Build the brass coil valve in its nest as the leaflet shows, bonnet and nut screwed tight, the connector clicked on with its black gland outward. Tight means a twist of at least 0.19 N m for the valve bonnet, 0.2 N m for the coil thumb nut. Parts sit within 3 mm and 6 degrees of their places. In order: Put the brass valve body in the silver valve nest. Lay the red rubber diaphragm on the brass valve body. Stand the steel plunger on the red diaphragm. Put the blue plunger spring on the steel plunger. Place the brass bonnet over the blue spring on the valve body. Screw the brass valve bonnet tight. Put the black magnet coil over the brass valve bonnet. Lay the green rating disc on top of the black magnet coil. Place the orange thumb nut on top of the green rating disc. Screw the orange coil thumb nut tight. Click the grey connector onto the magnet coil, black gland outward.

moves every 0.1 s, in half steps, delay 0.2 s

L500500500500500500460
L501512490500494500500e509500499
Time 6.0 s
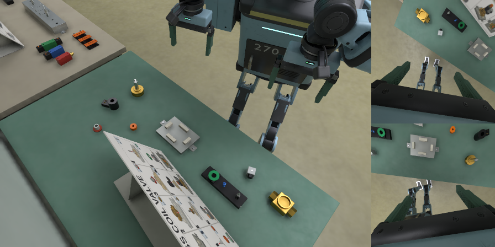C554 R504622416499600500409499541110e476560488 L572617362501600500408501540110e642591349

L502528477500484500500e519494499
L502548460500474500500e529490500
L502564446501466502500e531502496
L504578437501460502500e527526490
L503578433498458501500
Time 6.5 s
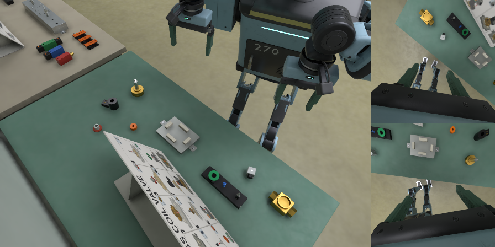C554 R504622417499600500409499541110e476560488 L573628354501600501403500523070e647591349

L503582433500454500500
L502580434500452500500
L503580433498452501500
L505580435498452501500
L505580435500454500500
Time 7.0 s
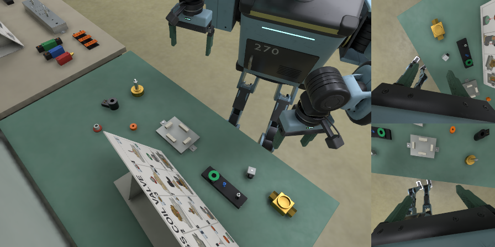C554 R504622416499600500409499541110e476560488 L574650336500600500402500479070e650601346

L502582434500456500500
L501578437498458501500
L503574440498462501500
L503560450498468501500
L501544466500478500500
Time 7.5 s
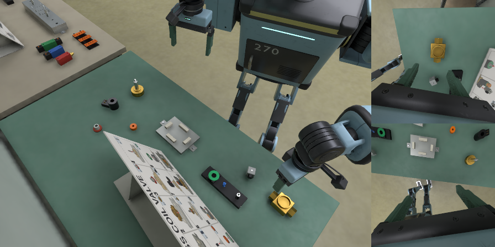C554 R504622416499600500409499541110e476560488 L576671319500600500419500442070e648613345

L499522481500488500500
L500508493
hold
hold
L501504502
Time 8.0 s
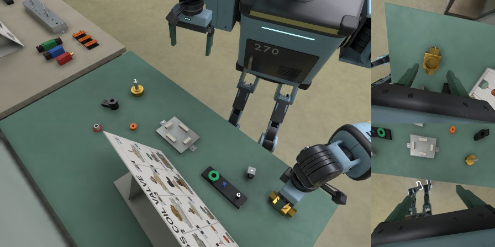C554 R504622416499600500409499541110e476560488 L576678313500600500426500433070e646616345

L506522501498500501500
L508542502
L507552500
L504550499
L503534501
L500514500500502500467
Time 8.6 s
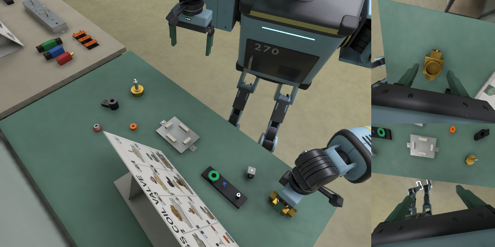C554 R504622416499600500409499541110e476560488 L578687314500600500426500433070e647621345

hold
hold
L500500500
hold
hold
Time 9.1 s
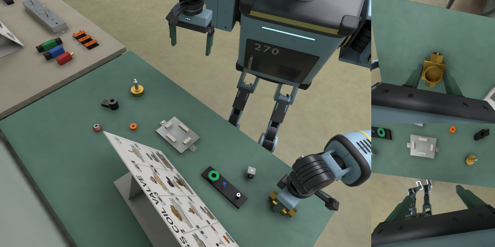C554 R504622416499600500409499541110e476560488 L578690314500600500425500434050e647622345

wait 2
L498478504
L493458512
L477448534498498501500
L466452561500496500500
L457460579
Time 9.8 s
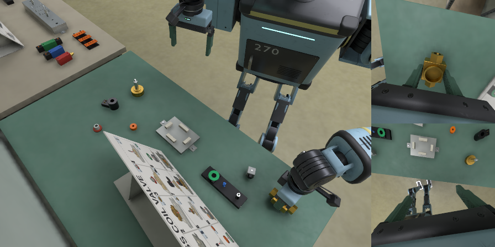C554 R504622416499600500409499541110e476560488 L576683317500600500426499433050e647619345

L451466585500496500500
L452474590502496499500
L453476591503496501500
L455480588500496500500
L458484581
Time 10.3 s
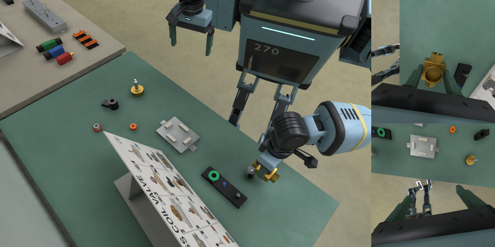C554 R504622416499600500409499541110e476560488 L563675340500600500428500430050e639615346

L467490563500498500500
L479492540
L491494518
hold
L500498500
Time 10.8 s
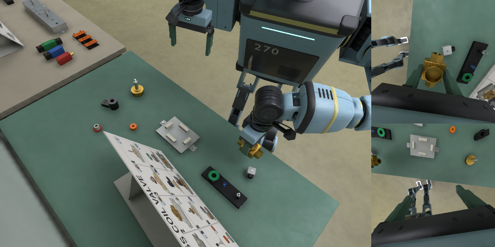C554 R504622416499600500409499541110e476560488 L555673354500600500430500429050e631614347

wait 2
B500497500
B501493500
B502488500
B502483499
B503478499
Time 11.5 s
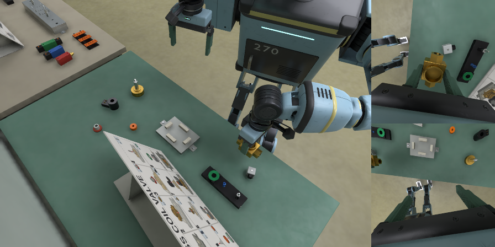C554 R502622417499600500409499541110e473560489 L553673355500600500430500429050e629614348

B503474499
B504471499
B504469499
B504466499
B505464499
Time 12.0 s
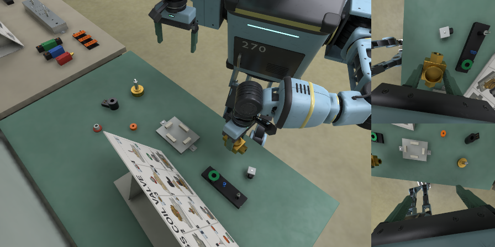C554 R489622421499600500409499541110e459560494 L539673359500600500429500429050e614614352

B505464499
B505464499
B505464499
B504465499
B504468499
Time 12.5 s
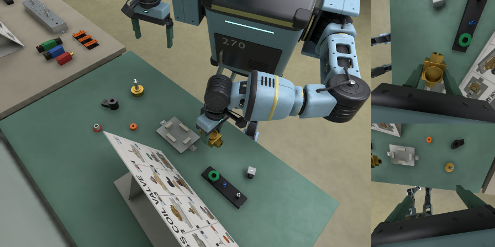C554 R469622427499600500409499542110e440560500 L520673365500600500429500430050e594614358

B504470499
B504473500
B503477500
B502481499
B502486499
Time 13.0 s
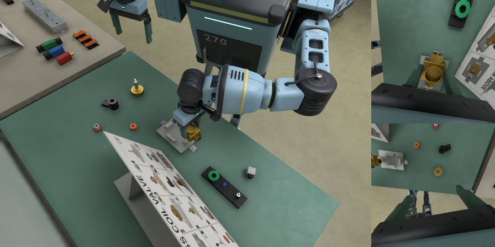C554 R453622432499600500409499542110e425560505 L503673370500600500429500430050e579614363

B501491500
B500495500
hold
hold
hold
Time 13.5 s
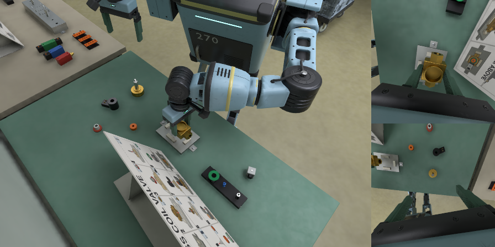C554 R447622434499600500409499542110e420560507 L498673372500600500429500430050e574614364

hold
hold
hold
hold
L492496517
L484498534500498500500
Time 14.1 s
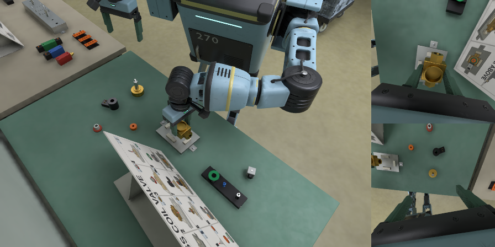C554 R448622435499600500409499542110e421560506 L498673372500600500429500430050e574614364

L483506535
L489518524500498500500
L495528511
L499530503
L500516500
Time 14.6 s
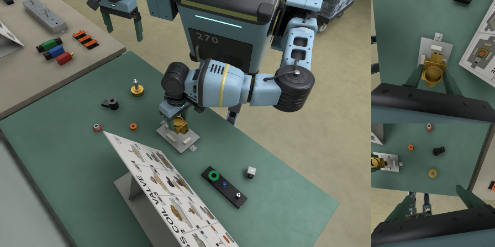C554 R447622435499600500409499542110e421560507 L494676379500600500430500429050e570616365

hold
L498496501
hold
hold
L500502500
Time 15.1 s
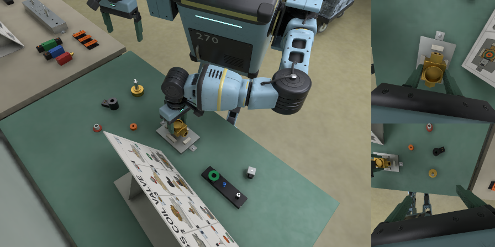C554 R448622435499600500409499542110e421560507 L494680379500600500430500429050e570618365

L500504500
L500506500
L500508500
L501508502
L501508502
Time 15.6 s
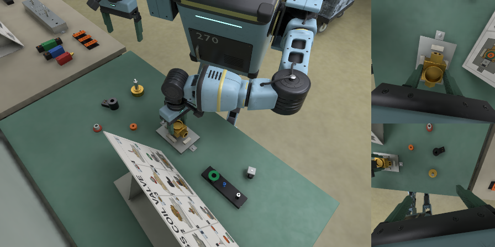C554 R448622435499600500409499542110e421560507 L494681379500600500430500429050e570619365

L500508500
L500508500
L500508500
L500510500
L500510500
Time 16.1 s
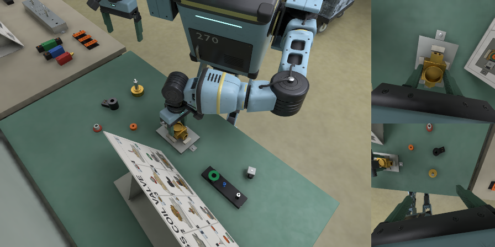C554 R448622434499600500409499542110e421560507 L494684379500600500430500429050e569620366

L500508500
hold
hold
L501502502502502499517
hold
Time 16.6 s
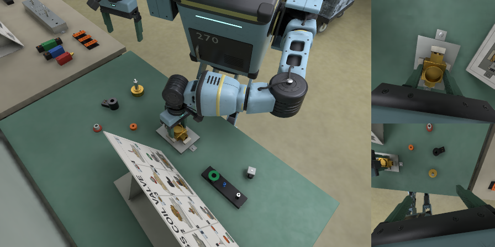C554 R448622435499600500409499542110e421560507 L494687379500600500430500429050e569622366

hold
hold
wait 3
R497498499
R491498501497502499500
R482498502497504499500
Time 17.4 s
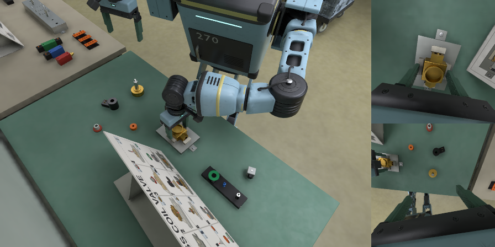C554 R447622435499600500409499542110e420560507 L494687379500600500429501429067e569622366

R475496502494506499500e497508521
R469494504493508497500e497512528
R461494507493510497500e492518532
R455494508492510498500e490524535
R449496510491512497500e489528538
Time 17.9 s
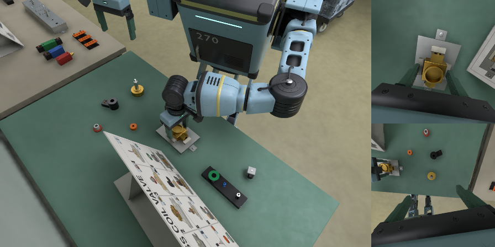C554 R440621436501600495412503548110e419564513 L494687379500600501429501429067e569622366

R446500512489512495500e488534539
R441502513489512495500e486540543
R441508515488512493500e486546540
R442516517490512492500e485552539
R441522515490512492500e483558535
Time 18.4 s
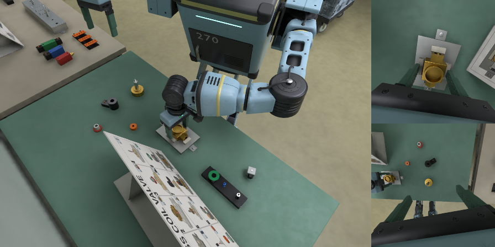C554 R425622439505599484419513557110e415574524 L494687379500600501429501429067e569622366

R442528514491510489500e481564529
R447536511491506489500e482566524
R454544507491504489500e481570515
R461550499493502490500e479574504
R468556492495500489500e478574493
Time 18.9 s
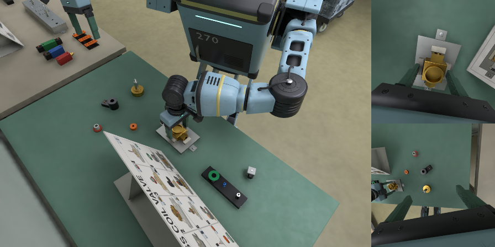C554 R410631442514596474425527561110e409593532 L494687379500600500429501429067e569622366

R477562484495498489500e479576487
R483562475496494491500e479572476
R494562466499490491500
R502564460500486493500e479566454
R510558453499484496500e482554447
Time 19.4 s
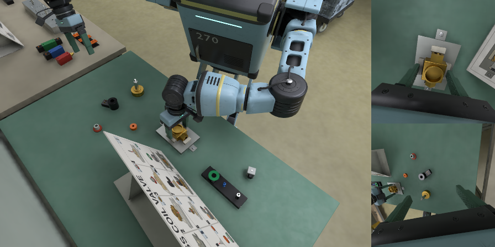C554 R404647437525593472426537556110e404613526 L494687379500600501429501429067e569622366

R518554447502482499500e483542439
R523552444503478501500e486538435
R525544443503478505500e489532433
R527540443504476507500e491522429
R529534442504476509500e493512425
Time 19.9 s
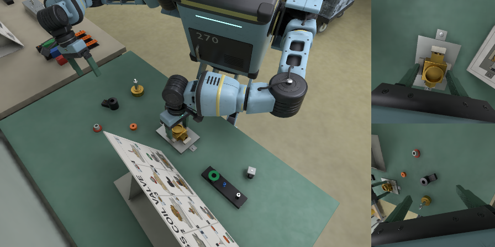C554 R409662422531593480417537542110e400625509 L494687379500600500429501429067e569622366

R528526445505478511500e496500428
R526522449504478514500e499498433
R521516452506478516500e502492434
R520512458506478516500e503484436
R515508461504480517500e504482445
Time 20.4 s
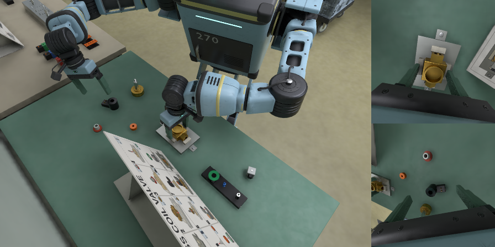C554 R417669408523597491406525524110e399626489 L494687379500600500429501429067e569622366

R511504466504482517500e506482448
R509500470504484517500e508482454
R507500474504486517500e508482461
R504500478504488514500e507482467
R502498482503490512500e507482471
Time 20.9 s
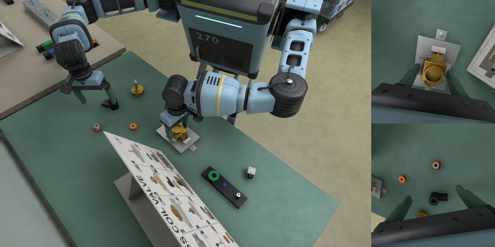C554 R420670399509600498401509508110e401621476 L494687379500600500429501429067e569622366

R500496486502494511500e506486479
R501496490500496507500e504488485
R501500494501496504500 L500502500
hold
hold
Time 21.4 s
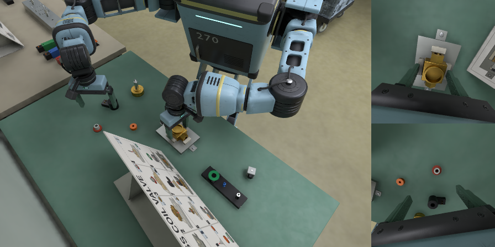C554 R420669395500600500400500502110e403617470 L494687379500600500429501429067e569621366

hold
R491514487500504500460 L500476500
R482530473500510500460 L503450498
R474542464501514502460 L514440486
R472546461501516502460 L533444473
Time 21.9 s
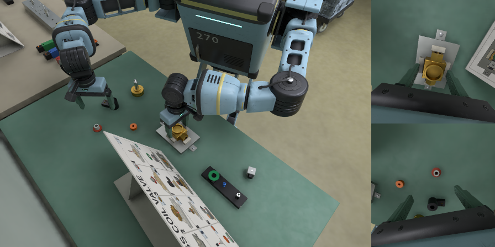C554 R418673392500600500400500505088e404619468 L495682379500600500429500429067e570619365

R478540467500514500463 L557456452
R485526477500510500500 L576468437
R492512488 L582476431
L583480430
R500500500 L584480432499500498500
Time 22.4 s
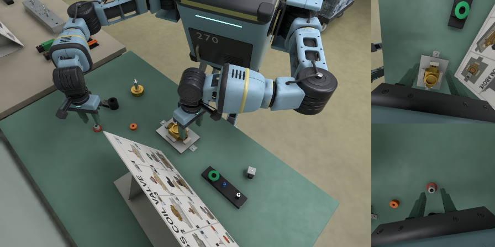C554 R413681385500600501401500516036e407623461 L511670365500600500429500429067e587613362

L584480432e584484500
Re498494501 L583480430
L583480430
L580478432
L574482439500498500500
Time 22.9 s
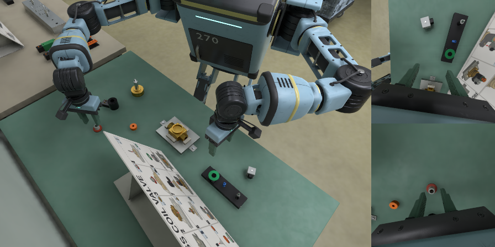C554 R413681385500600500401500516036e407622461 L534665347500600500429500429067e609610362

L556486453
L537492468
L518496483
hold
hold
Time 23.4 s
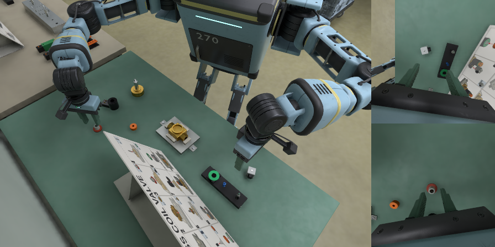C554 R413681385500600501401500516036e407622461 L548662336500600500430500429067e619610364

hold
R504514502
R508528504497500499500
R507534503
R506530501
R503522501
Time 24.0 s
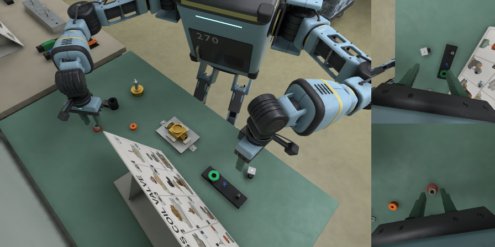C554 R414685385500600500401500516036e406624462 L548662336500600500430500429067e619610364

R501512502500500500472
hold
hold
hold
hold
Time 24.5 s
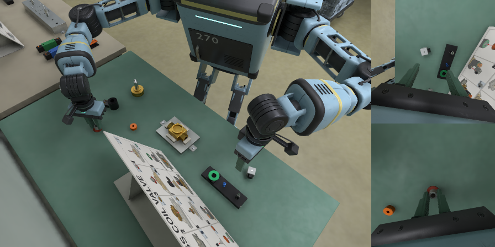C554 R415689385500600499401500516018e407626462 L548662336500600500430500429067e619610364

hold
R506478498
R518458498
R547454495501502502500
R578462494
R596468489502502499500e513484470
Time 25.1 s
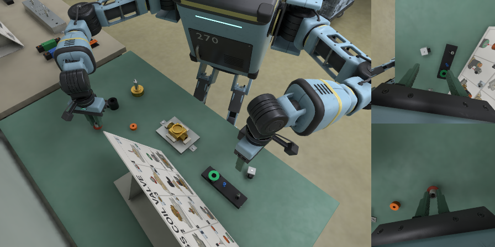C554 R420683385500600499401500516018e407623461 L548662336500600500430500429067e619610364

R602476490502504499500e517486465
R604482491502504499500e523492458
R603482489500504500500e526494456
R602482490500504500500e532494450
R602482490502504499500e534494451
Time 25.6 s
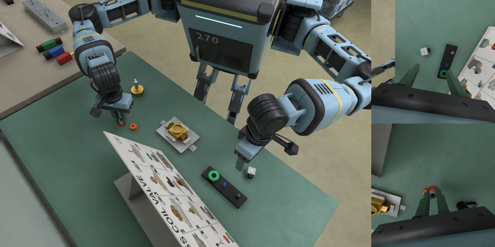C554 R447676382499600500402499520018e412620451 L548662336500600500430500429067e619610364

R603480489
R603480489500502500500
R604482491500504500500
R602484490
R594492490502504499500e553492453
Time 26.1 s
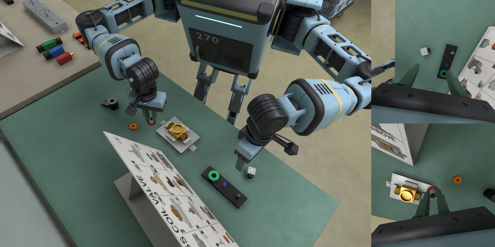C554 R476670380499600500403499523018e424619437 L548662336500600500430500429067e619610364

R583506491
R554520495499502498500
R525530498
R507520500
hold
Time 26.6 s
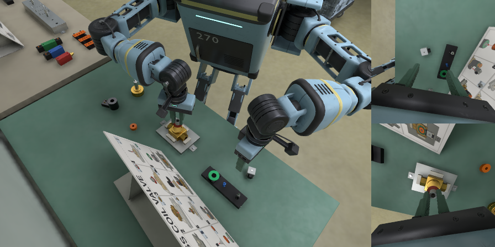C554 R494673378500600500403500525018e435620428 L548662336500600500430500429067e619610364

hold
R493508497499500503500
R488516496498500504500
R492516498498500504500
R498510501
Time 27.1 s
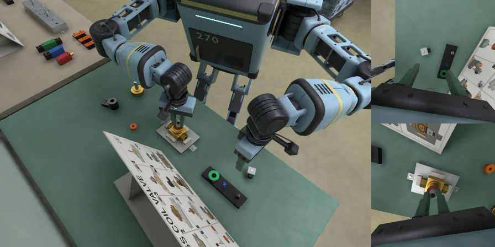C554 R493676378499600499403499525018e435621428 L548662336500600500430500429067e619610364

R500508500
R499508498
R499506498
R500504500
hold
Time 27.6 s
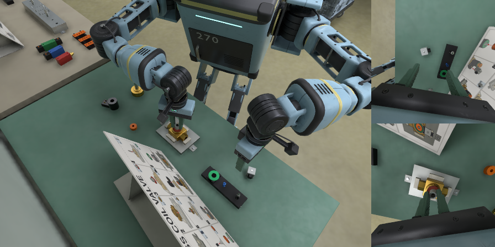C554 R493678378498600499403498525018e435622428 L548662336500600500430500429067e619610364

hold
hold
hold
R500508500
R500514500
R500510500
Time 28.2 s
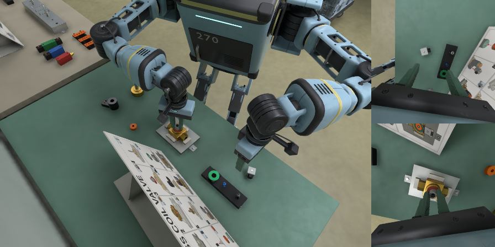C554 R493679378498600499403498525018e435623428 L548662336500600500430500429067e619610364

hold
hold
R500502500500500500514
hold
hold
hold
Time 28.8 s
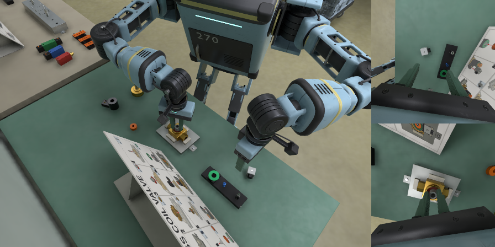C554 R493680378498600499403498525031e435624428 L548662336500600500430500429067e619610364

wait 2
R498480501 L498512487500500500460
R493460504 L496524472500500500460
R477452520 L492538459500500500460
R459458539e452474537 L491546451
R443470555501500497500e437480554 L488546450500498500500
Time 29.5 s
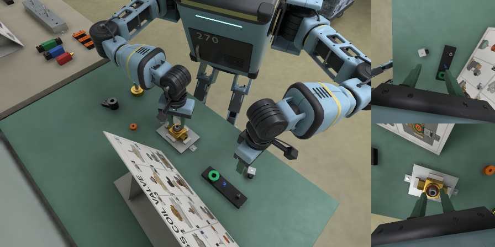C554 R492674379498600499403498525032e432620430 L547665332500600500430500429043e616612363

R431482565 L491542453
R426486569 L493534464
R427486568502500499500 L496520476
R428486569 L497510488
R428488569
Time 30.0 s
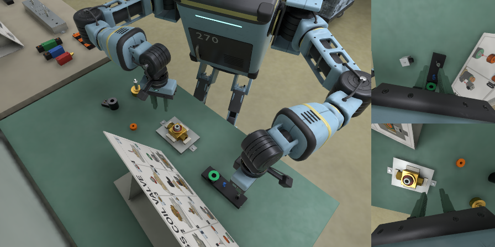C554 R474667395499600498403500525032e414617448 L545676320500600501430501428025e609617362

R427488568e454490590 L500500500
R427488568503500501500e459488594
R432488564e467492594
R438488558
R453490545
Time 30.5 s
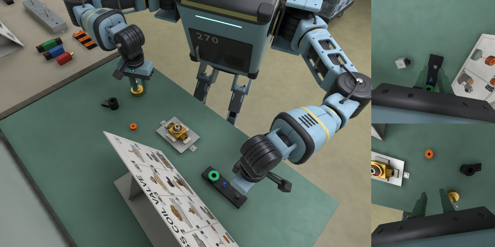C554 R454664413500600499403500525032e402616473 L545677319500600500430501428025e609617362

R469496530
R484498513
R495500503502500499500
hold
hold
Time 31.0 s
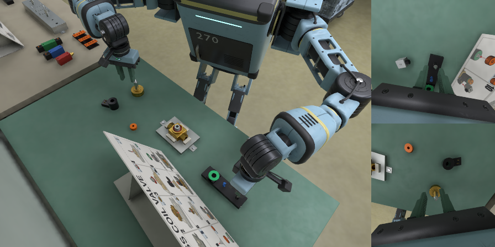C554 R444662422500600500403500525032e399615484 L545677319500600500430500428025e609617362

L496518498
L492538496
L492546496
L495542496
L499528498
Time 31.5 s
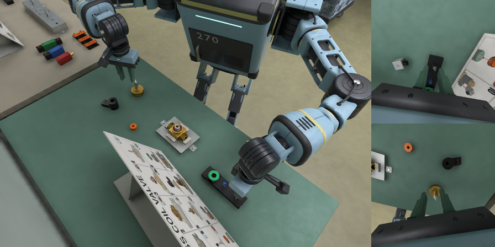C554 R444662422500600500403500525032e399615484 L544682319500600501430501428025e606620362

L500512500500500500475
L500502500
hold
hold
hold
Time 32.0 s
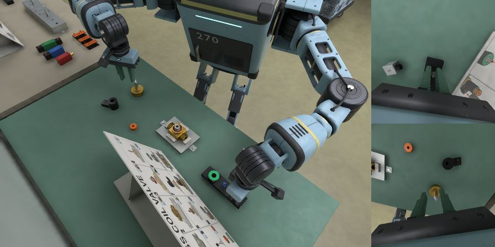C554 R444662422500600500403500525032e399615484 L544687318501600500430501428010e606622362

hold
L498478501
L496456505
L481446525
L464450548e494470499
L448462566
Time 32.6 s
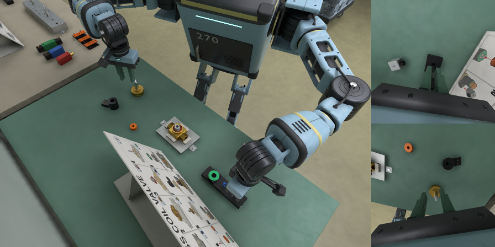C554 R444662422500600500403500525032e399615484 L542680320500600500430500428009e606619362

L439474579500500500500
L436480584
L436480584
L434482585
L434484585
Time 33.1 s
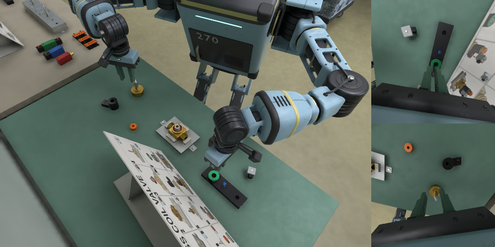C554 R444662422500600500403500525032e399616484 L525672341500600500430500428009e599614361

L434484585
L434482585e440484507
L436482584
L436484584500502500500
L439494579
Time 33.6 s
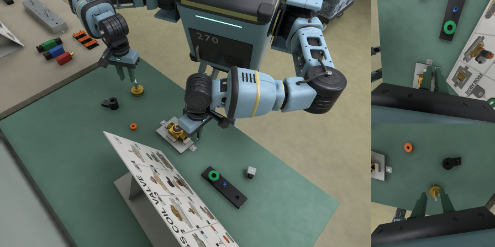C554 R444662422500600500403500525032e399616484 L507667364500600500430500428009e583611362

L446506567
L464522543
L484530520
L497520507
hold
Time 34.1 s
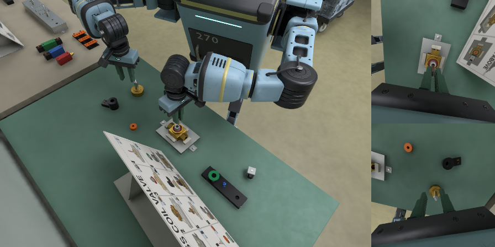C554 R444662422500600500403500525032e399616484 L495670378501600500430500429009e570613365

L500500500
hold
L499502498
L499504498
L497508499502500499500
L497510499
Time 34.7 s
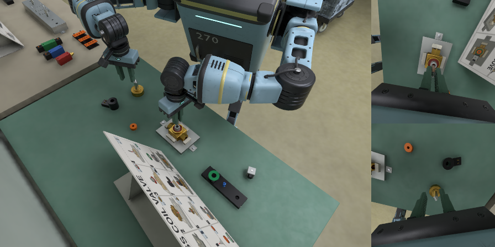C554 R444662422500600500403500525032e399616484 L494671378500600500430500429009e570613365

L499512498
L500510500
L502508499
L500504500
L500504500
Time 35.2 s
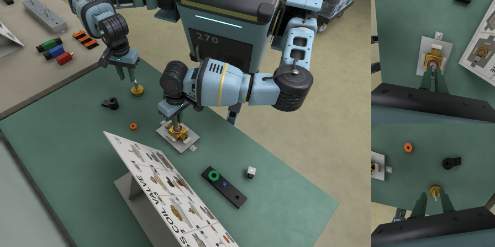C554 R444662422500600500403500525032e399616484 L494674378501600500430501429009e569615365

L500506500
L500510500
L500512500
L500512500
L500510500
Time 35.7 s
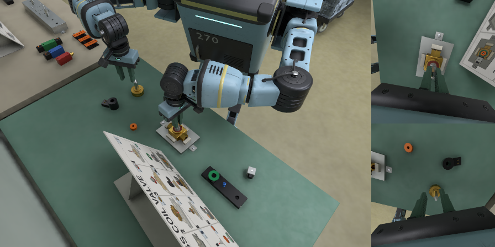C554 R444662422500600500403500525032e399616484 L494676378501600500430501429009e569616365

L500508500
hold
hold
L500504500500500500514
L500504500500500500513
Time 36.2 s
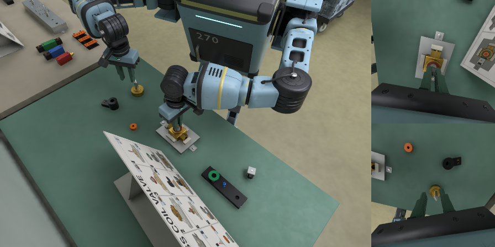C554 R444662422500600500403500525032e399616484 L494677378501600500430501429009e569617365

hold
hold
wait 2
L500476500
L502452499
L506444491
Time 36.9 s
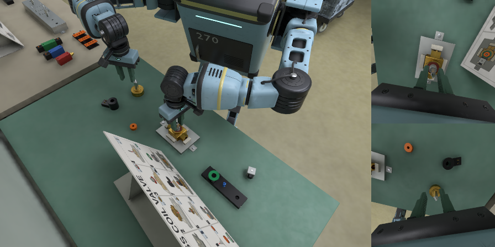C554 R444662422500600500403500525032e399616484 L494676378501600500430501429022e570616365

L516452477
L536476452
L552500430
L561518419500500500500e567504485
L564522416
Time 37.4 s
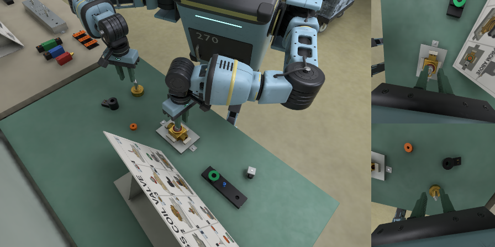C554 R444662422500600500403500525032e399616484 L502667369501600500430501429022e578612363

L563524415
R500500500 L563526415
L563524415
L564524416
L561524419
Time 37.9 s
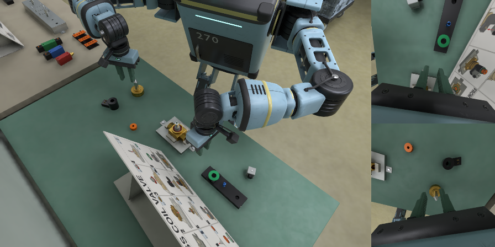C554 R444662422500600500403500525032e399615484 L520674346500600501430501429022e595615361

L556520425
L543516442
L529510461
L514506481
L504502495
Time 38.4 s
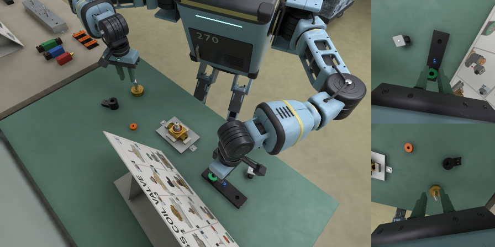C554 R444662422500600500403500525032e399615484 L533679328500600501430501429022e602618361

hold
hold
L498514501498498501500
L498530501
L500540500
L498536501
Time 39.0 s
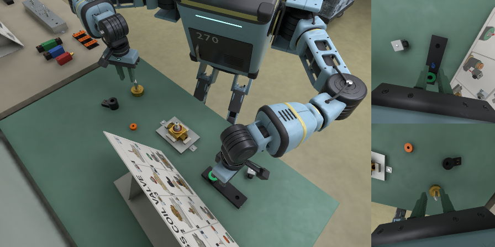C554 R444662422500600500403500525032e399615484 L534681328500600500430500428022e603620361

L498524501
L500510500498500501477
L502502499
hold
hold
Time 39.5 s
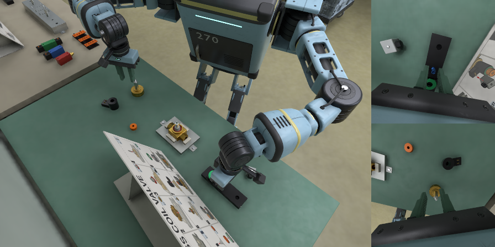C554 R444662422500600500403500525032e399615484 L534688328500600499430499428013e603622361

hold
hold
L498478501
L496454505
L482442524e493466497
L468444545502500499500
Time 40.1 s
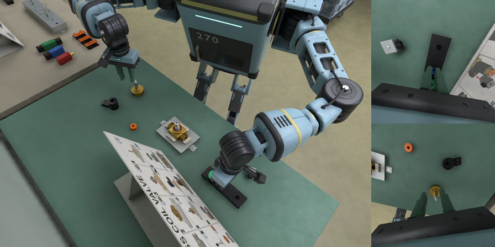C554 R444662422500600500403500525032e399615484 L534684328500600499430499428008e603620361

L452454565
L442464579
L437470585
L437472585502502499500
L438472584
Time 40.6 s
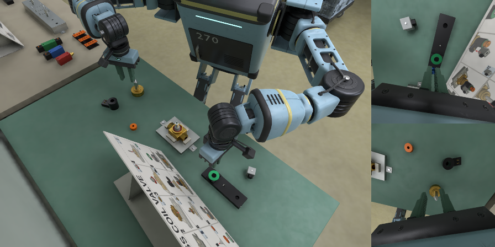C554 R444662422500600500403500525032e399615484 L522672344500600499430500428008e595614361

L438472584
L437472585
L437474583e435478514
L443484576
L452498565
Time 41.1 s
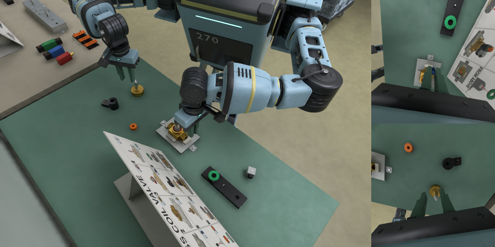C554 R444662422500600500403500525032e399616484 L504664367501600500430500429008e578609363

L468516543
L486528519
L496520505
hold
L500500500
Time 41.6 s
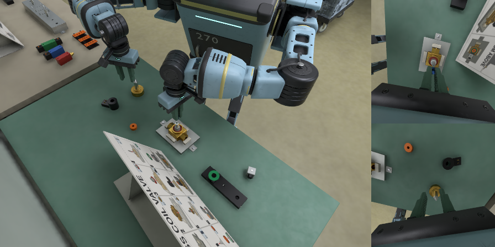C554 R444662422500600500403500525032e399616484 L495666379501600500430500429008e570610365

hold
hold
L500504500498500501500
L497508499497500502500
L497510499
L498510501
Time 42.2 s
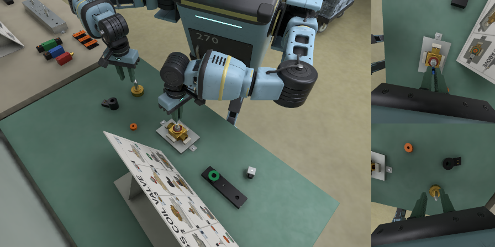C554 R444662422500600500403500525032e399616484 L494667379500600499430499429008e570611365

L500508500
L502506499
L502506499
L500508500
L500508500
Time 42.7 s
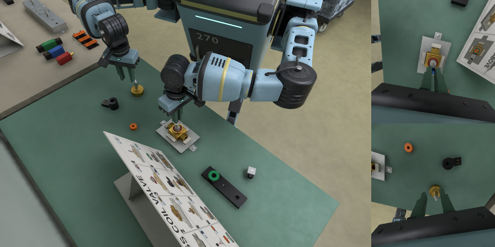C554 R444662422500600500403500525032e399616484 L494669379499600498430498429008e570612365

L500510500
L500512500
L500510500
hold
L500500500
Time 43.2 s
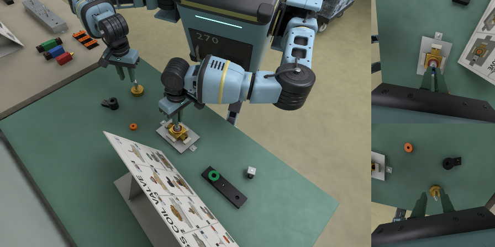C554 R444662422500600500403500525032e399616484 L494672379499600498430499429008e570613365

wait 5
L500500500500500500514
L500500500500500500513
hold
hold
hold
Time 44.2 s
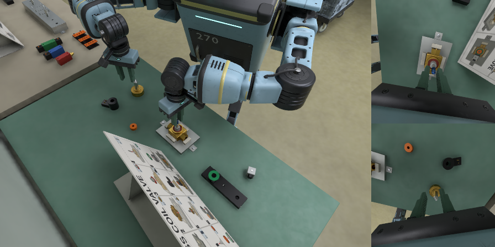C554 R444662422500600500403500525032e399616484 L494672379500600498430499429021e570613365

hold
R504508514500488500538 L502478499
R508518531500476500500 L505456497
R512524543500464500500 L521452484
R512526547500458500500 L542464465
R511524538500466500500 L562478449502500499500
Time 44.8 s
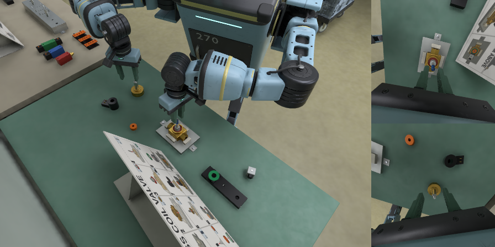C554 R446665428500600500400500509061e399617488 L496665377499600498430498429021e572609365

R509516525500478500500 L576494437
R506508513500488500500 L582500431502500499500
L582502431
R498500501 L580502432
L582502431
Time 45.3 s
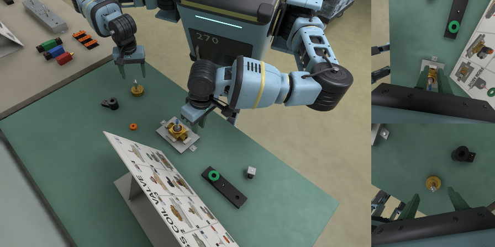C554 R448669434500600500401500489070e398619493 L517662361500600500430499429021e594610361

L582500431e575496505
L580500432500500500500
L577500435
L571504441
L554502455500500500500
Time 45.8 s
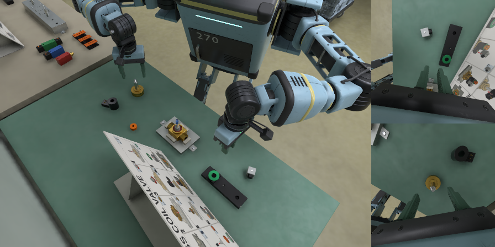C554 R447669434500600500401500490070e398618493 L539662343500600500430500429021e613610363

L536500471
L517500486
hold
hold
R500518500
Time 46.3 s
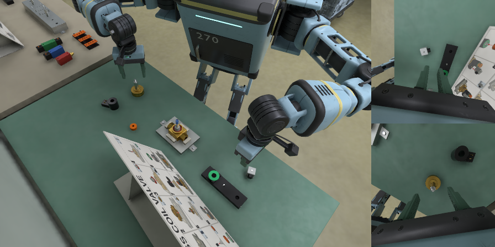C554 R447669434500600500401500490070e398618493 L548662336499600500430500429021e619611364

R499536498
R499548498
R501552497499500498500
R502554499
R500552500
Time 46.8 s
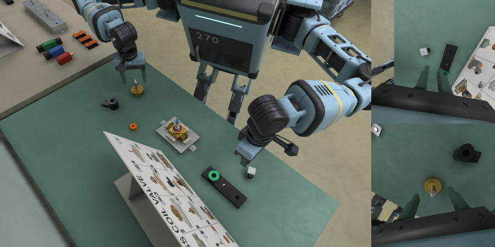C554 R447679433500600500401500490070e399622493 L548663336500600500430500429021e619611364

R500546500
R500538500
R500524500
R500512500500500500471
hold
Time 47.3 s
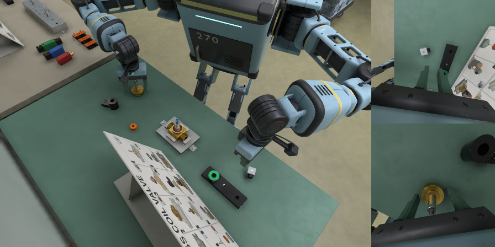C554 R447690433500600500401500489070e399627493 L548662336500600500430500429021e619611364

hold
R500500500
hold
hold
R503482498e498488494
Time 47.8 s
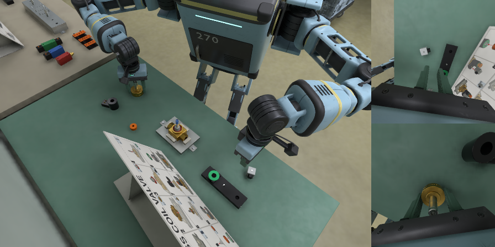C554 R447691433500600500401500490051e399627493 L548662336500600500430500429021e619611364

R507464493500496500500
R514456481500478500500
R523458470500458500500
R534462453500444500500
R543464442500436500500
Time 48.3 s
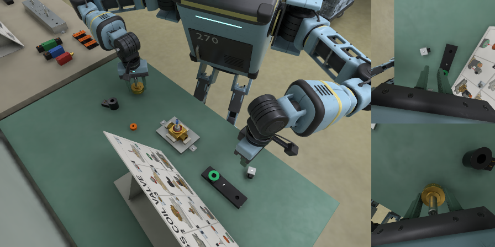C554 R450682430500600500404500473051e399624487 L548662336500600500430500429021e619611364

R549468436500432500500e520486407
R550470438499430498500e523484415
R548470439497428499500e528486419
R548472439497428499500e533488420
R549470436500430500500e537486422
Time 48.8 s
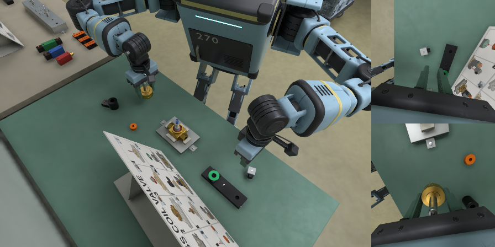C554 R464674413500600500440501420051e405621464 L548663336500600500430500429021e619611364

R549470436500430500500e541484427
R550470438497430499500e542484434
R548472439497428499500e544486437
R547470437499428498500e548486439
R547470437499430498500e552484441
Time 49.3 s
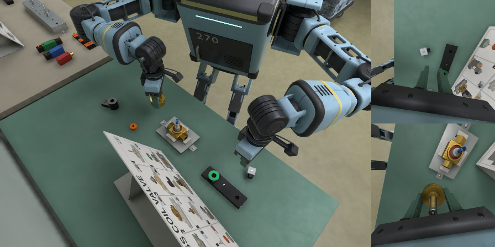C554 R478666396500600501503501400051e417617444 L548663336500600500430500429021e619611364

R550474438497432499500e554484445
R548478439497434499500e557488448
R537488451497440499500e547494462
R527504468497452499500e531500477
R514518481498474501500 L500500500
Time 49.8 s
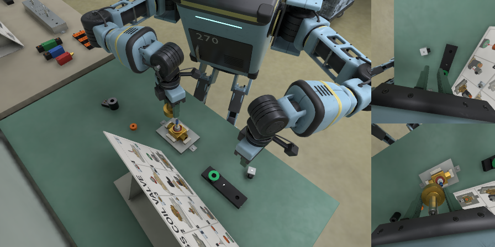C554 R490660380500600501562501421051e432614430 L548662336500600500430500429021e619611364

R508526490500492500500
R502516496
R500504500
hold
hold
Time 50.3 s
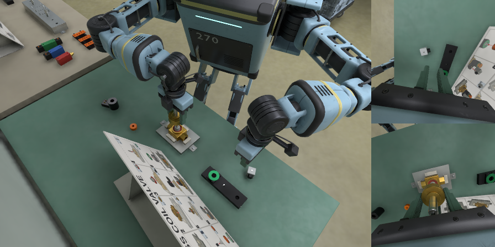C554 R493664378500600500571500429051e435616428 L548662336500600500430500429021e619611364

R502514503498500501500
R503530505
R502540503499500503500
R501542502
R501540502500500500500
R500532500
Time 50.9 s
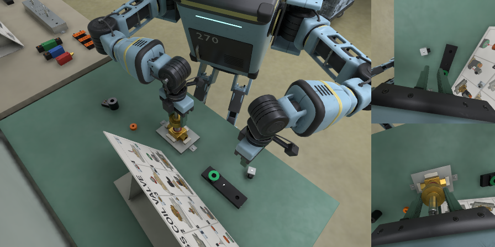C554 R493671378499600500571501429051e435620428 L548662336500600500430500429021e619611364

R500516500
R500504500
hold
hold
R500500500
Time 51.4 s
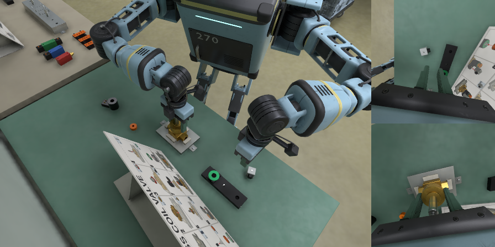C554 R493677378499600500571501429051e435623428 L548662336500600500430500429021e619611364

R499504498
R499508498
R500508500
R500508500
R500510500
R500512500
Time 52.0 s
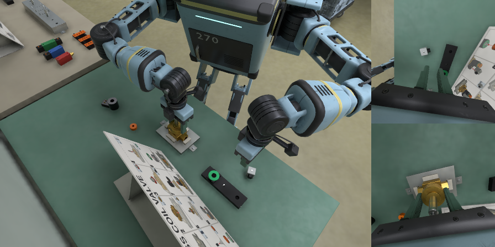C554 R493679378499600500571501429051e435624428 L548662336500600500430500429021e619611364

R500498500
hold
hold
hold
hold
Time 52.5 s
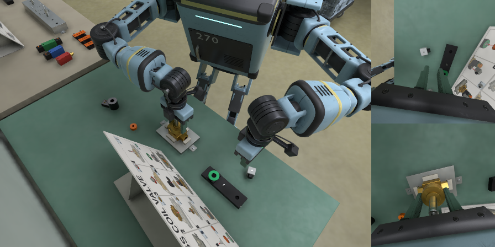C554 R493679378499600500571501429051e435624428 L548663336500600500430500429021e619611364

hold
R503502501
hold
R502502503
R502502503
R502502503
hold
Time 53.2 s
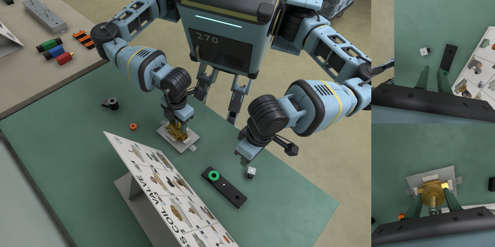C554 R493679378499600499571501429051e435624428 L548662336500600500430500429021e619611364

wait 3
R500502500
R500506500
R503506501
R503504501
hold
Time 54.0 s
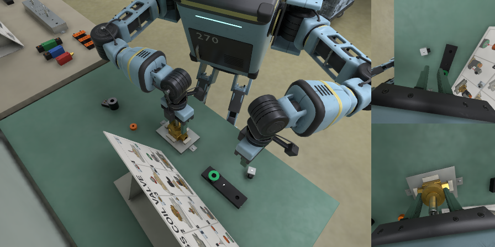C554 R493680378499600499571500429051e435624428 L548662336500600500430500429021e619611364

hold
R500498500
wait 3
R502500499502546499504
R503502501502594499500
R503502501500610500500
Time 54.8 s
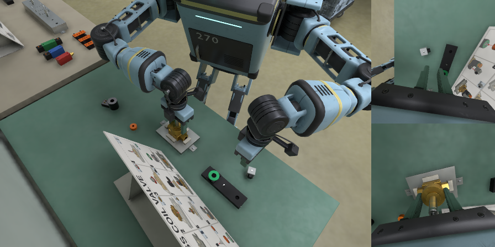C554 R493680378499600500560500420051e435625428 L548662336500600500430500429021e619611364

R501502502500612500500e499510503
R501502502500612500500
R501502502500612500500e499510503
R501500502499612498500
R502500503499610498500e498508501
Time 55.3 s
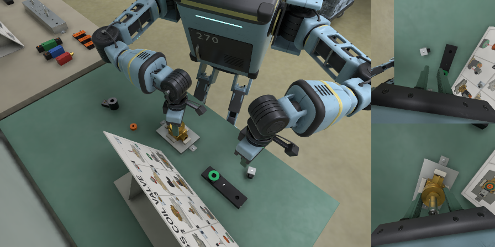C554 R493680378499600500460499408051e435628429 L548662336500600500430500429021e619611364

R502500503502610499500
R502500503502612499500
R502500503502612499500
R503500505502612499500e501510502
R503500505502610499500
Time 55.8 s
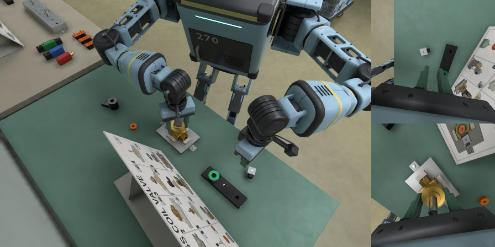C554 R493680378499600499401499490051e436631429 L548662336500600500430500429021e619611364

R505500504502610499500
R505500504501612497500
R505500504499612498500e502512503
R505500504502610499500
R507500503501610497500
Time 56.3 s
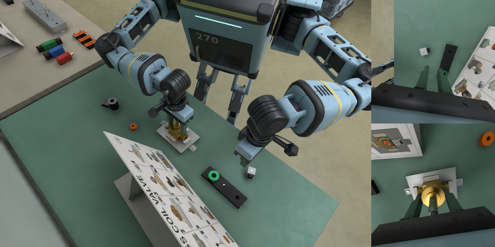C554 R493680378498600499443500582051e436634429 L548662336500600500430500429021e619611364

R507500503501612497500
R506498501501604497500e504514499
R506498501499564498500
R506498501500522500500
hold
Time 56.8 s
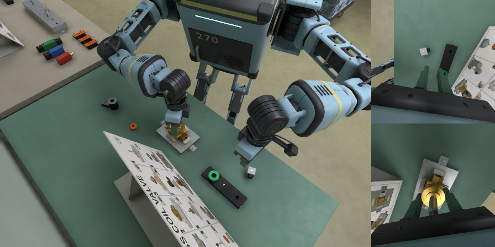C554 R493680378499600500529501596051e437638430 L548663336500600500430500429021e619611364

hold
R500498500500500500500
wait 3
R502500499500500500514
R502500499500500500512
hold
R498500501
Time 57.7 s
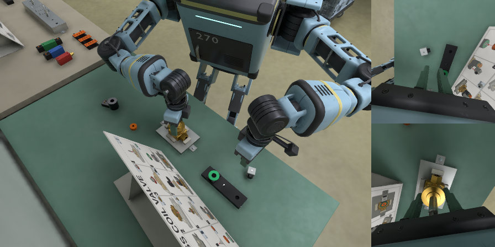C554 R493680378499600500531501595059e437638430 L548662336500600500430500429021e619611364

R498500501500496500500
R501500502500460500500e492474498
R504502502500416500500e491464497
R503500501500392500500
R503500501500386500500
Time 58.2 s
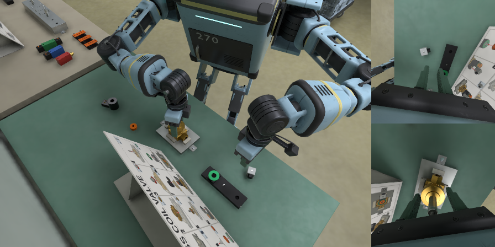C554 R493680378499600499510501600063e436634429 L548662336500600500430500429021e619611364

R500500500500386500500e496484498
R500500500500386500500
R500498500500386500500
R500500500500386500500e499486498
R500500500500388500500
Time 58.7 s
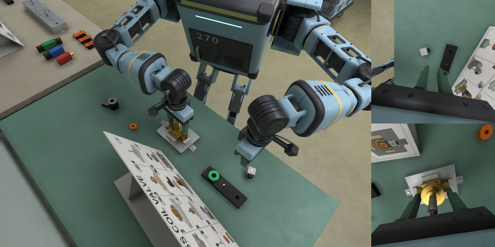C554 R493680378499600499417500556063e435630429 L548662336500600500430500429021e619611364

R500500500500388500500
R500502500501386502500
R500500500500386500500e499486498
R500498500500386500500
R500498500500386500500
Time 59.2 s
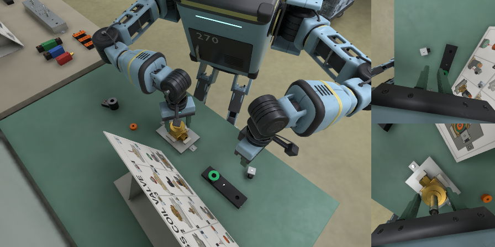C554 R493681378499600500411499454063e435627429 L548662336500600500430500429021e619611364

R500502500500386500500e499490498
R500500500500388500500
R500498500498388501500
R500500500498386501500
R500502500500388500500
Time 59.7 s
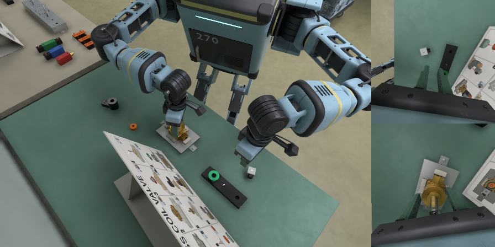C554 R493680378499600500499500400063e435625428 L548662336500600500430500429021e619611364

R500500500500390500500
R500500500500390500500
R500500500500388500500
R500500500500386500500
R500500500500388500482e500490500
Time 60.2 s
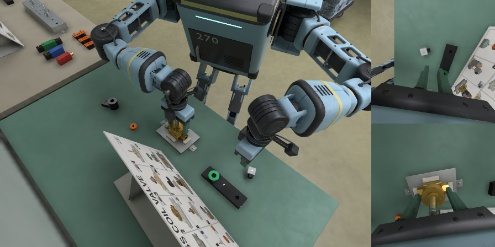C554 R493680378499600500587501450063e435625428 L548662336500600500430500429021e619611364

R500500500500422500500
R500500500500468500500
hold
hold
R503500501500534500500
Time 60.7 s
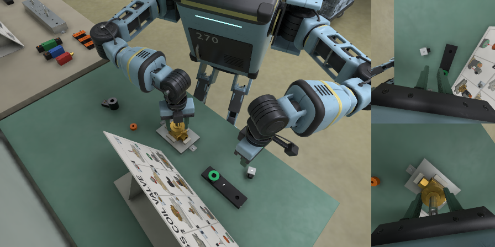C554 R493680378499600500599501516052e435623428 L548662336500600500430500429021e619611364

R503500501500582500504
R503500501500610500504e500506500
R503500501500616500500
R503500501500616500500
R503500501500614500500e501506502
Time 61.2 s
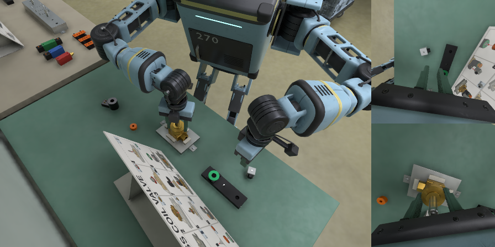C554 R493680378499600500590501456051e435625428 L548663336500600500430500429021e619611364

R503500501500614500500
R501500502500616500500
R501500502499616498500
R501500502499616498500e498506501
R502500503500614500500
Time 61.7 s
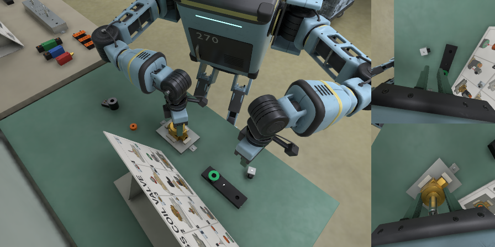C554 R493680378499600499503500400051e435628429 L548663336500600500430500429021e619611364

R502500503500614500500
R502500503501616497500
R502500503501616497500
R502500503502614499500e501508502
R502500503502614499500
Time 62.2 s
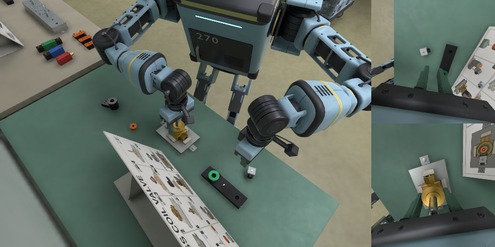C554 R493680378499600499413499451051e436631429 L548662336500600500430500429021e619611364

R502500503502616499500
R503500505501616497500
R505500504499614498500e503514501
R505500504502614499500
R505500504501614497500
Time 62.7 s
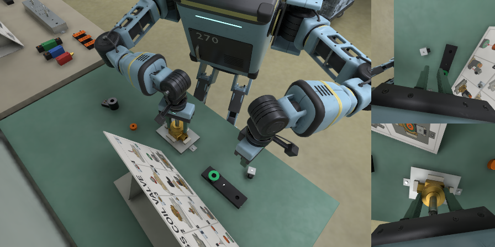C554 R493681378499600499416499555051e436634429 L548663336500600500430500429021e619611364

R505500504501614497500
R504500502501614497500e506514501
R506500501501614497500
R506500501499582498500
R506500501500534500500
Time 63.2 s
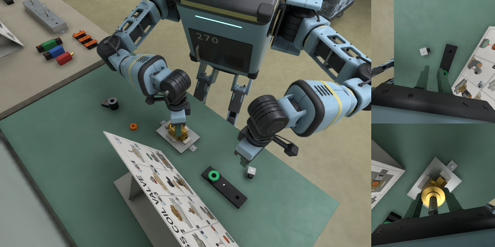C554 R493681378499600500508500600051e437638430 L548662336500600500430500429021e619611364

hold
hold
R500500500500500500500
hold
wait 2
R500500500
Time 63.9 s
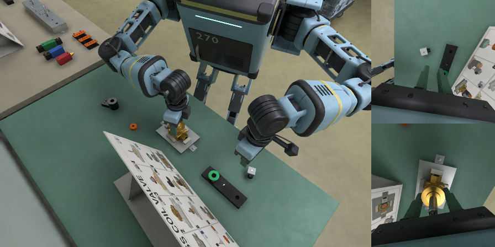C554 R493681378499600500534501594051e438639430 L548662336500600500430500429021e619611364

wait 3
R500500500500500500514
R500500500500500500512
hold
hold
R500500500500496500500
R503500501500462500500
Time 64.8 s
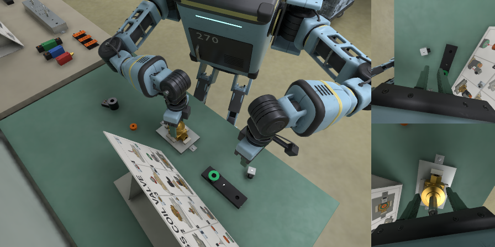C554 R493681378499600500534501594063e438639430 L548662336500600500430500429021e619611364

R503500501500416500500
R503498501500392500500
R503500501500388500500e493482500
R500500500500386500500
R500500500500386500500e493480500
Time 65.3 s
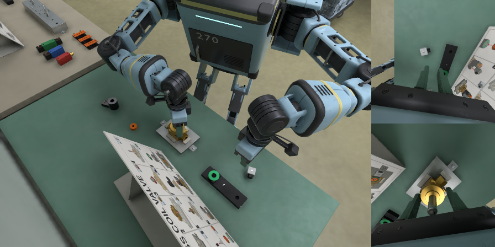C554 R493681378499600500461500592063e437636430 L548662336500600500430500429021e619611364

R500500500500388500500
R500500500500386500500
R500500500500386500500
R500500500500386500500e496482498
R500500500500386500500
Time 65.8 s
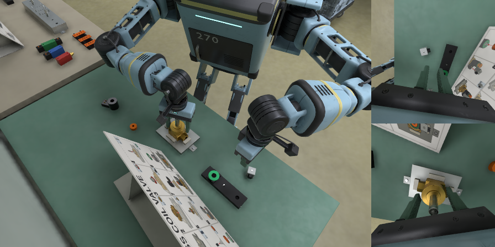C554 R493681378499600499400499509063e436632429 L548662336500600500430500429021e619611364

R500500500500388500500
R500500500500388500500
R500500500500386500500e499484498
R500500500500386500500
R500500500498388501500
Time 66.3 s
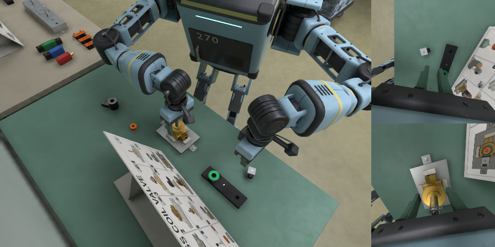C554 R493681378500600500445499417063e435629429 L548662336500600500430500429021e619611364

R500500500498388501500
R500500500500386500500e499486498
R500500500500386500500
R500500500500386500500
R500500500500386500500
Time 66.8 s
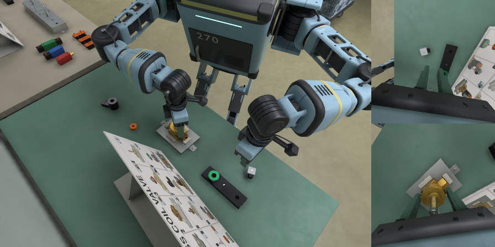C554 R493681378499600500547500412063e435626429 L548662336500600500430500429021e619611364

R500500500500386500500e499488498
R500500500498386501500
R500500500498390501482
R500498500500426500500
R500500500500472500500
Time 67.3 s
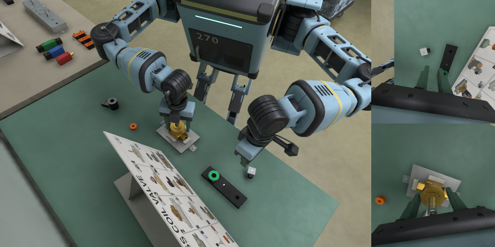C554 R493681378499600499600501499060e435624428 L548662336500600500430500429021e619611364

hold
R503500501502502499500
R503500501502538499500
R503500501500584500500e500500500
R504500502499610498500
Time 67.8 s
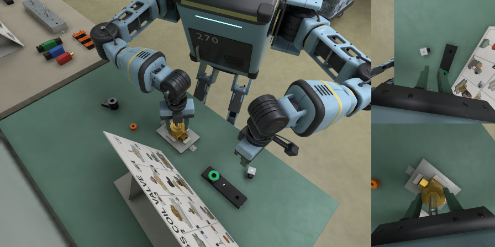C554 R493681378499600500600501500051e435624428 L548662336500600500430500429021e619611364

R503500501499616498500
R503500501502616499500
R503500501502614499500e501506502
R501500502500614500500
R501500502500616500500
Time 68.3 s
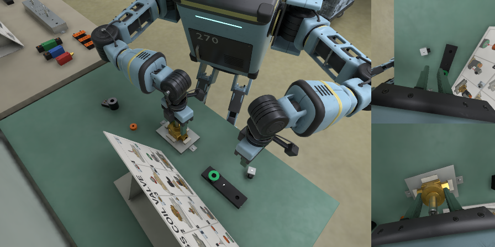C554 R493681378499600500550500413051e435626429 L548662336500600500430500429021e619611364

R501500502499614498500
R502500503499614498500e498508501
R502500503500614500500
R502500503502614499500
R502500503501614497500
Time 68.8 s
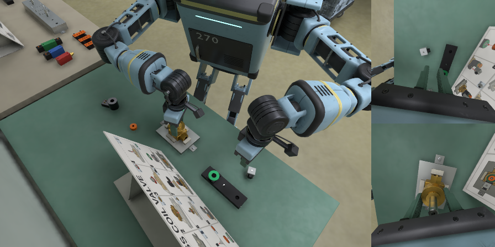C554 R493681378498600499447498415051e435628429 L548663336500600500430500429021e619611364

R502500503499614498500e501508502
R502500503500614500500
R502500503502614499500
R502500503501614497500
R502500503501614497500e501512502
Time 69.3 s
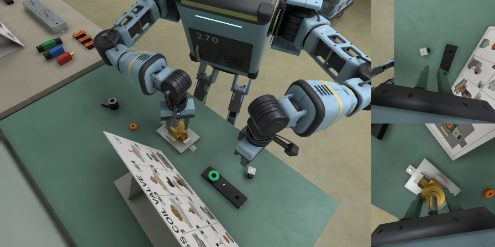C554 R493681378498600499400499507051e436632429 L548662336500600500430500429021e619611364

R504500502502614499500
R504500502500614500500
R504500502499614498500
R504500502499614498500
R504500502501614497500e504514502
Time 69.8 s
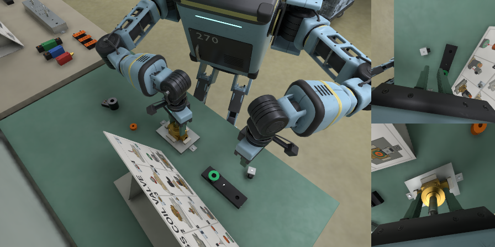C554 R493681378499600499460500592051e437636430 L548662336500600500430500429021e619611364

R504500502501610497500
R504500502499574498500
R506498501499530498500
hold
hold
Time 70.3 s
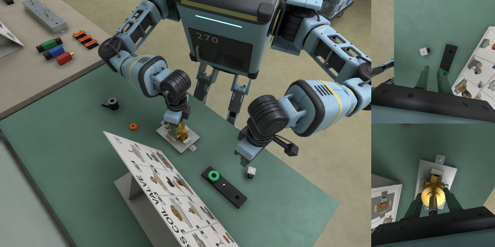C554 R493681378499600499535501594051e438639430 L548662336500600500430500429021e619611364

R500500500500500500500
hold
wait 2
R501500502500500500514
R501500502500500500512
hold
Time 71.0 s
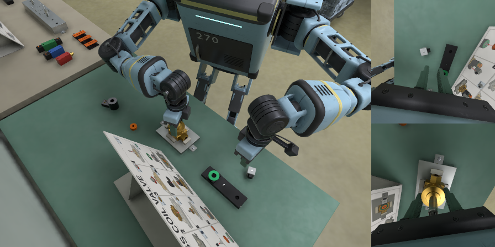C554 R493681378499600500535500594056e438639430 L548662336500600500430500429021e619611364

hold
R499500498
R502500499500470500500e493474497
R503498501500422500500
R503498501500394500500e492472496
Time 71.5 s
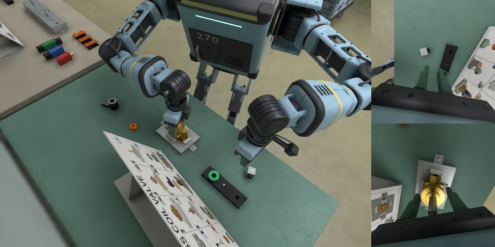C554 R493681378499600500527500596063e437637430 L548662336500600500430500429021e619611364

R503502501500388500500
R500500500500386500500
R500498500500386500500e496484501
R500500500500388500500
R500500500500386500500
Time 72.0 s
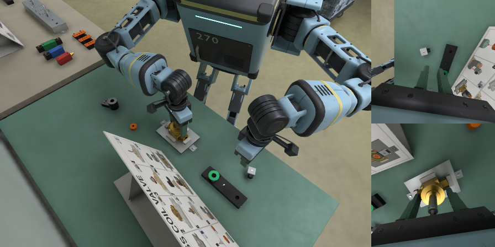C554 R493681378499600499430500571063e436632429 L548662336500600500430500429021e619611364

R500502500500386500500e497486499
R500500500500386500500
R500498500500386500500
R498500501500388500500
R500500500500388500500e499486498
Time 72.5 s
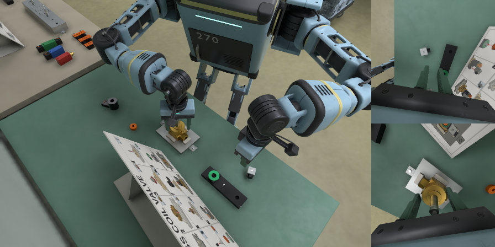C554 R494681378499600499404499472063e435629429 L548662336500600500430500429021e619611364

R500500500500386500500
R500500500498386501500
R500500500498388501500e499488498
R500500500500386500500
R500500500500386500500
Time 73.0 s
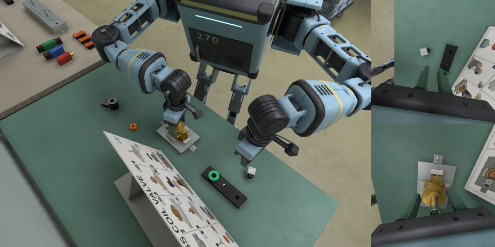C554 R493681378499600499479499402063e435626429 L548663336500600500430500429021e619611364

R500500500500388500500
R500500500500390500500
R500500500498390501500
R500500500498390501500
R500500500500388500500
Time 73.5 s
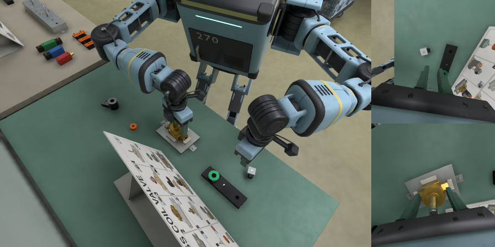C554 R493681378499600499575500434063e435625429 L548662336500600500430500429021e619611364

R500500500500386500500
R500500500500412500482e500490500
R500500500500458500500
hold
hold
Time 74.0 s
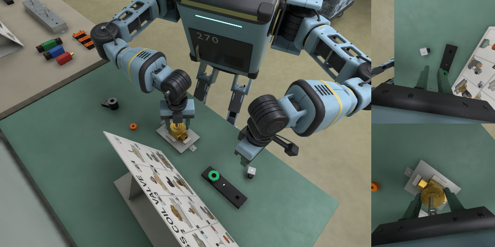C554 R493681378499600500599501511052e435623429 L548662336499600500430500429021e619611364

hold
hold
R503500501500546500504
R504500499500592500500
R503500501500608500500
R503500501499608498504e500506500
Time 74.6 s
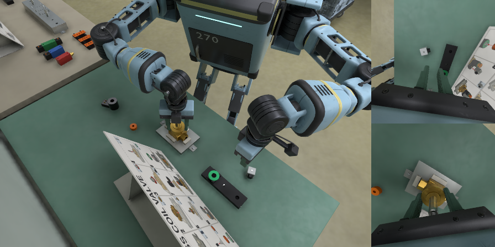C554 R493681378499600500598501478051e435624429 L548662336500600500430500429021e619611364

R503500501500608500500
R503500501502608499500
R503500501499608498500
R501500502499608498500e498506501
R501500502501608497500
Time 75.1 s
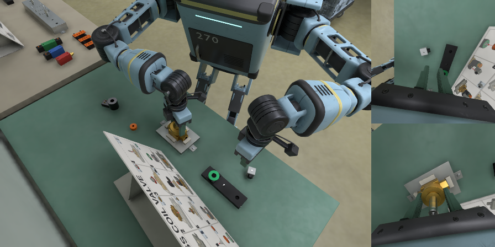C554 R493681378499600499532500405051e435627429 L548662336500600500430500429021e619611364

R501500502502608499500
R502500503500608500500
R502500503500606500500e501508502
R502500503502606499500
R502500503501608497500
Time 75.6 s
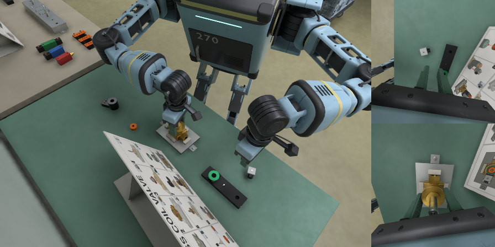C554 R493681378499600499436498423051e436629429 L548662336500600500430500429021e619611364

R502500503499608498500
R502500503502606499500e501510502
R502500503502606499500
R503500505502604499500
R505500504500584500500
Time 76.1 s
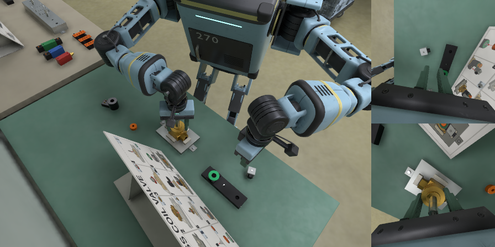C554 R493681378499600499401499514051e436632429 L548662336500600500430500429021e619611364

R505500504502560499500
R505500504501550497500
R505500504501548497500e500502500
R505500504502548499500
R505500504501548497500
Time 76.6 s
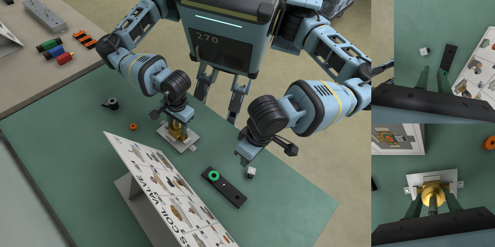C554 R493681378499600499428499569051e436635430 L548663336500600500430500429021e619611364

R505500504501548497500
R505500504502548499500
R507500503499550498500
R507500503499548498500
R506500501501536497500
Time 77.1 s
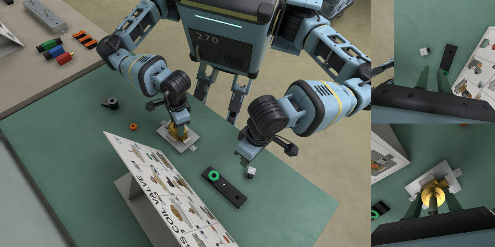C554 R493681378498600499467500594051e437637430 L548662336500600500430500429021e619611364

R500500500500484500500
hold
hold
hold
hold
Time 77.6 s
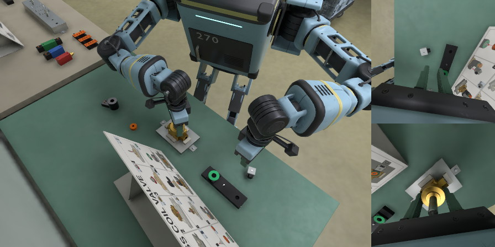C554 R493681378498600499469500595051e437637430 L548662336500600500430500429021e619611364

R501500502500504500500
R501500502500512500500
R503500501500516500500
R503498501500516500500
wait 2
R503498501499504498515
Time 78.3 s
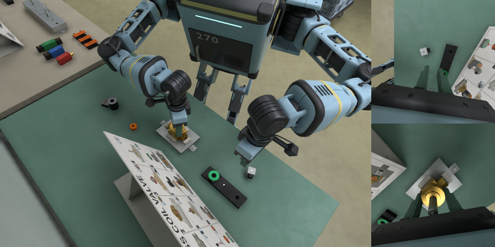C554 R493681378498600499479500598051e437638430 L548662336500600500430500429021e619611364

R503498501499504498514
hold
hold
hold
hold
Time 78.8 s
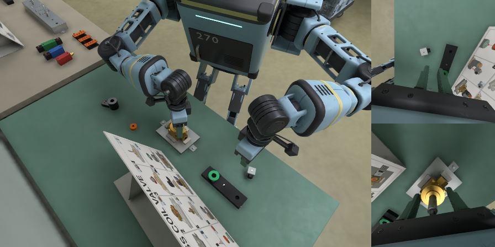C554 R493681378498600499480501598065e437638430 L548662336500600500430500429021e619611364

R498478501
R498452501e494458492
R500436500e492436488
R500430500e493430490
R498432501e494434494
R492438503500496500489e491438501
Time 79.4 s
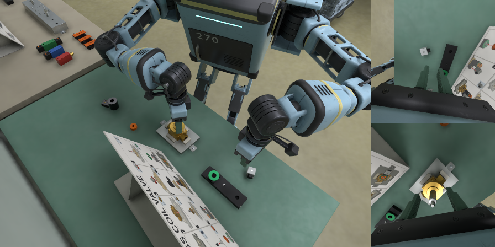C554 R493670378498600499481501598065e436627428 L548662336500600500430500429021e619611364

R482460509500480500500e484460508
R472480516500460500500
R452500525502444499500
R437508532500432500500
R432516535500428500500
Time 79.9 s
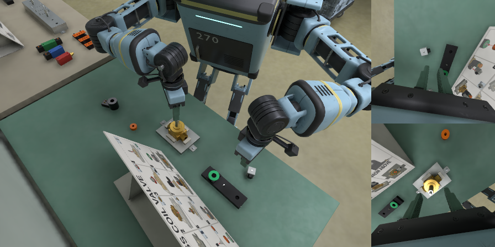C554 R488659381499600498460501592054e429618432 L548663336500600500430500429021e619611364

R432518535500426500500e451508552
R435522536501424502500e451506556
R435522536500424500500e455508559
R432520535500426500500e459510561
R432520535500426500500e462508562
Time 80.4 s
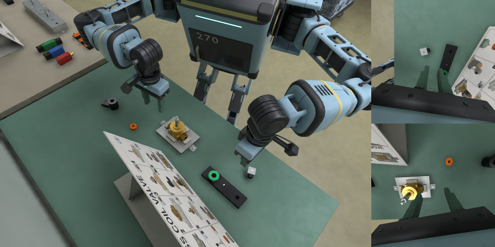C554 R469664390499600498411500545054e415621447 L548662336499600500430500429021e619611364

R436520533500424500500e467506558
R438520534501424502500e471506558
R437520532501424502500e474504558
R436520533500424500500e476502562
R432522535500426500500
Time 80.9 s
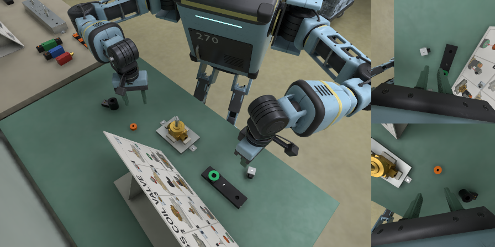C554 R451669399500600499403500475054e406623464 L548662336499600500430500429021e619611364

R431520536498426501500
R431524536498424501500
R432522535501428502500
R445516529501440502500
R461512521498456501500
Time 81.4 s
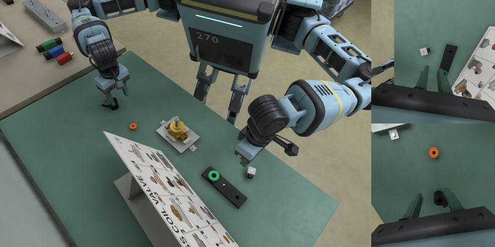C554 R432675409501600499443500418054e400624481 L548662336499600500430500429021e619611364

R479506509498478501500
hold
hold
R500500500500500500500
hold
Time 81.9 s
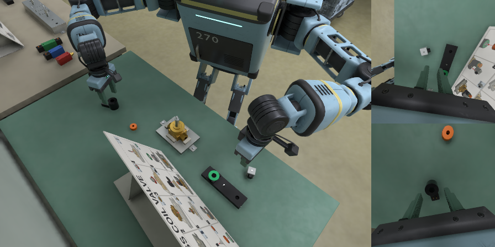C554 R425678413500600500466500406054e400624486 L548662336500600500430500429021e619611364

hold
R502520503500496500500
R505540504503494501500
R505548504503494501500e501510497
R501542502
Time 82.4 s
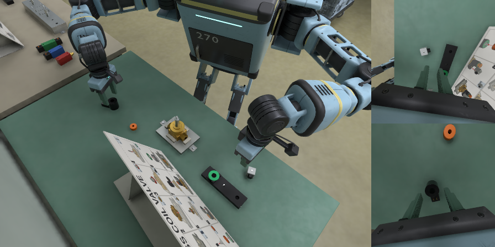C554 R425682413500600501469501405054e400626486 L548662336500600500430500429021e619611364

R501526502
R500512500499500498472
hold
R500502500
hold
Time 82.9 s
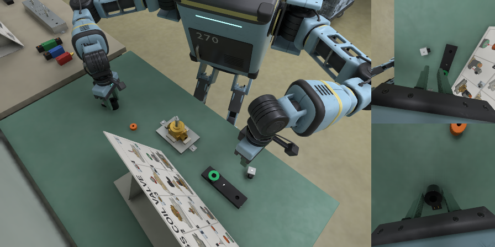C554 R426688413500600500470501404037e400627486 L548662336500600500430500429021e619611364

hold
hold
R506478498
R514456493501502502500
R539444479499508503500
R563444465500514500500
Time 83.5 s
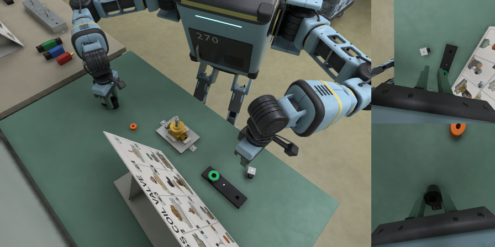C554 R427684413500600501470501405037e400626485 L548662336500600500430500429021e619611364

R578450458500516500500
R583456455500516500500e521486419
R586458452500518500500e527482415
R587458454502518499500e533484413
R587460454500516500500e541486413
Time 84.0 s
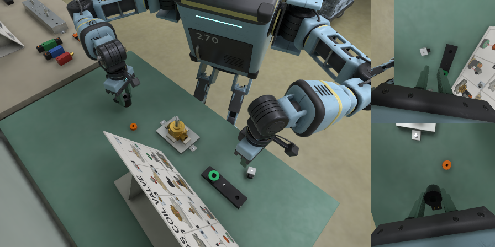C554 R448671402500600500456500410037e405623465 L548662336500600500430500429021e619611364

R585460455500516500500e544484418
R586458452500518500500e549478422
R586460452500518500500
R586460452500516500500
R585462455500516500500
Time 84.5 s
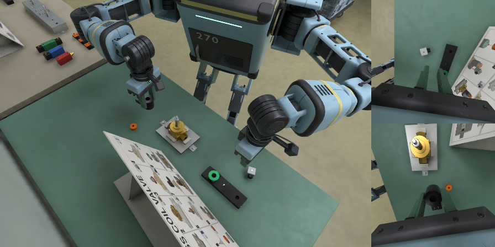C554 R472659389500600500441500419037e418617443 L548662336500600500430500429021e619611364

R582472457499516498500
R573486461499516498500
R546508475500510500500
R521522488
R507520496
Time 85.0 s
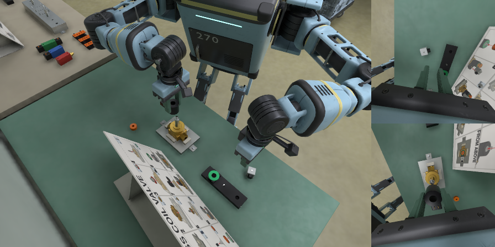C554 R492654379500600501431500428037e435614428 L548662336500600500430500429021e619611364

hold
hold
hold
R498500501499502498500
R496504498e493496504
R498508497497502499500
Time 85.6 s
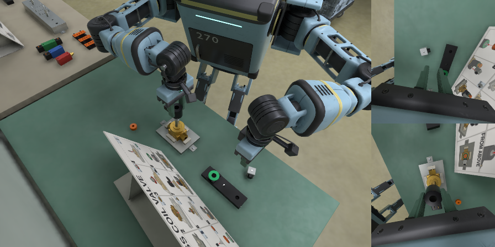C554 R493657379501600500430500428037e435616428 L548662336500600500430500429021e619611364

R499510498
R500510500499500498500
R500510500
R500510500
R500510500
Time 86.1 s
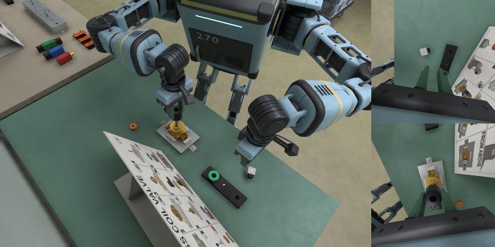C554 R493660378502600499430500429037e434617429 L548662336500600500430500429021e619611364

R500508500
R500506500
R500506500
R500504500
R500504500
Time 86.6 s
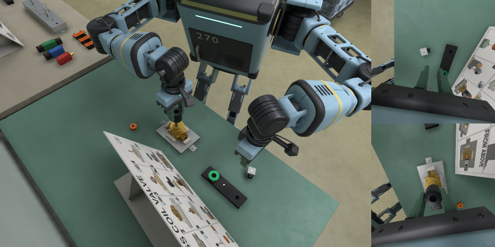C554 R493662378502600499430500429037e434618429 L548662336500600500430500429021e619611364

R500504500
hold
hold
R498502501
R498518501
R498536501
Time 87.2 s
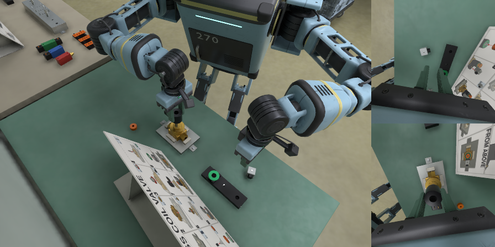C554 R493663378502600499430500429037e434619429 L548662336500600500430500429021e619611364

R498540501
R498534501
R498520501
hold
hold
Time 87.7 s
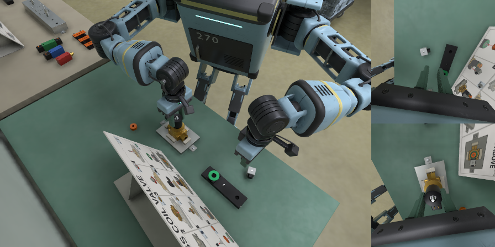C554 R493672378502600499430500429037e434624429 L548662336500600500430500429021e619611364

hold
R498502501500500500514
hold
hold
hold
hold
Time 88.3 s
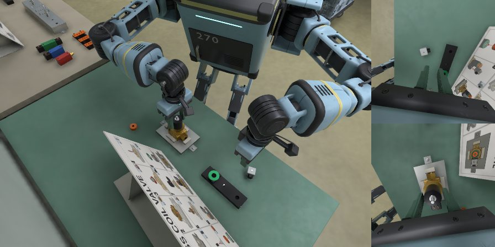C554 R492672378502600498430500429051e433624429 L548662336500600500430500429021e619611364

hold
R500476500 L488510501500520500529
R500452500 L477520501500540500500
R494438499 L469526501500554500500
R484440501501496502500e492462506 L468528499500562500500
R457460507501480502500 L468528499497566499500
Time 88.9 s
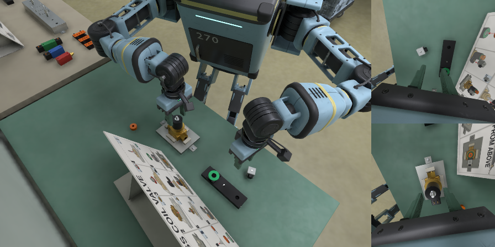C554 R492663378502600498430500429051e434620429 L544666336500600500414500449050e616613363

R430482510500464500500 L468526499497566499500
R408500513500454500500 L471526500500566500500
R396508514501450502500 L471522500500566500500
R393512513501448502500 L474524501500566500500
R395512515500446500500e453502555 L471526500498566501500
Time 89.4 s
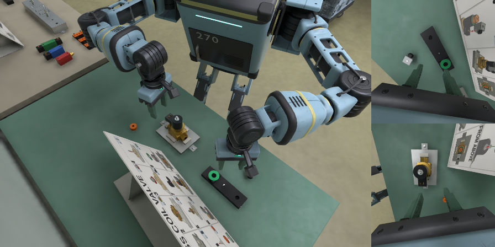C554 R472659381501600500457500410051e422617439 L535673336500600500400500510050e608617362

R399512514498450501500e457498555 L468528499498566501500
R407510511498456501500 L465528502499564498500
R427510510501468502500 L471524500499552498500
R451506506501480502500 L480518499498538501500
R478502503499490503500 L490510499498520501500
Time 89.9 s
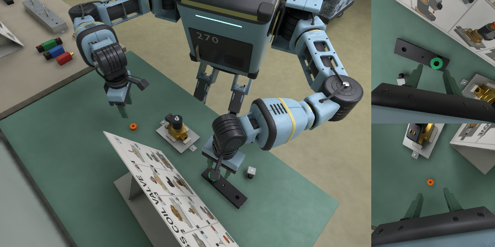C554 R446662384501600501498501400051e412618452 L527680336500600500423500564050e599620361

hold
R500500500
hold
L500502500
L502510499502500499500
L502520499
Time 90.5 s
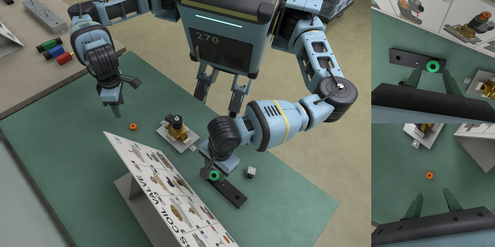C554 R443662384500600500503500400051e411618453 L526682335500600499429500570050e598621361

L500524500502500499500
L500522500
L500516500e497500499
L500510500500500500474
hold
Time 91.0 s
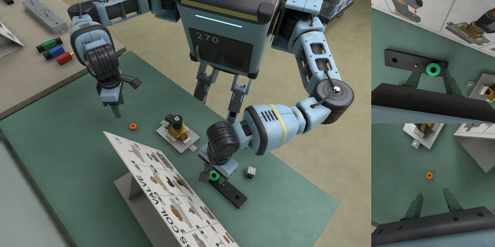C554 R443662384500600500503500400051e411618453 L526687335501600501429500570050e597623361

hold
hold
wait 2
L500478500
L499456503
L489444517
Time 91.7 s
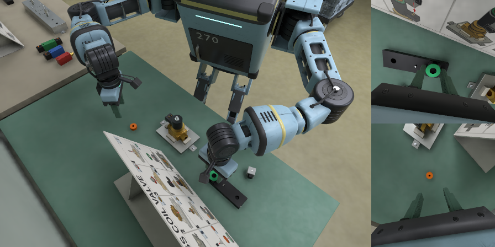C554 R443662384500600500503500400051e411618453 L526687335501600501429500570036e597622361

L477444534
L463448553
L453456567
L447460576
L446462577
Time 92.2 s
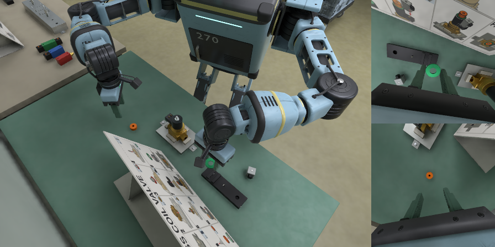C554 R443662384500600500503500400051e411618453 L520673344500600500429500570036e593615361

L447462576
L447464576501500502500
L447464576
L449466575e445474515
L453478567
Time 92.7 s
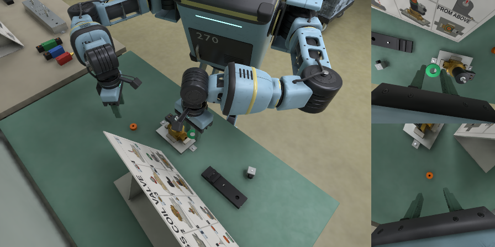C554 R443662384499600500503500400051e411618453 L505662365500600500429500570036e580610363

L463496553498500501500
L478516532
L490526514
L497520502
hold
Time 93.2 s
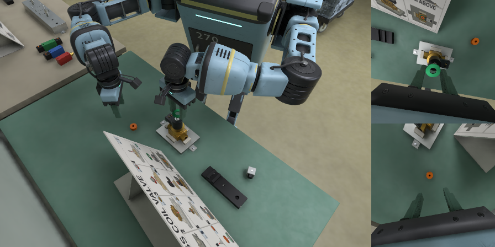C554 R443662384500600500503500400051e411618453 L495661378500600500429500570036e570609365

hold
hold
L500502500
L500506500502500499500
L500510500
L501510502
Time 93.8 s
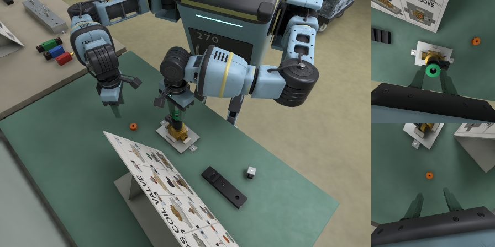C554 R443662384500600500503500400051e411618453 L494663378500600500429500570036e570610365

L499510503
L500512500
L500512500
L500510500
L499506498
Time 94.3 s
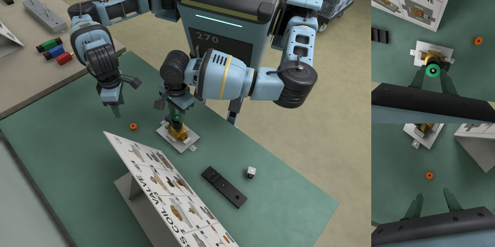C554 R443662384500600500503500400051e411618453 L494666379500600501429500570036e570612365

L499504498
L500504500
L500504500
hold
hold
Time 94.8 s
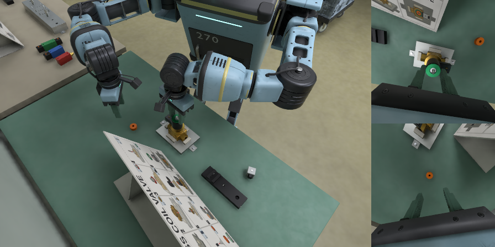C554 R443662384500600500503500400051e411618453 L494667378500600500429500570036e570612365

L500502500502500499514
L500502500502500499513
L500502500500500500500
hold
hold
hold
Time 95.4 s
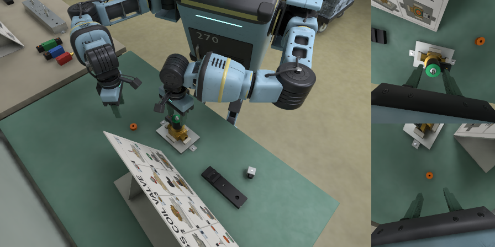C554 R443662384500600500503500400051e411618453 L494668379500600501429500570049e570613365

R503516501500494500491 L500476500
R508534504500486500500 L503456498
R514554507499476498500 L516454484500496500500
R517566508499468498500 L533464471500490500500
R519568507500468500500 L552482448500484500500
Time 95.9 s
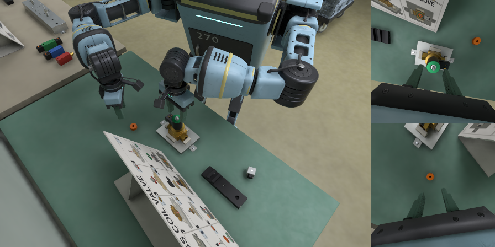C554 R445669385500600500513500401042e411622454 L496660377500600501428500569049e572609365

R516560506500472500500 L567500434500478500500
R512546504500480500500e502514499 L575510429500476500500
R509530503500488500500 L576510430500476500500e579502488
R504514502500494500500 L575510429500476500500
L573508430500476500500
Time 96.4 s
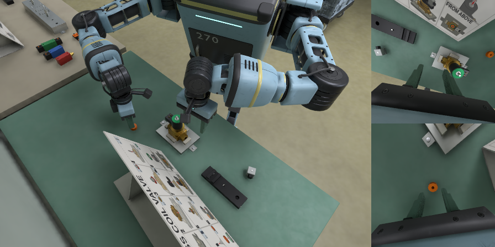C554 R449683387500600501535501406042e411628454 L514660361500600501416499554049e591609361

L570510432500478500500
L564510438497480499500
L550508452499486498500
L534504468500492500500
R500500500 L516502484500496500500
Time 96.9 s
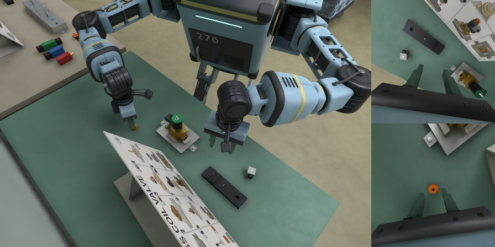C554 R449684387500600500536500407042e411628454 L532662344500600500407500537049e607611362

hold
hold
hold
R503514501
R504528499
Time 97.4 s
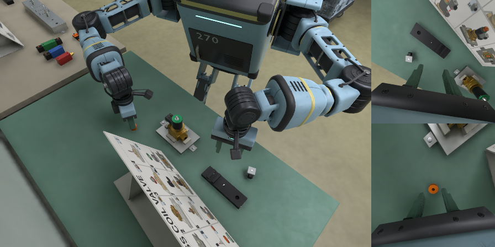C554 R449684387500600500536500407042e411628454 L534662342500600500406500535049e609611362

R503534501498500501500
R501530502
R501520502
R500510500500500500472
hold
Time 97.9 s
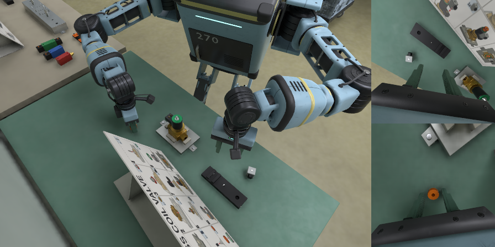C554 R450691387499600500536500407042e412632454 L534662342500600500406500535049e609611362

hold
hold
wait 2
R504480499
R509460499500496500500
R521448496500476500500
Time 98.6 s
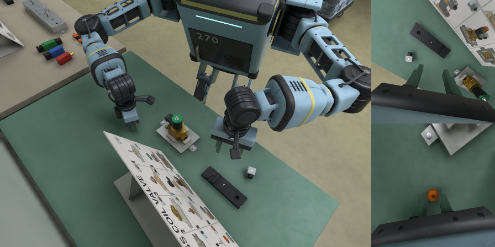C554 R450691387500600500536500407026e412631454 L534662342500600500406500535049e609611362

R536448493500452500500
R550450488500438500500e518472466
R558454486500434500500e524470460
R560456486500430500500
R562456488502430499500
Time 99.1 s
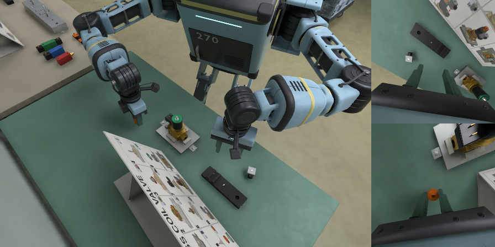C554 R459677385500600500568500426026e416624447 L534662342500600500406500535049e609611362

R560454486500430500500
R562456485500430500500
R562456485499430498500
R562458488499430498500e538472463
R560458486500430500500
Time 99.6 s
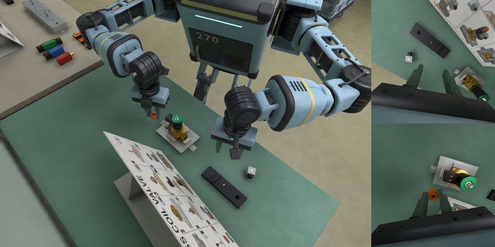C554 R476665381500600500599500485026e425619436 L534662342500600500406500535049e608611362

R559462487500432500500
R546478489499442498500
R533496492499456498500
R518514495500476500500
R511526498500492500500
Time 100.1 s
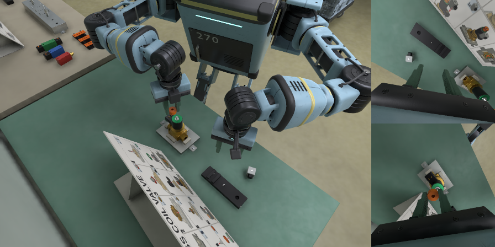C554 R491656378500600500590500544026e435614428 L534662342500600500406500535049e609611362

R504520499
hold
hold
hold
R499502503498500501500
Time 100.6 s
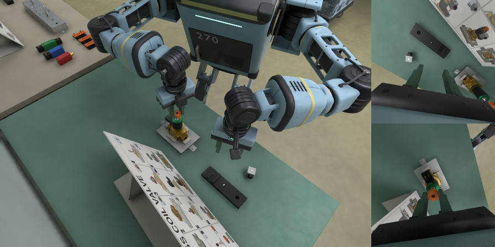C554 R493660378500600500587500550026e435616428 L534662342500600500406500535049e609611362

R498506504
R498508504498500501500
R500508500
R500506500
R500506500
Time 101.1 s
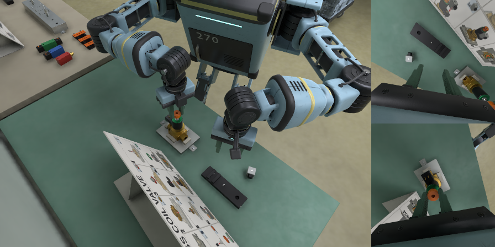C554 R493662378499600499587501550026e435617428 L534662342500600500406500535049e609611362

R500506500
R500506500
R500506500
R500508500
R500508500
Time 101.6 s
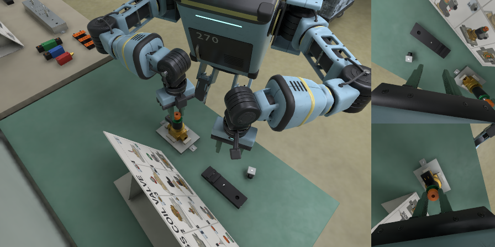C554 R493663378499600499587501550026e435618428 L534662342500600500406500535049e609611362

hold
hold
R501504502500548500504e500494500
R501504502500594500500
R501504502500610500500
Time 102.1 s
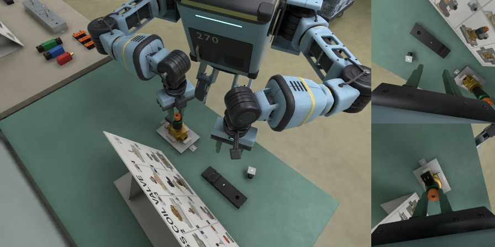C554 R493664378500600499593501537026e435618428 L534662342500600500406500535049e609611362

R500504500500612500500
R498504501500614500500
R498504501500614500500e500500500
R498504501502614499500
R498504501502614499500
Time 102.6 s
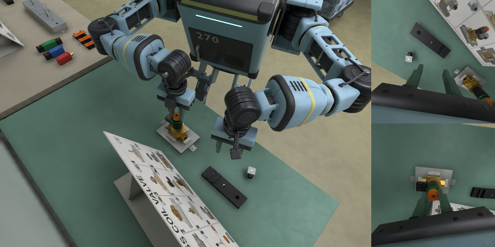C554 R493664378499600498578500438026e435618428 L534662342500600500406500535049e609611362

R498504501500614500500
R498504501500614500500e500502500
R498502501500614500500
R499502503502614499500
R499502503502614499500
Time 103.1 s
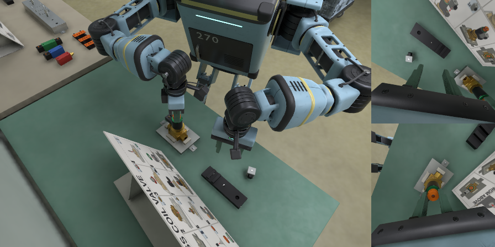C554 R493664378499600499483498401026e435619428 L534662342500600500406500535049e609611362

R499502503500614500500e498502501
R499502503500614500500
R499502503502614499500
R499504503501612497500e498504501
R499502503499612498500
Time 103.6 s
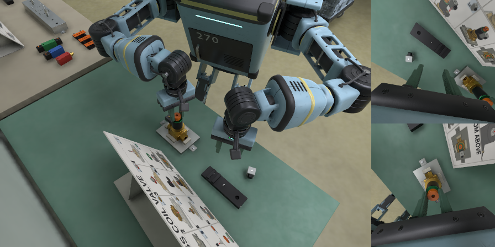C554 R493664378499600499405498468026e435621428 L534662342500600500406500535049e609611362

R499502503500614500500 L500500500
R499502503502614499500
R499502503502614499500
R499502503502614499500e500504500
R499502503501612497500
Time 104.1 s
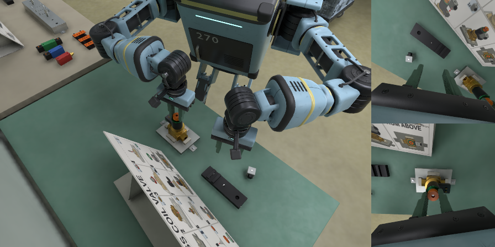C554 R493664378499600499426500567026e435622428 L534662342500600500406500535049e609611362

R499502503499612498500
R501502502500614500500
R501502502500606500500e502504499
R501502502500566500500
R501502502500524500500
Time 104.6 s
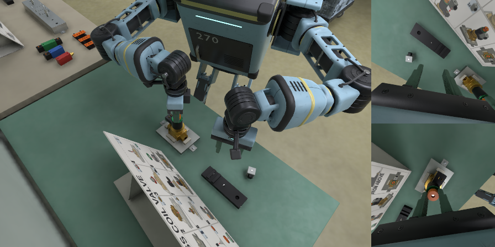C554 R493664378499600499520501598026e436624428 L534662342500600500406500535049e608611362

hold
hold
R501502502500500500514
R501502502500500500511
hold
hold
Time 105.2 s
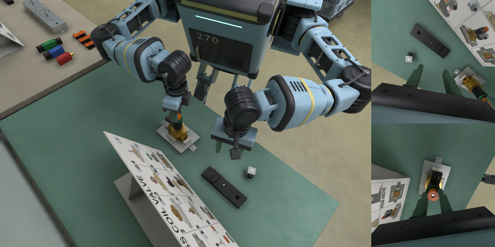C554 R493665378498600499531501595037e436624428 L534662342500600500406500535049e609612362

R499500498500492500500
R500500500500452500500
R500500500500410500500
R498500501500392500500e497490502
R498500501501388502500
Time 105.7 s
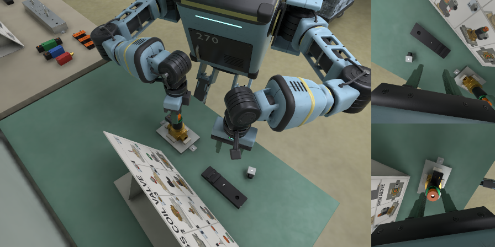C554 R493665378499600499506501600037e436624428 L534662342500600500406500535049e609612362

R500500500501386502500
R500500500501388502500
R500500500500388500500e497490502
R500500500500388500500
R500500500501388502500
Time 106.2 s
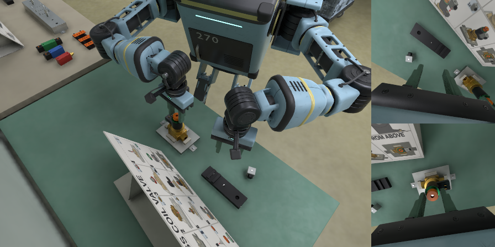C554 R493665378499600499416499554037e435622428 L534662342500600500406500535049e609611362

R500500500501386502500
R500500500500386500500e497492499
R500500500500388500500
R500500500501388502500
R500498500501388502500
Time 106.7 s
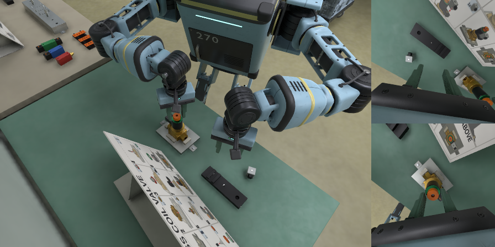C554 R493665378499600499412499452037e435620428 L534663342500600500406500535049e608612362

R500500500500388500500e498492501
R500500500500388500500
R500500500498386501500
R500500500500386500500
R500500500501388502500e500492500
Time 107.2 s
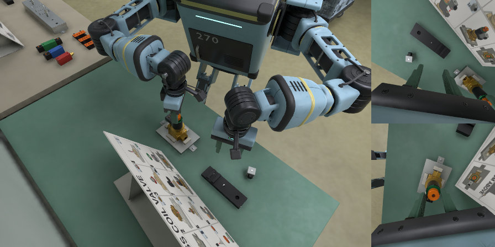C554 R493665378499600499500499400037e435619428 L534662342500600500406500535049e609611362

R500500500501388502500
R500500500500388500500
R500502500500388500500e498496501
R500500500500388500500
R500500500500394500482
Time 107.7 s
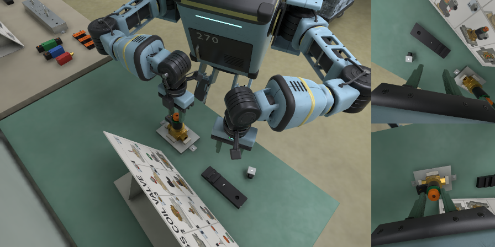C554 R493665378499600499588501452037e435618428 L534662342500600500406500535049e609611362

R500500500500434500500
R500500500500478500500
hold
R498500501500508500500
R498500501500548500500
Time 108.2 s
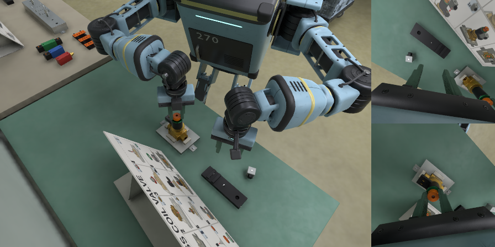C554 R493665378499600499599501511026e435618428 L534662342500600500406500535049e609611362

R500500500500590500500e498496501
R500500500500610500500
R498500501500614500500
R498500501499612498500
R498500501500612500500
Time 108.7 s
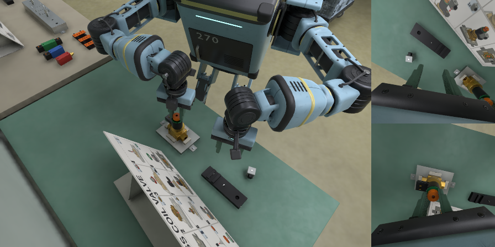C554 R493665378499600499585501447026e435619428 L534662342500600500406500535049e609611362

R498500501500612500500e500498500
R498500501500612500500
R497500502500614500500
R497500502500614500500
R498500501500612500500e500500500
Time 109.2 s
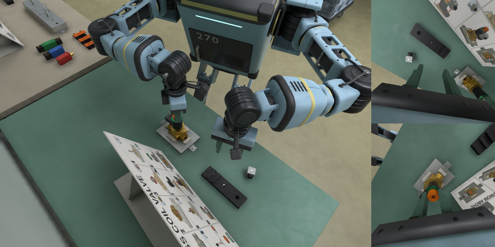C554 R493665378499600499495499400026e435620428 L534662342500600500406500535049e609611362

R498500501500612500500
R498500501500614500500
R498500501500614500500
R499500503500612500500e500502500
R499500503500612500500
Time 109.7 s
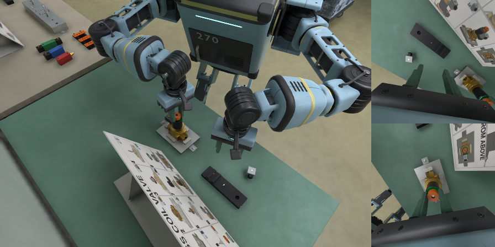C554 R493665378499600499410499457026e435621428 L534662342500600500406500535049e609611362

R499500503500614500500
R499500503502614499500
R499500503502612499500e500502500
R499500503500612500500
R499500503500612500500
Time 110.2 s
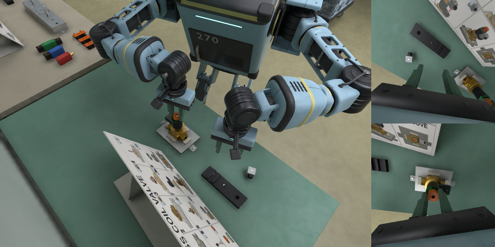C554 R493665378499600499419500559026e435622428 L534662342500600500406500535049e608611362

R501500502500612500500
R501500502500612500500e503502498
R501500502500606500500
R501500502500566500500
R500500500500522500500
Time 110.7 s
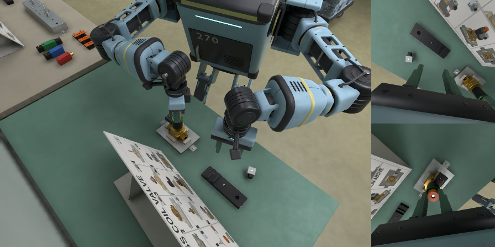C554 R493665378499600499512501599026e435624428 L534662342500600500406500535049e608611362

hold
hold
R501500502500500500514
R501500502500500500511
hold
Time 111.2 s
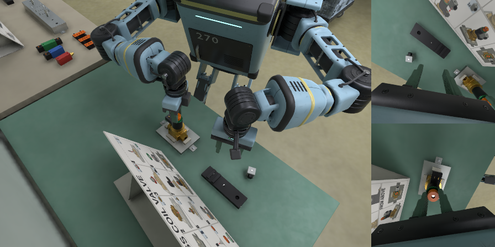C554 R493665378499600499531501595028e436624428 L534662342500600500406500535049e608611362

hold
R499500498500492500500
R500500500500452500500
R500500500500410500500
R500500500500392500500e497490502
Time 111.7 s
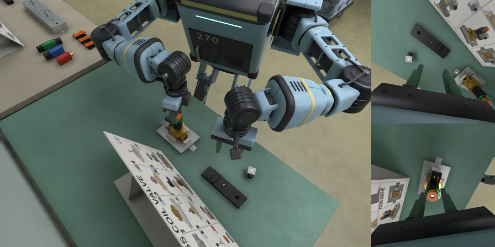C554 R493665378499600499524501597037e436624428 L534662342500600500406500535049e609611362

R500500500500388500500
R500498500500388500500
R500500500500388500500
R500500500498388501500e497490502
R500500500499386503500
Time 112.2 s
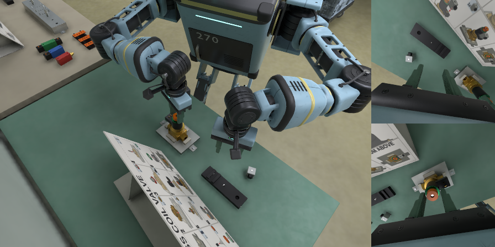C554 R493665378499600499429500571037e435623428 L534662342500600500406500535049e609611362

R500500500501386502500
R500502500501388502500
R500500500500388500500e497492499
R500500500500388500500
R500498500501388502500
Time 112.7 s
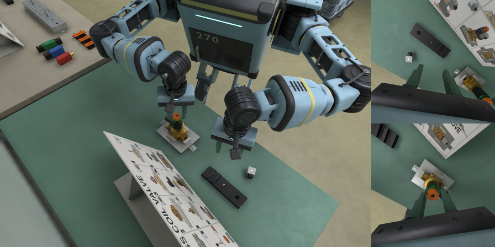C554 R493665378499600499404499472037e435621428 L534662342500600500406500535049e608611362

R500498500501386502500e500492500
R500500500500388500500
R498500501500388500500
R500500500500388500500e498494501
R500500500498386501500
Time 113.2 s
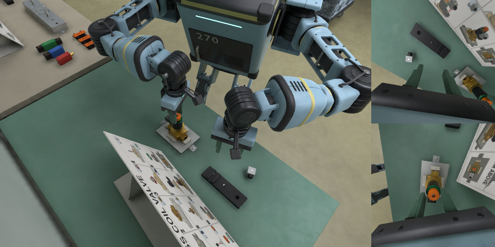C554 R493665378499600499478499402037e435620428 L534662342500600500406500535049e609612362

R500500500498386501500
R500500500501388502500
R499500498501388502500e500492500
R500500500500388500500
R500500500500388500500
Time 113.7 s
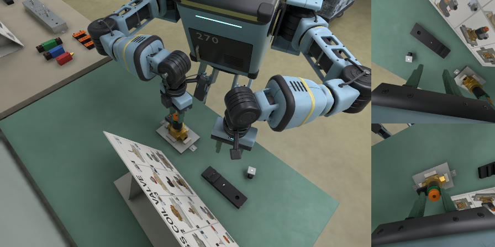C554 R493665378499600499575501434037e435619428 L534662342500600500406500535049e609611362

R500502500500396500482
R500500500500434500500
hold
hold
R500500500500508500500e500492500
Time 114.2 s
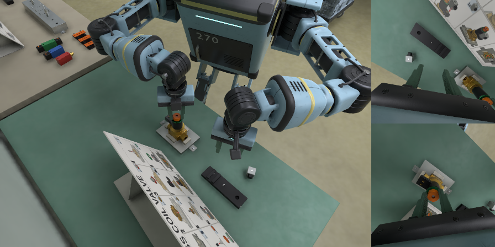C554 R493665378499600499599501511026e435619428 L534662342500600500406500535049e609611362

R500500500500548500500e500492500
R498500501500590500500
R498500501500608500500
R498500501500612500500
R498500501500614500500
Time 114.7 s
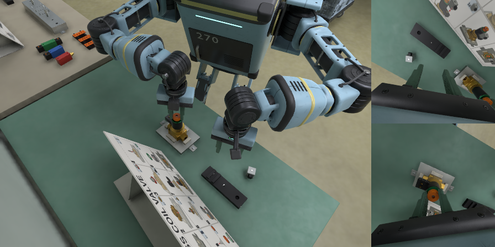C554 R493665378499600499594501466026e435619428 L534662342500600500406500535049e609611362

R498500501500614500500e500498500
R498500501500612500500
R498500501500612500500
R497500502500612500500
R497500502500614500500e498502501
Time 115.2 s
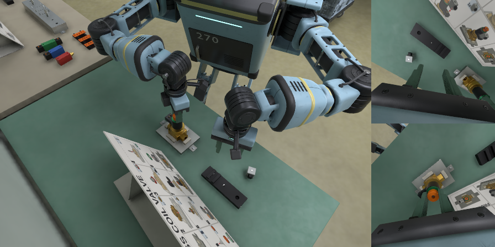C554 R493665378499600499516499401026e435619428 L534662342500600500406500535049e609611362

R498500501500614500500
R498500501500612500500
R498500501500612500500e500502500
R498500501500614500500
R498500501500614500500
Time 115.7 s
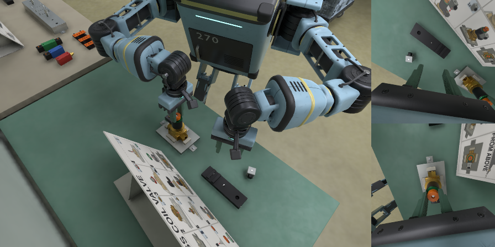C554 R493665378499600499421498439026e435621428 L534662342500600500406500535049e608611362

R499500503500612500500
R499500503500612500500e498502501
R499500503500612500500
R499500503500612500500
R499500503500612500500
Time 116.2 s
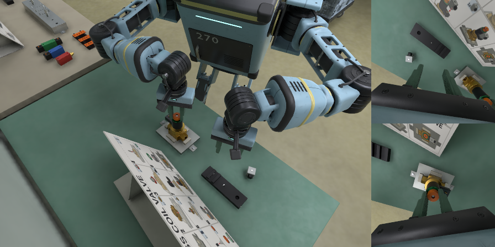C554 R493665378499600499408500540026e435622428 L534662342500600500406500535049e608612362

R499500503502614499500e500500500
R501500502502614499500
R501500502500612500500
R501500502500604500500
R501500502500566500500
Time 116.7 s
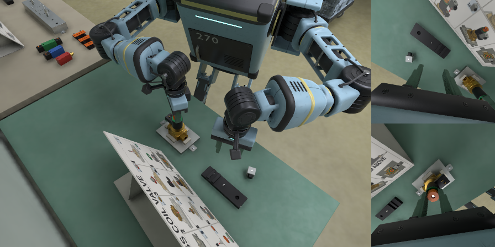C554 R493665378499600499492501600026e435624428 L534662342500600500406500535049e609612362

hold
hold
R501500502500500500500
hold
R500500500500500500515
R500500500500500500511
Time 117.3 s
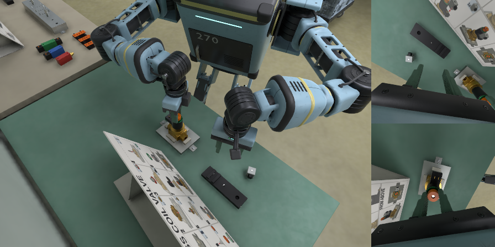C554 R493665378499600499531501595026e436625428 L534662342500600500406500535049e609612362

hold
hold
R500500500500492500500
R500500500500452500500
R500500500500410500500
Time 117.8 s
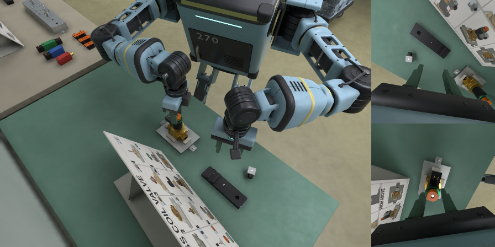C554 R493665378499600499530501595037e436625428 L534662342500600500406500535049e609612362

R500500500500392500500e497488502
R500500500500388500500
R500498500501386502500
R500502500501386502500
R500500500500388500500e497492502
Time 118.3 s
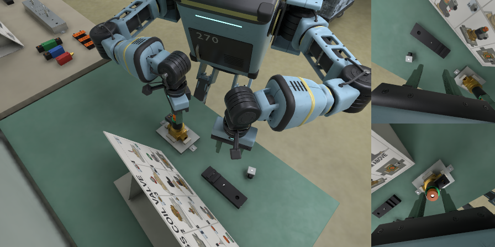C554 R493665378499600499446500584037e435623428 L534662342500600500406500535049e609611362

R498500501500388500500
R500500500500388500500
R500500500501388502500e501492497
R500500500499386503500
R500498500500386500500
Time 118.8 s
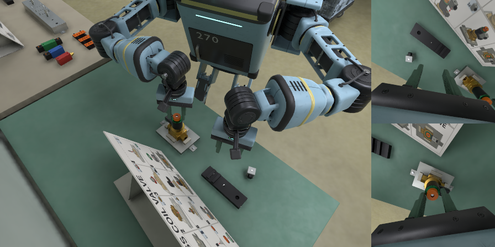C554 R493665379499600499400499493037e435621428 L534662342500600500406500535049e608611362

R500500500500388500500e498492501
R500500500500388500500
R500500500501388502500
R500500500501388502500
R500500500498388501500e498494501
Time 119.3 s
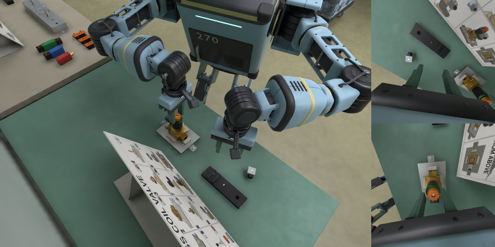C554 R493665378499600499458499409037e435620428 L534662342500600500406500535049e609611362

R500500500500388500500
R500500500500386500500
R500500500500386500500e498494501
R500500500498388501500
R500500500498388501500
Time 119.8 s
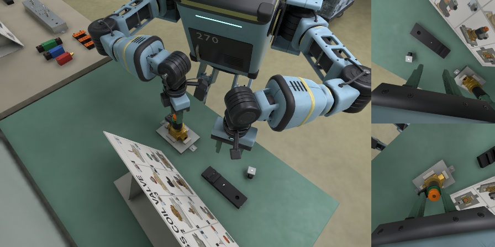C554 R493665379499600499560500420037e435619428 L534662342500600500406500535049e609611362

R500502500501388502500
R499500498501396502482e500492500
R500500500500434500500
R500498500500476500500
hold
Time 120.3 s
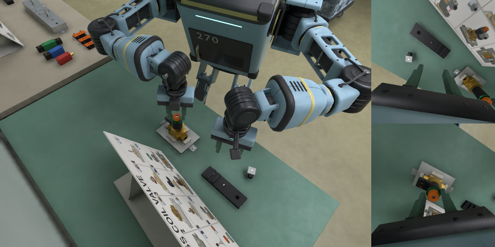C554 R493665378499600499600501507027e435618428 L534662342500600500406500535049e609611362

R498500501500508500500
R498500501500548500500
R498500501499592498500
R498500501499610498500
R498500501502612499500e500500500
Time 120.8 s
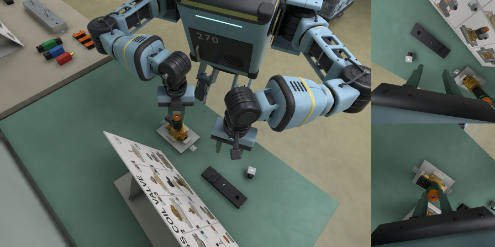C554 R493665378499600499599501487026e434619428 L534662342500600500406500535049e609611362

R498500501502612499500
R498500501500614500500
R498500501500614500500
R498500501500612500500e500500500
R498500501500612500500
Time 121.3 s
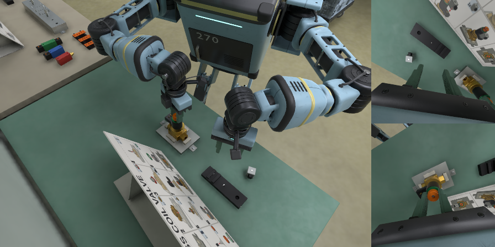C554 R493665378499600499536499407026e435620428 L534662342500600500406500535049e609611362

R498500501500614500500
R498500501500614500500
R498500501500612500500e500500500
R498500501500612500500
R498500501500612500500
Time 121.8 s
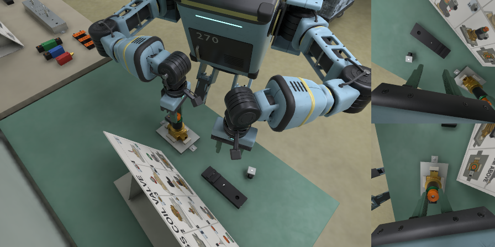C554 R493665378499600499435499424026e435620428 L534662342500600500406500535049e609611362

R498500501500614500500
R499500503500614500500e498502501
R499500503500612500500
R499500503500612500500
R499500503500612500500
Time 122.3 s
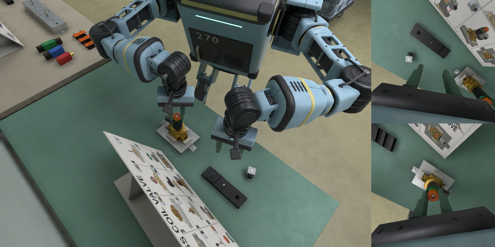C554 R493665378499600499402499520026e435622428 L534662342500600500406500535049e608611362

R499500503500612500500e502502499
R499500503500612500500
R499500503502614499500
R501500502502614499500
R501500502500604500500e502502499
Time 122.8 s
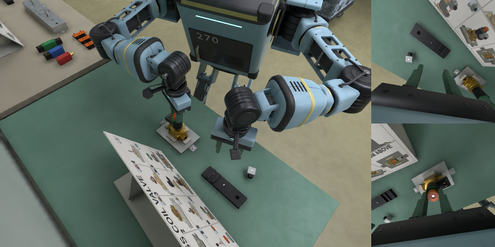C554 R493665378499600499470501595026e435624428 L534662342500600500406500535049e609611362

R501500502500564500500
R500500500500522500500
R500500500500504500500
hold
hold
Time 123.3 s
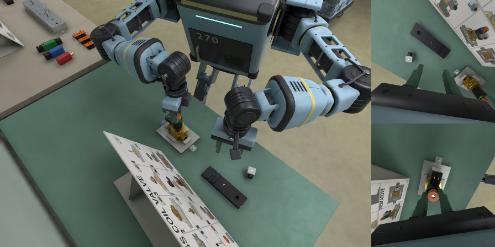C554 R493665378499600499531501595026e435624428 L534662342500600500406500535049e609611362

R501500502498500501514
R501500502500500500511
hold
hold
R500500500498492501500
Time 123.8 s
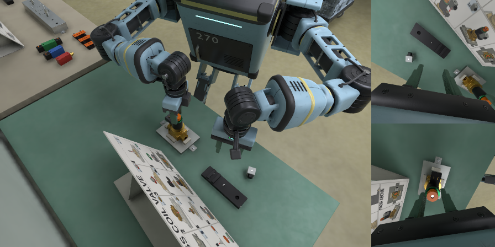C554 R493665379499600499531501595037e435624428 L534662342500600500406500535049e609611362

R500500500498452501500
R500498500500410500500
R500500500501390502500
R499500498501388502500e498488501
R500500500500388500500
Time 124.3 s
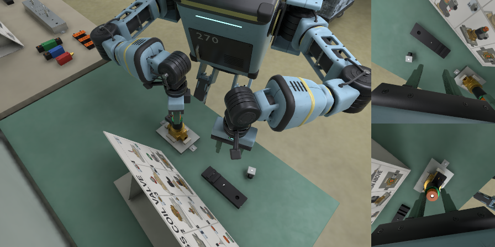C554 R493665379499600499475501597037e435624428 L534662342500600500406500535049e609611362

R500498500500388500500
R500502500501386502500
R500500500501386502500e499490498
R500500500500388500500
R500500500500388500500
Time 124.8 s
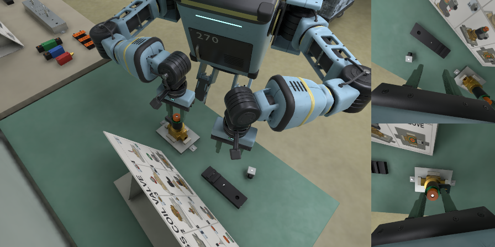C554 R493665378499600499403499524037e435622428 L534662342500600500406500535049e608611362

R500498500501388502500e500492500
R500500500501388502500
R500500500500386500500
R500502500500386500500e498494501
R498500501500388500500
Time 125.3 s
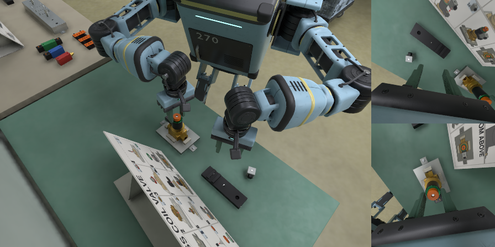C554 R493665378499600499432499427037e435621428 L534662342500600500406500535049e609612362

R500500500498388501500
R500500500498388501500
R500500500501388502500e500490500
R500500500501388502500
R500498500500388500500
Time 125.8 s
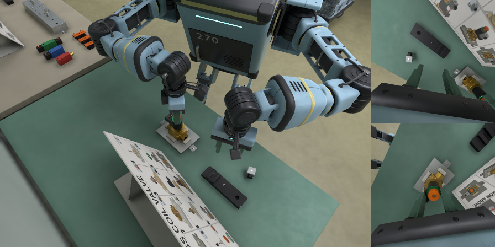C554 R493666379499600499531500405037e434619428 L534662342500600500406500535049e609611362

R500500500500386500500
R500500500498386501500e500494500
R500500500498388501500
R500500500501396502482
R500502500501434502500
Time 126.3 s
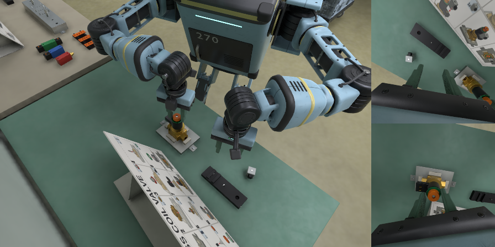C554 R493665378499600499598501482037e434618428 L534662342500600500406500535049e609611362

hold
hold
hold
hold
R500500500500544500500e498496501
R500500500499590498500
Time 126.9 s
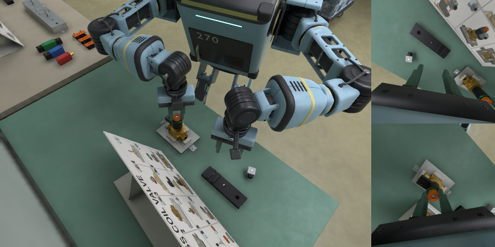C554 R493665378499600499599502511026e435619428 L534662342500600500406500535049e608611362

R500500500499606498500
R498500501499606498500
R498500501500606500500e498498501
R497500499500606500500
R497500499500606500500
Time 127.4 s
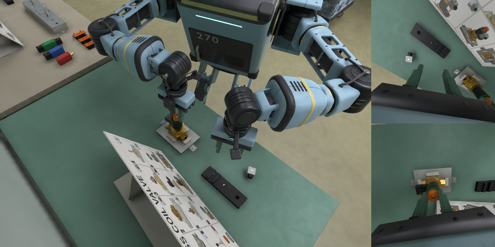C554 R493665378499600499568500427026e435619428 L534662342500600500406500535049e609611362

R498500501500608500500
R497500502500608500500e498502501
R497500502500606500500
R497502502500606500500
R498502501500606500500e500502500
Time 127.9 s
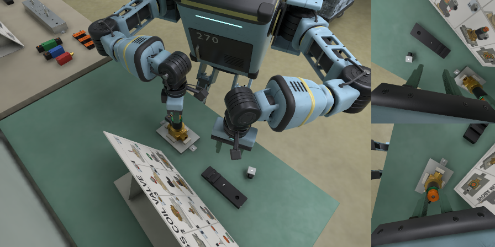C554 R493665378499600499474499403026e435620428 L534662342500600500406500535049e609611362

R498502501500606500500
R498502501500606500500
R497502502500606500500
R498502504500606500500e498502501
R498502504500606500500
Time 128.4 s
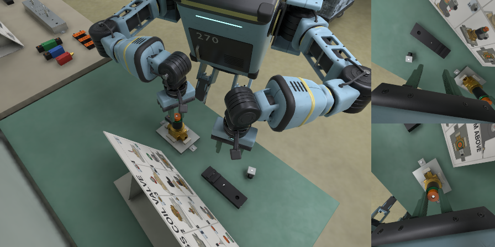C554 R493665378499600499404499470026e435621428 L534662342500600500406500535049e609611362

R499502503502602499500
R499502503502584499500
R499502503500562500500
R499502503500550500500
R499502503500548500500e500496500
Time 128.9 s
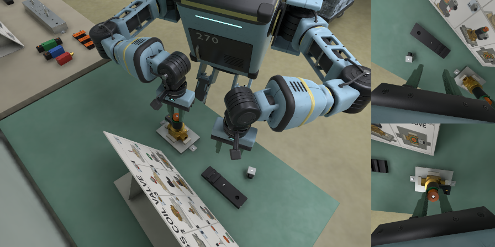C554 R493665378499600499414500551026e435623428 L534662342500600500406500535049e608611362

R499500503500550500500
R501500502502550499500
R501500502502548499500
R501500502500548500500
R502500503500548500500
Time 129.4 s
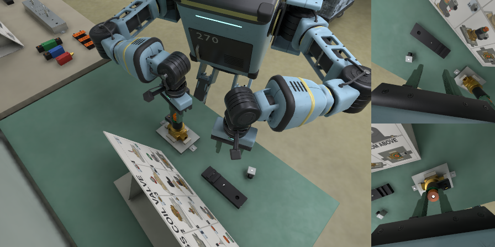C554 R492666378499600499447500585026e435623428 L534662342500600500406500535049e609611362

R502500503500548500500
R499500503500536500500
R498500501500524500500
R498500501500518500500
R499500503500516500500
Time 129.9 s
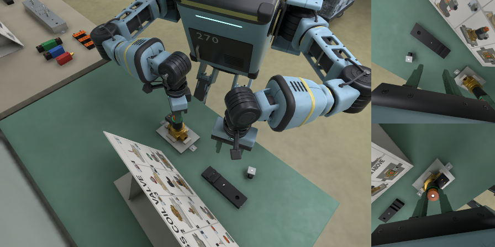C554 R493666378499600499481501598026e435624428 L534662342500600500406500535049e609611362

R499500503500516500500
R498500501502518499500
R498500501502528499500e500496500
R499500503500540500500
R499500503500536500500
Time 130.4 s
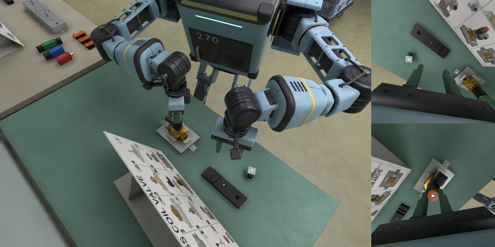C554 R493666378499600499500501600025e435624428 L534662342500600500406500535049e609611362

R500500500500484500500
hold
hold
R500500500500498500500
hold
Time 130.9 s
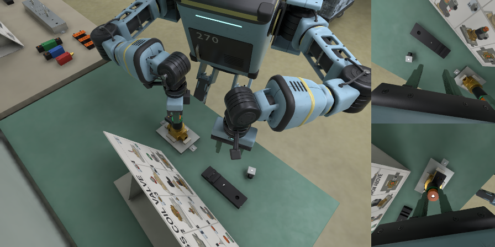C554 R493666378499600499502501600025e435624428 L534662342500600500406500535049e608611362

R501500502500502500500
R499500503500510500500
R501500502500518500500
R500500500500522500500
R500500500500518500500
R498500501500510500500
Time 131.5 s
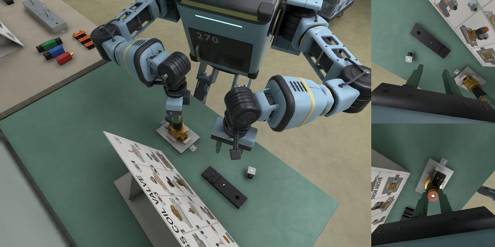C554 R493666378499600499513501599025e436625428 L534662342500600500406500535049e609611362

hold
hold
R500500500500510500500
R500500500500516500500
R501500502500518500500
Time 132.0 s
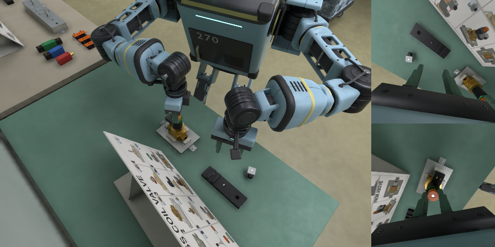C554 R493666378499600499518501598025e436625428 L534662342500600500406500535049e609611362

R499500503500516500500
R498500501500510500500
hold
hold
R501500502500510500500
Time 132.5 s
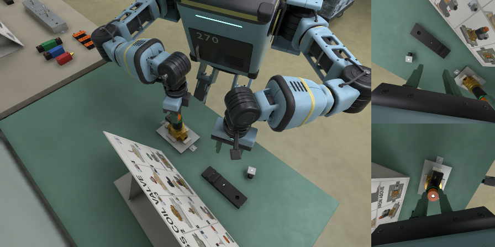C554 R493666378499600499528501596025e436625428 L534662342500600500406500535049e609611362

R501500502500516500500
R501500502500516500500
R498500501502516499504
hold
R501500502500504500500
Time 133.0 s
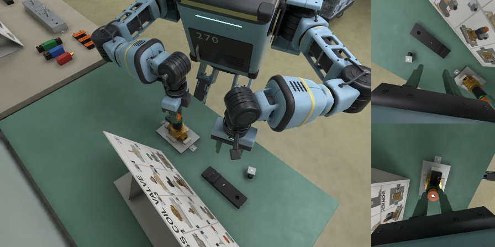C554 R493666378499600499538501592026e436626428 L534662342500600500406500535049e608611362

hold
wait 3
R500498500500502500515
R500500500500502500511
hold
R500500500
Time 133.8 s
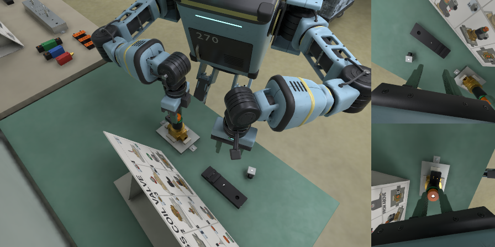C554 R493666378499600499540501591037e436626428 L534662342500600500406500535049e608611362

R500500500500480500500
R500500500500446500500e497488499
R500500500500424500500
R500498500498416501500
R500500500498416501500
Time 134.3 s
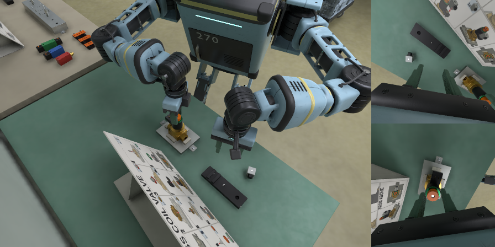C554 R493666378499600499515501599037e435624428 L534662342500600500406500535049e608611362

R500500500500416500500
R500500500500436500492 L500500500
R500500500500470500500
R500500500500492500492
hold
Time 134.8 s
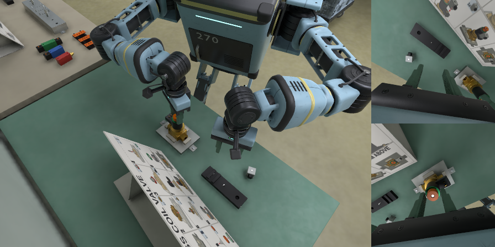C554 R493666378500600499449501586029e435624428 L534662342500600500406500535049e609611362

R498500501500500500493
hold
hold
hold
R498500501500524500500e500494500
R498500501500548500500
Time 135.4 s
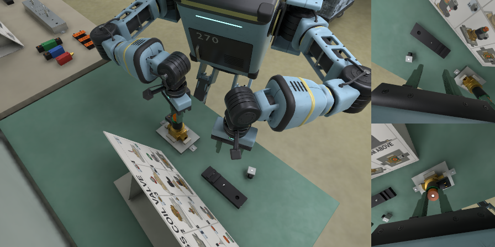C554 R493666378500600499448501585026e435624428 L534662342500600500406500535049e609611362

R498500501500558500500
R498500501500558500500
R500500500500482500500
hold
hold
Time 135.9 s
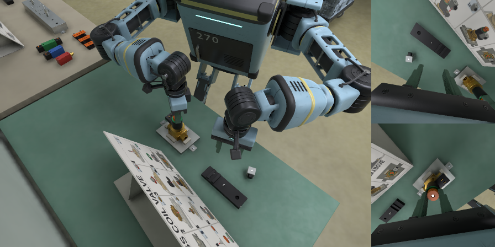C554 R493666378499600499481501598027e435624428 L534662342500600500406500535049e608611362

hold
hold
R500500500500510500500
R500500500500518500500
R501500502500520500500
R501500502500520500500
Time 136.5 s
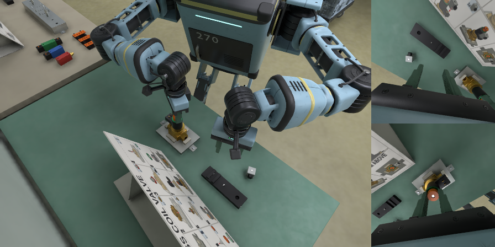C554 R493666378499600499469501595026e435624428 L534662342500600500406500535049e608611362

R500500500500514500500
hold
R498500501
hold
R498500501500502500500
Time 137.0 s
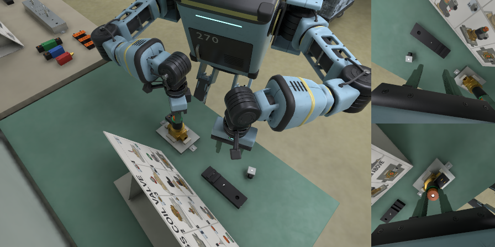C554 R493666378499600499480501598026e436625428 L534662342500600500406500535049e609611362

R498500501500508500500
R498500501500514500500
R498500501500518500500
R500500500500518500500e498494501
hold
hold
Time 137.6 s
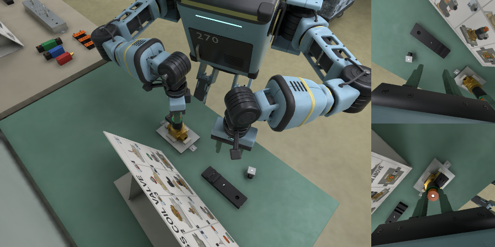C554 R493666378499600499491501600026e436624428 L534662342500600500406500535049e608611362

L500500500
hold
R498500501500502500500
R498500501500508500500
R500500500500514500500
R501500502500516500500
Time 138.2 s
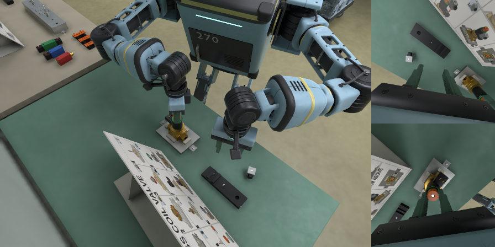C554 R493666378499600499494501600026e435624428 L534662342500600500406500535049e609611362

R501500502499516498500
hold
R498500501500504500500
hold
hold
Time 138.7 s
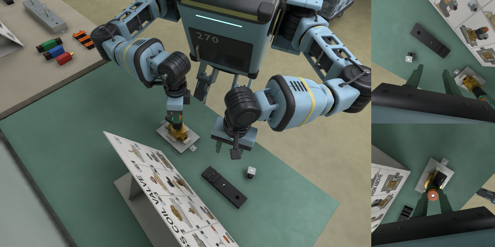C554 R493666378500600498504502600026e435624428 L534662342500600500406500535049e608611362

R498500501500506500500
R498500501500514500500
R501500502500516500500
R501500502500514500500
R501500502500510500500
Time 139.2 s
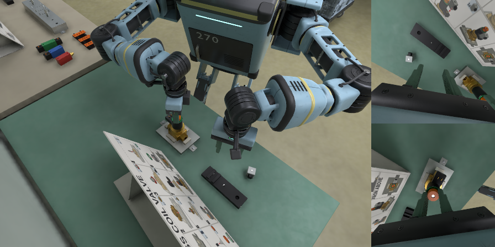C554 R493666378499600498513502599025e435625428 L534662342500600500406500535049e608611362

hold
hold
R500500500500506500500
R500500500500514500500
R501500502500518500500
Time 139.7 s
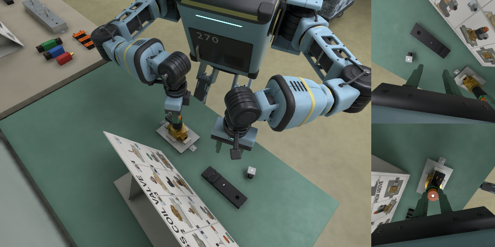C554 R493666378499600498518502598025e436625428 L534662342500600500406500535049e608611362

R501500502500516500500
R498500501500510500500
hold
hold
R498500501500502500515
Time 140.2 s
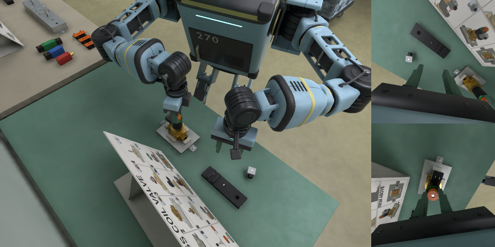C554 R493666378499600498528502596025e436625428 L534662342500600500406500535049e609611362

R498500501500502500512
hold
hold
R502500499500476500500
R502500499500430500500
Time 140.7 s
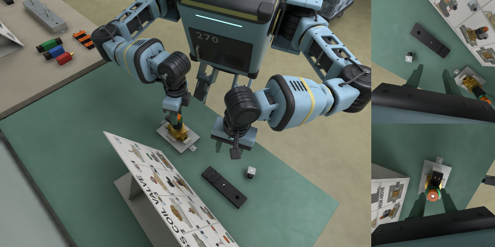C554 R493666378499600498529502596037e436625428 L534662342500600500406500535049e608611362

R500500500500400500500e497488499
R498500501500392500500
R498500501499416503492
R500498500498460501500
R502498499500490500492
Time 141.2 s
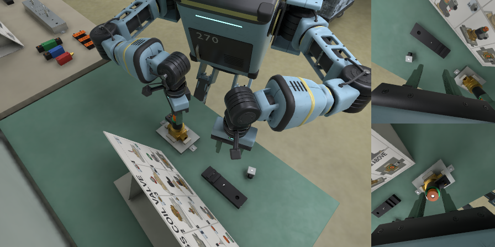C554 R493666378499600498452501588032e435624428 L534662342500600500406500535049e608611362

R500500500
R500500500500500500492
hold
hold
R500500500500500500504
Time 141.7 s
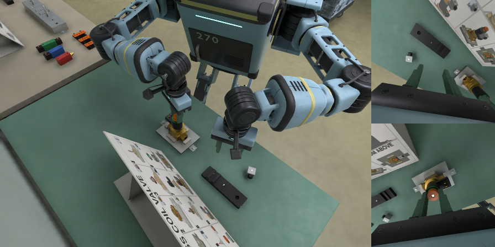C554 R493665378499600498448501585026e435624428 L534662342500600500406500535049e609611362

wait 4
R500500500500524500500
R500500500500548500500
R500500500502558499500
R498500501499556498500e498500501
R498500501499542498500
R498500501500528500500
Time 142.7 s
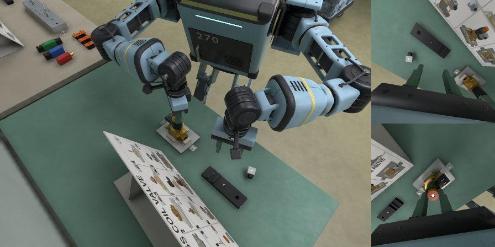C554 R493665378499600499484501599027e435624428 L534662342500600500406500535049e609611362

R498500501500522500500
R501500502500520500500
R501500502500518500500
R500500500500522500500
R498502501500536500500
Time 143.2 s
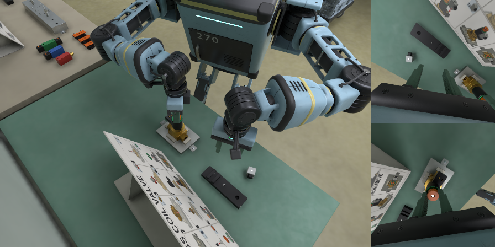C554 R493665378499600498506502600026e435625428 L534662342500600500406500535049e608611362

R501502502502546499500
R501500502502530499500
R501500502500512500500
hold
hold
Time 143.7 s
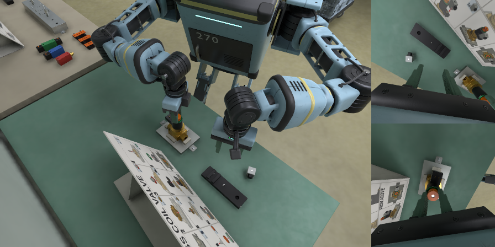C554 R493665378499600499532501595026e436626428 L534662342500600500406500535049e608611362

R501500502500500500515
R501500502500500500511
hold
hold
R499500498500494500500
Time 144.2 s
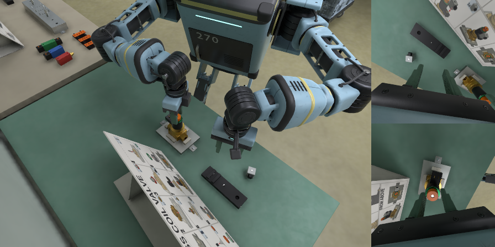C554 R493665378499600499532501595037e436626428 L534662342500600500406500535049e608611362

R499500498500456500500e497492502
R500500500500416500500
R500500500498398501500
R500502500498396501500e497492499
R500500500501396502500
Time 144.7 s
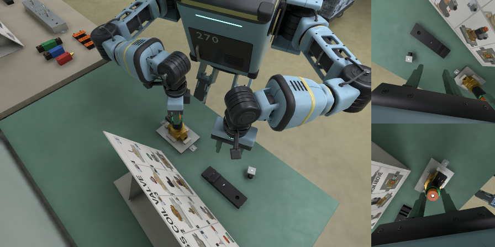C554 R493666378500600498480501598037e435624428 L534662342500600500406500535049e609611362

R500500500501394502500
R500498500498394501500e498490501
R500500500498394501500
R500500500500396500500
R500502500501396502500
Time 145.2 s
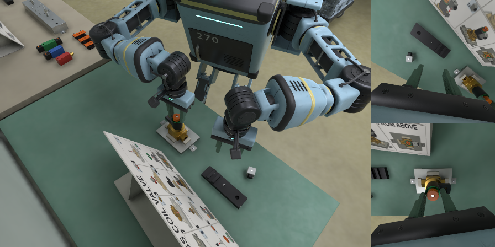C554 R493665378499600498407500536037e435622429 L534662342500600500406500535049e609611362

R500500500499394503500e498490501
R500500500499394503500
R500498500500396500500
R500500500500402500492
R500500500498438501500
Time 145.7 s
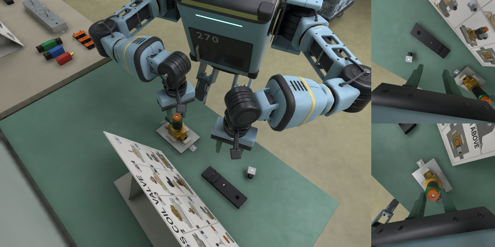C554 R493666378500600499419499441037e435621428 L534662342500600500406500535049e608611362

hold
R500500500500498500492
hold
hold
hold
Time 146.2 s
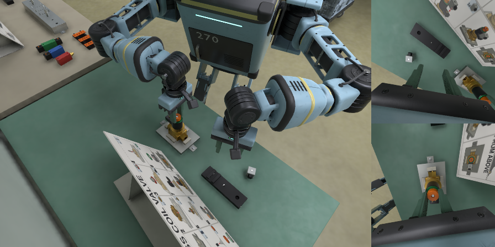C554 R493666378500600498438499422026e435621429 L534662342500600500406500535049e608611362

R500500500500500500493
R500500500500500500504
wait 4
R501500502500532500500e501494497
R501500502500562500500
R501500502500572500500
R500500500502574499500
R500500500502574499500
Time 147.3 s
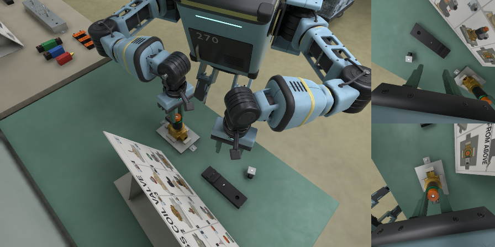C554 R493666378499600498418499443026e435621428 L534662342500600500406500535049e609611362

R501500502500572500500
R500500500499554498500
R500500500499534498500
R500500500500526500500e500494500
R500500500500496500500
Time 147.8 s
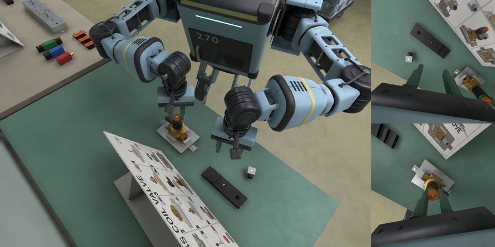C554 R493666378500600498400500498026e435622428 L534662342500600500406500535049e609611362

hold
hold
hold
hold
R500500500500508500500
R500500500500518500500
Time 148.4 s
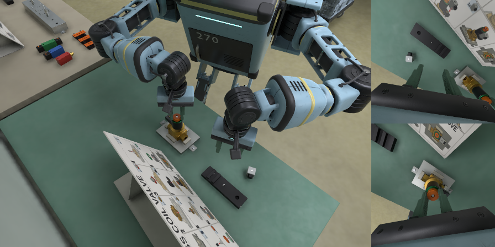C554 R493666378500600498400500499025e435622428 L534662342500600500406500535049e609611362

R500500500500522500500
R500500500500520500500
R500500500500514500500
hold
hold
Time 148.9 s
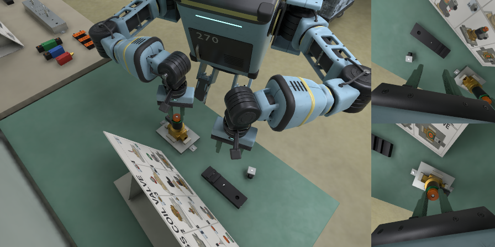C554 R493666378499600498401500513026e435622428 L534662342500600500406500535049e608611362

R500500500500508500500
R500500500500514500500
R500500500502516499500
R500500500501516497500
R500500500499512498500
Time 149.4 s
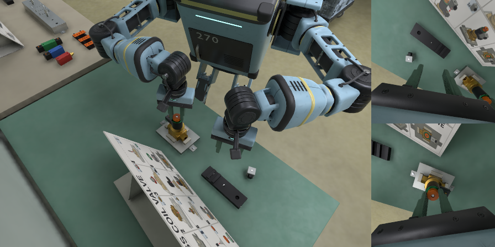C554 R493666378499600498402500521026e435622428 L534662342500600500406500535049e608611362

hold
hold
R500500500500506500500
R500500500500514500500
R500500500500516500500
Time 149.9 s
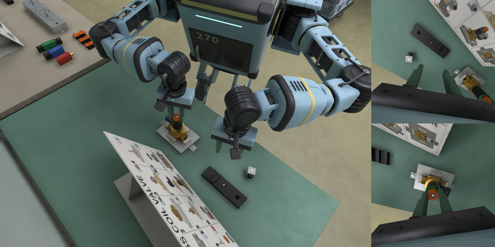C554 R493666378500600498404500527026e435622429 L534662342500600500406500535049e609611362

R500500500500516500500
hold
hold
hold
R500500500502508499500
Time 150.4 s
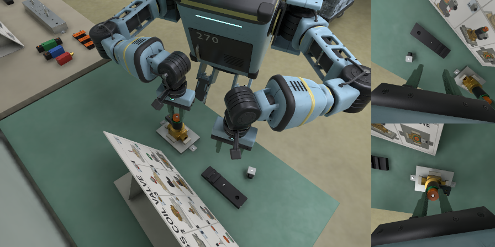C554 R493666378499600498407500538026e435623428 L534662342500600500406500535049e609611362

R500500500502514499500
R500500500500516500500
R500500500500516500500
R500500500500510500500
hold
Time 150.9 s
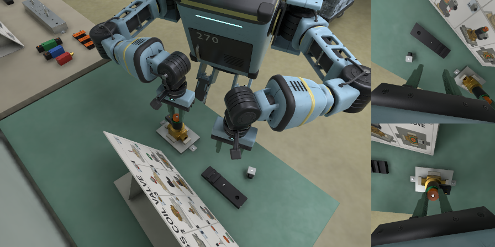C554 R493666378499600498412500547025e435623428 L534662342500600500406500535049e609611362

hold
R500500500500508500500
R500500500499514498500
R500500500499516498500
R500500500500516500500
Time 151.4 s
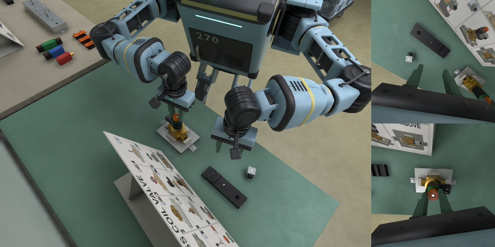C554 R493666378499600498414500552025e435623428 L534662342500600500406500535049e609611362

R499500498500512500500
hold
hold
R500500500500502500492
hold
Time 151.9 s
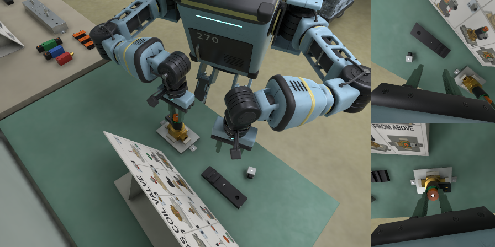C554 R493666378500600498419501559025e435623428 L534662342500600500406500535049e609611362

hold
R500500500500506500500
R500500500500512500500
R500500500500516500500
R500500500500516500500
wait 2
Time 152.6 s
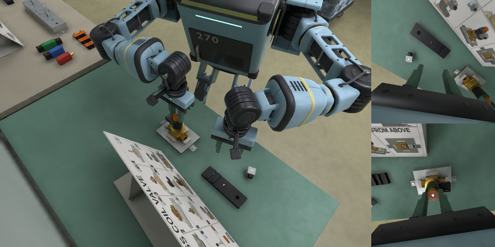C554 R493666378499600498424500565026e435624428 L534662342500600500406500535049e609611362

R499500498499510498500
R499500498499516498500
R500500500500512500500
hold
hold
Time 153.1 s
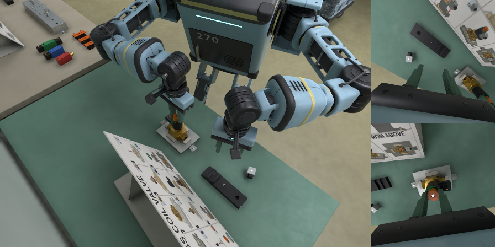C554 R493666378499600498430501572026e435624428 L534662342500600500406500535049e609611362

R500500500500502500514
R500500500500502500513
hold
hold
hold
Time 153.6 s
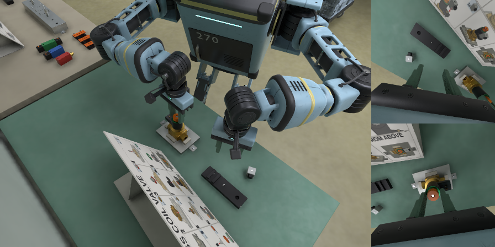C554 R493666378499600498431501573039e435624428 L534662342500600500406500535049e608611362

hold
R498480501 L506504498500478500495
R493460504 L512510499500452500500
R476454514e476456514 L516514499500438500500
R453460524502500499500e458452530 L518514498500430500500
R431468534 L518514498501426502500
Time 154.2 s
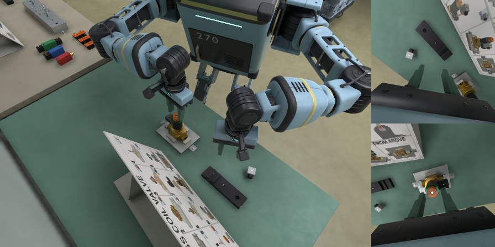C554 R491659379499600498431501573039e433619429 L536664342500600500400500506044e611612362

R420478541 L518514498501426502500
R415486545e436476566 L519518497502428499500
R415486545503500501500e439468571 L518514498502428499500
R415484545 L518514498500426500500
R415486545 L519514497500426500500
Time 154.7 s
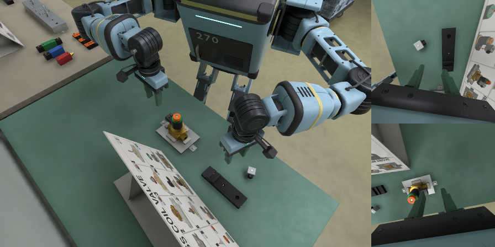C554 R469653390500600499431501573039e416612445 L541668341500600500420500440044e615614363

R415486545 L518516498501426502500e517502503
R416486544 L518514498501426502500e518500505
R421486540 L518514498500426500500e515502504
R429488538 L516514499500426500500
R445494529502500499500 L518516498502426499500
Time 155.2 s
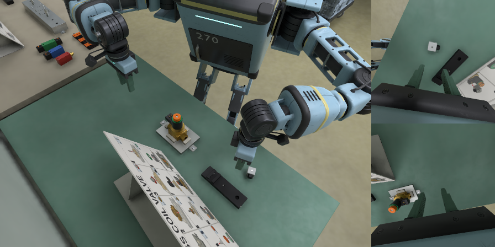C554 R446648402500600499431500573039e405611465 L546672341499600500478500403044e620615364

R463494517 L519512497501428502500
R483496507 L519516497501428502500
R497498502 L519516497502426499500
R500500500 L518514498502426499500
L518516498500426500500e515502504
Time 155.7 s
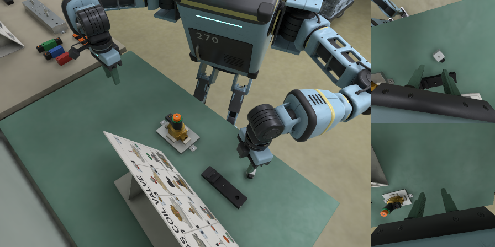C554 R437647406500600500431500573039e402612472 L552676340500600500546500411044e624618366

L518516498500426500500e519500507
L518514498500430500500
L515512497500442500500
L512510499500456500500
L504504499500476500500
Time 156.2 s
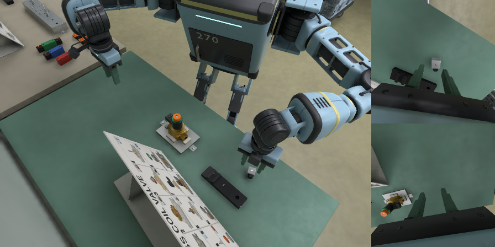C554 R437647406500600500431500573039e402612472 L556680340500600500591500457044e628619367

hold
L500500500
hold
L500502500
L502520499
L503538501
L503546501
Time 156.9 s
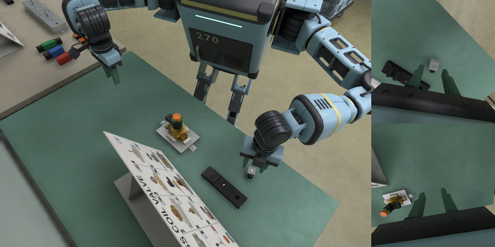C554 R437647406500600500431500573039e402612472 L557681340500600500594500467044e628620368

L500542500500498500500
L500528500
L500512500500500500469
hold
hold
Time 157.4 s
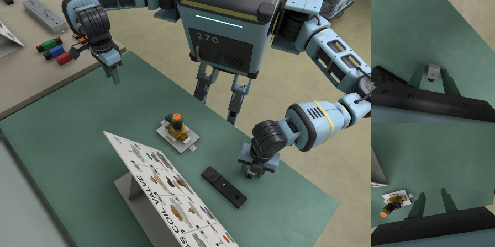C554 R437647406500600500431500573039e402612472 L557691340500600500595500468043e628624368

hold
hold
hold
L495478503500502500500
L488458511500508500500
L469446525500530500500e486474493
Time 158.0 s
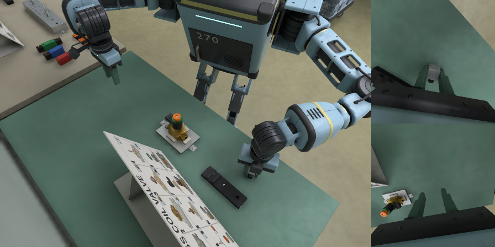C554 R437647406500600500431500573039e402612472 L557691340500600500595500468025e628623368

L448446542500554500500e467472486
L434452553500562500500
L427458560500562500500
L426460561500564500500
L427462560500566500500
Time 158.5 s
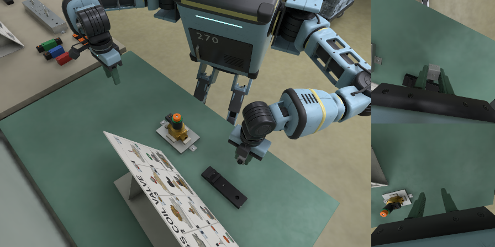C554 R437647406500600500431500573039e402612472 L545677350500600500575500433025e618617364

L426462559500566500500
L424462560500564500500e423476493
L423462558500562500500
L422464556500564500500
L424466555500568500500
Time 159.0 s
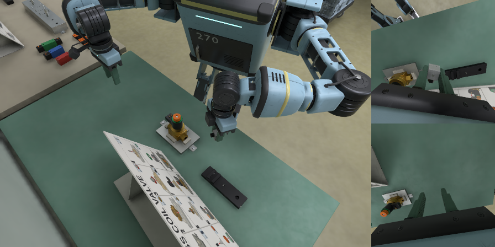C554 R437647406500600500431500573039e402612472 L524666366500600500521500402025e598612361

L422466552500568500500
L421470550501562502500
L420474546499556503500
L431484536498552501500
L444494525500550500500
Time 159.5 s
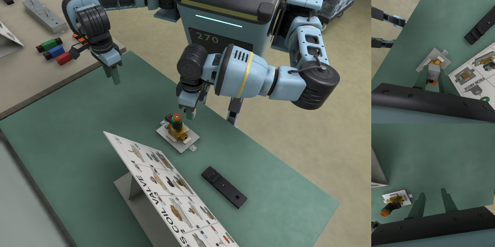C554 R437647406500600500431500573039e402612472 L502658380500600500461500408025e575608364

L458514516500540500500
L466530510500528500500
L479536504499516503500
L491534501
L499522498500500500500
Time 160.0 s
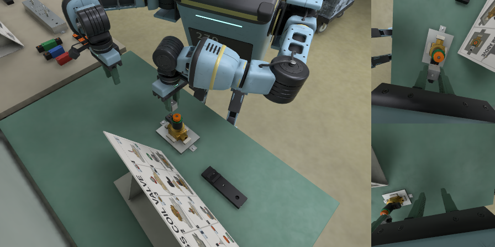C554 R437647406500600500431500573039e402612472 L489660385500600500430500428025e563611368

hold
hold
hold
L498504501499500498500
L498508501
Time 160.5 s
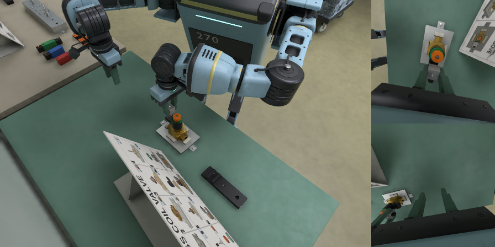C554 R437647406500600500431500573039e402612472 L488664385500600500429500429025e563612368

L498510501499500498500
L498512501
L500512500
L500512500
L500510500
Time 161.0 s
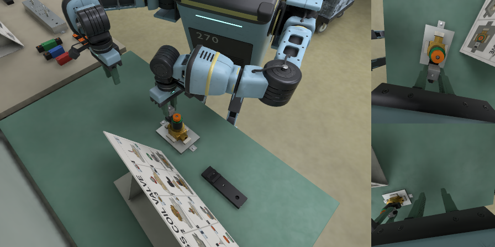C554 R437647406500600500431500573039e402612472 L488667385501600499429500429025e562614368

L500510500
L500512500
L500512500
L500510500
L500510500
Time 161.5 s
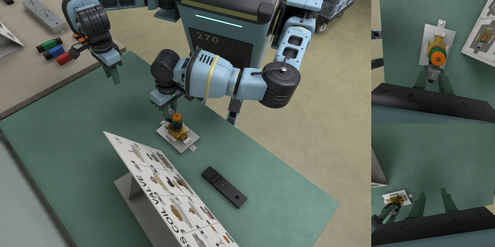C554 R437647406500600500431500573039e402612472 L488670385501600499429500429025e562615368

L500512500
L500512500
hold
L499500498
L500500500
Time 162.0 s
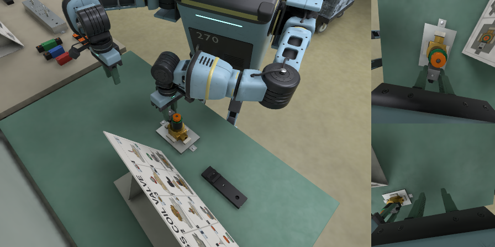C554 R437647406500600500431500573039e402612472 L488671385501600500429500429025e562616368

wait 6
L500498500
hold
hold
hold
L500502500500500500514
L500502500500500500513
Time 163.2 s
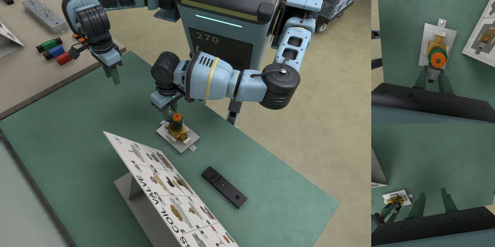C554 R437647406500600500431500573039e402612472 L488671385501600500429501429025e562616368

hold
hold
hold
hold
L500478500
L503458501
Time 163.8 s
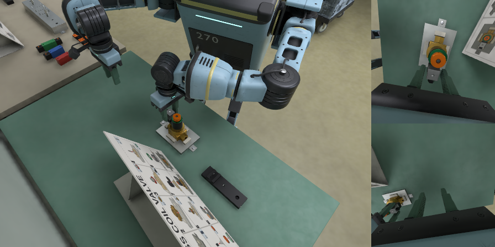C554 R437647406500600500431500573039e402612472 L488671385501600500429501429038e562616368

L513448494
L529450486
L552464473
L573480461498500501500
L584494454
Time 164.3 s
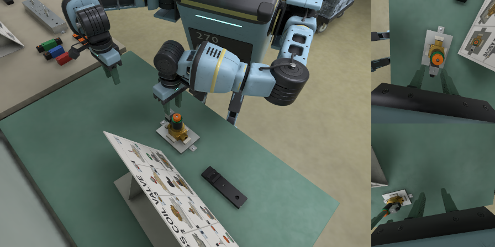C554 R437647406500600500431500573039e402612472 L494660382501600500429500429038e569610366

L587500450
L587506450
L586508452
L587510454
L588508456e590502502
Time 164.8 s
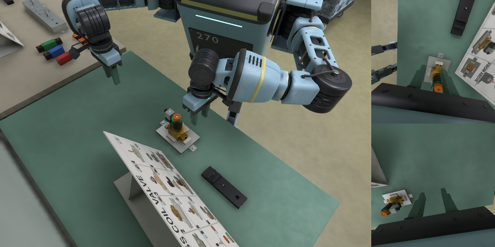C554 R437647406500600500431500573039e402612472 L518660369500600499429499429038e594612361

L583508459e584500507
L574508463
L558508471
L537502480
L518502491
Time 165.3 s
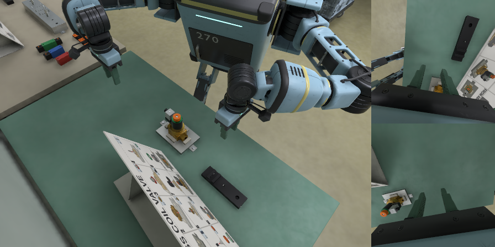C554 R437647406500600500431500573039e402612472 L539662360500600499429500429038e616613363

hold
L500500500
hold
hold
hold
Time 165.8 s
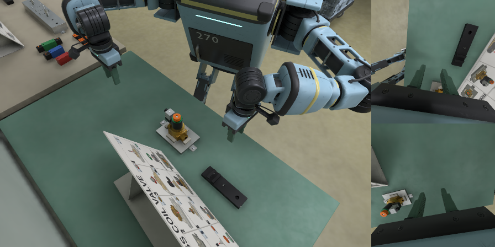C554 R437647406500600500431500573039e402612472 L541662358500600499429500429038e618613364

hold
hold
hold
hold
hold
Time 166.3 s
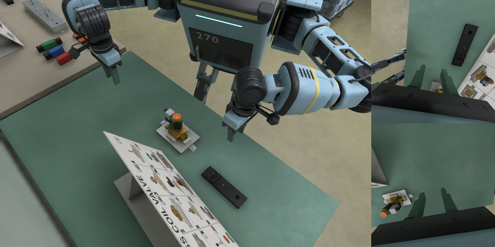C554 R437647406500600500431500573039e402612472 L541662358500600499429500429038e618613364

done
